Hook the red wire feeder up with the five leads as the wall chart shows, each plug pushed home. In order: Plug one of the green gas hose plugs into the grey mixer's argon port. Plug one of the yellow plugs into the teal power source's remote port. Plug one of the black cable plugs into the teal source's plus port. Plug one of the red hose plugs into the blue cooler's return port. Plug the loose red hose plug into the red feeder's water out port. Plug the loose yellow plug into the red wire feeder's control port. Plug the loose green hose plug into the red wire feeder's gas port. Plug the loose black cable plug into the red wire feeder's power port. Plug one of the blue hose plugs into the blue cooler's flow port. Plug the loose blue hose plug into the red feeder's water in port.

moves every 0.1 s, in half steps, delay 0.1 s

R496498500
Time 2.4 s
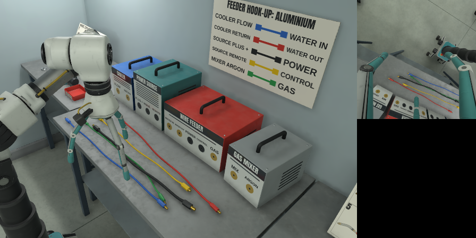C534 R454631398500600501436500577175t500404700i583548700m417548700e428587482

B501502505
B504507518
B507514536
B509520552
B511525563
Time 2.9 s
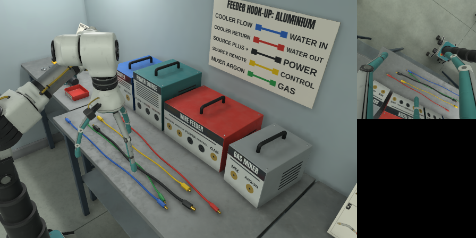C534 R458632417500600501428499570175t500404700i583548700m417548700e422587496

B513527569
B513526569
B511523562
B509519551
R503500490 B507512535
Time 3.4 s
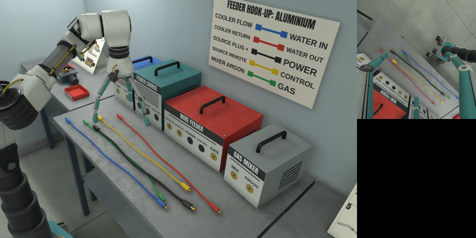C534 R457631457500600500416500554175t500404700i583548700m417548700e406587528

R503500492 B503505517
hold
hold
hold
hold
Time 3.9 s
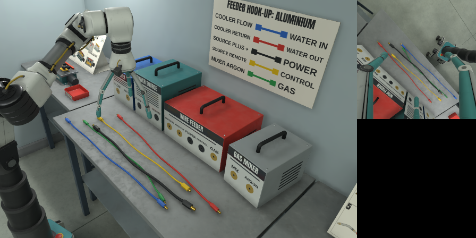C534 R458632460500600501414500551175t500404700i583548700m417548700e405587531

hold
hold
hold
hold
hold
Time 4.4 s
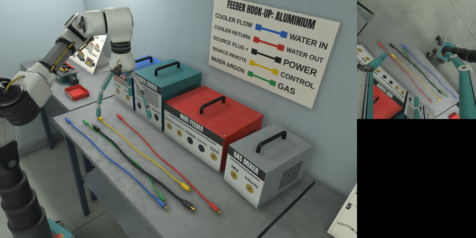C534 R457631461500600501414500551175t500404700i583548700m417548700e404587532

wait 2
R493502499500502504500
R487508501498506512500e503494497
R479516502494510522500e498486494
R471520503489514532500e493476492
R461524505482518542500e489470489
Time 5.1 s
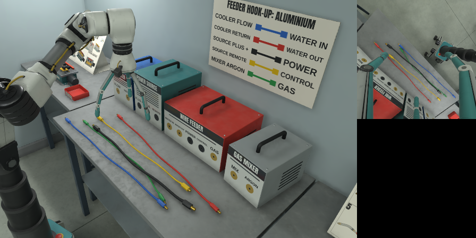C534 R455633461493600499416494554175t500404700i583548700m417548700e403585531

R455524505474520547500e486464486
R452520504465518551500e481456484
R453510502454514551500e478452483
R459498500443510547500e476448479
R472484501432502539500e471448477
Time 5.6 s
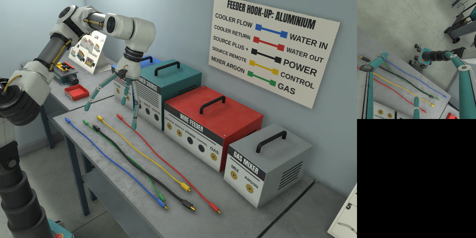C534 R444637461457588479429481568175t500404700i583548700m417548700e399577529

R488468503424494526500e466446475
R508456510418484512500e463446474
R529444518418474495500e461446473
R549434530420466479500e461450473
R564428545427458465500e460452471
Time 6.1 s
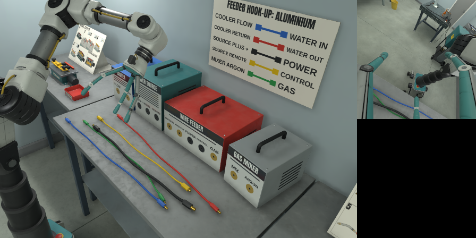C534 R445628460452562438425507565175t500404700i583548700m417548700e390566524

R572422561438454454500e461458473
R574420576450452447500e463462474
R571420583461454442500e466466475
R561424587470456443500e469470478
R552430585479460448500e475476482
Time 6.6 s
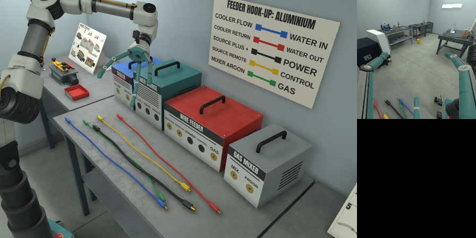C534 R462612471492540409420552530175t500404700i583548700m417548700e381558519

R539440575486468456500e481482484
R526452559492476464500e487488490
R516468539495484476500e495494493
Re499498498
R501490508
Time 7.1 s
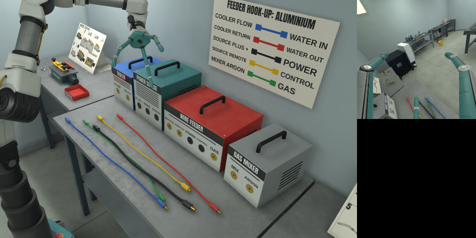C534 R471602484519530407433573510175t500404700i583548700m417548700e377555516

hold
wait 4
R495498498
R492496497
R490496497
hold
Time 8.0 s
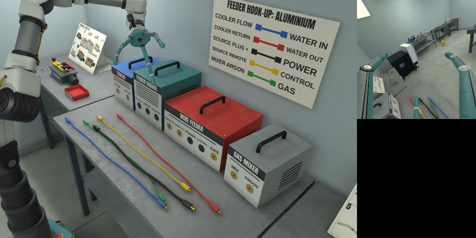C534 R471601484520530407433574509175t500404700i583548700m417548700e377555516

hold
hold
hold
R497498499502498499500
R501498497
R509498496
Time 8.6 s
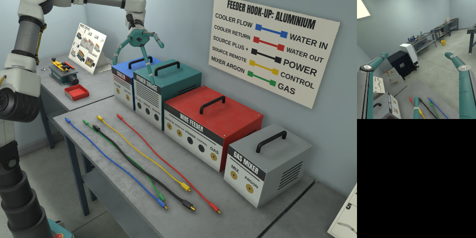C534 R471601484521530407433574509175t500404700i583548700m417548700e376555516

R519498492504496498500
R529500491504494498500
R540500488506492500500
R548500485508490499500
R560502482510488498500
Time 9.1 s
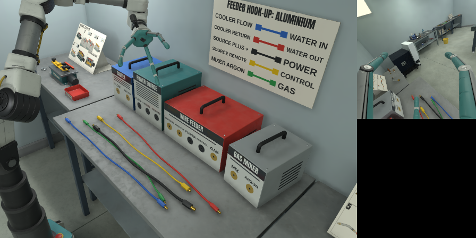C534 R477602482524533409433574509175t500404700i583548700m417548700e380554515

R570502480509486496500
R579502476509484496500
R588500473510482494500
R598500471512480493500
R607500465512478493500e552498483
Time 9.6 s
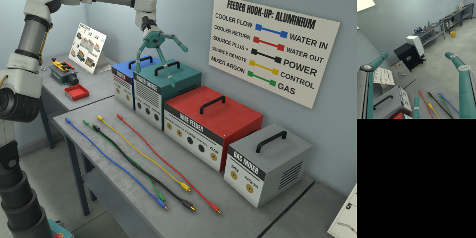C534 R494603478534538414434575507175t500404700i583548700m417548700e387552512

R614498462511476491500
R622498459511474489500
R627496457513474488500
R631492451512472487500
R635490445511470485500e570500465
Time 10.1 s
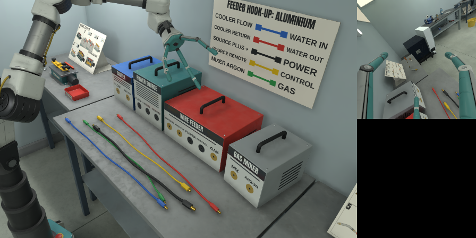C534 R523603469551542425439579503175t500404700i583548700m417548700e398551506

R639486439508468484500e572502464
R640484434508468482500e575506461
R642482429505468481500e579506455
R641478423504466479500e581510450
R639476417502464478500
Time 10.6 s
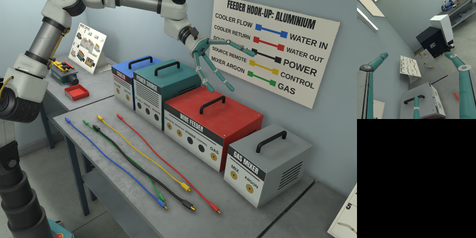C534 R550601458568539438448585496175t500404700i583548700m417548700e412552498

R635472413498464475500
R628468407496462474500
R620468403493462473500
R611468401491462473500
R600470396487462473500
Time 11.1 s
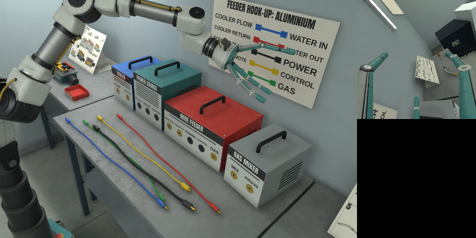C534 R577595441586525456464592483175t500404700i583548700m417548700e427554485

R590470397484460472500e585542427
R576474396480460472500e583546423
R561478395478458472500e581550417
R545482398475458471500e579554414
R529490402472456473500
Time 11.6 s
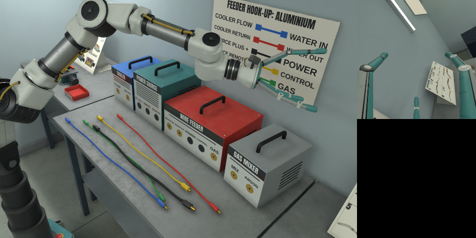C534 R593590421598505479487592464175t500404700i583548700m417548700e441561470

R514498406470456473500
R498506410465456473500
R485510411459454474500e568584392
R474506409449456469500e567598384
R470492411433460463500e564612377
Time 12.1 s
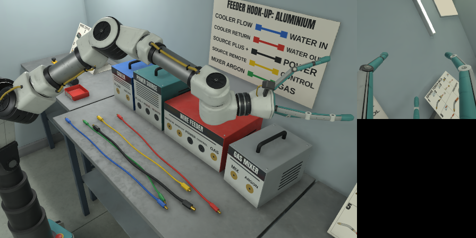C534 R595589405599487510516580442175t500404700i583548700m417548700e453573452

R477470423418468451500e557624371
R489450451406476443500e547630373
R499444487403482438500e535630378
R503460523403486438500e521622381
R496492538408486443500e508616382
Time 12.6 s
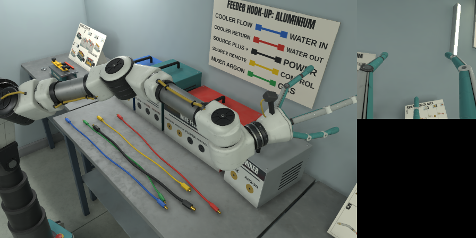C534 R593581397587472540546523414175t500404700i583548700m417548700e461594431

R485526528416488459500e499598390
R472548501427492476500e492576406
R462548470439498493500e490554422
R454532452446502505500e487536436
R450512447449506512500e489524453
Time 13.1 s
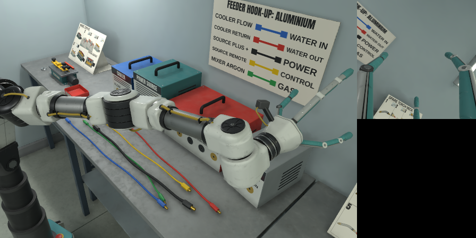C534 R589588397581484556551472419175t500404700i583548700m417548700e461607418

R449498454450506514500e488518460
R449488469450506514500e493516468
R451482485448504515500e491514473
R454482504448502517500e493512477
R458484519449500519500e491512478
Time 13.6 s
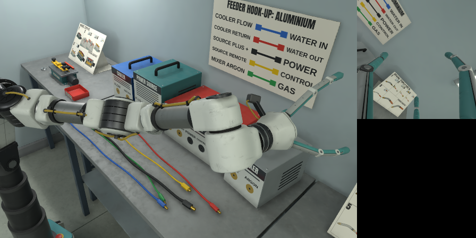C534 R582589390583513554553451430175t500404700i583548700m417548700e460610414

R463492532449500519500e494514481
R468498543451498518500e496510480
R473504545453500517500e496514480
R479506545458500515500e493512477
R487504538463504511500e491512473
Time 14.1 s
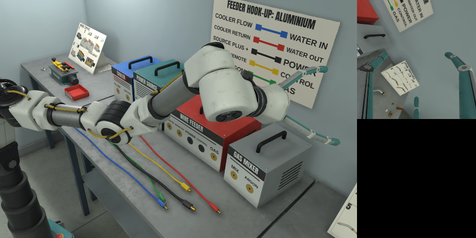C534 R577590396580541544560439449175t500404700i583548700m417548700e459613411

R497500529469506504500e487514469
R504496520478508498500e484516466
R510494513485510491500
R515494509493508488500
R516496508498508486500e479520454
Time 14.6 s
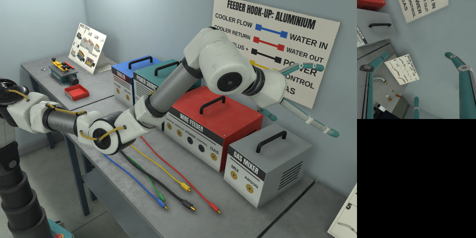C534 R580590399582547532557431455175t500404700i583548700m417548700e455616402

R517502510502506484500e482518460
R518512512505506485500
R517522515508504488500
R513532516510502492500e479522463
R510542520510500494500e483522470
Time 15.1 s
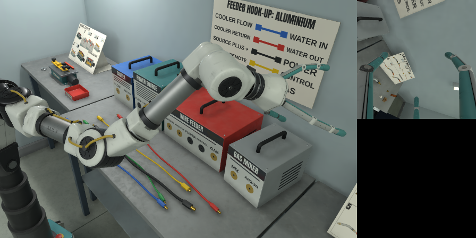C534 R585592401587539530549428451175t500404700i583548700m417548700e449620392

R509550522511498495500
R507558523512498497500
R506562519513498499500
R502564516513498501500
R500566515514498503500
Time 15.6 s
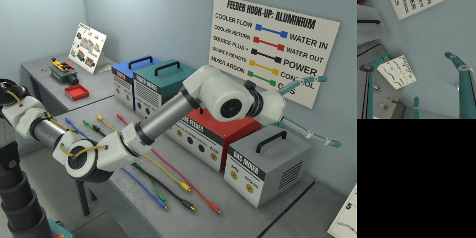C534 R587603405588535533548431446175t500404700i583548700m417548700e443625385

R497564514512498504500
R496562512513498505500
R494556511510498504500
R493552509510500504500
R492548507509500505500
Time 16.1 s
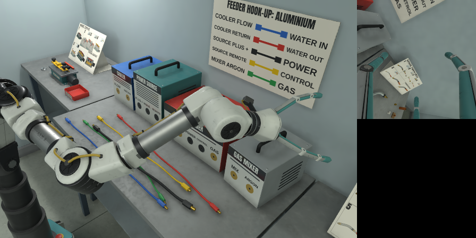C534 R587616408586534537550437441175t500404700i583548700m417548700e439628381

R492542507509500505500
R492534507508500503500
R494524507
R494516502
R494508502503500501500
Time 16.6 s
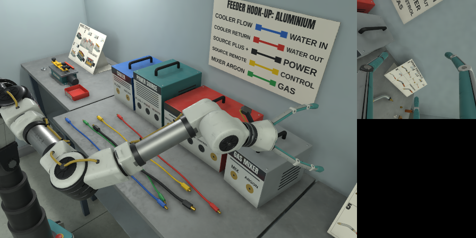C534 R587623409586534538551441438175t500404700i583548700m417548700e437630379

hold
hold
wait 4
R496496506
hold
hold
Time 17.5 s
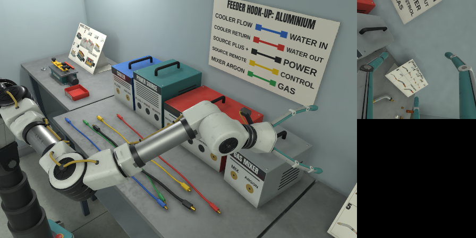C534 R587623409586534539552442437175t500404700i583548700m417548700e437630379

hold
hold
R481510506495492504500t500505500i496498500m504498500
R464528512489484509500t500511500i491495500m509495500
R436552524480472515500t500512500i490494500m510494500
R412570534472464520500t500511500i491494500m509494500
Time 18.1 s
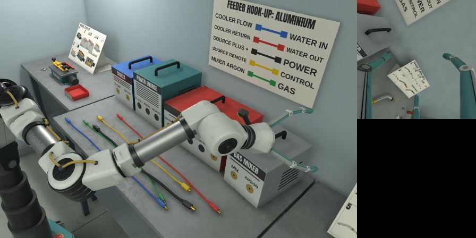C534 R583628411582539542558441444158t500415700i574543700m426543700e435630377

R394586541467458524500t500511500i490494500m510494500
R385596547463454526500t500511500i490495500m510495500e481506484
R381602548462454528500t500511500i490495500m510495500e489504489
R384604549460454529500t500511500i490494500m510495500
R385602551458456530500t500511500i490494500m510494500
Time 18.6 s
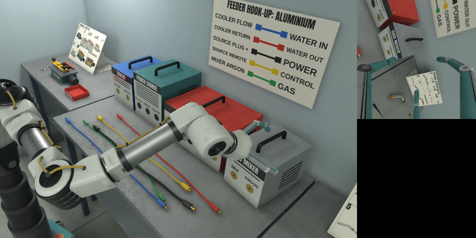C534 R560648421559563551579443478121t500434700i558534700m442534700e429631372

R386598555457458528500t500511500i490494500m510494500
R387598557456460529500t500511500i490494500m510494500
R386600559456462529500t500511500i490494500m510494500
R388600559455464527500t500512500i490494500m510494500e514480507
R389598561455466527500t500512500i490494500m510494500e521484513
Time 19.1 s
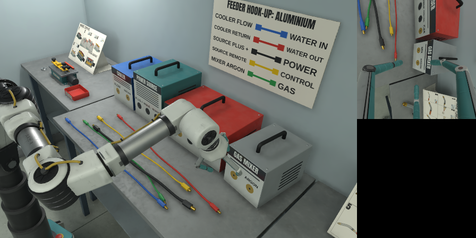C534 R537670432532585541590459516083t500453700i541524700m459524700e428627371

R390600558454468525500t500512500i490494500m510494500
R388604559455470523500t500512500i489494500m511494500
R384608560457474522500t500513500i489494500m511494500
R380608560462478518500t500513500i489494500m511494500
R379608558466482516500t500506500i495497500m505497500e523488519
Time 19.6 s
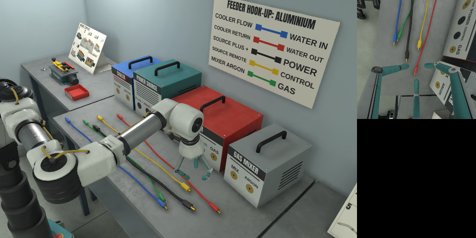C534 R514692442512598518589481542042t500475700i524514700m476514700e431623373

R378610556469484513500t500504500i495497500m505497500e523492519
R382612555472486511500t500504499i496497499m504497499e530496527
R390616553476488510500t500509498i490494497m510494497e538500534
R411612541481492508500t500499500i499500500m501499500
R436600528487494505500
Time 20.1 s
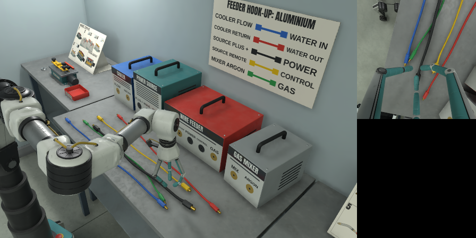C534 R492715452504600499585497552022t500483699i515509698m485509698e436622378

R464578512t500496501
R482556503
R494532500
R496516500500500500500
hold
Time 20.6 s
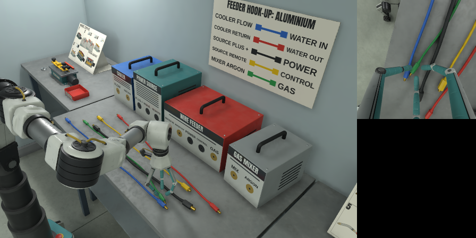C534 R487726453502600496584500554030t500479700i519511699m482510699e440622382

hold
hold
R497496499
hold
R499496498
R498496496
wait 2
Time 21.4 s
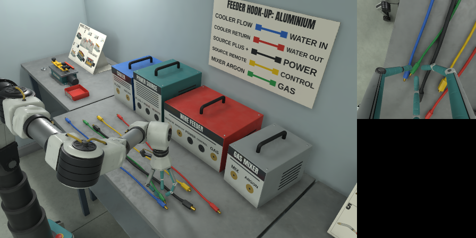C534 R487726453502600496584500554030t500479700i519511699m482510699e440622381

hold
hold
R495498509497502499500
R490498517
R480498536494506496500
R473502550491508495500
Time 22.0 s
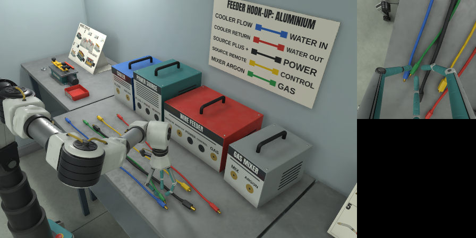C534 R487726455503600495585500553030t500479700i519511699m482510699e441622383

R470512549491508495500
R477524540491506495500
R487528521
R492524507
R496518502
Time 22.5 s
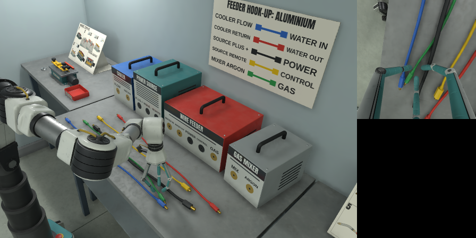C534 R483731461505599490587501549030t500479700i519511699m482510699e447624389

R498512496
R503508490
R507504480
R518500465
R525500451
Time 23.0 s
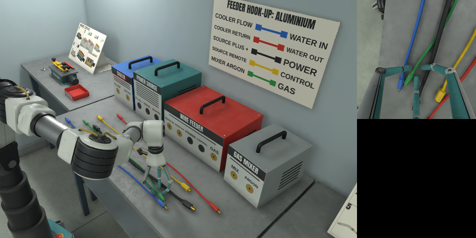C534 R485732458505599490587500549030t500479700i519511699m482510699e446623389

R526498448
R523498456e485500480
R510498477
R498498496
R494500507500500500500
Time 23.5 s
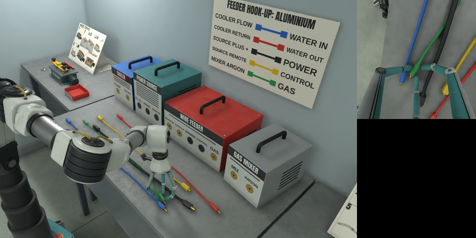C534 R488732452505599490587500549030t500479700i518511699m482510699e443623385

hold
R495498504
hold
Ri503500501
Ri503500501
Ri503500501
Rt500509500i502500500m507496500
Rt500513498i492495500
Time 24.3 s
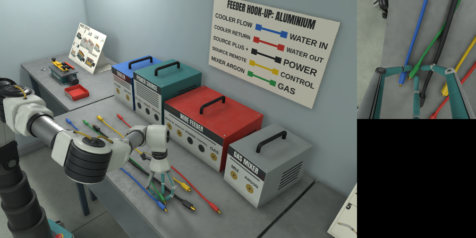C534 R488732453505599490587500549029t500479700i518511699m482510700e444623386

Rt500513498i493495501
Rt500515496i494495502m506495499
Rt500515496i493494501m509492498
Ri491491499m511487496
Ri490489497m512483495
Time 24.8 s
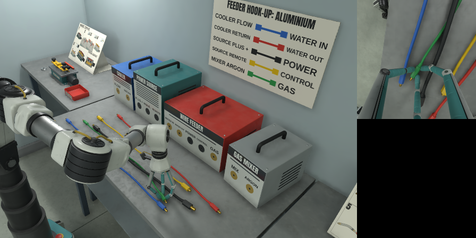C534 R488732453505599490587500549017t500489699i513509702m487512701e444623386

Ri493488495m510480494
Ri498490496m509480494
hold
hold
hold
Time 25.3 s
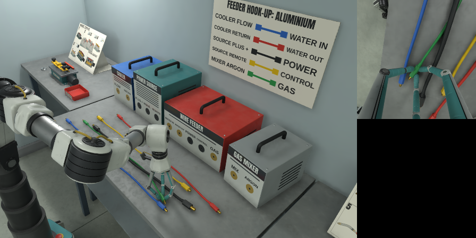C534 R488732453505599490587500549015t500486700i510507700m487507701e444623386

R497490499
R499480498
R504460488497500497500
R513444473491500493500
R527438444485500491500
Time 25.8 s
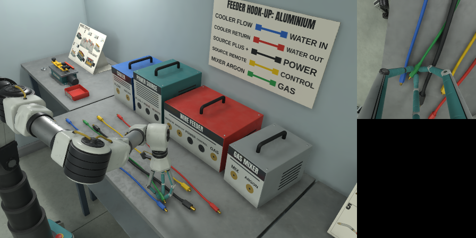C534 R488729452506599489587500549015t500485701i510507700m487506701e442622384

R545440419485498491500
R561452395489496494500e463494463
R571460383492496497500
R576468378495494498500
R578470378
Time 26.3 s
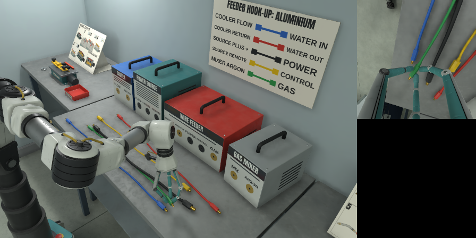C534 R499720435510598482586500551015t500484701i510507700m487506700e435620377

R578472380497494499500e476494479
R578474380499494498500e480500482
R583474386499488498500
R589474395499482498500
R590474429499464498500
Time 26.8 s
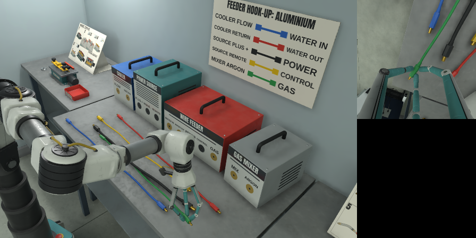C534 R515715411511598482583501555015t500484701i510507700m487506700e432619374

R587474469499448498500
R575476510499436498500
R563478539499432498500e537516532
R555482555499430498500
R551484561499430498500
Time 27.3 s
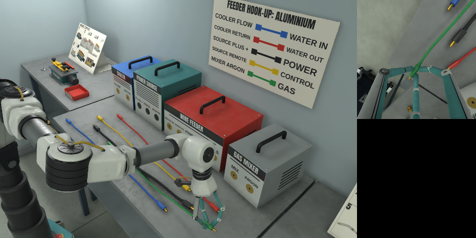C534 R531711407517598487558500581015t500484701i510507700m487506700e437621378

R549488562499428498500
R549492562500428500500
R549500562500428500500
R552506563500428500500
R554510562499428498500
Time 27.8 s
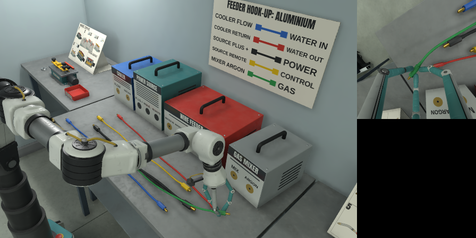C534 R542710419521598497514500599015t500484701i510508700m487505700e444622386

R554512562499428498500
R552512563499428498500
R551514561500430500500
R550516559500432500500
R549518556500436500500
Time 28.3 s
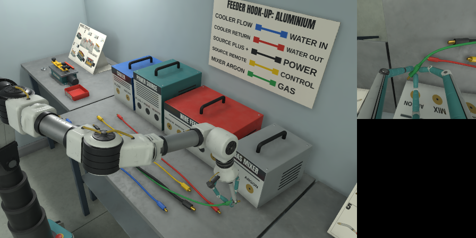C534 R553713432520598507466500594015t500484701i509508700m487505700e453624399

R544520549499444498500
R538518541499454498500
R527512528499466498500
R516506519499476498500
R506502510
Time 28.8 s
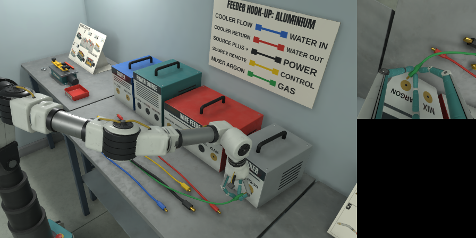C534 R562717441516598513435500576015t500484701i508509699m487504700e461627414

hold
hold
hold
hold
hold
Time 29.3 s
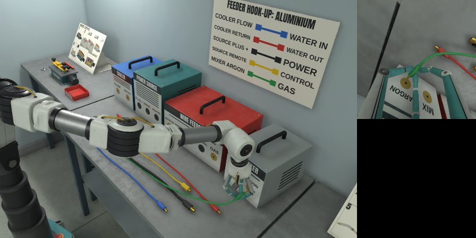C534 R563718442516598514433501575015t500484701i508509699m488504700e461627415

hold
R491496499
hold
hold
R493494499501500502500
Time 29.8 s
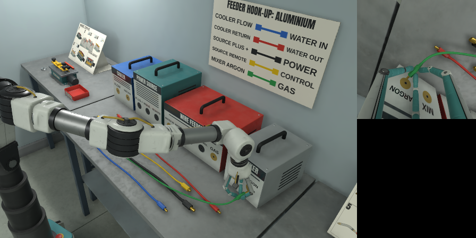C534 R563718442517598514433501575014t500484701i508509699m488504700e461627415

hold
hold
hold
hold
hold
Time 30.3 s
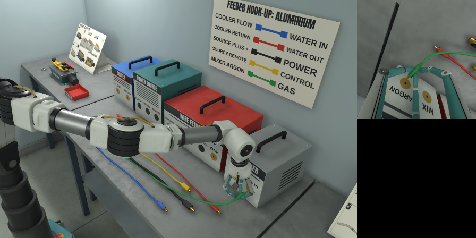C534 R563718442516598514433500575014t500484701i508509699m488504700e461627416

hold
hold
hold
hold
hold
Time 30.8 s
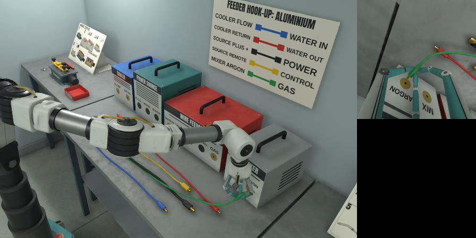C534 R563718442516598514433500575014t500484701i508509699m488504700e461627416

hold
hold
hold
hold
hold
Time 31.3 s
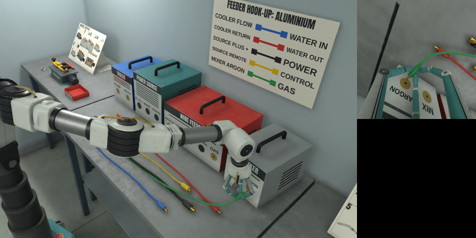C534 R563718442516598514433500575014t500484701i507508699m488504700e461627416

hold
hold
hold
hold
hold
hold
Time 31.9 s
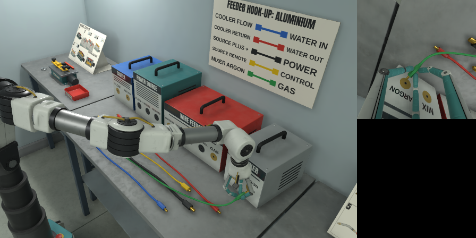C534 R563718442516598514433500575014t500484701i507508699m488504700e461627416

hold
hold
hold
hold
hold
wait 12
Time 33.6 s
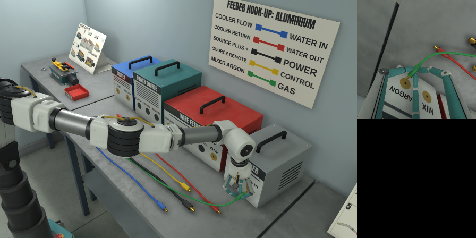C534 R563718442516598514433500575013t500484701i507508699m488504700e461627416

hold
hold
hold
hold
hold
hold
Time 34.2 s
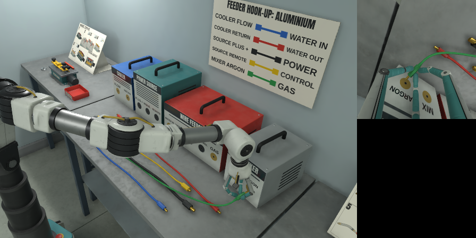C534 R563718442516598514433500575013t500484701i507508699m488504700e461627416

hold
hold
hold
hold
hold
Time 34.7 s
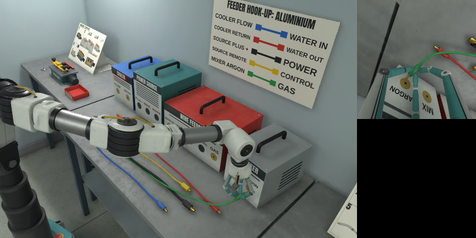C534 R563718442516598514433500575012t500484701i507508699m489503700e461627416

hold
hold
hold
hold
hold
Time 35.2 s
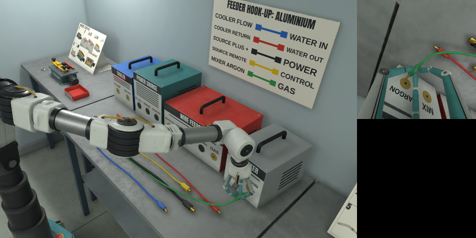C534 R563718442516598514433500575012t500484701i507508699m489503700e461627416

hold
hold
hold
R497490508500488500500
R502486514500480500500
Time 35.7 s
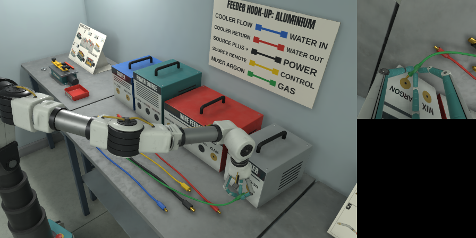C534 R563718442515598514433500574012t500485701i507508699m489503700e461627416

R506490519500480500500
R506498519
R504504516
R502504514
R500502511
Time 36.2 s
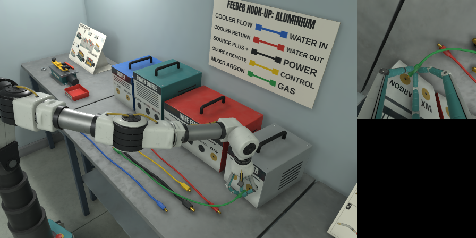C534 R565718445514598515427500568012t500485701i507508699m490503700e464629424

R499498507
R496488502499498498500
R495478498499494498500
R495476498
R498480501
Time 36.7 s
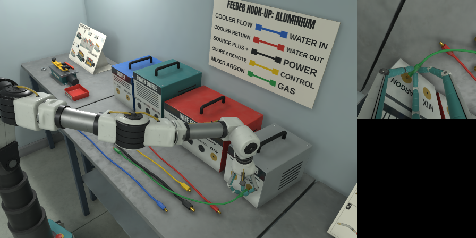C534 R567717445514598515425500566012t500485701i508508699m490504700e465629427

R503486507
R502492510
R497496510500500500500e511516597
Re507516571
hold
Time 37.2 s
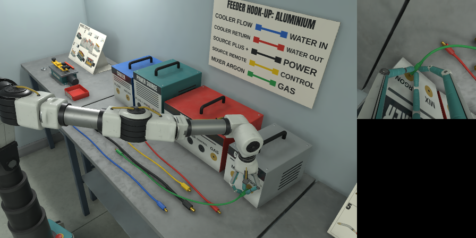C534 R568715446513598515425500566011t500487700i511508700m493504699e467631439

hold
R488498507
hold
hold
R499486509504498490500
R489492509510498487500e486472385
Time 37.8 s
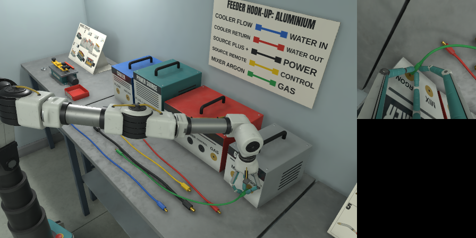C534 R569715446513598515425500566011t500487700i512508700m494504699e467631439

R480500510513500488500i498498499m492503501e483474384
R477504507i500502499m486504503
R485508510i502507501m486506503
R494494502500500500500i501503500m495503501
Ri501500501m493503502
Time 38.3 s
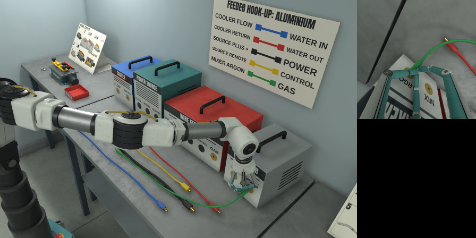C534 R569716448519596521425501566004t500500696i511508699m490506699e464627423

Rm492503502
Rm491500502
Rm490498501
Rt500486504i499499500m500497500
R489492500t500481504i504502500m495500499
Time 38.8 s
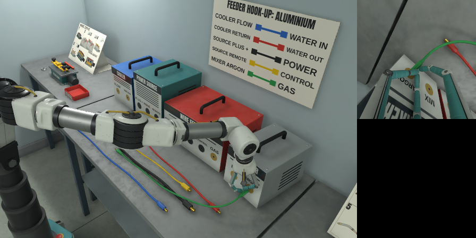C534 R569715447519596520424501566007t500498697i511507700m489508700e464627423

R486492497t500480503i507503499m491502499
R480500489508510493500t500485502i506503500m488504500
R472506483516520485500t500496500m488503501
R463510478523530478500t500501500m489503501
R453514474527536472500
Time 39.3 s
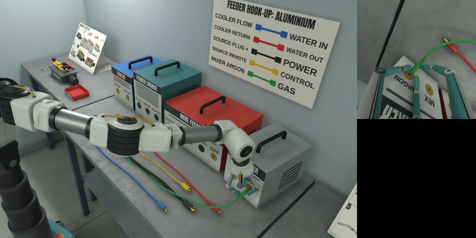C534 R567716446527593523430502572032t500478700i518510700m478511699e459626409

R452516477529536471500m502500501
R459510484522526480500m505499501
Rm505499500
R485500500507504495500
hold
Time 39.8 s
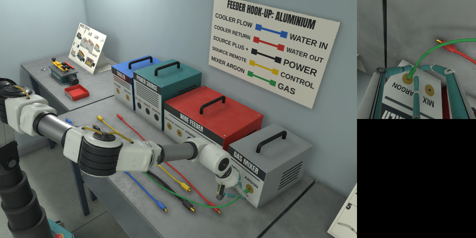C534 R562718443543586529443501582030t500479700i518510700m481511700e449624393

R494498500
hold
hold
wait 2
R499496503
hold
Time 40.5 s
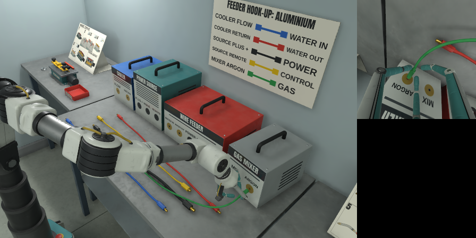C534 R562718443543585529443501582030t500479700i518510700m482511700e449623392

hold
hold
hold
hold
R493500494
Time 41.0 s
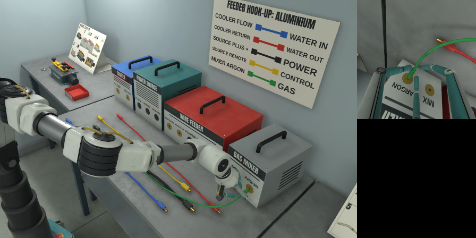C534 R562718443543585529443501582030t500479700i518510700m482511700e449624392

R493504488
hold
hold
hold
hold
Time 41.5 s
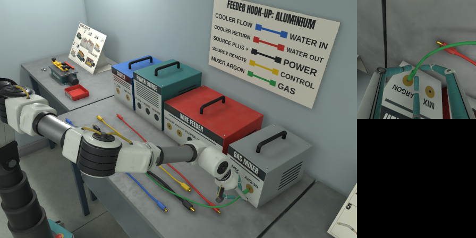C534 R562719442543585529443501582029t500479700i518510700m482511700e449623392

Rt500503500i497498500m503499500
Rt500506500i495497500m504498500
Ri495497500m504497500
Rt500506500i495497500m504497500
Rt500506500i495497500m504497500
Rt500506500i495497500m501500500
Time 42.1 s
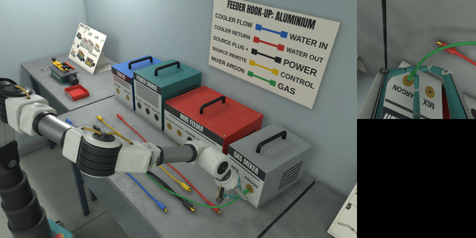C534 R562719442543585529443501582015t500487700i511506700m487508700e449623392

Rt500500499i495497500
Rt500499499i494497499
Rt500509497i491495496m509494497
R494494502t500522493i478487489m523486490
R493492505t500529488i469481482m532481484
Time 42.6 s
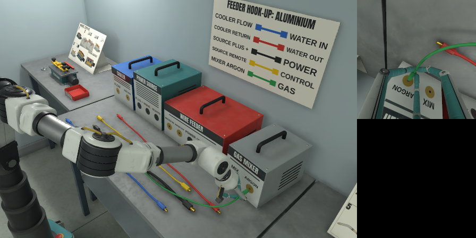C534 R562719442543585529443501582008t500489699i506505700m493508698e449623392

R495490509t500528488i469480482
R498488512t500529487i467479480m523481486
R505490513t500530487i465478479m524480485
R509492516t500531486i465477478m524480484
hold
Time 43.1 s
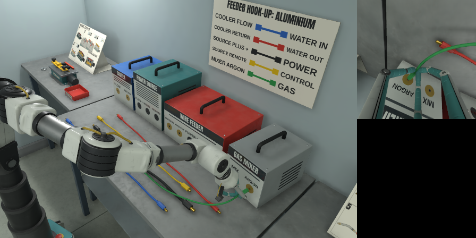C534 R562718442543586529443501582003t500491699i506506699m500506696e449624393

R505494513
hold
hold
hold
R506494509
R507492508m524480485
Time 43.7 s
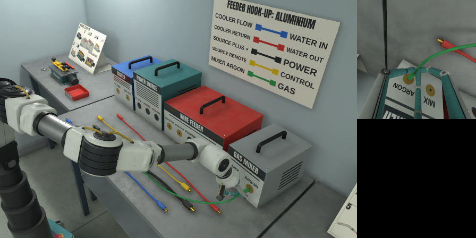C534 R563718443543586529443501582003t500491699i506506699m500506695e450624393

R513492512
R516492517
R518494523
R519492525
R521494526
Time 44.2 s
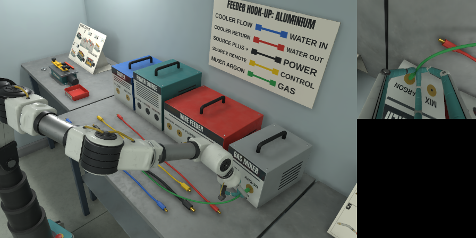C534 R564718443543586528443501582004t500491698i507506700m502507695e451624395

R524496527
R519496527t500529487
R512496523
R503494518
R495496513
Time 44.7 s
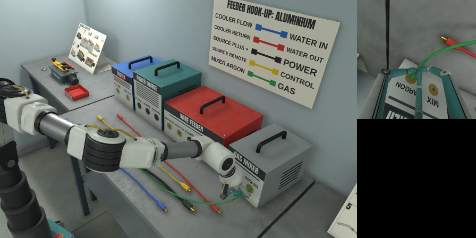C534 R566718443543586528444501583005t500492698i509506700m503507695e452624397

R494496511
hold
hold
hold
R492488507t500528488m522481486
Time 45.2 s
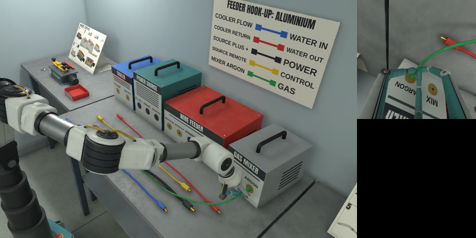C534 R565718443543586529444501583005t500492698i508506700m503507695e451624395

R482478503t500518492i474484485m512487492
R458462504501494502500t500498499i496496496m492499501
R431450511498488505500t500485501i512506499m478507504
R399452539493478509500t500484502i515509500m477508505e470494458
R378466571490468513500t500487502m485506503
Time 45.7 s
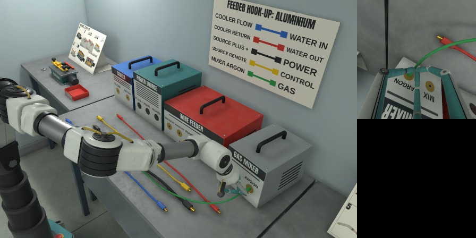C534 R559713445541586530441501580020t500482698i513508698m488510698e446622388

R369486603486458514500t500497501i505503501
R366498615483454516500
R365500620481454516500
R367498619481454516500
R367498619482454514500
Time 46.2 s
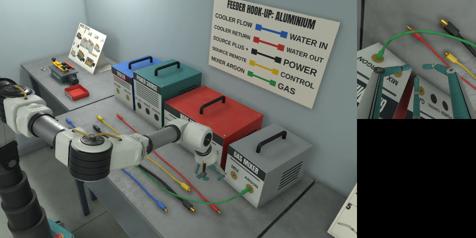C534 R533711465525592530421502561038t500475700i522513699m478513699e446621388

R370498620483454511500
R370500620484454509500
R368500621486454508500
R366500622491454504500
R363500619494452502500
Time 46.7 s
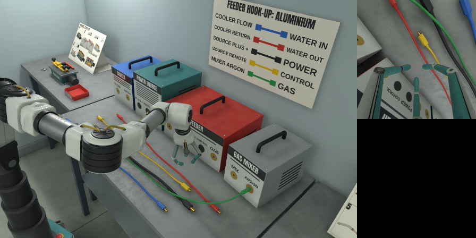C534 R508711489510597524406501534038t500475700i522513699m478513699e452622397

R361500619498452501500
R361498621501454502500
R361496621501454502500
R363496619501454502500
R364496616501454502500e536516589
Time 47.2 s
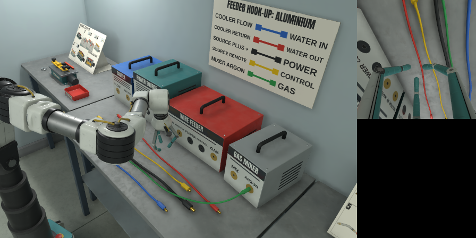C534 R481712513501597524400501503038t500475700i522513699m478513699e459626410

R364494616501454502500e534512599
R364494616500454500500e532510610
R364494616500454500500e528512621
R363498614500456500500e522516627
R366498615500458500500e515518637
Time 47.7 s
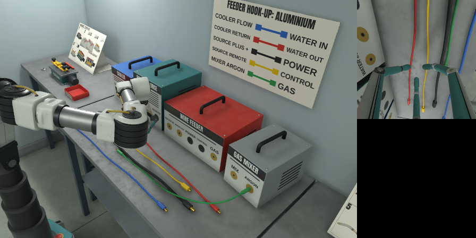C534 R453711539493597523405500469038t500475700i522513699m478513699e466629433

R364502616500462500500e507516644
R363506620500466500500e497520652
R361510621500470500500e487516659
R361512619497474499500
R363512619497476499500
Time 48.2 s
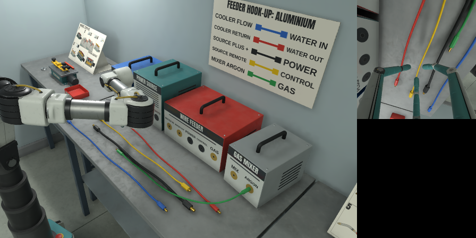C534 R429713561488597520414500449038t500475700i522513699m478513699e466632465

R364512618497476499500
R365516620499476498500
R371522617499476498500
R391536598501480497500e432524620
R415550573502486499500e443526588
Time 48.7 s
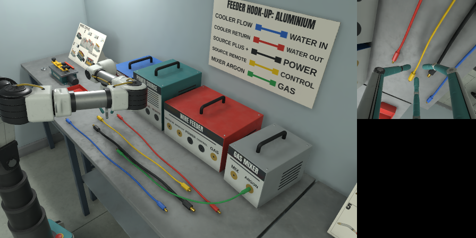C534 R404716584486598515424499435038t500475700i522513699m478513699e454636496

R445554544502492499500
R468550522
R484532509
hold
hold
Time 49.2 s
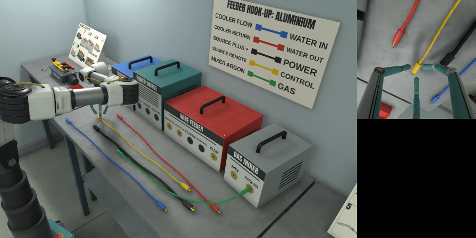C534 R395726593486598515427500432038t500475700i522513699m478513699e449641503

R497500499
hold
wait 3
R498498496
R498500496
hold
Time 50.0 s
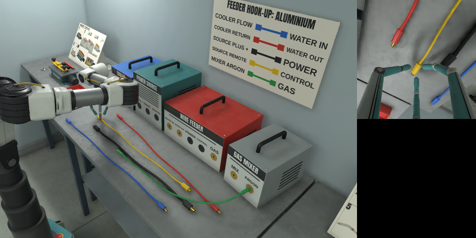C534 R395726592486598515427500432038t500475700i522513699m478513699e449641503

hold
hold
R493500492
R488504486
R486518486
R486532493
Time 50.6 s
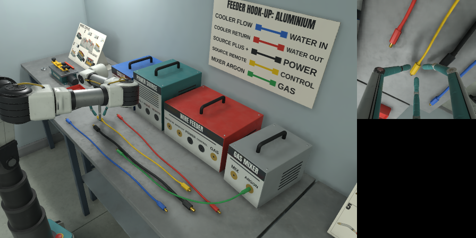C534 R394727591486598515427500432038t500475700i522513699m478513699e449641502

R491534499
R493526503
R494514502
hold
hold
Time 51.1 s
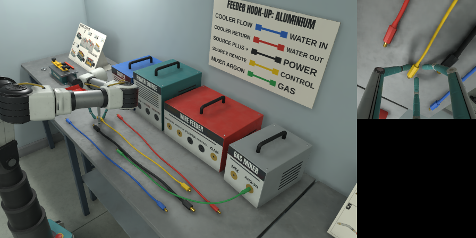C534 R393732591486598515427500432038t500475700i522512699m478513699e448644503

hold
Rt500513499i501501501m510494500
Ri493496502
Rt500513498
Rt500515496m510492498
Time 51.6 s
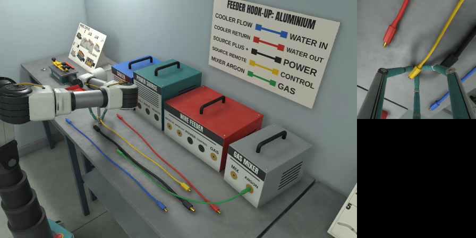C534 R393732591486598515427500432025t500484700i518511700m484511701e448644503

Rt500516495m511490497
Rt500514496i498497501m512487496
Rm512484494
Rm511482494
Rm510480494
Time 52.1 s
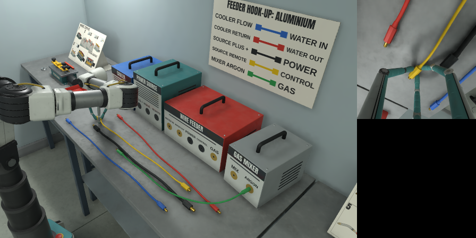C534 R393732591486598515427500432023t500485700i518511701m485510701e448644503

hold
hold
hold
hold
R496504500
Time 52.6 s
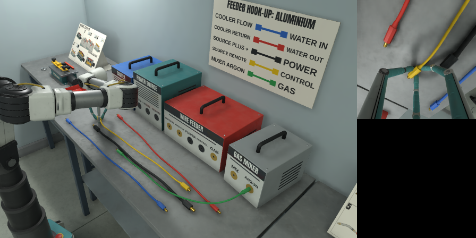C534 R393732591486598515427500432023t500484700i517511701m484508701e448644503

R496496500
R500484500
R511462500506508504500
R528438495509520507500i498496500m508497497
R556430477512538508500i496496500m511496495
R581436456512556508500i495495500m513494495
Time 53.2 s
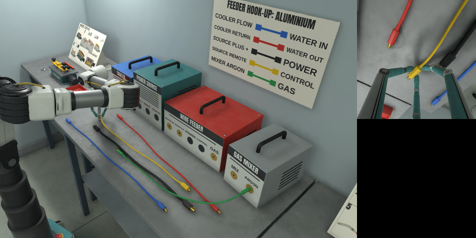C534 R396725591485597520422500438024t500487700i518513703m486513701e452642498

R602452437509568507500t500511496i492493499m514486494
R611466422506574504500t500510497i491493499m511482494e558486377
R614478415503576501500i491494499m510479494
R615484412500576500500
R617488411500576500500
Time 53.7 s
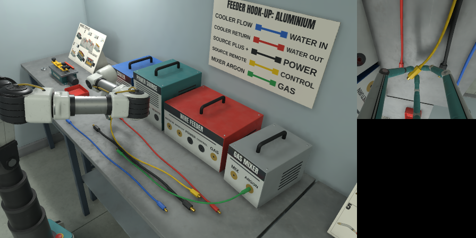C534 R418718576495595530402500482022t500484701i515513704m485508700e463639475

R619490415500576500500
R624492423500576500500
R627494440497574499500
R628496469497566499500e507490454
R623498500497556499500e504488483
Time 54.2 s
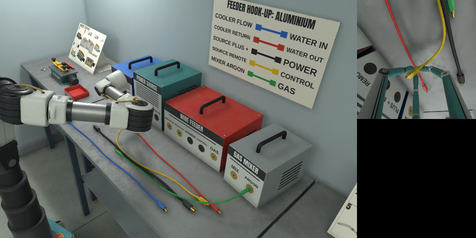C534 R446717562510595528407500536022t500484701i513513704m484507700e466638457

R609498523499544498500
R593500531499534498500
R568500529499524498500
R545498521499516498500
R523498510
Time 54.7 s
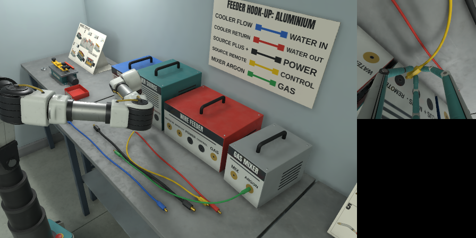C534 R462717566516596525416500554022t500484701i513513704m484507700e466638460

hold
R503498501502502499500
hold
hold
hold
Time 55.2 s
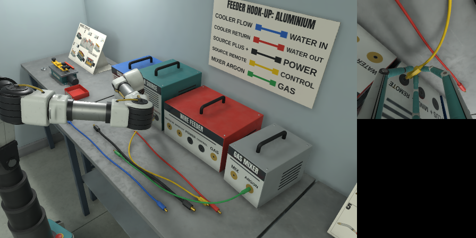C534 R464717567517595525417500555022t500484701i513513704m484507700e466638460

R503500503500494500500
R509506507500488500500
R513508510500488500500
R512506513
R508502514
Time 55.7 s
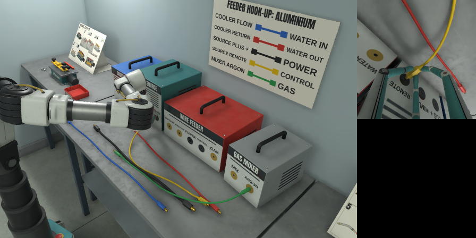C534 R466719569515595526414500551022t500484701i513513704m484507700e466638461

R507500512
R504500509
R505498507
R503488501
R502480499
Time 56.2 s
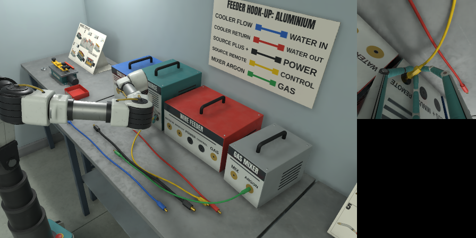C534 R467719570515596526414500550022t500484701i514513704m485507700e465638462

R503480501
R505484502
R507488506
R507488508
hold
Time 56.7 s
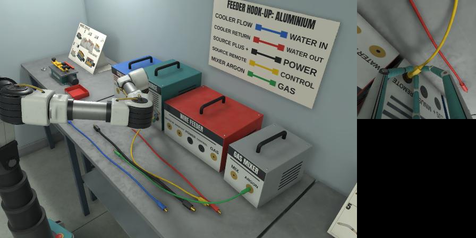C534 R468718570514596525414500550022t500484701i515513704m486508700e465638462

hold
hold
R502484504
R501478502
R501478502
R503480503
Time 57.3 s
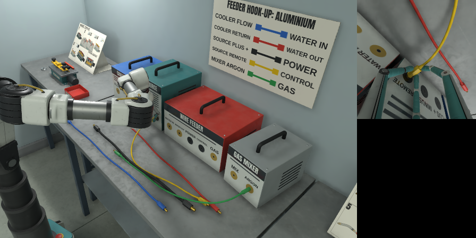C534 R468717571514596525414500550021t500484701i515513704m487507700e465637462

R504488505
hold
R504490505
hold
hold
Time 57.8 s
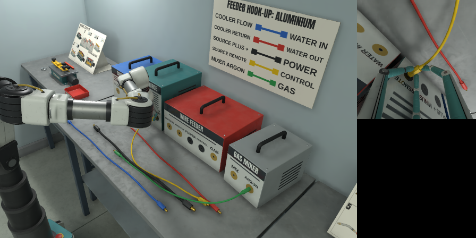C534 R468716571514596525413500550021t500485701i516513705m487507700e465637463

R502492504t500499499i498494494m498501500
R497492499505504496500t500492499i503497493m493504500
R487502490513522490500t500490498i504498492m489506499
R473516481525538481500t500492499i503499495m492505500
R461526473531550475500t500498500m498502500
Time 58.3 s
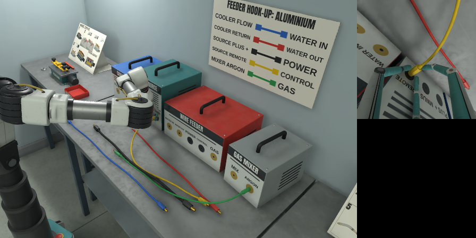C534 R468717570521594528418501558037t500474699i520511696m478512699e466639460

R457524474533550474500t500501501i501500502m501500500
R465516482523536482500i500501504
Rt500501500i499501503m501499500
R490500496507508495500
hold
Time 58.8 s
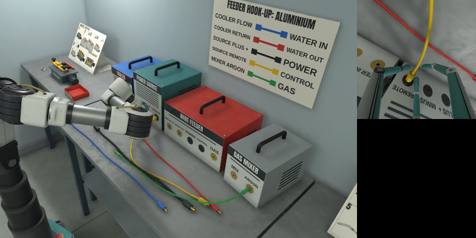C534 R463720567539585535434500575035t500476699i521512699m479512699e465645458

hold
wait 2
R498494494e502490495
R498490490
R498488490
hold
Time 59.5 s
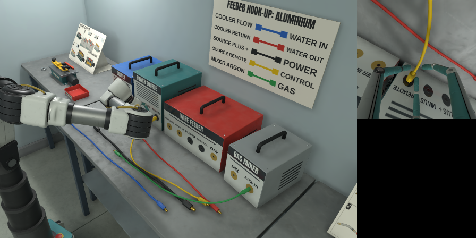C534 R463719566539585535434500575035t500476699i521512699m479512699e465644457

hold
hold
Rt500502500i498499500m502499500
Rt500505500i496498500m504498500
Rm504497500
Rt500505500i496498500m500499500
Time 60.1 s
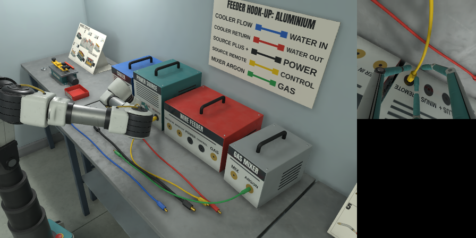C534 R463718566539585535434500575029t500480699i518510699m481511700e465644456

Rt500505500i496498500m499500500
Rt500505500i496498500
Rt500505500i496498500
R497498499t500505500i496498500
Rt500505500i496498500
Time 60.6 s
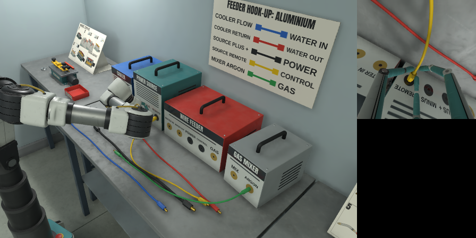C534 R463719566539585535434500575019t500488700i512507699m481512700e465644456

Rt500499500i496498500
Ri496497500
Ri495497500
Ri495497500
R496496502i494496499
R495496504i493496499
R496494510i493496499
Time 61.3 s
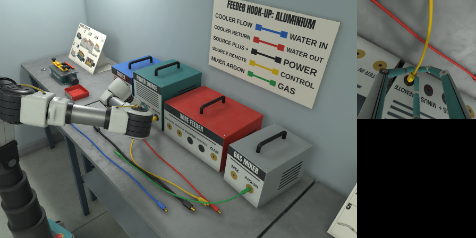C534 R463719566539585535434500575018t500486700i508505701m480511700e465644457

R499494513i493496499
R502494514i492495499
R505496511t500508497i490494495m509495497
R505496507t500520493i477486487m523486491
Rt500530487i465479477m534480484
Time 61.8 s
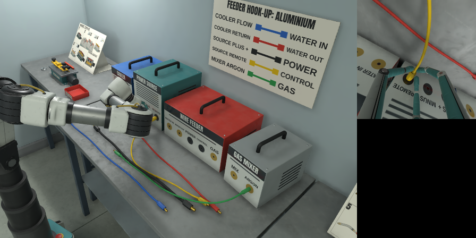C534 R463719568539585534434500575011t500486699i503504701m486509698e465644458

Rt500531487i463476476m530480484
Rm522483488
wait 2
R506494504
R510492503
R514492507
R518492512
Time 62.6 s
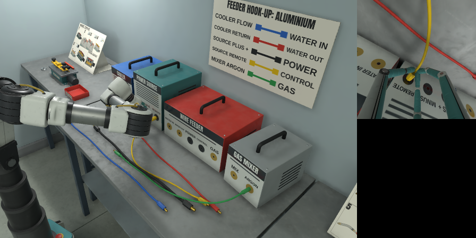C534 R463718568539586534434500575002t500489698i502504700m497506694e465644458

R518494517
R521494520
R523494519
R523496514
R521494515
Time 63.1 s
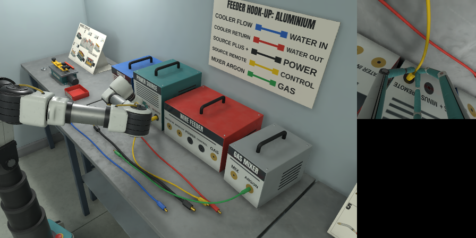C534 R464718569538586534434500575002t500489698i502504700m498506694e465644459

R519494516
R511494511501502497500
R505494502
R503494501
hold
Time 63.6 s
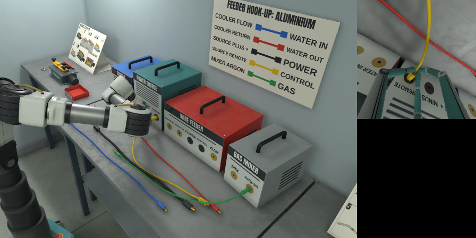C534 R464718569538586534434500575002t500489698i503504700m498505694e465644459

hold
hold
R499486498i463477476
R490478491502498499500t500519492i476484485m511490494
R471460482500490500500t500499499i501498496m493500502
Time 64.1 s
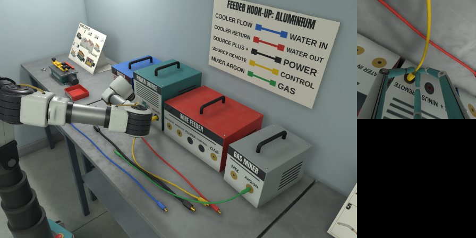C534 R464718569539586534434500575002t500489698i503504700m497505694e465644459

R446446472498478501500t500485501i519509499m480508505
R414452468493458505500t500483502i523510500m480509505
R398468472491438506500t500486502
R394492485488426507500t500496500i506503500e506476472
R396502493486418508500
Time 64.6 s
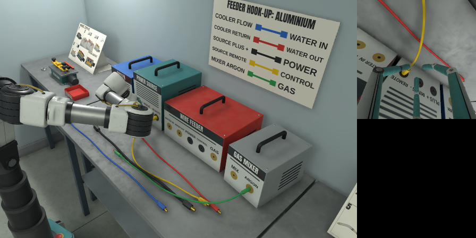C534 R450711564526588540415500553044t500471700i525514699m476514700e466640453

R395502497485416506500t500501500i499500500
R395502497483416505500
R395498497484416502500
R393498496484416502500
R386500497485416500500
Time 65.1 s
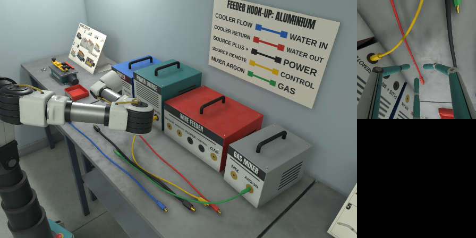C534 R430712564503592539400501505043t500472700i524514699m476514700e466636456

R377504496484416498500e494486565
R365514497485418495500
R357524500485422495500
R372544505490440496500
R402560510492458497500
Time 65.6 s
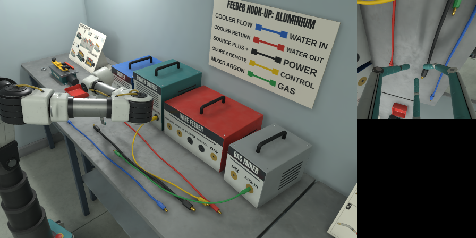C534 R405714564486596526413501451043t500472700i524514699m476514700e464636473

R438564508
R466552507
R484534504
hold
hold
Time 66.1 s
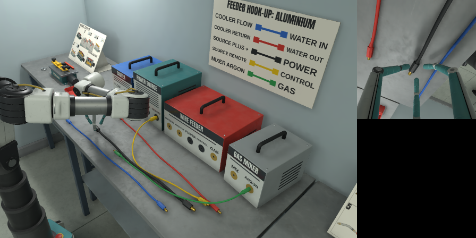C534 R395725565484597521420500440043t500472700i524514699m476514700e461642480

hold
R497498499
hold
R497502499
R497512497502498499500
R495522498
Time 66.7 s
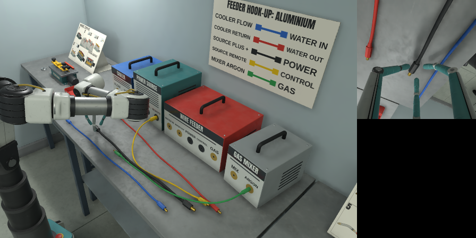C534 R395726565484596521420500440043t500472700i524514699m476514700e461642480

R494530500
R493530503
R493526503
R494518500
hold
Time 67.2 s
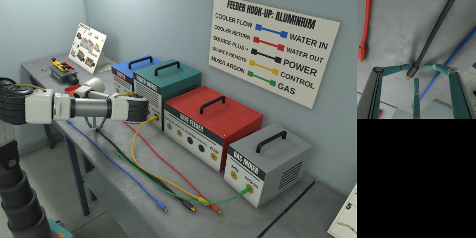C534 R394731566484596521421500439043t500472700i524514699m476514700e460645480

R496502500500500500500
Ri501500501
Ri502500501
hold
Rt500511500i500500501m510494500
Rt500512499i494497501
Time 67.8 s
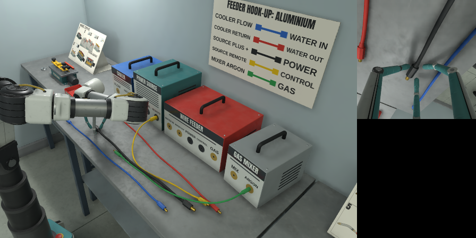C534 R394732565484596521421500439039t500475700i523513699m478513700e460645480

Rt500513499i493496503m510494500
Rt500514497i495497502m510492499
Rt500515496m510490498
R497502499t500514496m509489497
Rt500513497
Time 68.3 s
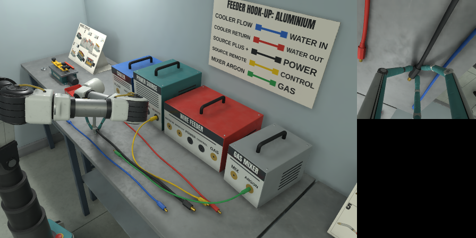C534 R394731566484596521421500439027t500482700i518511701m484512702e460645480

Ri499498501m508489497
Ri500498501
hold
hold
Rt500519494
hold
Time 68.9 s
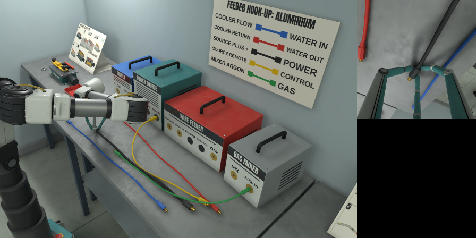C534 R394731566484596521421500439027t500483701i518512701m484513702e460645480

hold
Rt500517494m509487496
hold
hold
Rt500516495
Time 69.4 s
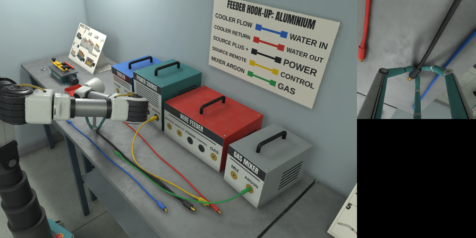C534 R394731566484596522421500439026t500484700i518512702m484514702e460645480

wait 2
R495494498
R496482500500502500500
R505460507500508500500e506476498
R518440518500518500500i497496500e509464496
R538436534500536500500i495496500
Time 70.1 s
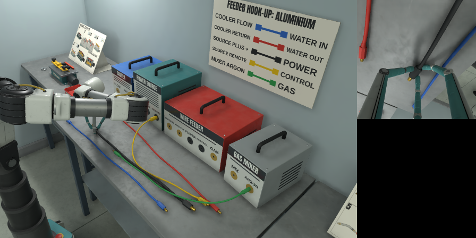C534 R395727567485596522419500442027t500486700i519513703m484515702e460643480

R554442547500552500500i494496500
R566456555500564500500i494496500
R570468556500570500500t500514496i493496500
R569478554500572500500
R566486551500572500500
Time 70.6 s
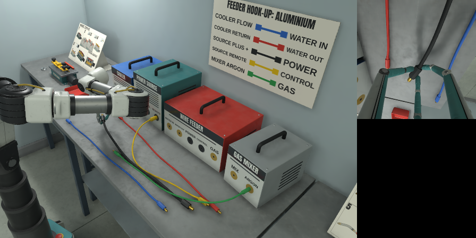C534 R406719575493596526403500474026t500486700i518513705m484515702e460639482

R566488551499572498500
R568488550499572498500
R571488551499572498500e488498529
R569490552502572499500e487494531
R567490553502570499500e484498535
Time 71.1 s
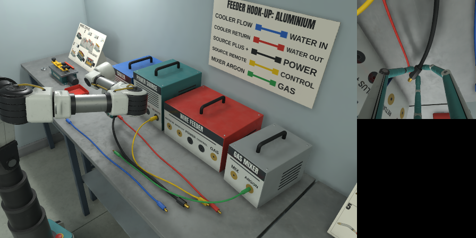C534 R421717585506597525403500522026t500486700i519513705m484515702e458640488

R559494549502564499500e481502538
R552496543499556498500
R541500537499546498500
R532502526499536498500
R520500518502524499500
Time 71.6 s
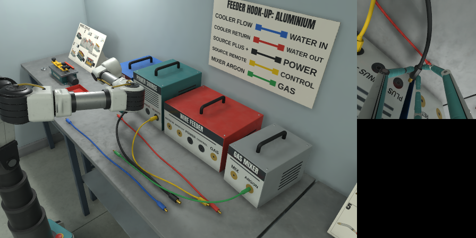C534 R433717594515597521419500558026t500486700i519512705m485515702e454640495

R512500508502514499500
R504498505502508499500
hold
hold
hold
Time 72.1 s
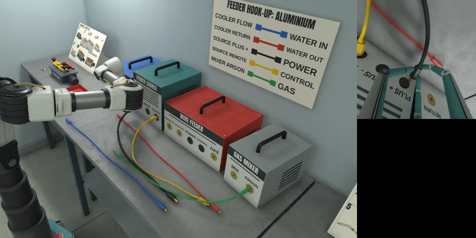C534 R436718596517596520424500565026t500486700i519512705m485515702e454641496

R497496499
R502494499500506500500
R513492499500516500500
R518492501500520500500
R517496506
R515498509500510500500
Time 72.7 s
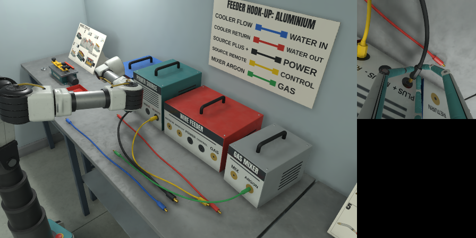C534 R438717596519596519429500571026t500486700i519512705m486515702e453641496

R511500511
R508500510
R506500509
R500496506500504500500
R496488506502510499500
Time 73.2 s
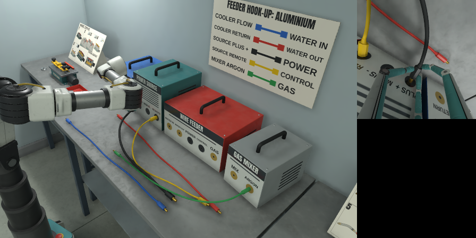C534 R440718598519596518431500572026t500487700i520512706m486516702e452641498

R496484506503514497500
R499486507
R504490509
R512492513
R514492514500502500500
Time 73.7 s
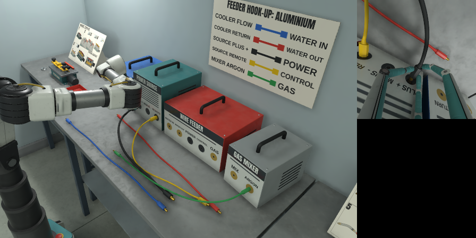C534 R441716600521596518435500576025t500486700i521511706m488515702e451641499

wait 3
R503494503
hold
R503494503502500499500t500510497i493498499m505491498
R503496501t500503499i498499499m501496499
R498496496503500497500t500499500i500501500m499500500
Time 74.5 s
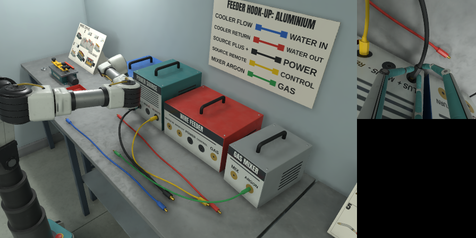C534 R442716601521596518435500576026t500486700i522511706m489515702e451640500

R484502487512500487500t500499500i500501500m497501500
R469508476521500476500t500498500i500501500m496501500
R454516467528498469500t500498500i501501499m497501500
R451514464528498469500t500495499i503502498m496501499e512528467
R461510473521498476500t500489499i504503496m492500499
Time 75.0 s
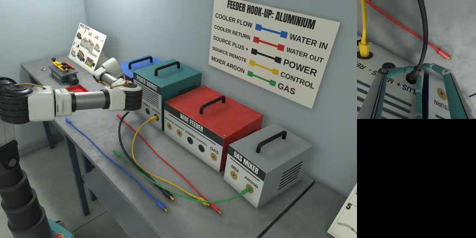C534 R439717598532590528434500576032t500482700i524513705m486517701e453644495

R477504486t500488500i502502496m492498499
Rt500495500i499500497m495497499
Rt500501500i497499498
Rt500503500i497499499
Ri498499499m500499500
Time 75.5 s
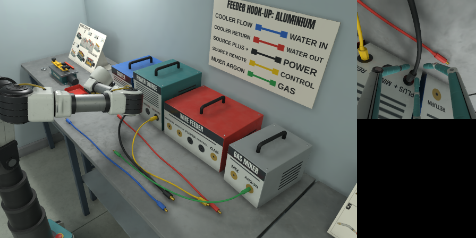C534 R436718596539585534434500575041t500473699i524514700m477514700e454645494

Rt500504500i495497500m505496500
R497498497t500505500i495497500
R498498496t500505500i495497500m505497500
Rt500505500i495497500m505497500
Rt500505500i495497500m501499500
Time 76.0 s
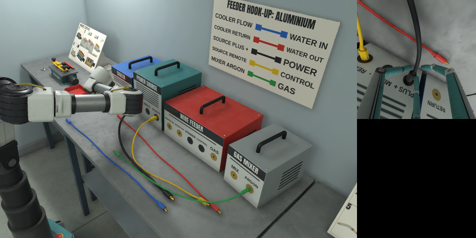C534 R436718596539585534434500575028t500480699i517510700m482511700e454645494

Rt500505500i495497500
R497498499t500505500i495497500m500499499
R496496502t500505500i495497500
R496494506t500505500i495497500
R497494510t500506500i495497500
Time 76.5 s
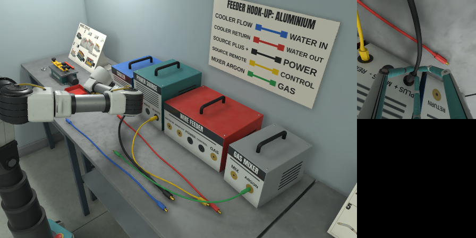C534 R436718596539586534434500575020t500486700i511506700m482512700e454645494

R502494514t500502499i494496499
R507494517i493496499
R509494516i492496499
Rt500503499i493496499
Rt500509497i489494495m508495498
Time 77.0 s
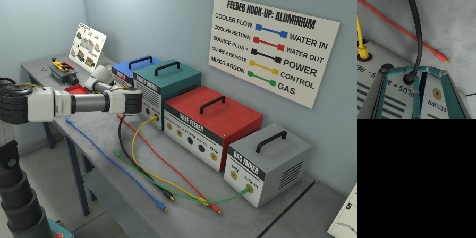C534 R437718597539586534434501575019t500483700i508505702m482510700e453645495

Rt500521492i476486487m522487491
Rt500531487i463478478m533481484
Rt500533486i461477476m532478483
Rm523479486
Rm517483490
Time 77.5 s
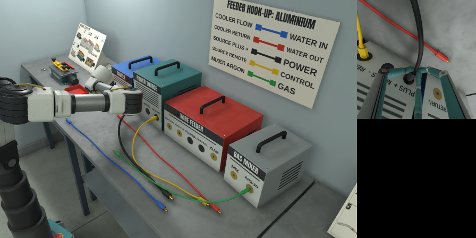C534 R437718597539586534434500575006t500486699i506505700m503506693e453645495

R500494504
R499490507
R500486511
R503486514
R507488517
R512490519
R513490521
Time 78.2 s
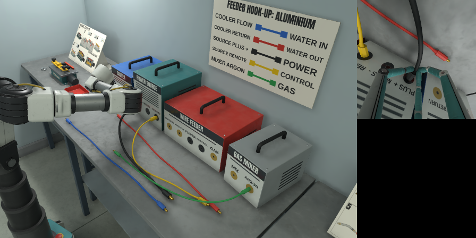C534 R437718598539586533434501575006t500486699i506505700m503506693e453645496

R517490521
R520492518
R518492518
R510492515
R504490509
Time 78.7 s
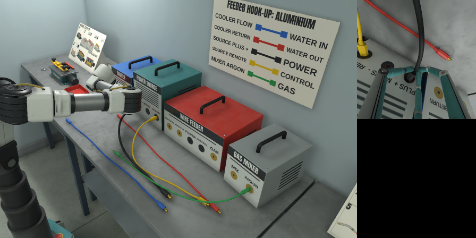C534 R438717599539586533434501575007t500486699i507505701m502506693e452645496

R496492502i460477476
R496492500
hold
Rm517483489
hold
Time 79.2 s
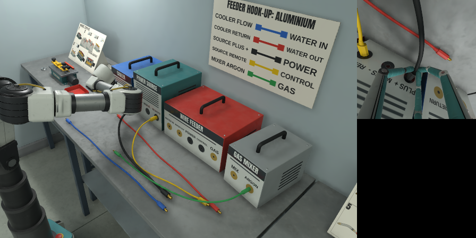C534 R438717599539586533434500575006t500486699i507505700m502506693e453645495

hold
R490486497t500529488i465479479m515486491
R484478492502498499500t500514495i483490490m501494499
R471460482501490502500t500498499i505502497m485503504
R459444474497478503500t500492500i513506499m480506506e521468476
R456446472492458507500t500491500i515506500m481506505e527462465
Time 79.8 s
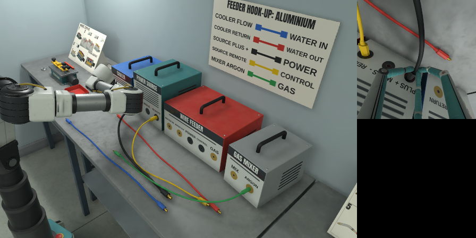C534 R436715598538586535433500574010t500485698i507505698m493506696e454643494

R471468482487440510500t500493501i510505501m491503502e530460457
R484492492481428512500t500499500i502502500m498501500
R487500499480422510500t500501500
R487502499480420508500i499500500
R486504502479420506500
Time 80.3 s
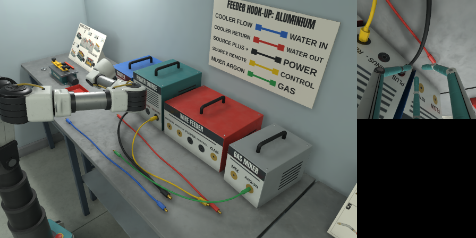C534 R430711595517591537408501540033t500477699i520512699m480512699e459636487

R484506502478420505500
R483508505477420503500
R478510505477418501500
R476512505477418496500
R474516506478418494500e472486554
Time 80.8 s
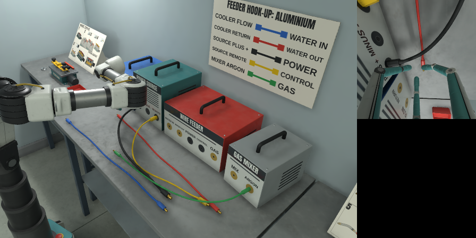C534 R426713595497596526401500486033t500477699i520512699m480512699e457633492

R470524506480422493500e468492559
R473542507484434492500
R475556508488450492500
R483560507493470494500
R487550505
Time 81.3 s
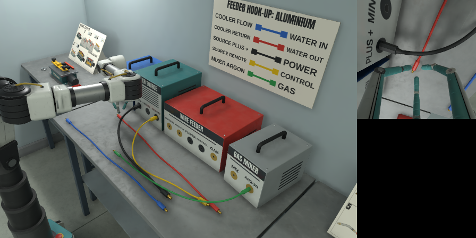C534 R422720596492599511418500443033t500477699i520512699m480512699e451634502

R492532501
R496514500
hold
R497500499500500500500
hold
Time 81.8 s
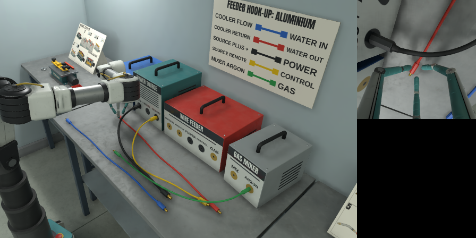C534 R421726596492599510420500440033t500477699i520512699m480512699e450636503

hold
R498508501
R500518500500498500500
R498528501
R498530501
R496526502
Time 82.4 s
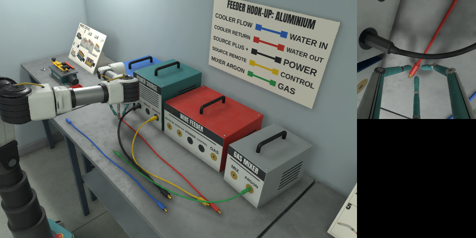C534 R421730597492599510420500439033t500477699i520512699m480512699e449638503

R496520502
R496512500
hold
hold
Rt500509501i502501501m508495500
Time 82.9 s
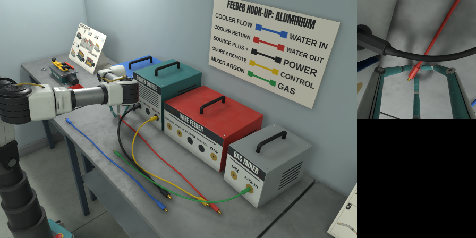C534 R421732597492599510421500439033t500477699i519511699m480512699e449640504

Rt500511499i492495501
Rt500513498i493496502
Rt500515496m507495500
Rt500516496i496497501m509492499
Rt500513496i496496500m510488497
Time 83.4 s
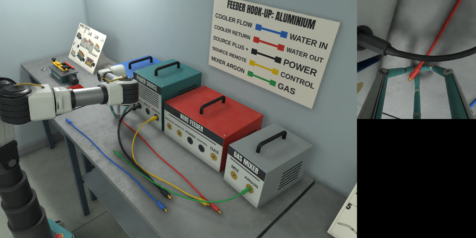C534 R421732597492599510421500439021t500487699i517511701m486511702e449639504

Ri495495499m512484494
Rm510482494
Rm509480494
hold
hold
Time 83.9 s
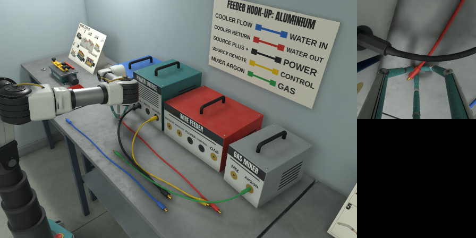C534 R421732597492599510421500439021t500485700i516511701m485507701e449639504

hold
hold
R496496502
R496484502503502501500
R496460506505508502500e511480489
R495438509509516505500m506500496e517472482
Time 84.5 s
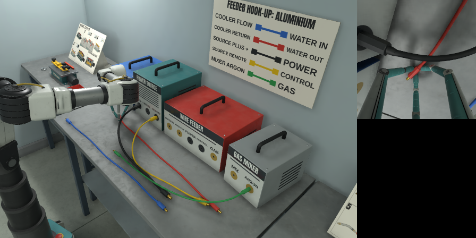C534 R421732597492599510420500439021t500485700i515511701m485506701e449639504

R491430515512532508500i496495500m507502497
R484436519515548509500i495494500m509501496
R479454522512560508500t500510497i491492498m511492495
R470466523508564503500t500508498i489491497m510484495
R466478522504566500500i489492497m508480496
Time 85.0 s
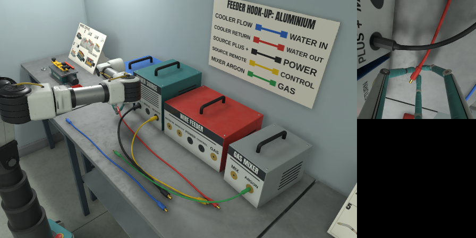C534 R419720601492598520407500463020t500489699i517512703m489514699e451635501

R462484522502568499500
R462486522502568499500e477500533
R463486521500568500500i492494498m500497500e472500537
R467486526500568500500i493494498m501496500e469496541
R473488530500568500500m502494499
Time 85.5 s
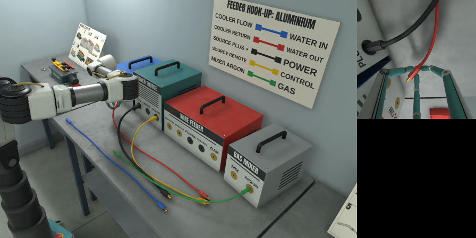C534 R413717606502597523400500508020t500486700i514511703m487509700e447635508

R487492538502566499500i493493497m503490497
R498496544502562499500m505487496
R516500550500554500500m506485495
R525504550500544500500
R526504543500532500500
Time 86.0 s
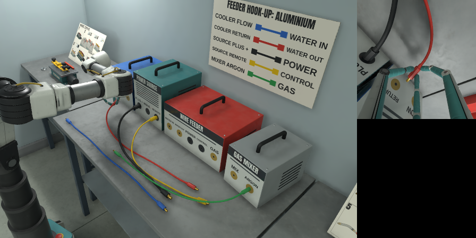C534 R413717615511597520414500550019t500485700i514511703m487507700e439636517

R522502532502522499500
R512500519502514499500
hold
hold
hold
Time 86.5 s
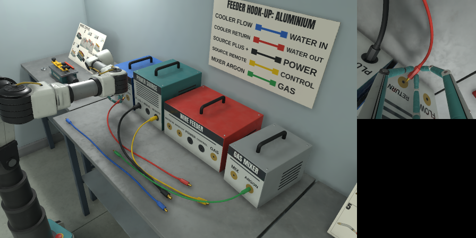C534 R416718619513597519419500559019t500485701i514511703m487507700e436637519

hold
R505502502
R512508508500502500500
R515510511
R512508514
R510504513
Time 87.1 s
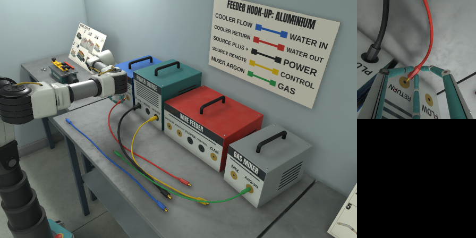C534 R418719620513597519420500559019t500485701i514511703m487507700e435638520

R509500511
R507500508
R504496505
R499486503499504498500
R498476501499508498500m503499500
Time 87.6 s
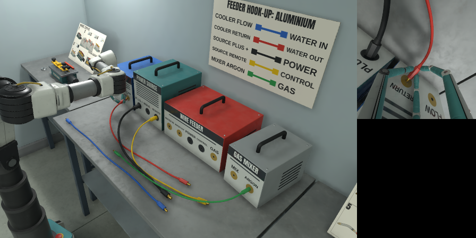C534 R420720622513597519420500560019t500485701i514511703m487507699e434638521

R501476502m504498500
R504482505m505497499
R507488508i492493497m507493498
R509492511t500510497i491492497m507490497
R508494510m506487496
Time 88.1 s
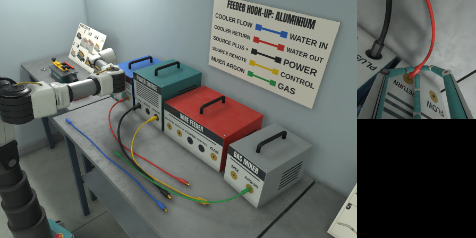C534 R421717623514597517422500562019t500486700i516511703m489509700e433637522

hold
hold
hold
R501498502t500505499i495496499m499499500
R497498497503502497500t500501500i499500500m500501500
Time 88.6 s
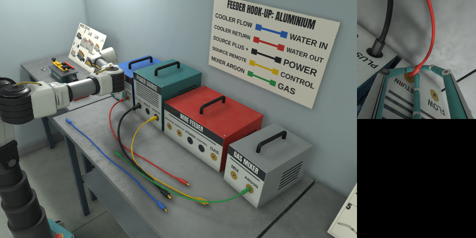C534 R422717623514597517422500562018t500486701i516511703m490508700e432637522

R487502488516510487500t500499500i501500500m499500500e521500483
R474508478529520475500t500498500i501501500m498500500
R462514470538526467500t500498499i502501499
R458514465538528465500t500498500m498501500
R466510475529520475500t500494499i505502498m493503499
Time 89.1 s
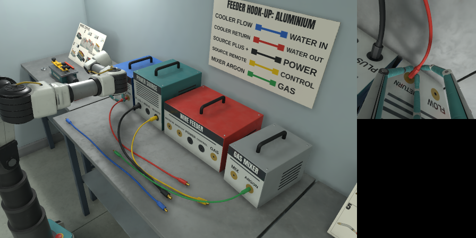C534 R419718621529591528429501570025t500483700i518512703m487510700e436639518

R479504487i503501498m492503499
Rt500497499i501499498m495501499
Ri499498499m499499500
Ri498499499m501499500
hold
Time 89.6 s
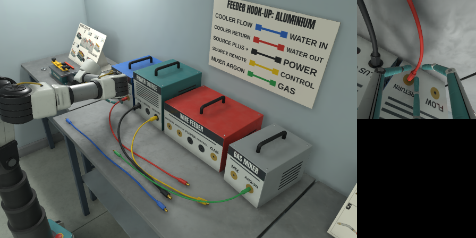C534 R417719619539585535434500575033t500477699i520512700m480511699e436641518

Rt500505500i495497499m504498500
R497494499
Rt500505500i496497500m504498500
Rt500505500i496498500m504498500
Rt500505500i496498500m504498500
R496494502t500505500i496498500m504498500
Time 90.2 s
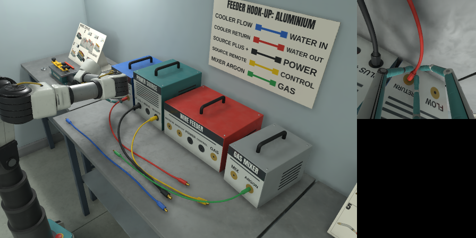C534 R417718619539585535434500575019t500485699i514508699m486509699e436641518

R495494504t500500499i496498500m499500500
R496492510t500499500i496498501
R498494512i496498500
R503494512i496497500
R504496509i495497500
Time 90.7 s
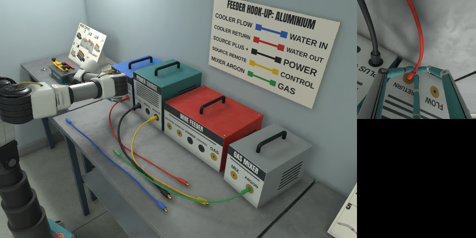C534 R417718621539585534434500575016t500484700i507505700m485509700e435640519

hold
Rt500507498i494496497m506496498
Rt500519494i481488490m520488492
Rt500529488i469481481m532482484
Rt500530487i470480481m529483484
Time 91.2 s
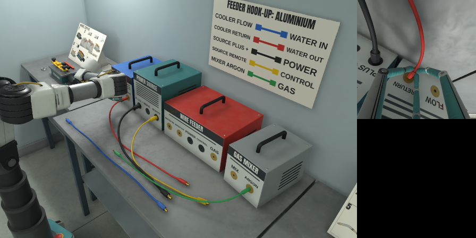C534 R417718621539586534434500575005t500486699i500503698m493505697e435640519

Ri471480481
Rt500529487i470479480m527481485
Rt500530487i469478479
hold
hold
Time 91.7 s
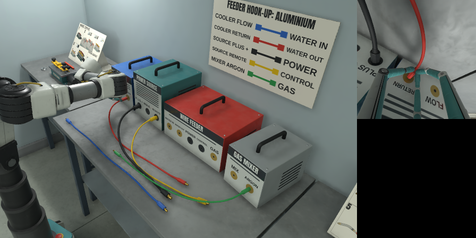C534 R417717621539586534434500575004t500487698i500504698m495506696e435640519

hold
hold
R503498501
R505498502
R509498505
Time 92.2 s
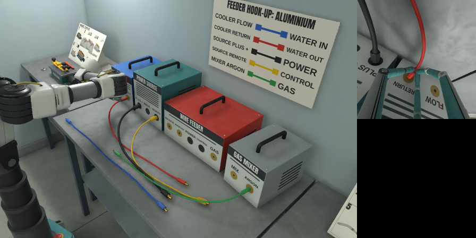C534 R417717621539586534434500575004t500487698i500504698m495506696e435640519

R513498510
R517496515
R520496518
R523498519
R527500519
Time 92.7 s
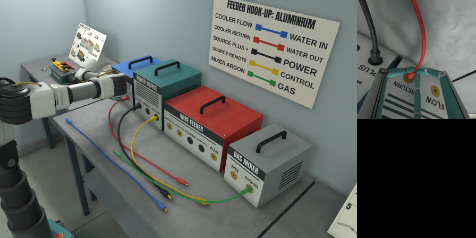C534 R418717622538586534434500575003t500487698i501504699m496506696e435640519

R525498518t500529488
R520498518
R509498507501500497500
R503498501
R500498500
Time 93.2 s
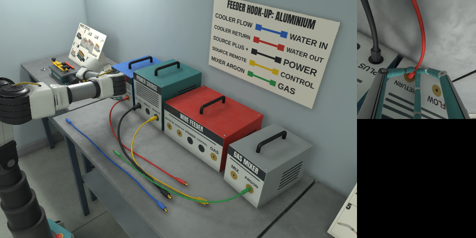C534 R419717622538586534434500575003t500487698i502503699m496507696e435640519

hold
hold
hold
R496492495i468479479
R490482487t500520492i479485486m517486491
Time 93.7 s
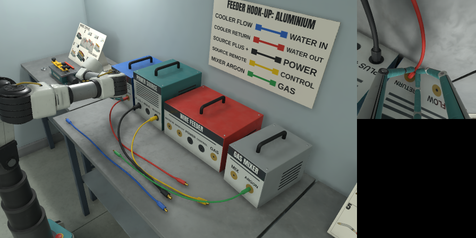C534 R419717622539586534434500575003t500487698i501504699m496507696e435640519

R486464467498504501500t500503498i501497496m499496499e517478489
R487450441497510503500t500491501i516507500m486504503e528470480
R514454406491522510500t500484504i517509502m485507504
R547472382487532516500t500489503
R576488370485540521500
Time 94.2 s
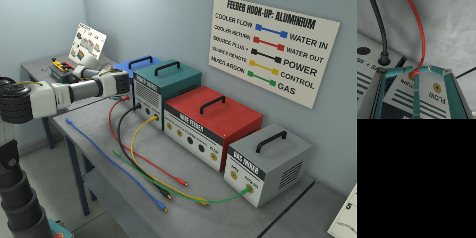C534 R418711612539587530439500579029t500478699i517510699m483510699e442636513

R591496363484544524500e577496404
R594498365486546525500e574494396
R592500365486546525500
R593500367489546522500
R594500365492546518500
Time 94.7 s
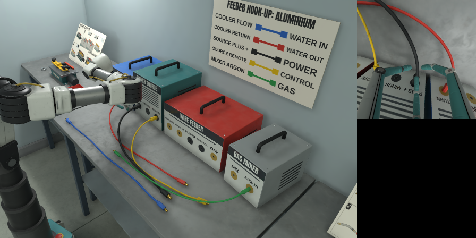C534 R435711585530595512465499594033t500477700i520511700m481511700e456635492

R594498365495546513500
R593496363497546510500e546490373
R590496362496546506500
R590498362498546505500
R590500360499546503500
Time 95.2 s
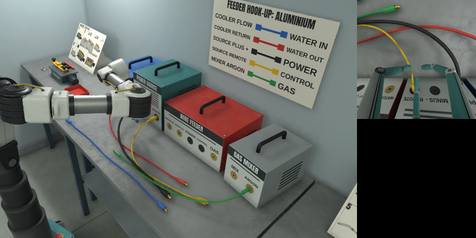C534 R453711557523597502495500600033t500477700i520511700m481511700e465634466

R590502360499546503500
R593504356499546503500
R596504355499546503500
R598504354500542504500e493476360
R599502356502540504500
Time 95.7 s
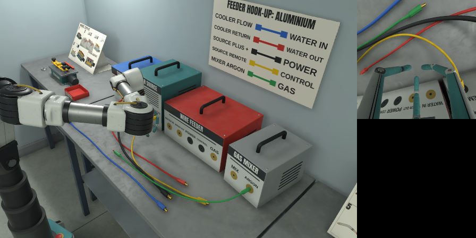C534 R472712529520598495526500596033t500477700i520511700m481511700e466632439

R598504359502536504500
R598506359502532506500
R595510358502528506500
R595512358502526506500
R593516358502524506500
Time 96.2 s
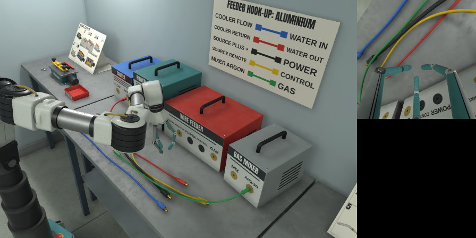C534 R491714500515599492548500588033t500477700i520511700m481511700e461627415

R590524366502524506500
R574538390503520503500
R553552418503514501500
R530552451
R515546474
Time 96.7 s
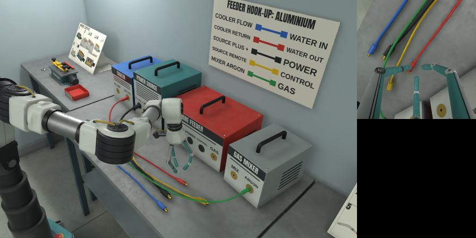C534 R506721478510599492559500580033t500477700i520511700m481511700e456625404

R504528490
hold
R497502499500500500500
hold
hold
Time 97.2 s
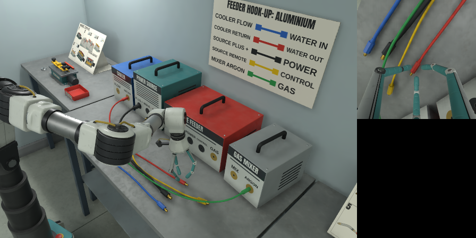C534 R507726475511599492560500580033t500477700i520511700m481511700e456626404

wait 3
R496496502
hold
hold
R497504503
R495512504500502500500
R497522503
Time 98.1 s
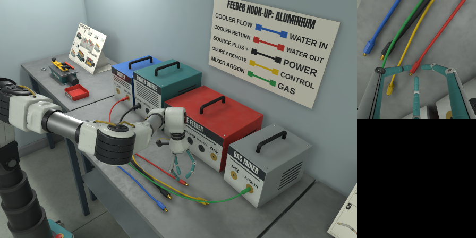C534 R507727476510599492560500580033t500477700i520511700m481511700e457626405

R496528502
R497526499
R497520499
hold
R497504499
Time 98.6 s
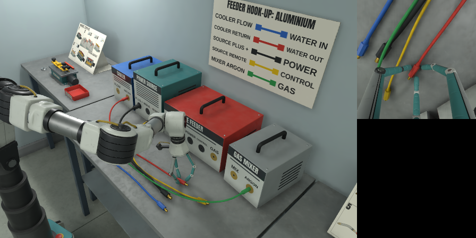C534 R507732476510599492561500580033t500477700i520511700m481511700e457627407

hold
R497498499
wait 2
Rt500513499i502501500m508495500
Ri490495500
Rt500513498
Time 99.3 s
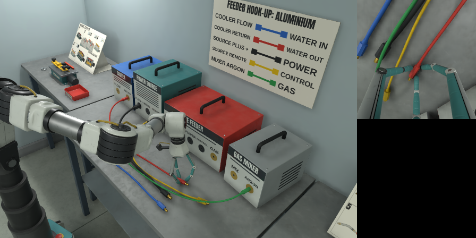C534 R507732476510599492561500580023t500485700i518511700m485510701e458627407

Rt500515496m508493498
Rt500516495i494495499m511491497
Rm512488496
Ri493493498m512485494
Rm511483494
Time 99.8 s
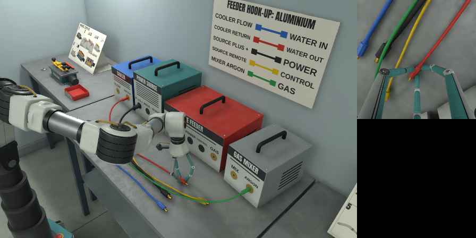C534 R507732476510599492561500580021t500487700i517511701m487510701e457627406

Rm510481494
hold
hold
hold
R499490498
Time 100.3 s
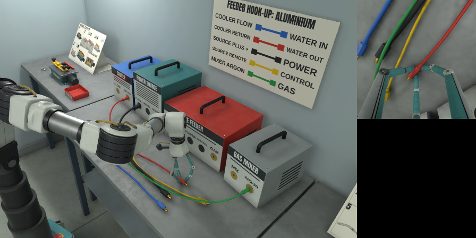C534 R507732476510599492560500580021t500486700i516511701m486508701e457627407

R498478501499498498500
R494456507496492495500
R486436519494484490500m505498498
R477430540492466486500m508498496
R468438559491450484500i494492498m509496496
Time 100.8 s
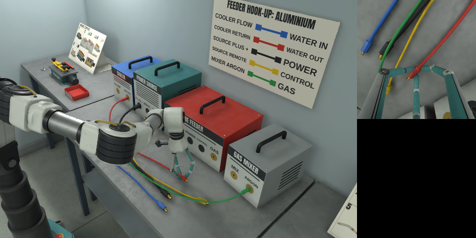C534 R507724479515598491554500584021t500488699i516513702m486511701e457626406

R461454574493436488500t500512496i493490497m511491495
R459470584497430493500i491490496m512485494
R457480586498428496500m510482494
R461484585500428500500
R461486585500428500500
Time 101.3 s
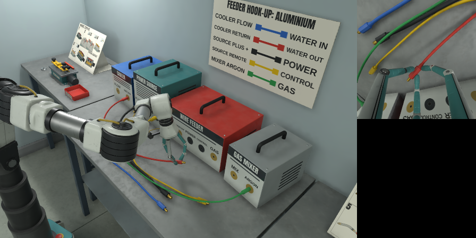C534 R500718494523597497511500599020t500486700i516512701m486508699e459627410

R464488586500426500500e515502533
R464488586502426499500m505498500
R467490585502426499500m507497500
R469490584502428499500m510495500
R473492582500428500500i492490497m511491498
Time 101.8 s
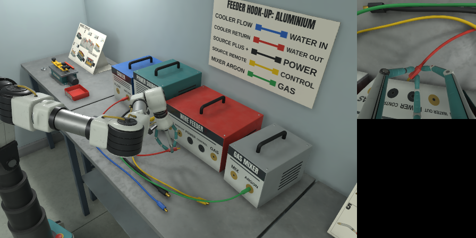C534 R494717512522597509462500593020t500487700i516512701m488511701e462628418

R482494583500430500500t500512496m511487495
R489496578500436500500m507485495
R497500568500444500500
R502502558502454499500
R506502541500466500500
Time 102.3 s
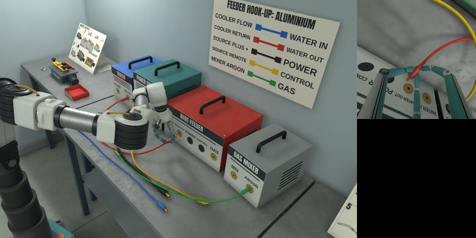C534 R493717527516597517427500569019t500486700i515512701m488508701e465630427

R506502530500476500500
R502500516500486500500
hold
hold
hold
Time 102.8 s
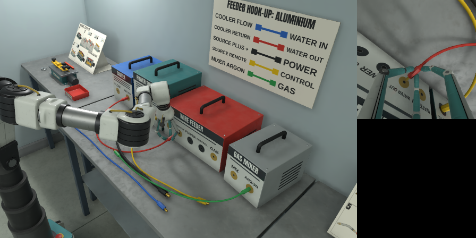C534 R494717531514597518420500560019t500486700i514512701m487508701e465631430

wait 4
R497498497
hold
hold
R504500505500496500500
R509502511500492500500
R513502516
R511502517
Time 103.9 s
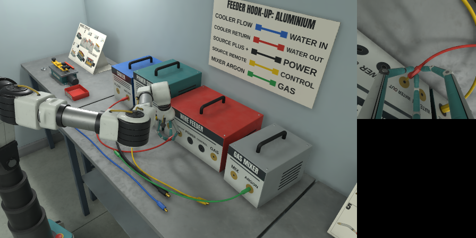C534 R495718532513597519419500558019t500486700i514512701m487507701e465631431

R508502514
R506502510
R506500509
R504496505
R503488501
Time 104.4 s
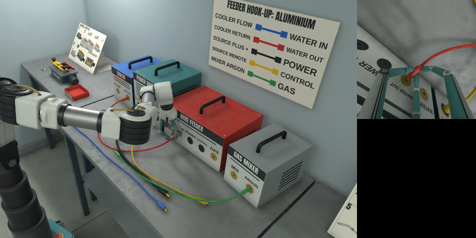C534 R497719534513597519418500558019t500486700i514512701m487507701e466632434

R500482500
R502482499
R503486503m502498497
R509488507m500499497
R512490513m499498497
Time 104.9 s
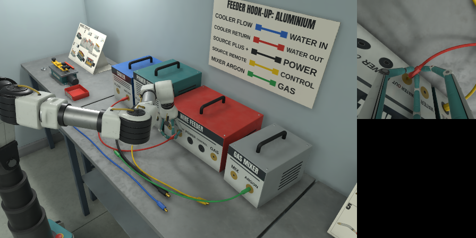C534 R498717535513597519418500558020t500487700i515513701m487510700e466631434

Ri492489497m501494497
Rt500510497i491488496m503491498
R503494507i490487496m504489499
hold
Rm502498501
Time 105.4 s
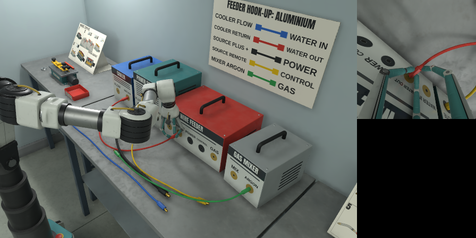C534 R499717536513597518418500558019t500487700i515513702m487508699e466632435

Rm504497500
R501496502502502499500t500505498i495494498m502498500
R498496501t500499500i500499500m500499499
R491500493508508493500t500499500i501500500m499500499
R478506483522520480500t500499500i501500500m498500500
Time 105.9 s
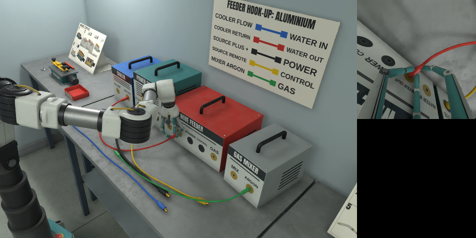C534 R499717536514597520419500559022t500486700i517514702m487509699e466632435

R465512473534532471500t500498500i501500499m497500500
R456516466540538464500t500497500i502501499m497500500
R456514472534532471500t500492500i504501499m495502499
R467508483523520482500t500494500i502499499m496501499
Ri500497499m497500499
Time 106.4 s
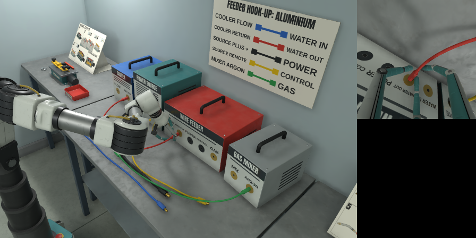C534 R494719532538587533433501574034t500478700i520514701m479512699e463633421

Ri499497499m499500500
Rm502499500
hold
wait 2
R496494502t500502500i498498500
R495492504t500506500i495497500m504498501
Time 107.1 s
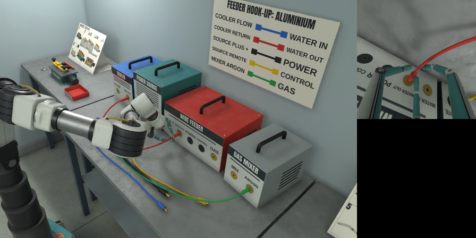C534 R494719532539586534434500575032t500478700i519511700m480511699e462633420

R496492506i495497500
Rt500506500i495497500m505498500
Rt500506500i495497500m506497500
R498494501t500506500i495497500
R499494503t500501500i495497500m501499500
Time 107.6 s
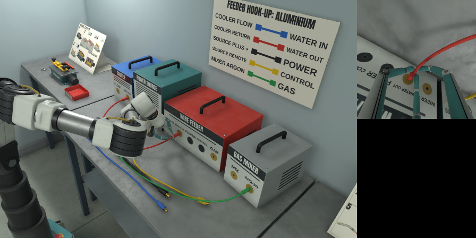C534 R494718533539586534434500575016t500487700i511507700m486509701e463633420

R500492506t500500499i494497499m500499499
R503492507i494496499
R506494509i494496499
Rt500507498i492495497m507496498
Rt500518493i479487489m521488491
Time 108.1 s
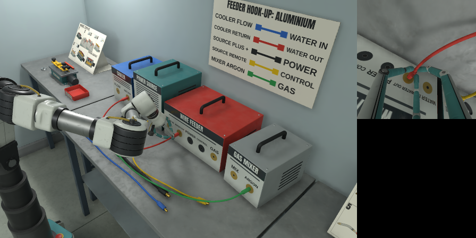C534 R494718533539586534434500575013t500486700i508505701m488507699e463633421

Rt500528488i467480480m533481483
R502496504t500531486i464478478m532478481
Rm525479484
hold
Rt500529488
R503494503
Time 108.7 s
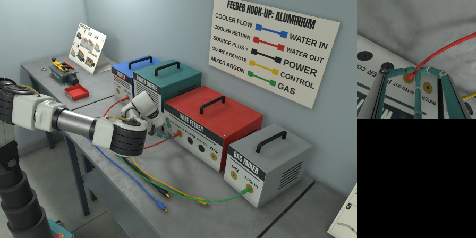C534 R494718533539586534434500575004t500488698i505505699m500506695e463633421

R507494501
R510494503
R513494505
R515494511
R515494516
R516496517
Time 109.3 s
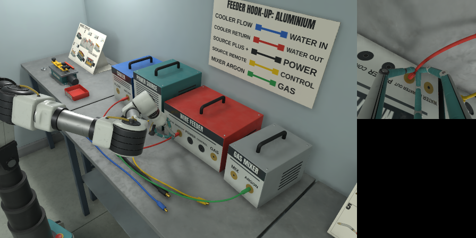C534 R495718533538586534434500575004t500489698i506505699m501506695e463633422

R518496517
hold
R512494513
R505494507
R498494501
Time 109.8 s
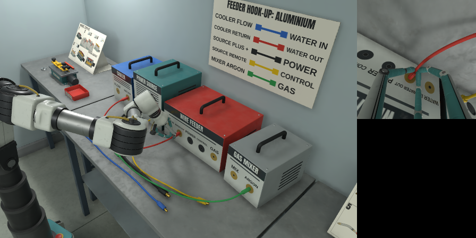C534 R496718534538586533434500575004t500489698i506505699m501506694e463633423

R494494496
hold
hold
hold
R495494498m523481486
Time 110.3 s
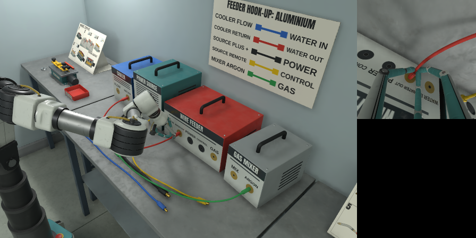C534 R496717534539586534434500575004t500489698i506505699m500506695e463633422

R491488493t500524490i470481482m518484489
R485480484t500508497i489492493m502493498
R479462465497506503500t500491500i510504499m484504503
R478450440492516507500t500487501i516507500m478507504
R495452413486536519500t500485502i519508501
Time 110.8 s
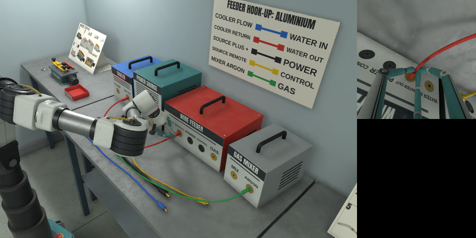C534 R495715532539586533435500576013t500484698i510506698m491507697e462631418

R519472397481552527500t500494501i509505501m492504502
R540490386481566534500i502501501
R551498376483572533500i499500500
R558498366490578528500
R561500358493580520500i499500500
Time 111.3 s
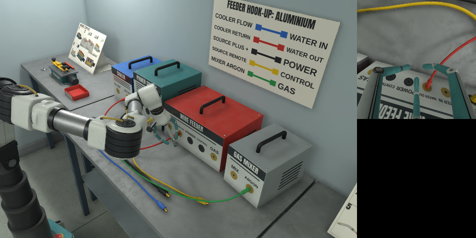C534 R499711509530595511468499595039t500474699i523513699m478513700e460627412

R563500353496584512500
R564504349499584507500
R565504346499580503500
R566508344499574503500
R565518342499566503500
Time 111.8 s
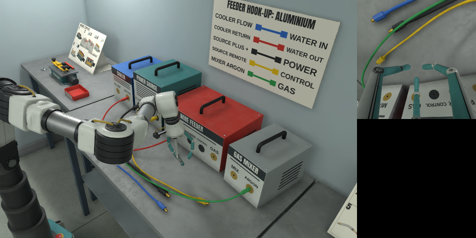C534 R512712476523597494528500596038t500474699i522513700m478513700e454623401

R563530347502556504500
R555546374502542504500
R542558407501528502500
R528558446
R514550471500506500500
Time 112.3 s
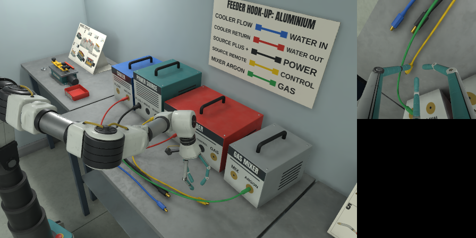C534 R522720453518598488553500585038t500474699i522513700m478513700e451621396

R505530487
hold
hold
hold
hold
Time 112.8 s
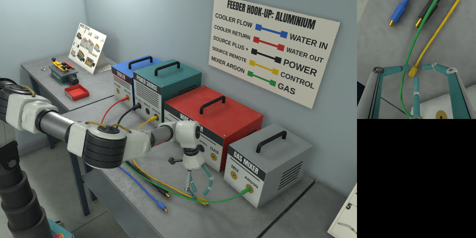C534 R524726451518598488554500584038t500474699i522513700m478513700e452621396

hold
hold
R496496502
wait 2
R490496506500498500500
R481496512498496501500
R462498522495492504500
R448500532492488507500
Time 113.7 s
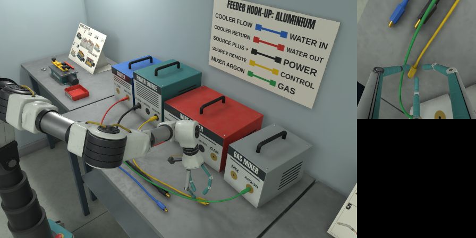C534 R522726452518598488553501585038t500474699i522513700m478513700e452621396

R446512533492488507500
R458522524494490507500
R475526512495494504500
R486524503
R494518500
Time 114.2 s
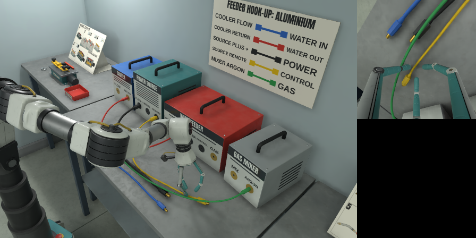C534 R514730457514598485547507588038t500474699i522513700m478513700e454623399

R498512496
R506506493
R517502489
R531500481
R546498475
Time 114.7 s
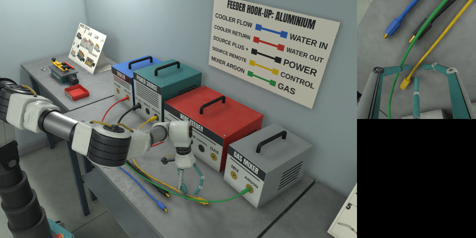C534 R516732456514598485547507588038t500474699i522513699m478513700e454623400

R558498468
R562498466
R553498470
R540498477
R519498488
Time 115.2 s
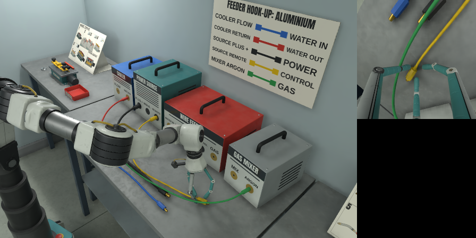C534 R527732450514598485547507588038t500474699i522512699m478513700e455625402

R498498496
R490498502
hold
hold
Ri502501501
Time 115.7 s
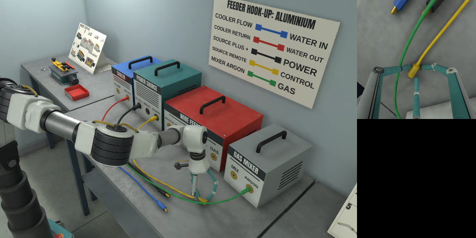C534 R528732450514598485547507588037t500474699i521512699m478513700e455624402

hold
hold
Rt500510500i501500500m510494500
Rt500511500i491494501
Rt500512499i492494501
Rt500514498m508494499
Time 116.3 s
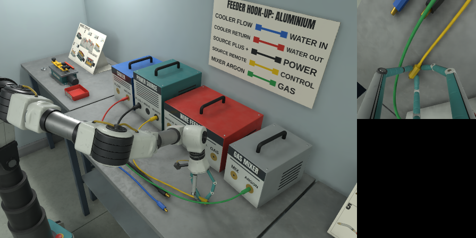C534 R527732450514598485547507588025t500482700i517510701m485510701e455624402

Rt500514497m511491497
Ri496495499m513488496
Ri495494499m513485494
Rm512484494
Rm510483494
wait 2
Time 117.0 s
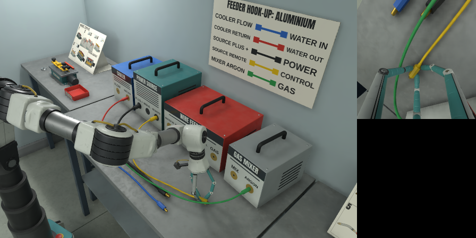C534 R528731450514598485547507588023t500483701i517511702m487509701e455624402

R497492499
R498480501499498498500
R496458506500492494500
R490438517497482488500m504498497
R481434538498464484500m505497496
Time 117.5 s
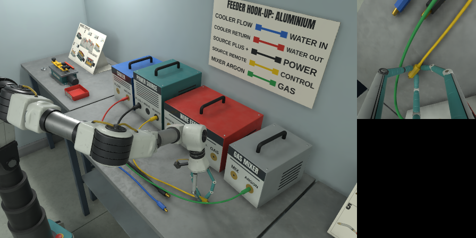C534 R528728450516598485545507589023t500482701i517511702m486508701e454623400

R475440560500448483500m507495496
R472456580501434487500t500511497i495493498m509490496
R472468589503428492500m510487496
R469478593503426497500m508485497
R469484595504426498500
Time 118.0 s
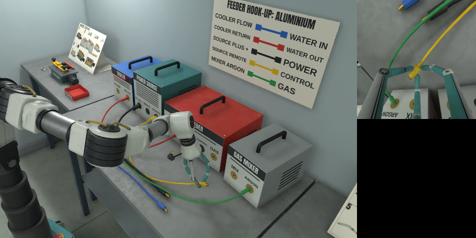C534 R525719463529595493510504599022t500483701i517511702m489510699e452621397

R470486596504424500500
R470488596504424500500
R472488596505424502500m501497499
R474490595505426502500m501495498
R482490594504430500500m502493498
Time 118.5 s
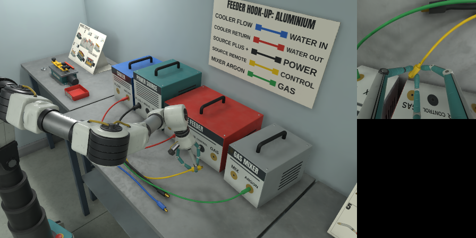C534 R520717483528596511459501591022t500483701i517511702m488510700e454622401

R490494586503434501500m503490498
R499496576502442499500m505487497
R505500561500452500500m506485497
R505502545500466500500
R505502533500476500500
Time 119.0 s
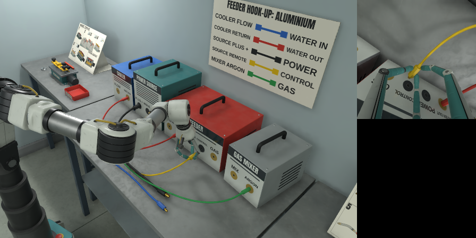C534 R519717499520595522426500567022t500483701i516511702m486507700e458626408

hold
R499498509
hold
hold
hold
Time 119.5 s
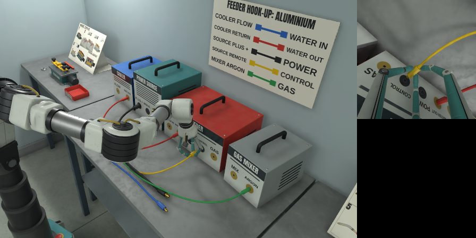C534 R520717503518595524421500561022t500483701i516511702m485506701e459627410

R502494506500496500500
R508492510500492500500
R512492514
R512496514
R510498513
R508500510
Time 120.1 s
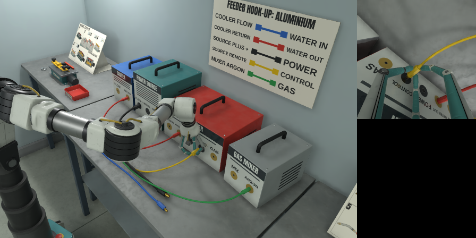C534 R522717505517596524419500558022t500483701i515511702m485506701e460629413

R506500509
R503498507
R502494504
R503488501
R503488501
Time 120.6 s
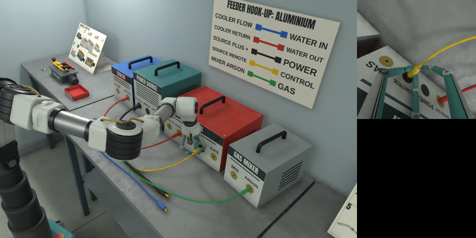C534 R523717506517596524419500558022t500483701i516511702m485506701e461630414

R503488503m504500498e505492507
R505490507m507500497e505494513
R506492509i495494498m509499496e505496513
Rt500509498i494492498m508496496e502506510
Rt500508498i492491497m506494497
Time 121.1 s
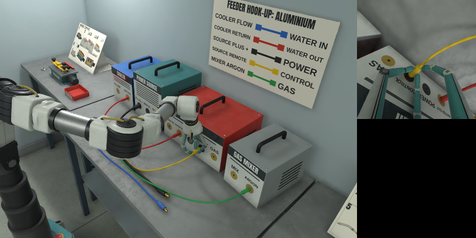C534 R525716506517596524419500559020t500485700i518512702m491509698e461629416

Ri491491497m503491499
hold
hold
R500496504m495497501
R499494503m493495502
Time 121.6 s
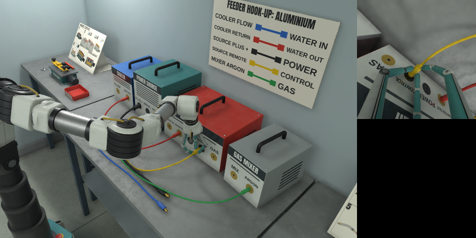C534 R525716507517596524419500559020t500485701i518512702m490508699e461629416

R498492501i492492497m491494502
R498490501m494493501
R499490503i493491497m498493499
R502492504m503493498
R502492506
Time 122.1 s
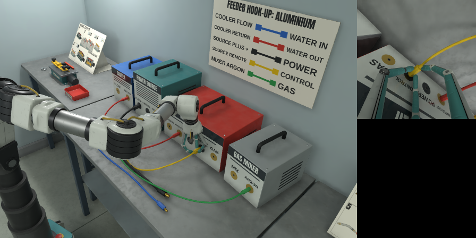C534 R524716507517596524419500559023t500485701i517512702m484506701e461629415

R504494505
hold
R502494506501500497500
hold
hold
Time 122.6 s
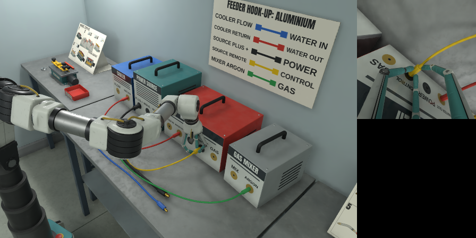C534 R525716507517596523419500559023t500485701i518512702m485506701e461629416

R502494504
Rt500507498i494494498m503500499
R499494503t500502500i498498500m501500500
R495496498503502497500t500499500i501500500m499500500
R483506490513514488500t500498500m498500500
R471516477522526480500t500498500i501500499m497501500
R461522468531534475500t500498500i501501499m497501500
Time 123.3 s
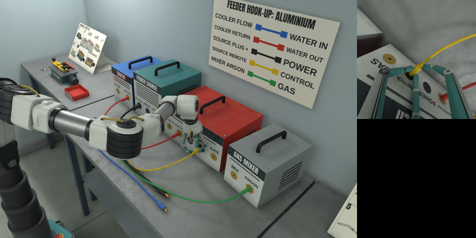C534 R525716507521594526421501562026t500483701i520512703m484507701e460628411

R457520468531534475500t500495499i504502499m496502499
R466514479523524482500t500492499i504502499m495503499
R477508490t500495499i501500498m497503498
Ri498499499m499502499
Ri498498499m502500500
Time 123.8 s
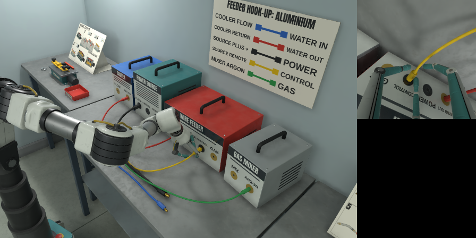C534 R520719503539586534433501575040t500475700i523514700m476513700e455624402

R496498500502500499500
Rm502499500
Ri499500500
hold
Rt500505500i495497500m505498500
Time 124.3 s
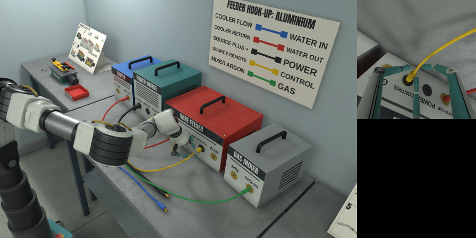C534 R520719503539585535434500575036t500476700i521512700m479512700e455624401

R497496499
Rt500505500i495497500m505497500
Rt500505500i495497500m505497500
R497496499t500505500i495497500m500499500
Rt500505500i495497500
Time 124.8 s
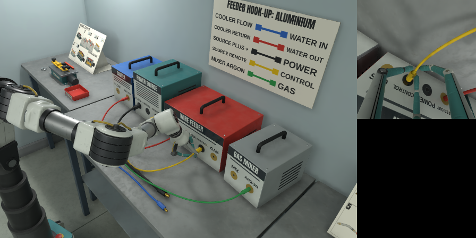C534 R520719503539585535434500575020t500484700i513507700m484510700e455624401

Rt500505500i495497500
Rt500505500i495497500
Rt500500499i495497500
Rt500500499i494497499
R496496502i493496499
R496494502i494496499
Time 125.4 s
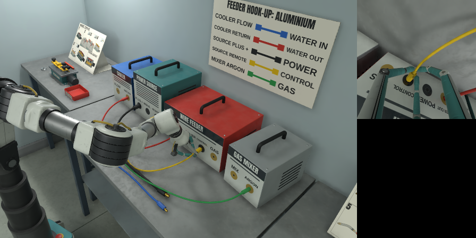C534 R520719503539585535434500575015t500486699i507504700m483511700e455624401

R497492503i494496499
R500492506i493495499
R502492510t500509497i487492494m511493496
R505494511t500518493i477486487m522487491
Rt500527489i467480479m532482485
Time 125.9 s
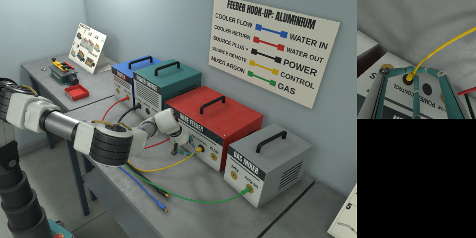C534 R520719504539585534434500575010t500487699i504503701m487509699e455624402

R505496507t500530487i463477476m532479483
Rm524482486
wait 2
R507494506
R509496507
R515496509
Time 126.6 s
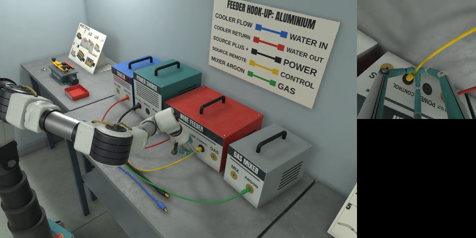C534 R520719504539586534434500575002t500489698i502503700m498506695e455624402

R516496513
R518494518
R520494522m522482487
R522496521
R521496520
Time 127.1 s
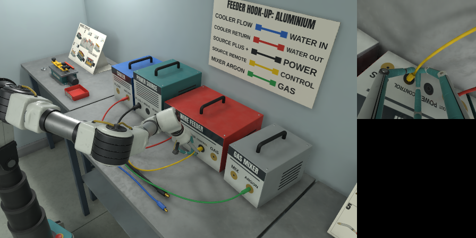C534 R521719504539586534434500575002t500489698i503503700m499506694e456625404

hold
R516494519
R507494512
R500494506
R500494504
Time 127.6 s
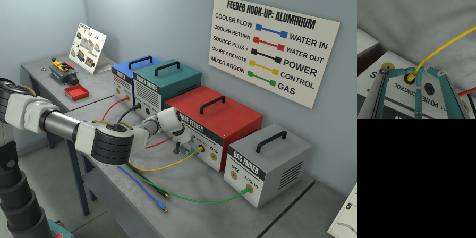C534 R522719505539586534434500575001t500490697i504501700m501507694e456625404

hold
hold
hold
R496486502t500526489i463479477m520483488
R487478495t500518493i474486485m511488494
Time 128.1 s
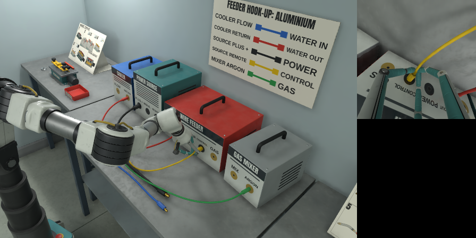C534 R522719504539586534434500575001t500490697i504501700m501507694e456625403

R466460486499492503500t500501499i497499495m495497501
R442446480494484507500t500490502i513508499m483504505
R412450484486466514500t500489502i516509500m483504505
R388462496478448520500t500490502i516508502
R380484512472434522500t500497501i506503501
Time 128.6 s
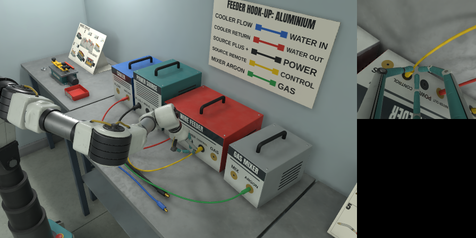C534 R513712502532588535427500568027t500479699i517510699m484510699e453621398

R377498522470426521500i501500500
R371502522471424518500i498499500m499500500
R366504520473422513500
R361506520480420508500i499500500
R358508521485418506500
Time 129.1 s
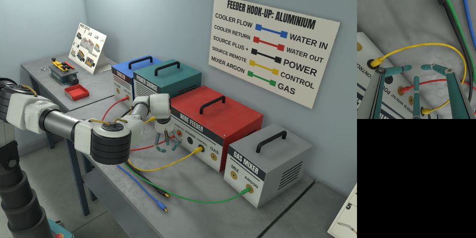C534 R487712506505596526403499525031t500478700i519510700m481511699e456623403

R355510520489418505500
R351508522491418504500
R344508525490422502500
R336510528489426500500e524532559
R331514530487434499500e528534575
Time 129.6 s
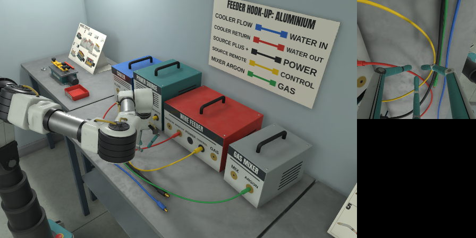C534 R458715510491598517405497470031t500478700i519511700m481511699e459628410

R336518532488442496500e528540590
R364532527490456496500
R400546519492470497500
R439552510
R469548504
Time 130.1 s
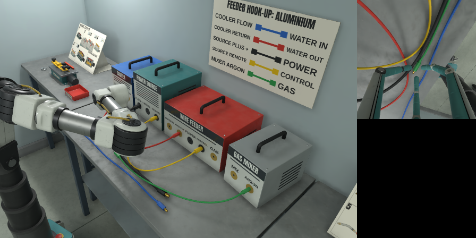C534 R431721516490599506420495441031t500478700i519511700m481511699e464636426

R487532501
hold
hold
hold
hold
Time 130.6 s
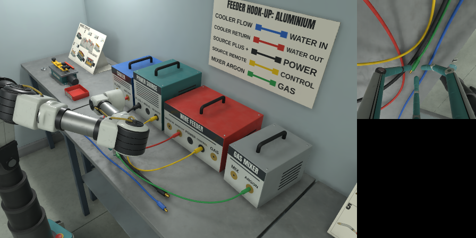C534 R429726516489599506420495440031t500478700i519511700m481511699e464638427

hold
R486498508
R474502517500498500500
R460514529
R454526536
R460530529
R473528518
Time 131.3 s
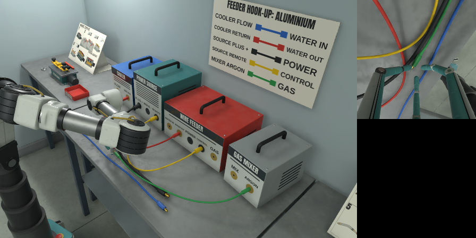C534 R424729521489599505421495439031t500478700i519511700m481511699e464643435

R485522506
R494516502
R505508502
R513504501
R526502489
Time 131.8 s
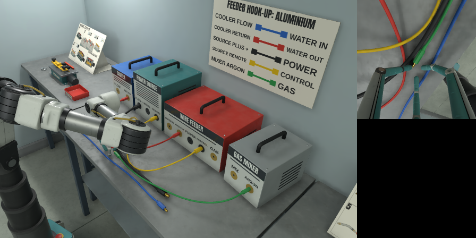C534 R422732522489599505421495439030t500479700i518512699m481511699e464644436

R536502477t500499500i501499500
R541502462t500498500
R539500454i503499500
R534500456t500497500i503500501
R525500466
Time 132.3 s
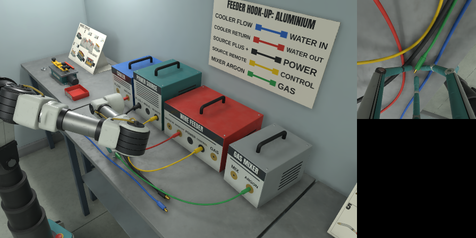C534 R429733517489599506421495439029t500479699i518510699m481511699e464640428

R510500483t500498501i503501501
R499500498
Ri504501502
hold
hold
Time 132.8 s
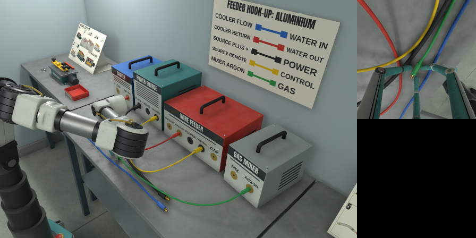C534 R431732515489599506421495439031t500478700i519510699m481511699e463640427

Ri502502501
hold
hold
R501502491500494500500
R507502484500490500500i502502501
R506500483
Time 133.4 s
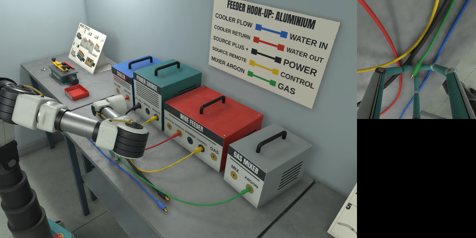C534 R431732514489599505422495437031t500478700i518511699m481511699e463639426

Ri503502501
Rt500499500
hold
hold
Rt500512498i491494500m507496500
Rt500512499
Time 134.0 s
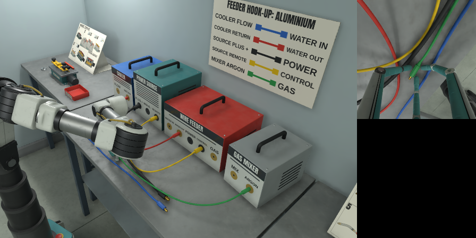C534 R432732513489599505424495436027t500481699i517510699m483510699e463639425

Rt500509499
Ri498497500m507495499
Ri499497501m509493499
Rm510490498
R497502499i500498501m510489496
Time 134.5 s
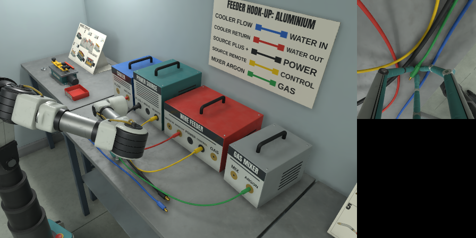C534 R432732513489599505424495436018t500485700i513509700m489508701e463639425

Rm508489495
Rm504490495
hold
hold
hold
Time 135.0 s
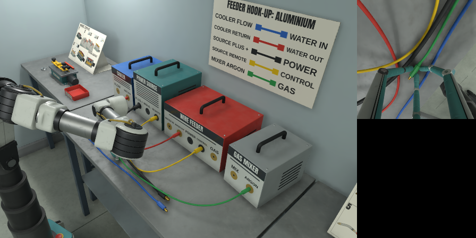C534 R432732512489599504424495436017t500483700i513509700m489506699e463639425

Rt500512499m500501501
Rt500518494m499501501
hold
R496502500t500513495i501497501m500494500
Rt500510496i501495500m500488498
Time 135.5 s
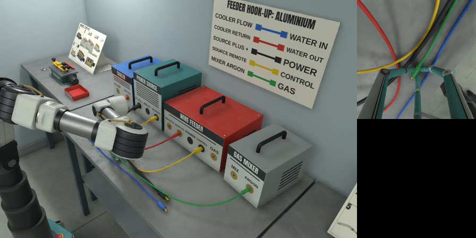C534 R432732513489599505424495436017t500489699i513511701m488513701e463639425

Rm501484497
Ri500495500m503483495
hold
hold
hold
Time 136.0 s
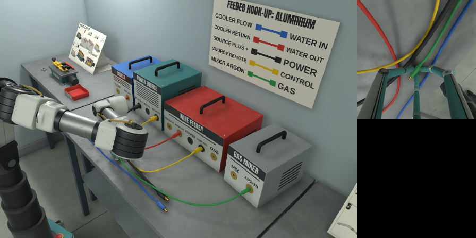C534 R432732513489599505424495436017t500486699i512510700m488508699e463639425

hold
R496492500
R497482499503500501500
R504460500505506502500m501499500
R520438501510514504500m502498500
R546418503516530507500m503496500
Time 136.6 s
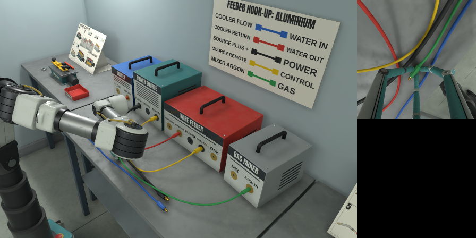C534 R432729513489599506423495437017t500487699i512511701m488510700e463636422

R572408503522546511500t500510497i499493499m504490499
R593408505525558509500m504486498
R606414505525562507500i498493498m504482496
R614422503524564505500m504482495
R619428501522566502500
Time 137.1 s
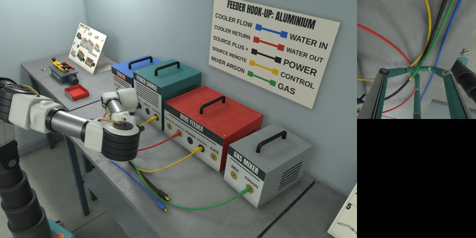C534 R448713514489596524407498464017t500486699i512510701m488508701e458625407

R623436493520566501500
R624444482519564499500
R625452467514560498500e469478446
R623460452512556497500
R622466444509554496500
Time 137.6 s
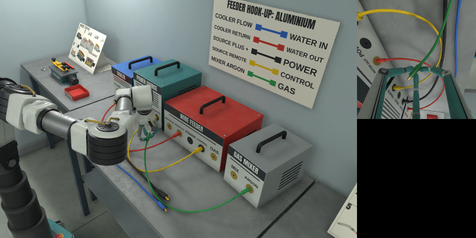C534 R473702512502592539400499507017t500485699i511510701m487506700e451619396

R621472438507554497500
R622480433505552496500
R625488430501550497500
R621504427497546499500
R619518426493544503500
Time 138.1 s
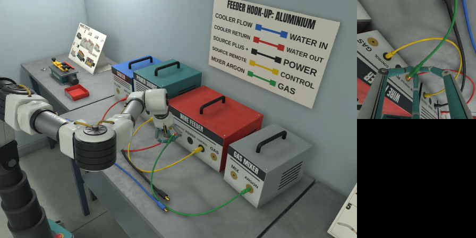C534 R499697499517591539409500541017t500485699i511510700m487505700e447617390

R611536429489540505500
R605550435484536509500
R600562455483528511500
R594566477481522512500
R582562499481514512500
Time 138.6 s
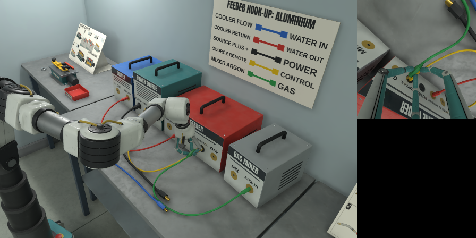C534 R521706486520594526422499562017t500485700i510511700m486504700e453620398

R564554513483508511500
R544540519488504507500
R526526517491502506500
R513512510
hold
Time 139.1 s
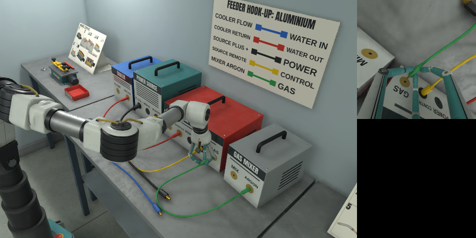C534 R532716487514598517425500566017t500485700i510511700m486504700e459627411

hold
R496498502499500498500
hold
R496498502
hold
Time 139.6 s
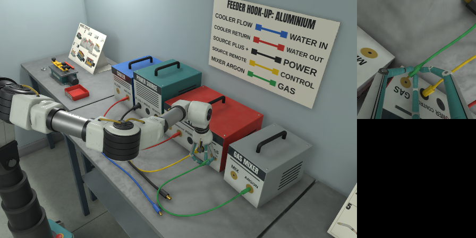C534 R533717488514598516425500566017t500485700i510511700m486504700e460627412

hold
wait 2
R503498507500490500500
R509502516500484500500
R510504520500484500500
R511504517
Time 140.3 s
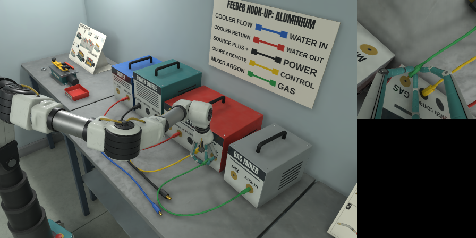C534 R534718490513598517421500562017t500485700i510511700m486504700e461628414

R508502514
R507500512
R506500509
R505498507502498499500
R503494501507496495500
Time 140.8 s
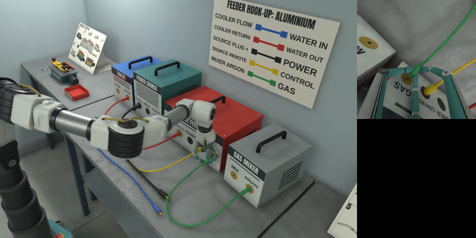C534 R536718492513598517420500560017t500485700i510511700m486504700e462630417

R500488496512494493500
R501486497
R503488501
R506490509
R509492511
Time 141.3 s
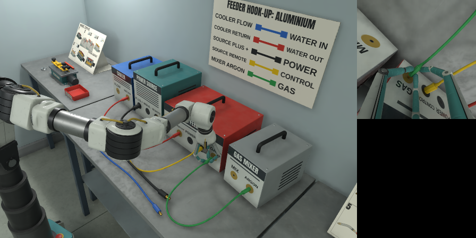C534 R537718492515596522419500558017t500485699i511511700m487505700e461629414

R509492511
hold
hold
hold
R500492504
hold
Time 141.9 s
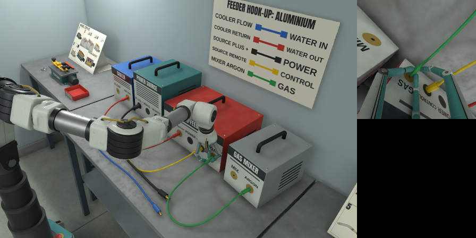C534 R538718493515596522419499558017t500485699i511511700m488505700e461629416

Rt500507498i500497500m500501500
R496494502t500501500i500500501m500501500
R489496494508506493500t500499500i501500500m499500500
R476502479520520481500t500498500i501500499m498499500
R463508468530532473500t500498500i502500499m497500500
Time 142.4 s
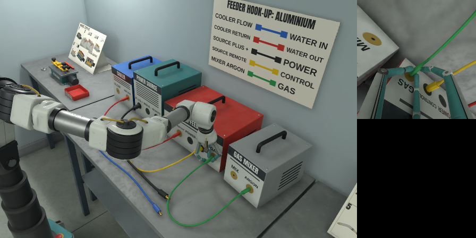C534 R538718492522594526422501563021t500483700i512512700m486508701e460628412

R453512459535538469500t500497500i504501500m497500500
R452510466531532475500t500496500i507501500m495502499e459460420
R464508480i505500500e474480452
Ri502499500m498501498
Ri500498500m500500499
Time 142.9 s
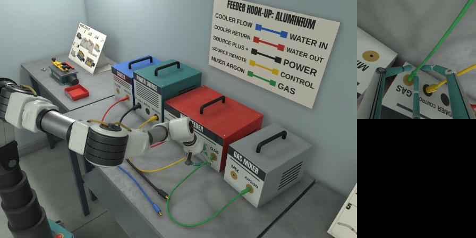C534 R532719488539586534433501575031t500479700i519512700m480511700e452621397

Rm501500500
hold
hold
R495494498m501500500
R495492498
R495490498
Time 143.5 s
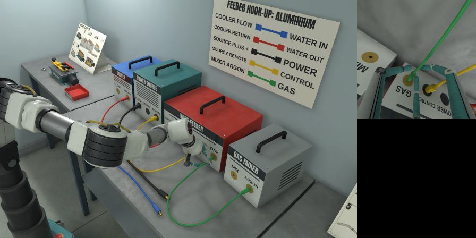C534 R532719488539585534434500575030t500479700i518511700m481511699e452621397

hold
hold
hold
Rt500503500i497498500m502499500
Rt500506500i495497500m504498500
Ri495497500m504498500
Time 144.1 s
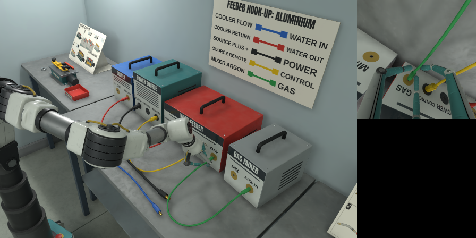C534 R532718488539585534434500575024t500482700i516509700m483509699e452620396

Rt500506500i495497500m504498500
Rt500506500i495497500m504498500
Rt500506500i495497499m504498500
Rt500501500i494496499m500499500
Ri494496499
Ri494496499
Ri493496499
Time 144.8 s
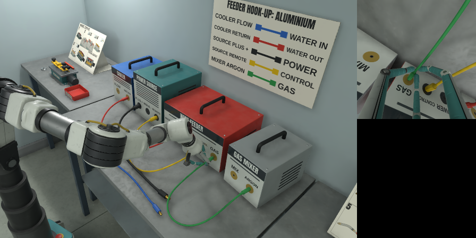C534 R532718488539585534434500575014t500487700i510506701m487508700e452620396

Rt500507498i492495497m506496498
R499496503t500518493i478487489m521488491
Rt500529487i465480480m533481483
R499494507t500532485i462477477m531480482
R500492511t500531486m523481485
R502492514
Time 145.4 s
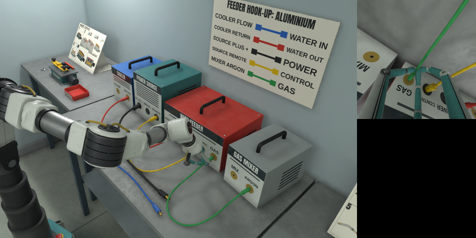C534 R532718488539586534434500575003t500490699i507505699m503504694e452621397

R504492516
R506494515502500499500
hold
hold
Rm520482487
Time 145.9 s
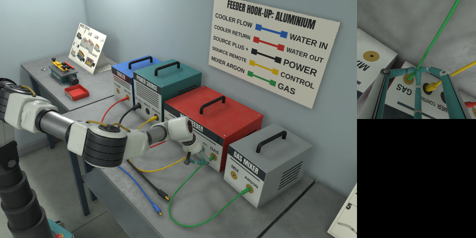C534 R532718488539586534434500575004t500490699i507504700m503504694e452621397

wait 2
R503494514
R506492515
R509492518
R514492523
R517492526
R518492527
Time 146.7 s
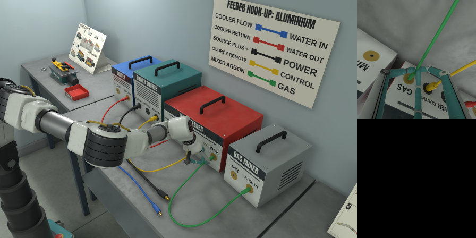C534 R533718489539586533435500576004t500490699i508504700m504505694e453622398

R519496527
R519498525
hold
R514496524
R508496519
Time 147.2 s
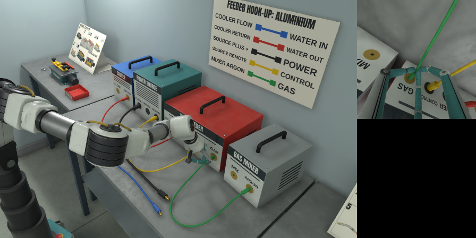C534 R534718489538586533435500576004t500490699i508505700m503505694e454622400

R501496513
R498496512
hold
hold
hold
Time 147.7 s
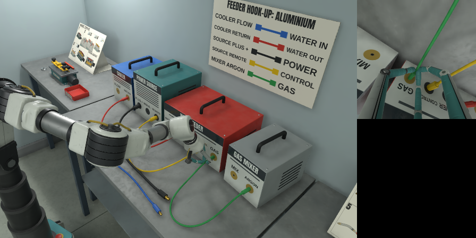C534 R534718489539586533435500576004t500490699i508504699m503505694e453622398

R495488509t500530487m521482487
R486480503t500519491i474485486m511488493
R469462489500506500500t500499498i498499496m490500502
R450448473498518501500t500485500i515509500m475509505
R431452459496540506500t500483501i518512501m473511506
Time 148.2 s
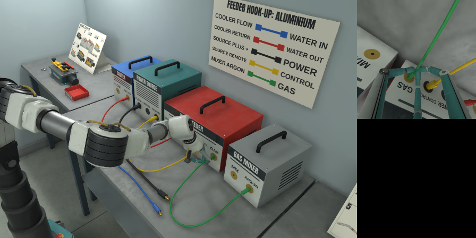C534 R531714488540586532437500577012t500485698i510506698m491506697e451619395

R419468451495560509500t500486502i516509502m483508503
R422490456494572511500t500496500i505503500m495502500
R424500462495580513500
R428502460495582515500t500501500
R428502460497582514500
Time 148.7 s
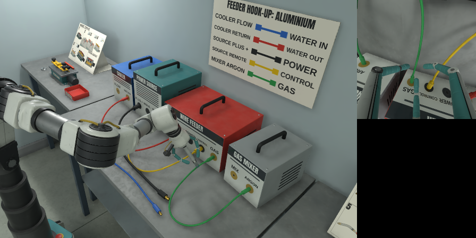C534 R517711480543589513472500596044t500471699i524514699m475514699e449617393

R428500460498582516500
R428500462500582515500
R424500457502584516500
R419504451502582516500e498508494
R409512442504582516500e489498483
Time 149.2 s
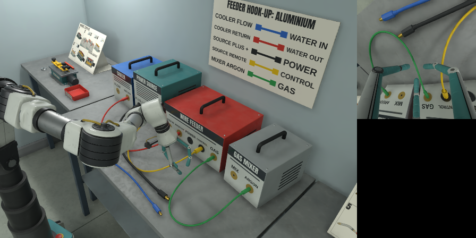C534 R503712471534594491528499596044t500472700i524514699m475514699e450618394

R405524437506580515500
R420546442505564511500
R444562452503546507500
R472562468502526504500
R492550481
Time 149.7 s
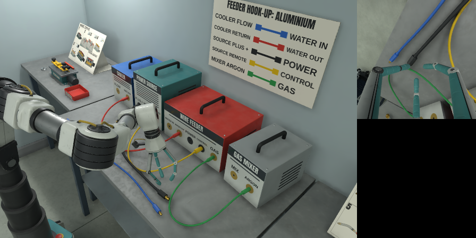C534 R487720460520596481567500574044t500472700i524514699m475514699e448617391

R499530492
hold
hold
hold
hold
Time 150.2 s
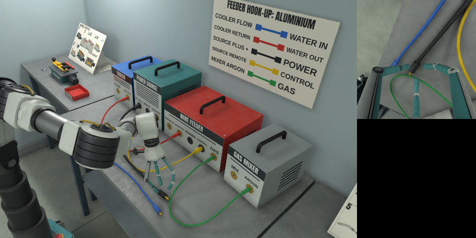C534 R487725458519596481570500572044t500472700i524514699m475514699e448617392

R499508498
R501518497502502499500
R504528494
R504530494
R504526494
R502520495
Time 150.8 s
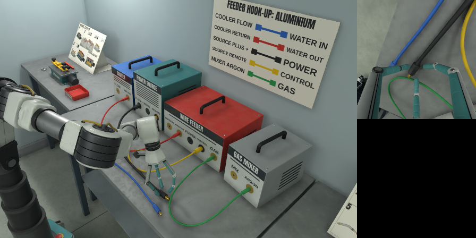C534 R488730457519596481570500571044t500472700i524514699m475514699e449618393

hold
hold
R497500499
Ri501500501
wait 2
Rt500510501m509495501
Rt500512500i492495502
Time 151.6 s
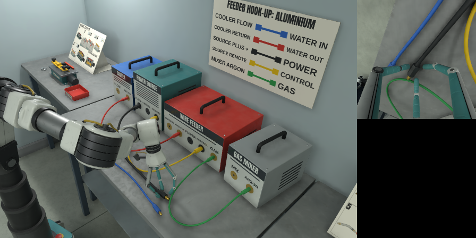C534 R488732457519596482570499571040t500475700i523514699m478513700e449618393

Rt500513498i493496502m510495500
Rt500516496m511493499
Rt500517495m511491498
Rt500515496m509490498
Rt500513496i498496500m507489497
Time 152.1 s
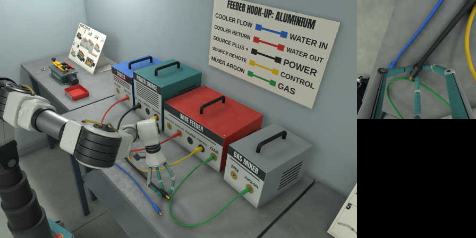C534 R488731457519596482570499571028t500483700i519512701m484513702e449618393

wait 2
Rt500519493i499497500m506489497
Rm506489498
Rt500518494m505489498
Rt500516495i500495500
Rm506487497
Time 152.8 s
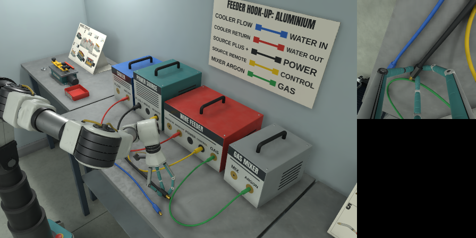C534 R488731457519596482570499571028t500484699i518514701m483514702e449618393

Rt500515495m505487497
Ri501495500
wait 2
R498492501
R499480503500498500500
R501454508497492499500
R504430516497484497500
R509420537495466493500i499494499
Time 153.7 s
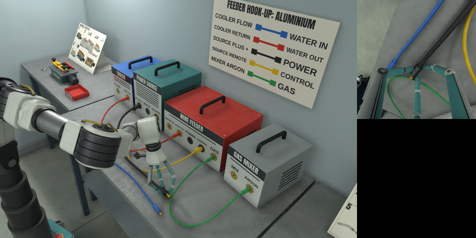C534 R489726458520596482568500574028t500485699i520514702m483514702e448617392

R513420559493448492500
R519432579494434490500
R522444590494428491500
R521456595497426493500
R517464595498424494500
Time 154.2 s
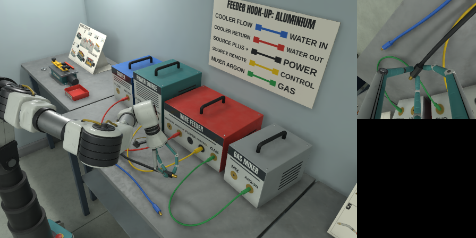C534 R494714472532594489533500595028t500485699i519515702m483514702e451618395

R514472594498424496500
R511482591499424498500
R510490589501424502500
R509498587502424504500
R509502587500424504500
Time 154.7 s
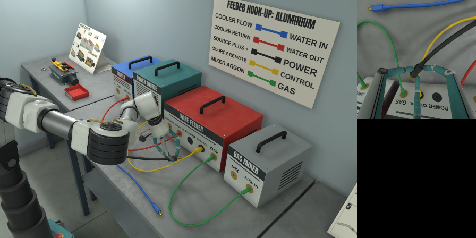C534 R497711491533594506481501598028t500485699i519515702m483513702e454622400

R512506588500424504500
R518512588498428505500
R528516586497432508500
R534520579496442506500
R535522570496452506500
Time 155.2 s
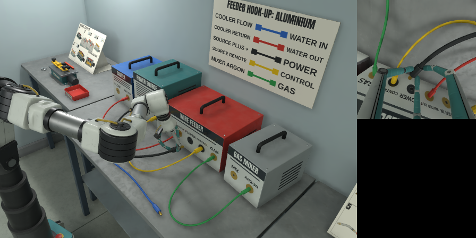C534 R502714509523596518438500579028t500485699i519516702m483512702e459628410

R530518553497464503500
R521512537497474503500
hold
R504500509
hold
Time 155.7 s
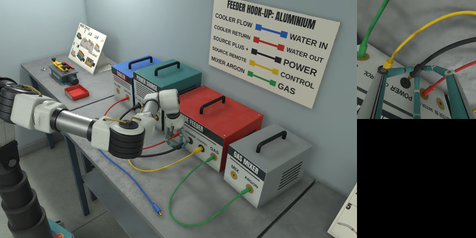C534 R507717516518596520426500567028t500485699i518517702m482512702e462632418

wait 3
R495496498500498500500
R497496499
R506492504500496500500
R513488510500496500500
R515488516e505502517
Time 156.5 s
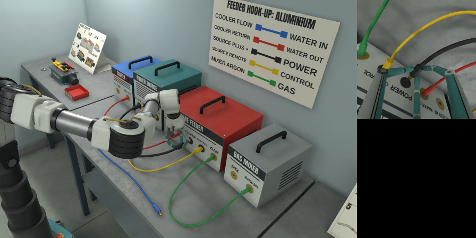C534 R507717517518596520425500566028t500485699i518517702m482512702e462632419

R513494516e506502521
R510498513e506502519
R508498510e505504517
R507498508e503506514
Re501504508
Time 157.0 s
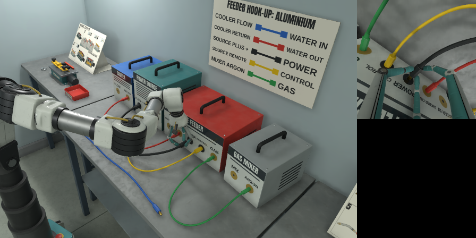C534 R510717519517596520424500565028t500485699i518517702m482512702e463632422

R501496502506500493500
R497496499511500489500
R499496498511500491500
R501494502
R508494510
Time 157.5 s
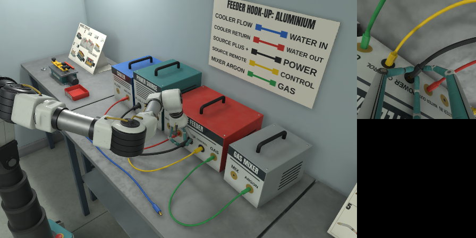C534 R511717520521595524424500566028t500485698i518517702m482512702e462632419

R513494516
hold
hold
R503494507501498497500
hold
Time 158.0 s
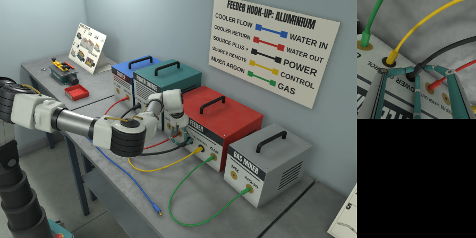C534 R513717521521595525424500566028t500486698i521518702m486512702e463632421

hold
hold
R502496504502500499500t500507498i498495499m501494499
R497496499503502497500t500501500i499500500m500500499
R481502486509510490500t500499500i501500500m499500500
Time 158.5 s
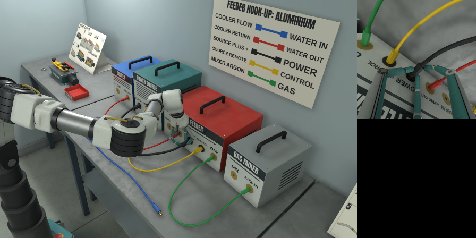C534 R513717522522594525424500565029t500486698i522519703m487513701e463632420

R463506474517516482500t500498500i501500500m497500500
R449510460523522478500t500498500i502500500m497500500
R442510459523520478500t500497500i503501500m498500500
R456504471519514484500t500492500i504500498m493502498
R471502486t500493501i500497498m493500498
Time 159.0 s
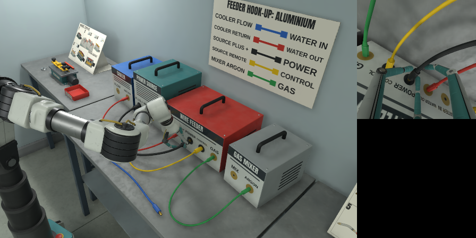C534 R506718517538587533433501574039t500480698i525519702m480515701e458628409

Rt500495501i498495498m495499498
Rt500498501i497496499m500498500
Ri498497499m502498500
Rt500499500
Rt500505500i495496500m504497500
R494498502i495496500m505497500
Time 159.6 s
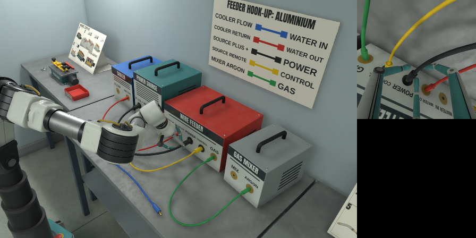C534 R505718516539585534434500575040t500475700i523515700m477513700e458627407

R493498503t500505500m505497500
Rt500505500i494496499m501499500
Rt500505500i494496499
Rt500505500i495496499
R497496499t500505500i495496500
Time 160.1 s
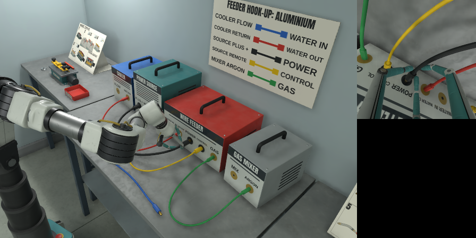C534 R504719517539585534434500575026t500484700i517510700m481511700e458628408

R499494498t500501500i495497500
R502494499i494496499
R508494503i493495499
R511494506i493495499
R515494511i493495499
R513494512500500500500t500507497i490493495m509495497
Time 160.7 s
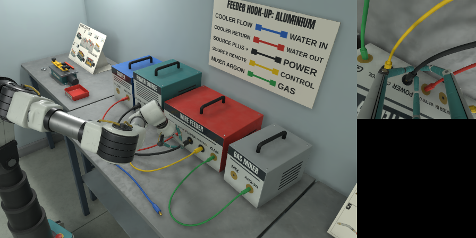C534 R506718517539585534434500575023t500485700i514509701m481511700e458628408

Rt500519493i476485488m523487491
Rt500528488i465478480m535480483
Rt500530487i464477479m534477482
Rm526477485
Ri467477481m518481489
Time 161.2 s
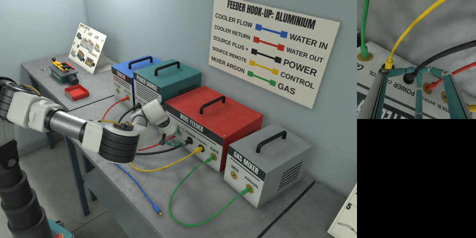C534 R507718518539586534434500575008t500489698i507508698m501508693e459629409

hold
R503498501
R507498501
R510500504
R513498510
R514496514
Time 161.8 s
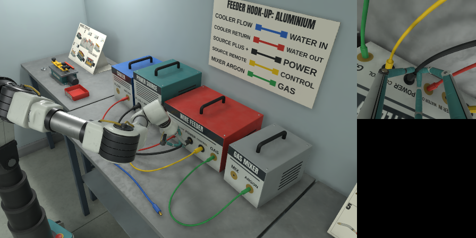C534 R508719518539586534434500575008t500489698i507508698m501509693e459629410

R518496517
R521496520
R525498520
R522498521
R519496520
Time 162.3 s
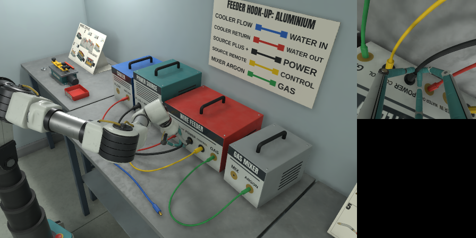C534 R509719518538586533434500575009t500489697i507509698m503509693e459630411

R512496514
R505496507
R504498505
hold
hold
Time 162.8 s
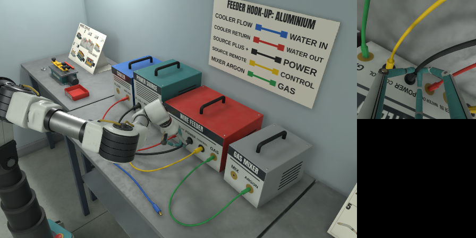C534 R509718518539586534434500575008t500489697i507509698m502509693e459629410

hold
R504498509
R505498513
R509500516
R512498519
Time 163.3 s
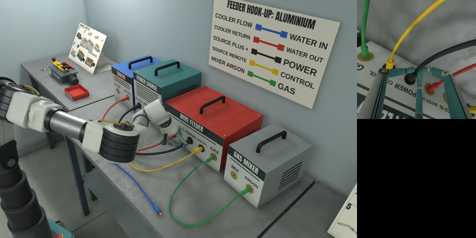C534 R509718518539586534434500575008t500489697i507509698m502509693e459630410

R514498523
R517498526
R519498527
R523500525
R523498525
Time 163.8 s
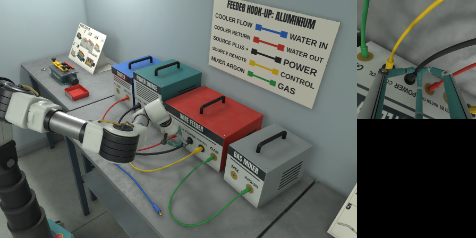C534 R509719519539586533434501575009t500489697i508508698m503509693e459630412

R519498525
R511500517
R497500503
R496502502
hold
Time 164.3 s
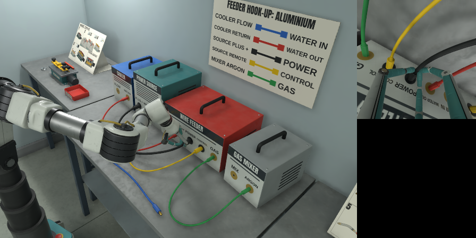C534 R509718519539586534434500575008t500489697i507508698m502509693e459630411

hold
hold
R491492499t500527489i467477481m517484490
R480482493t500518493i477483487m509489495
R456464488499494503500t500502499i497494496m493498502
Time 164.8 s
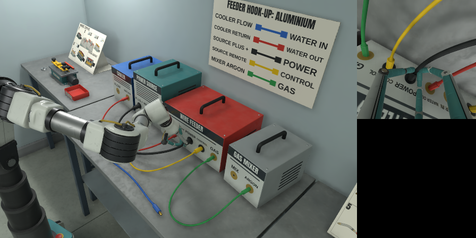C534 R509717519539585534434500575008t500488697i507508699m501509694e459629410

R426448487495486504500t500490502i511502501m482505506
R385450504489472511500t500489502i514503501m482505506
R359460529484458513500m487503503
R347486558477448518500i504503501
R342500573474444517500m498499500
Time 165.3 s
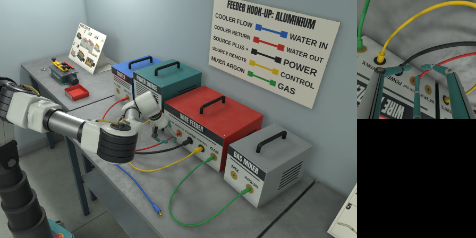C534 R489711522527590534421501562033t500477700i520511700m481512699e459627409

R340502574474442515500t500501500e530538589
R337500571475442512500
R336496569478442509500
R334494570483442507500
R331498569489442505500
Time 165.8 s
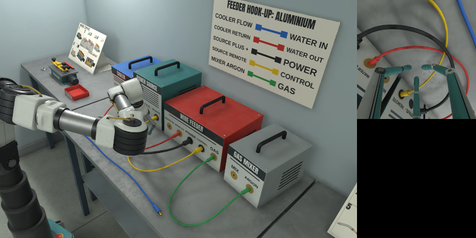C534 R456712536508596526404501526033t500478700i520512700m480512699e464635428

R331500569494442502500
R331502567496442502500e503538609
R333504566498442501500e497534616
R333506568500442500500e490530625
R335508572500442500500e481534633
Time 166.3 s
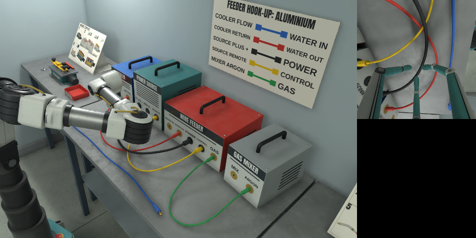C534 R420713552496597524401500483033t500478700i520512700m480512699e465643452

R336508573500444500500e472534639
R337510571498446501500
R335510572497452499500
R335510572497456499500
R334508570497462497500
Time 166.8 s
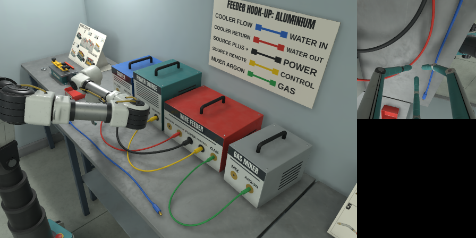C534 R392715565489597520412500453033t500478700i520512700m480512699e458650483

R333504568497466497500
R331506567497468497500
R333510566497470497500
R357528558497476497500
R393544546497482497500
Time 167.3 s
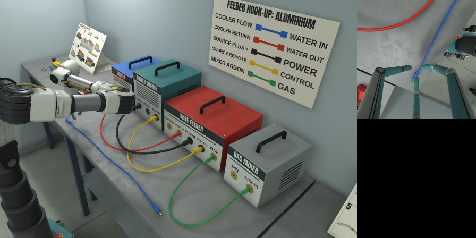C534 R360717579488598514424500435033t500478700i520512700m480512699e438653512

R436552528499490498500
R466546516
R485530506
hold
hold
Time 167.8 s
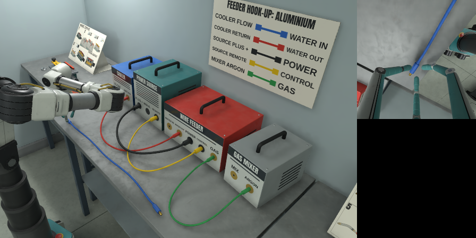C534 R352726583488598513427500432033t500478700i520512700m480512699e431657517

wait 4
R497500499
R497500497
hold
hold
hold
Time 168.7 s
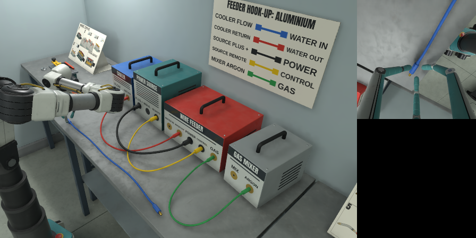C534 R352726583488598513427500432033t500478700i520512700m480512699e431657517

R494508502
R493520503
R489530505
R489532505
R491528504
R493520505
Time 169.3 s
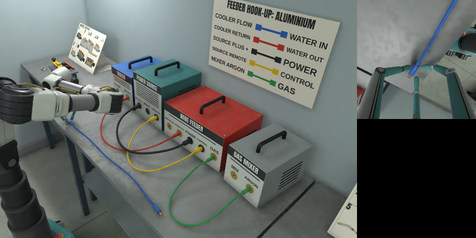C534 R350731584488598513427500432033t500478700i520512700m480512699e429660517

R496512502
hold
Ri500499500
Ri501500500
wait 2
Rt500513499i500500501m508495500
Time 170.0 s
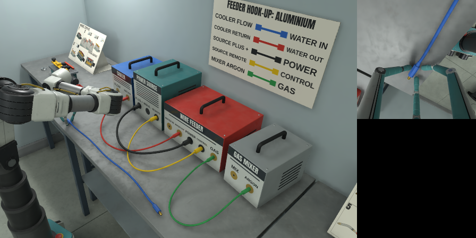C534 R350732584488598513427500432032t500478700i519511698m480512699e429660517

Ri494495502
Rt500513498m507496500
Rt500515496m510492499
Rt500516495i496496501m511489497
Rt500514496i498496501m512485495
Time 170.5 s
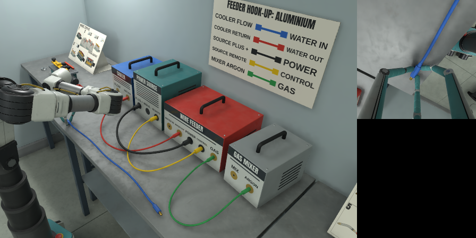C534 R350732584488598513427500432022t500487700i517511701m486512702e429660517

Rm512482494
Rm510480494
Rm509479494
hold
hold
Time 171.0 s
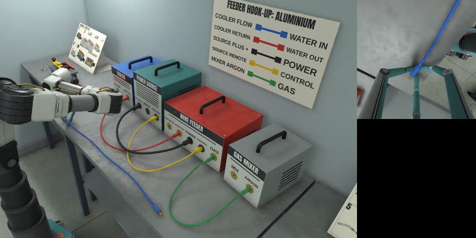C534 R350732584488598513427500432021t500485701i516511701m485508702e429660517

hold
hold
R496498500
R498486501503502501500
R503466507503508503500
R514446518509518505500m506499497
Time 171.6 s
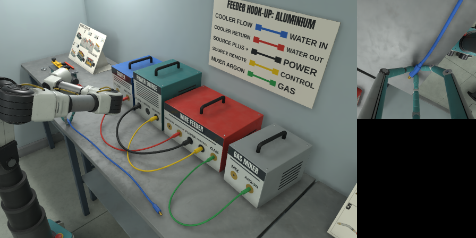C534 R350731584488598513427500432022t500485701i516512702m484507702e429660517

R533438538512534508500i497495500m508499496
R551442557513548510500i496494500m509498496
R565454575512558508500t500511496i493492499m509489495e520486490
R572466587509564505500t500509497i491491499m508483495
R574474593505568502500t500508498i491492499m508480495
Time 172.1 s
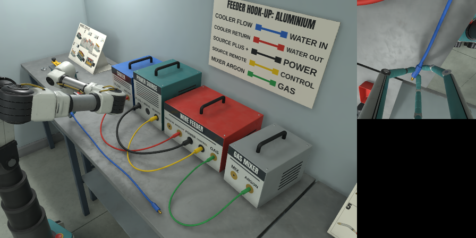C534 R359721594488596524411500454020t500489699i517512704m489513699e433657515

R573480594502568499500
R575480595502568499500
R576482596502568499500
R578486596502570499500
R579488598501570497500
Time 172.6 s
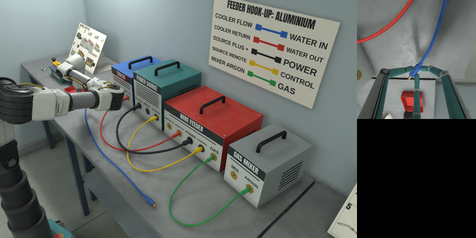C534 R375717613499596528400499498017t500485701i513511705m489508699e428655520

R578492596501570497500
R577494594501568497500
R571498585502566499500
R562502574502560499500
R548504558502552499500
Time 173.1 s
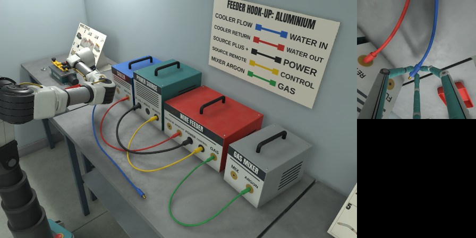C534 R391717631512596525410500543017t500485701i513511705m489508699e416652530

R536504546501544497500
R524502531501532497500
R514500523502522499500
R507500512502514499500
hold
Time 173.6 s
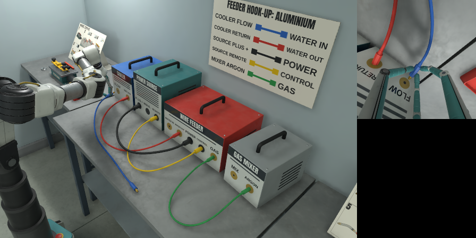C534 R398718639518596521424500565017t500485701i513510705m489508699e406649535

hold
hold
hold
hold
Rm498499501
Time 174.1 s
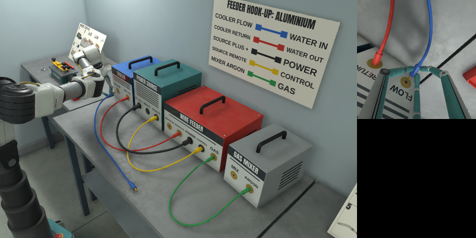C534 R399718640519596521425500567016t500485701i512510704m490507699e406649535

Ri496495500m496498501
Ri495495500m495496501
Rt500510497i494493500m494492500
R502496504500502500500t500509497m495488499
R506494510500506500500i496493500m498486498
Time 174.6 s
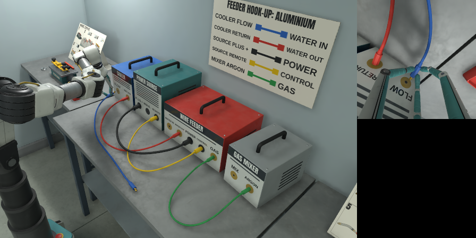C534 R399718640519596521425500567018t500487701i510512707m485509701e406649535

R509492516
R510496515
R510498513
R509500511
R506500510
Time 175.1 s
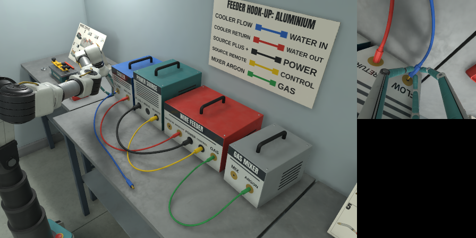C534 R401718643519596520427500568018t500486701i508511707m483506701e402647537

R505500507
R502494506501504497500
R501484502503506497500
R501482502505508496500
R503486501503506497500
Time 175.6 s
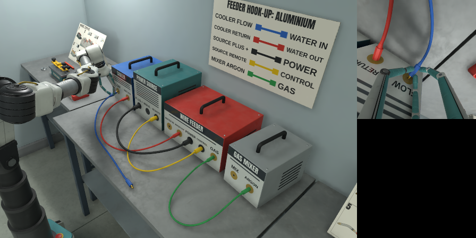C534 R402717644520596521428500569017t500487700i509510707m483505701e400646538

R506492504i497495499m508503498
R507496508t500502499m506510500
R507498506m504511500
R494498496m499502501
Rm496500501
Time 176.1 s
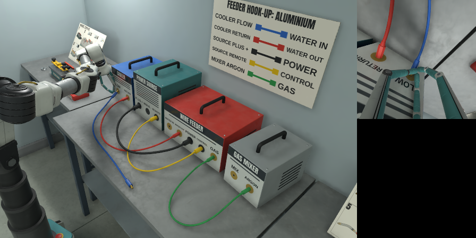C534 R404716645522595521430500571002t500497697i506505706m492508699e398646539

R491498493m493497501
Rm498498500
Rm501500500
R496496495t500491503i504501494m503500500
R493496492t500485503i509504494m498503500
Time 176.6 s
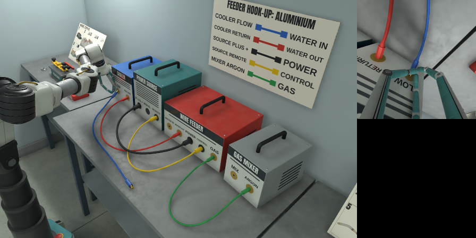C534 R403716645522595521430500571004t500497697i506505706m488506700e399646539

R489496489503498497500t500482502i514507495m492505500
R490500485508496493500t500485500i514508499m489507500
R491504484514492488500
R492510481520488481500m496502500
R495512483526484479500
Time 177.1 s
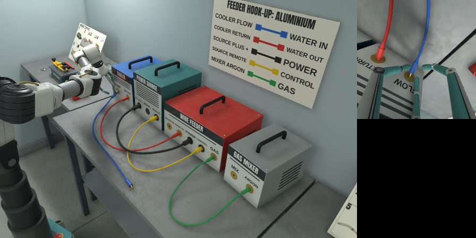C534 R402716643525593526428500569040t500473700i522513700m478513700e407650535

R494516481529482475500
R498516484528484478500
R498522490523486482500
R501524497516490487500
R502522504
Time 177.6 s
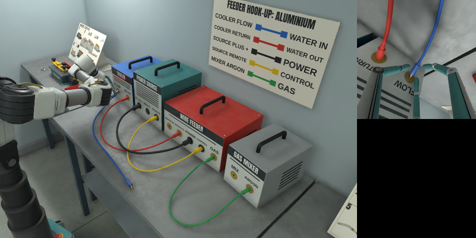C534 R403719641535583544421500561041t500473700i523513700m477513700e416658527

R502516504
hold
hold
hold
hold
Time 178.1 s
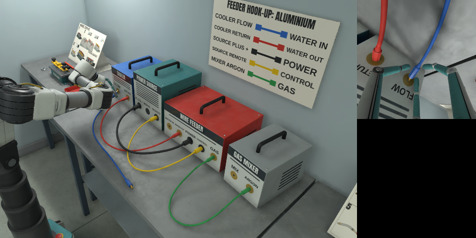C534 R403722642536581547420500560041t500473700i523513700m477513700e416660526

R501500502502500499500
R500502504
hold
hold
hold
hold
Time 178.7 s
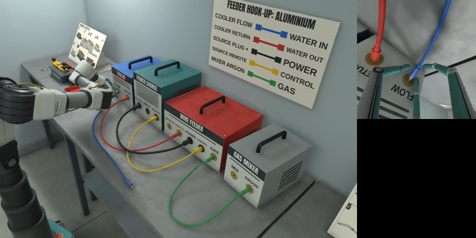C534 R404723643536580548420500560041t500473700i523513700m477513700e416660526

Rt500510501i490494500m510494500
Rt500512499
Rt500513498i491495499m509495499
Rt500514497m505497499
Rt500514497i494496499m507495499
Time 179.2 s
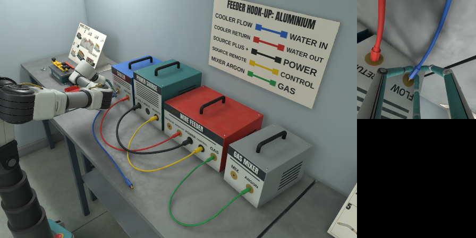C534 R403722643536580548420500560020t500485699i514510700m486509700e416660526

Rt500515496i493492498m509492498
Rt500515495i491488497m510489497
Ri490484496m511487496
Ri490482494m512485494
Ri491481494m512484494
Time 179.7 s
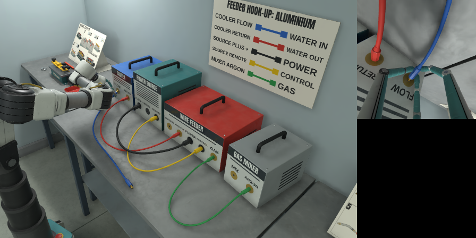C534 R403722643536580548420500560017t500485700i512508701m487508701e416660526

hold
R497498499500498500500
hold
hold
R498498501500500500500
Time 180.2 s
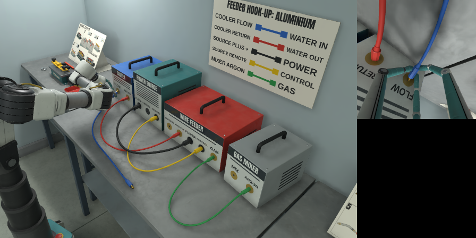C534 R403722643536580548420500559017t500483700i513504700m488507700e416660526

hold
R498498501496502502500
R496494502491506506500
R497488503484512513500
R497484508477516518500
R497482510474520521500
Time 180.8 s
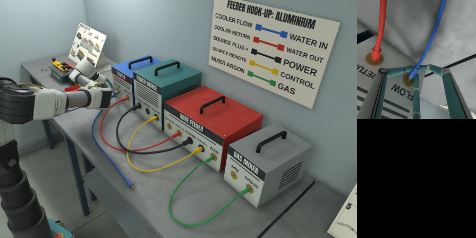C534 R403722643534584543422500563017t500483700i513504700m489507700e413658529

R496482512473522524500
R496482512473522524500
R499482513477520522500
R500484511482514518500
R502488510489510511500
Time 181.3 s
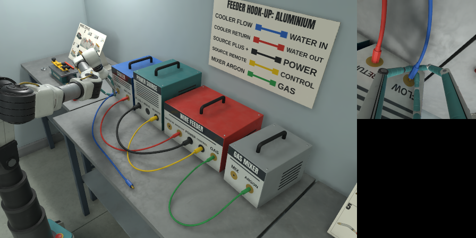C534 R403720644524594523432500573013t500483700i512502700m493505699e398649538

R503490507
R506492509
R507492508
R507494508
R507494508
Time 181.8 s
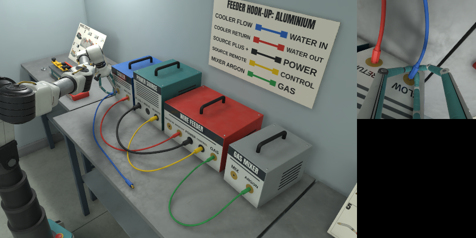C534 R403719645521596518434500575010t500483700i511500699m496504698e392645541

hold
R506494504500498500500i502512501m487506503
Ri504518501m486505503
Ri505518501m486502502
Ri502505500m485496500
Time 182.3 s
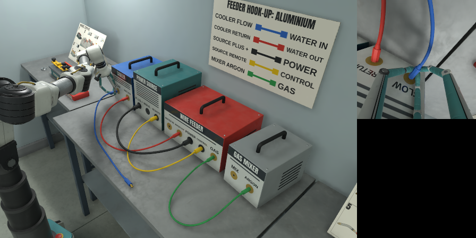C534 R403719646521596520434499575014t500488699i512514700m495508700e392646540

Ri499493500m485493499
Ri498490500m486493498
hold
hold
hold
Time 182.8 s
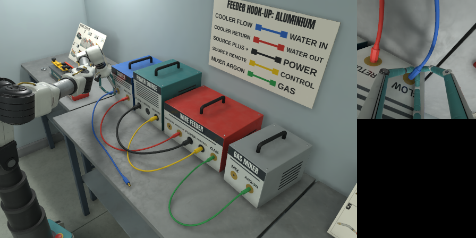C534 R403720646521595522434498575011t500488699i512508700m495506698e394647540

R504490500t500508497i500499500m496501501
R501490497493500499500t500502499i501500500m499500500
R494492490497500493500t500499500i501501500m499500500
R484494481505500485500i502502500m497501500e538534478
R477496470512500478500t500499500i502502500m496501500e553554465
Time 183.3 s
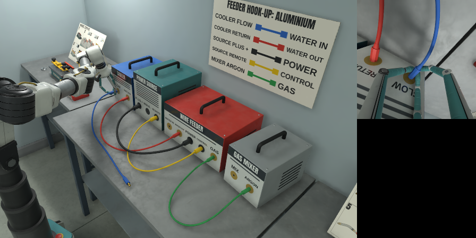C534 R403720646523595522433499575013t500485700i513509700m495507698e397649539

R469498461522500474500i503502500m496501500
R466498460524500473500t500494499i506503500m490504500
R472500468520500479500t500492499i504502500m488504500
Rt500493500i502500500m488503500
Rt500499501m496500501
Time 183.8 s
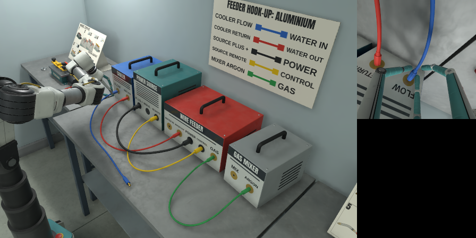C534 R399719641538586534433500574032t500477699i519512700m482512699e406659532

Rm501499501
Rt500502500
hold
hold
R497496497t500503500i497498500m503498500
R497492497t500505500i495497500m505497500
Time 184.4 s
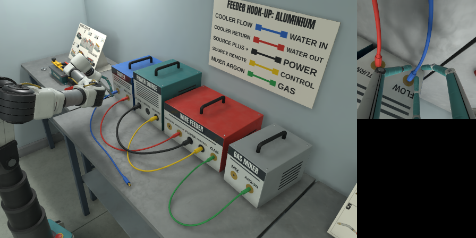C534 R399719640539585535433500575032t500478700i519511700m481511700e407659531

Rt500505500i495497500m505497500
Rt500505500i495497500m505497500
R496496502t500505500i495497500m506497500
R495496504t500505500i495497500m501499499
R497494508t500501500i495497500
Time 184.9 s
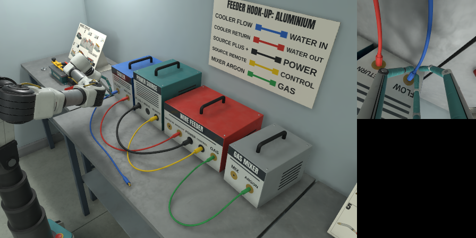C534 R399719640539585535433500575015t500486700i510506700m487508701e407659531

R499494509i495497500m500499499
R505494511i494496499
R506494510i494496499
Rt500508497i491494496m507496497
Rt500520493i478487489m521488491
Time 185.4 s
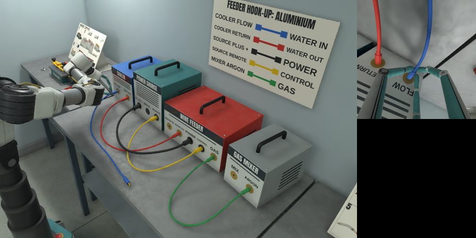C534 R399718642539586534433500575012t500484700i506504700m488507699e405658533

Rt500530487i467480479m532482483
Rt500532486i467478478m531480482
Rt500530487i471480480m527480484
Rt500530487i470479480m527479484
hold
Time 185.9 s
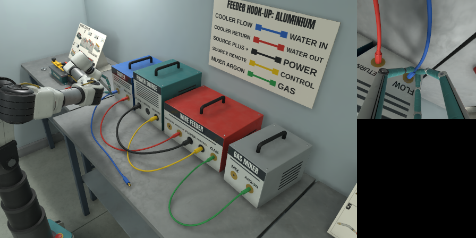C534 R399718642539586534433500575004t500487698i500504698m496507696e405658533

R503498503
R507494501
R510494503
R514494507
R515496511
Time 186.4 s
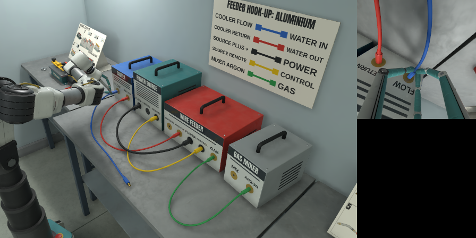C534 R399717642539586534433500575004t500487698i501503699m496507696e405658532

R515496516
R518498517i468479479
R520498518
R523498519
R518498517
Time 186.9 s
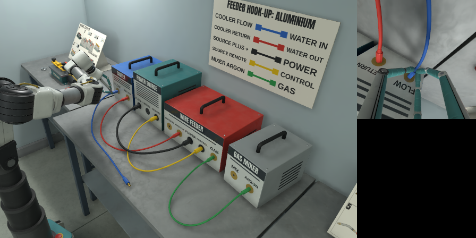C534 R400717643538586534434500575003t500487698i501503699m497507696e404657533

R511498511
R505498502
R501500497
hold
R501500497
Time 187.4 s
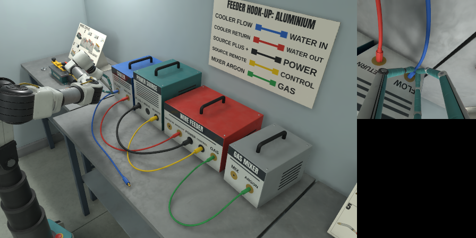C534 R400717643539586534434500575003t500487698i501503699m497507696e405657533

hold
hold
hold
R493492494t500527490i472481482m523482487
R487482484500502500500t500512496i490492492m508491496
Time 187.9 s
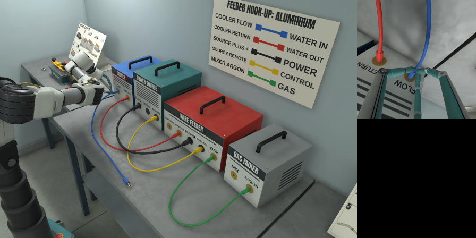C534 R400717643539585534434500575003t500487698i501503699m496507696e405658533

R480464461498506501500t500496500i511504499m490501502
R477448432495514504500t500490502i518508501m484505504e531496487
R497450393489528511500t500486503i517509502m486506503e550504475
R524466367485544517500i509505501e560516462
R548486347481554523500t500499500i503501500m498501500e569532448
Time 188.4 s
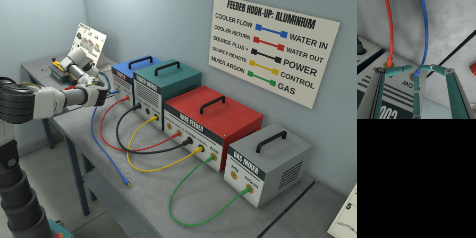C534 R400710626538589525446500584033t500477700i520511699m480511699e413659529

R557496338482560525500e587520439
R559502333482562525500e609494428
R561506332484562524500e626466418
R563508332487562521500e632442412
R563508332488562518500e632424401
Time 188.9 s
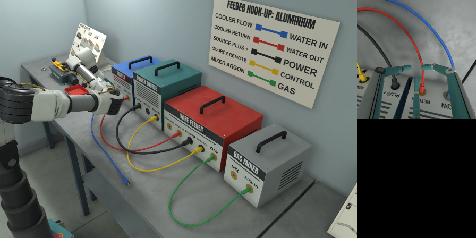C534 R410711596529595505479501598033t500477700i520511699m480511699e434658514

R565506331491564515500e627408394
R566504328492564512500e618394387
R565504327491564510500e605410375
R565506325491564510500e586444366
R563508325493564509500e571474352
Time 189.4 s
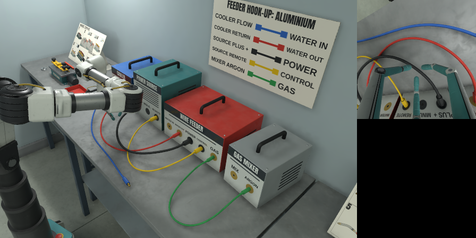C534 R422712562521597491521505598033t500477700i520511699m480511699e456641491

R564508327493564509500e562488339
R565506327494562507500e552486330
R565504327495558509500
R565504325497552508500
R565502325499548507500
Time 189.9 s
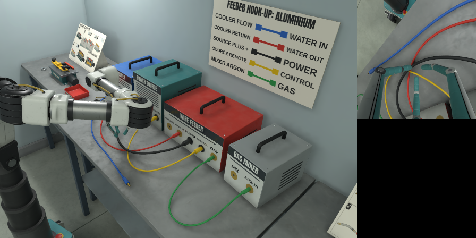C534 R434714527509598482558510581033t500477700i520511699m480511699e466638456

R562504324500542506500
R561506326503538507500
R556510326503534507500
R552516330505532507500
R535528354505526502500
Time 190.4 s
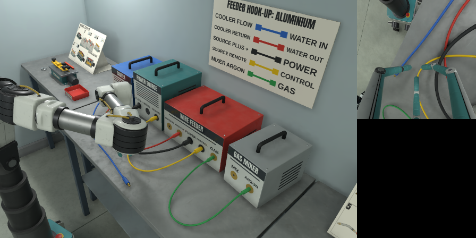C534 R446716493499599483576511564033t500477700i520511699m480511699e461629415

R519542382504518500500
R502546421503510497500
R497542451503504497500
R494528474
hold
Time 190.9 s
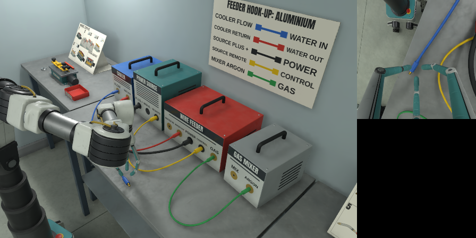C534 R448724477499599486581509557033t500477700i520511699m480511699e454623399

hold
hold
hold
R496510502
R495524504499500498500
R495534504
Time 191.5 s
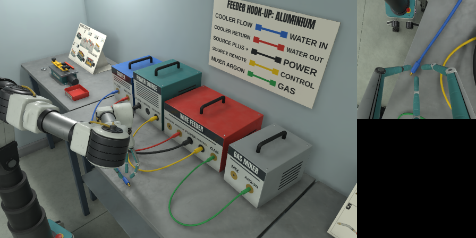C534 R448726476499599486581509558033t500477700i520511699m480511699e454624400

R498536501
R499530498
R497524497
hold
hold
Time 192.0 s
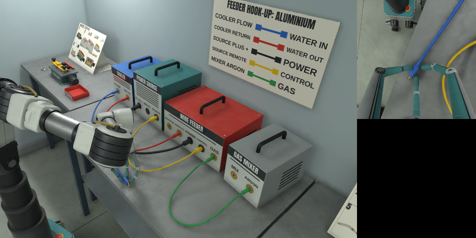C534 R448732476500599486581509558033t500477700i520510699m480511699e455625402

Ri501501501
Ri501502502
Ri502502502
hold
Rt500513498i501501501m508495500
Ri493496502
Rt500512498i493497502m507496500
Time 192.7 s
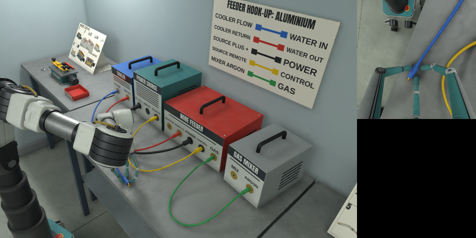C534 R448732477500599486581508558025t500484699i518510699m484510700e455625402

Rt500512498i493497502m510493499
Rt500513497i492496501m511490497
Rt500512497i491495500m512488495
Ri489493499m512485494
Ri487491497m511484494
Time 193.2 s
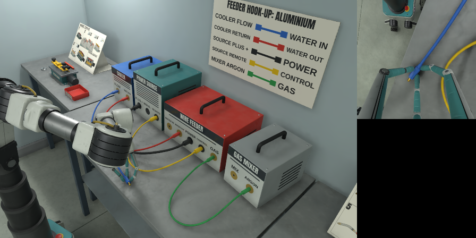C534 R447732477500599487581508558019t500486700i515510702m488509701e455625401

Ri485489494m510483494
hold
hold
hold
hold
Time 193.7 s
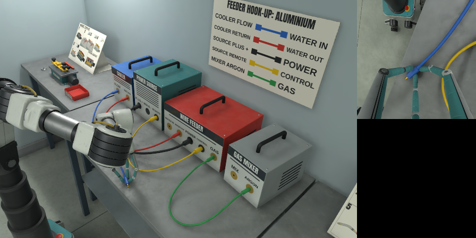C534 R448732477500599486581508558018t500483701i512509700m486504701e455625402

R498494496
R499482498
R507458506497492499500
R515436520497482497500i500496499m506504498
R526422543493464494500i500494499m508507497
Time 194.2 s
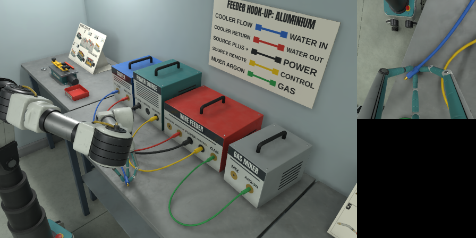C534 R449726478501599485578508562019t500486700i514511701m487510700e455625401

R535422564492448490500i499491498m510506496
R537432580492436486500i494486496m509498496
R535442587495430483500i489484494m505489497
R532450589499428481500i487485494m502484499
R529454587501428480500
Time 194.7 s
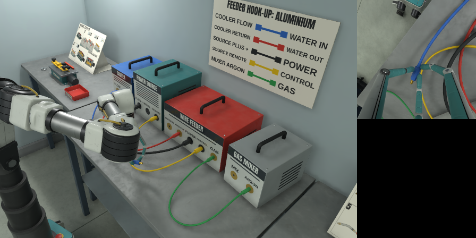C534 R457715491516598485550506587018t500486700i518507701m492511698e460629413

R529456587501428482500i492500499m495494502
R530460589504428483500i488500498m494493502
R529470587504428488500i485498496m493490501e509504529
R528480584505428491500i485491494m497487498e506496521
R524492581504428494500i490483494m502487496e505498517
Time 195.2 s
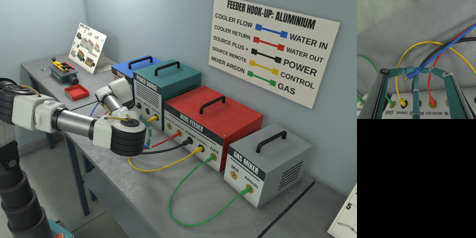C534 R465709509530596498503501600019t500487700i506514699m482505702e463632422

R524500579503428497500i494481495m508491496
R520504580502428499500
R520504580501428502500
R522506582501428502500
R525510583501428502500
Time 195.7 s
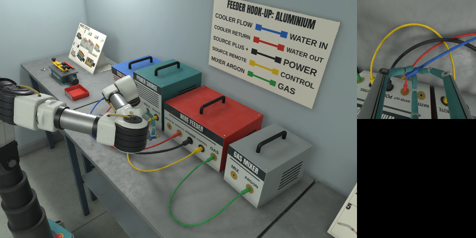C534 R470710526527596513455501590018t500484701i506510699m483503700e464633427

R529516581499430503500
R532520578498436505500
R535526570496444506500
R536528561494454507500
R530526546495466504500
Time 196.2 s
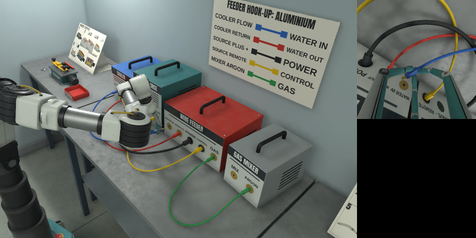C534 R477715542515597520421500561018t500484701i506510699m483503700e466635436

R522518532496478502500
R511510517498488501500
R503502507
hold
hold
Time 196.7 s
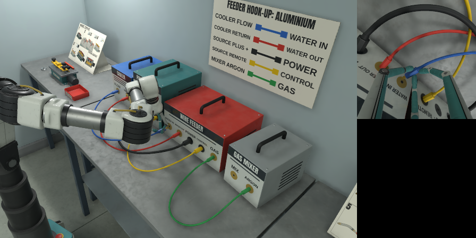C534 R479717545513597519417500555018t500484701i506510699m483503700e466637441

hold
R502500506500484500500
R507504512500472500500
R511506517500472500500
R511504517
R510502513e502496514
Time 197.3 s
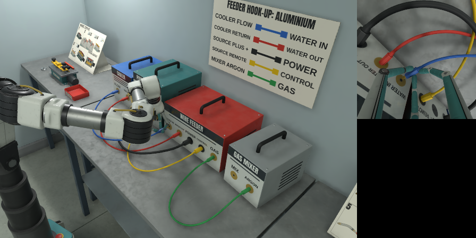C534 R481718547510597521411500545018t500484701i506510699m483503700e466637442

R506500510
R504500509
R503498507
R504492500499496498500
R505484496499494498500
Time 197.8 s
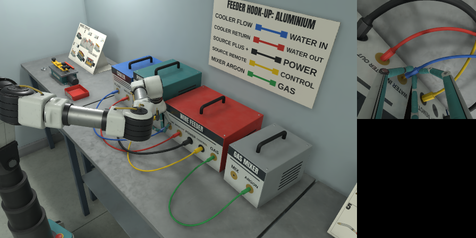C534 R483719549510597521410500544018t500484701i506511699m483503700e466637444

R507482497i508495501m508505499
R507486501502496499500i513492501m512508498
R509492507i513492502m514507497
R506494510i510490501m511503497
R503494512500498500500i507488500m499498500
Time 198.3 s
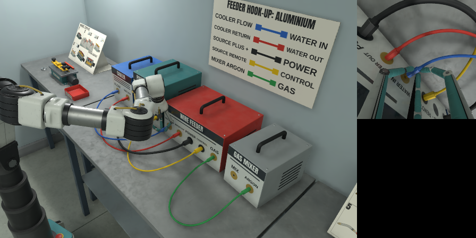C534 R485717548510597521409500541017t500486700i512513701m496512698e467636444

Ri503486498m493495501
hold
hold
hold
R493494509
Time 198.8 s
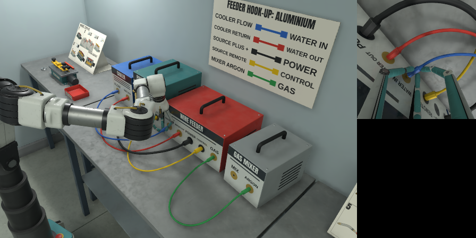C534 R485717549509597520409500541017t500486700i513513701m491508698e467636445

R491490510
R492490512
R497490514
R502492514
R503494514
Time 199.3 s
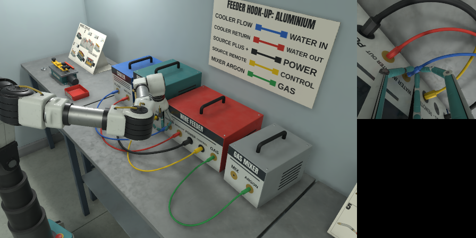C534 R486716550510597520409500542017t500486700i512513700m491507699e467636446

hold
R498494512
hold
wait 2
R495496509t500498499i501494499m495501501
R491498506506502498500t500491499i507497499m490504501
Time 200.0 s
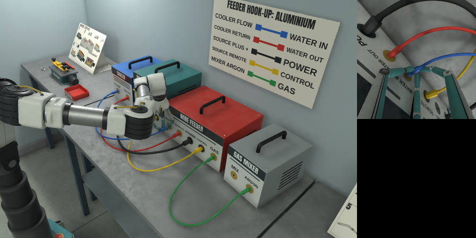C534 R486716550509598520409500542017t500486700i513513700m491507699e467636447

R484504492517524489500t500491499i508496498
R475512476533550480500t500494499
R463516463541566473500t500498500i504498499
R460516465542566470500t500502500i503499500
R465510478532548478500t500503501
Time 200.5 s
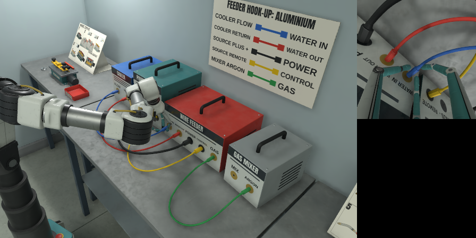C534 R484718548527592530422502563034t500475699i520510698m481511700e465639436

Ri501500501
Ri498502501
hold
Ri498501500
Ri499500500
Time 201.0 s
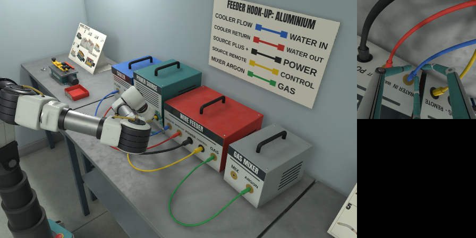C534 R481719547539586535434500575032t500478700i520511699m481511700e465641433

R496496500t500506500i496498500m504497500
R496494500i496498500
R494492500t500506500i496498500m504497500
R496494500t500506500i496498500m499500500
R496494502t500506500i496498500m499500500
Rt500506500i496498500
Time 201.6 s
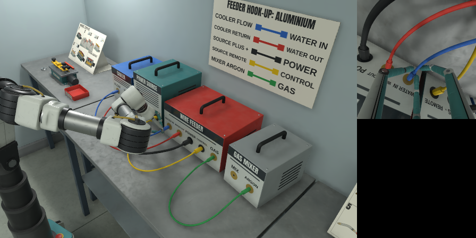C534 R481718547539586535434500575019t500487700i514508699m484510700e465641433

R498494505t500500499i496498500
R501494508i496497500
R502494510i495497500
R506496509i495497500
R503496507t500501500i494497500
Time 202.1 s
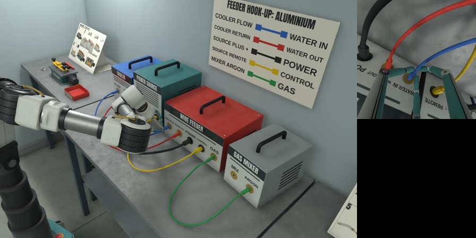C534 R481718548538586534434500575017t500486699i510506700m483510700e465641435

R502496506i498499499m501499499
Rt500512496i485491492m515491494
Rt500523491i472483485m529484488
Rt500530486i463478477m536479481
Ri465478479m530479484
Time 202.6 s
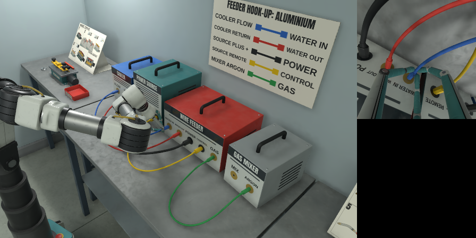C534 R482718548538586534434500575006t500488698i505505699m494508696e465641435

Rm522481487
Rt500528488
R503496503
R507496501
R510496504
R513496510
R512496514
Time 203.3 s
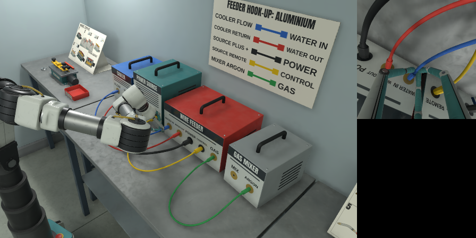C534 R482718548538586534434500575004t500489698i505504699m500507694e465641435

R514494518501500497500
R518494517
R519494516
R517494515
R509492511i465479479
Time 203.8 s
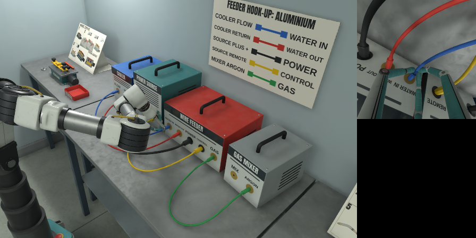C534 R483719549538586534434500575003t500490698i505504699m501507694e465641436

R502492506
R496492500
R495492498
hold
hold
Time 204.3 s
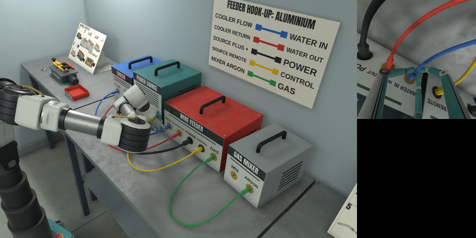C534 R483719549539586534434500575003t500490698i505504699m500507694e465641435

hold
R491486495t500527489i466480480m520483488
R485478489t500515494i480488488m508489495
R472454473498500501500t500494500i504502498m488501503
R458430455495500504500t500481502i520510501m475508505
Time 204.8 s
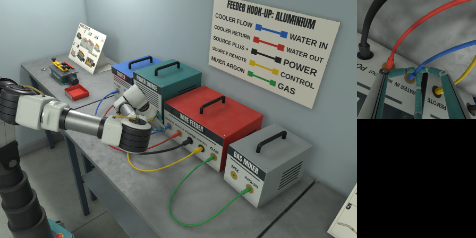C534 R483717548539585534434500575004t500489698i505504699m499507695e465640434

R446400427488500513500t500480502i523511501m476508505
R445388408480500521500t500487501
R450382404475500528500t500497500i505503500
R453382400472500531500
R456390408472498531500t500501500i499500500
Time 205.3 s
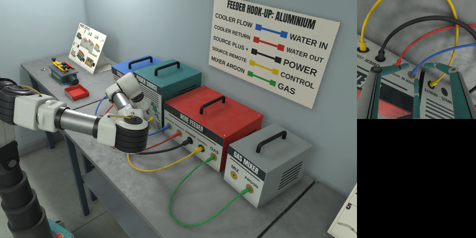C534 R473698533530592526434500575050t500469699i528516700m474515700e464630424

R462406418475498528500
R470430437479498522500
R477452453484500515500
R484472472
hold
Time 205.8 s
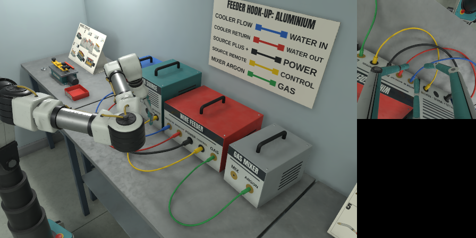C534 R466683519515598514433500575049t500470699i527516700m474515700e463626419

hold
R497496497498500501500
hold
hold
hold
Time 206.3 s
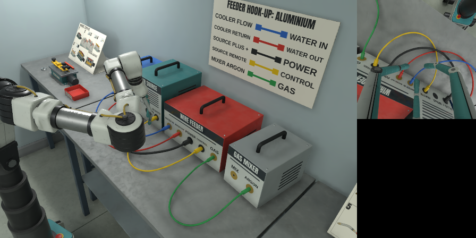C534 R466682517514598512434500575049t500470699i527516700m474515700e463625420

hold
hold
hold
hold
hold
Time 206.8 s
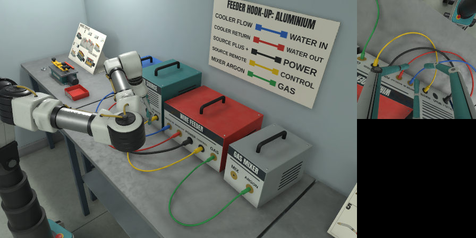C534 R466682517514598512434500575049t500470699i527516700m474515700e463625420

hold
hold
hold
hold
hold
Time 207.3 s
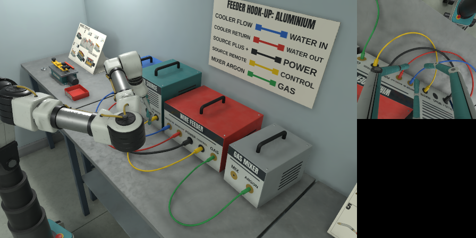C534 R466682518514598512434500575049t500470699i527516700m474515700e463625420

done
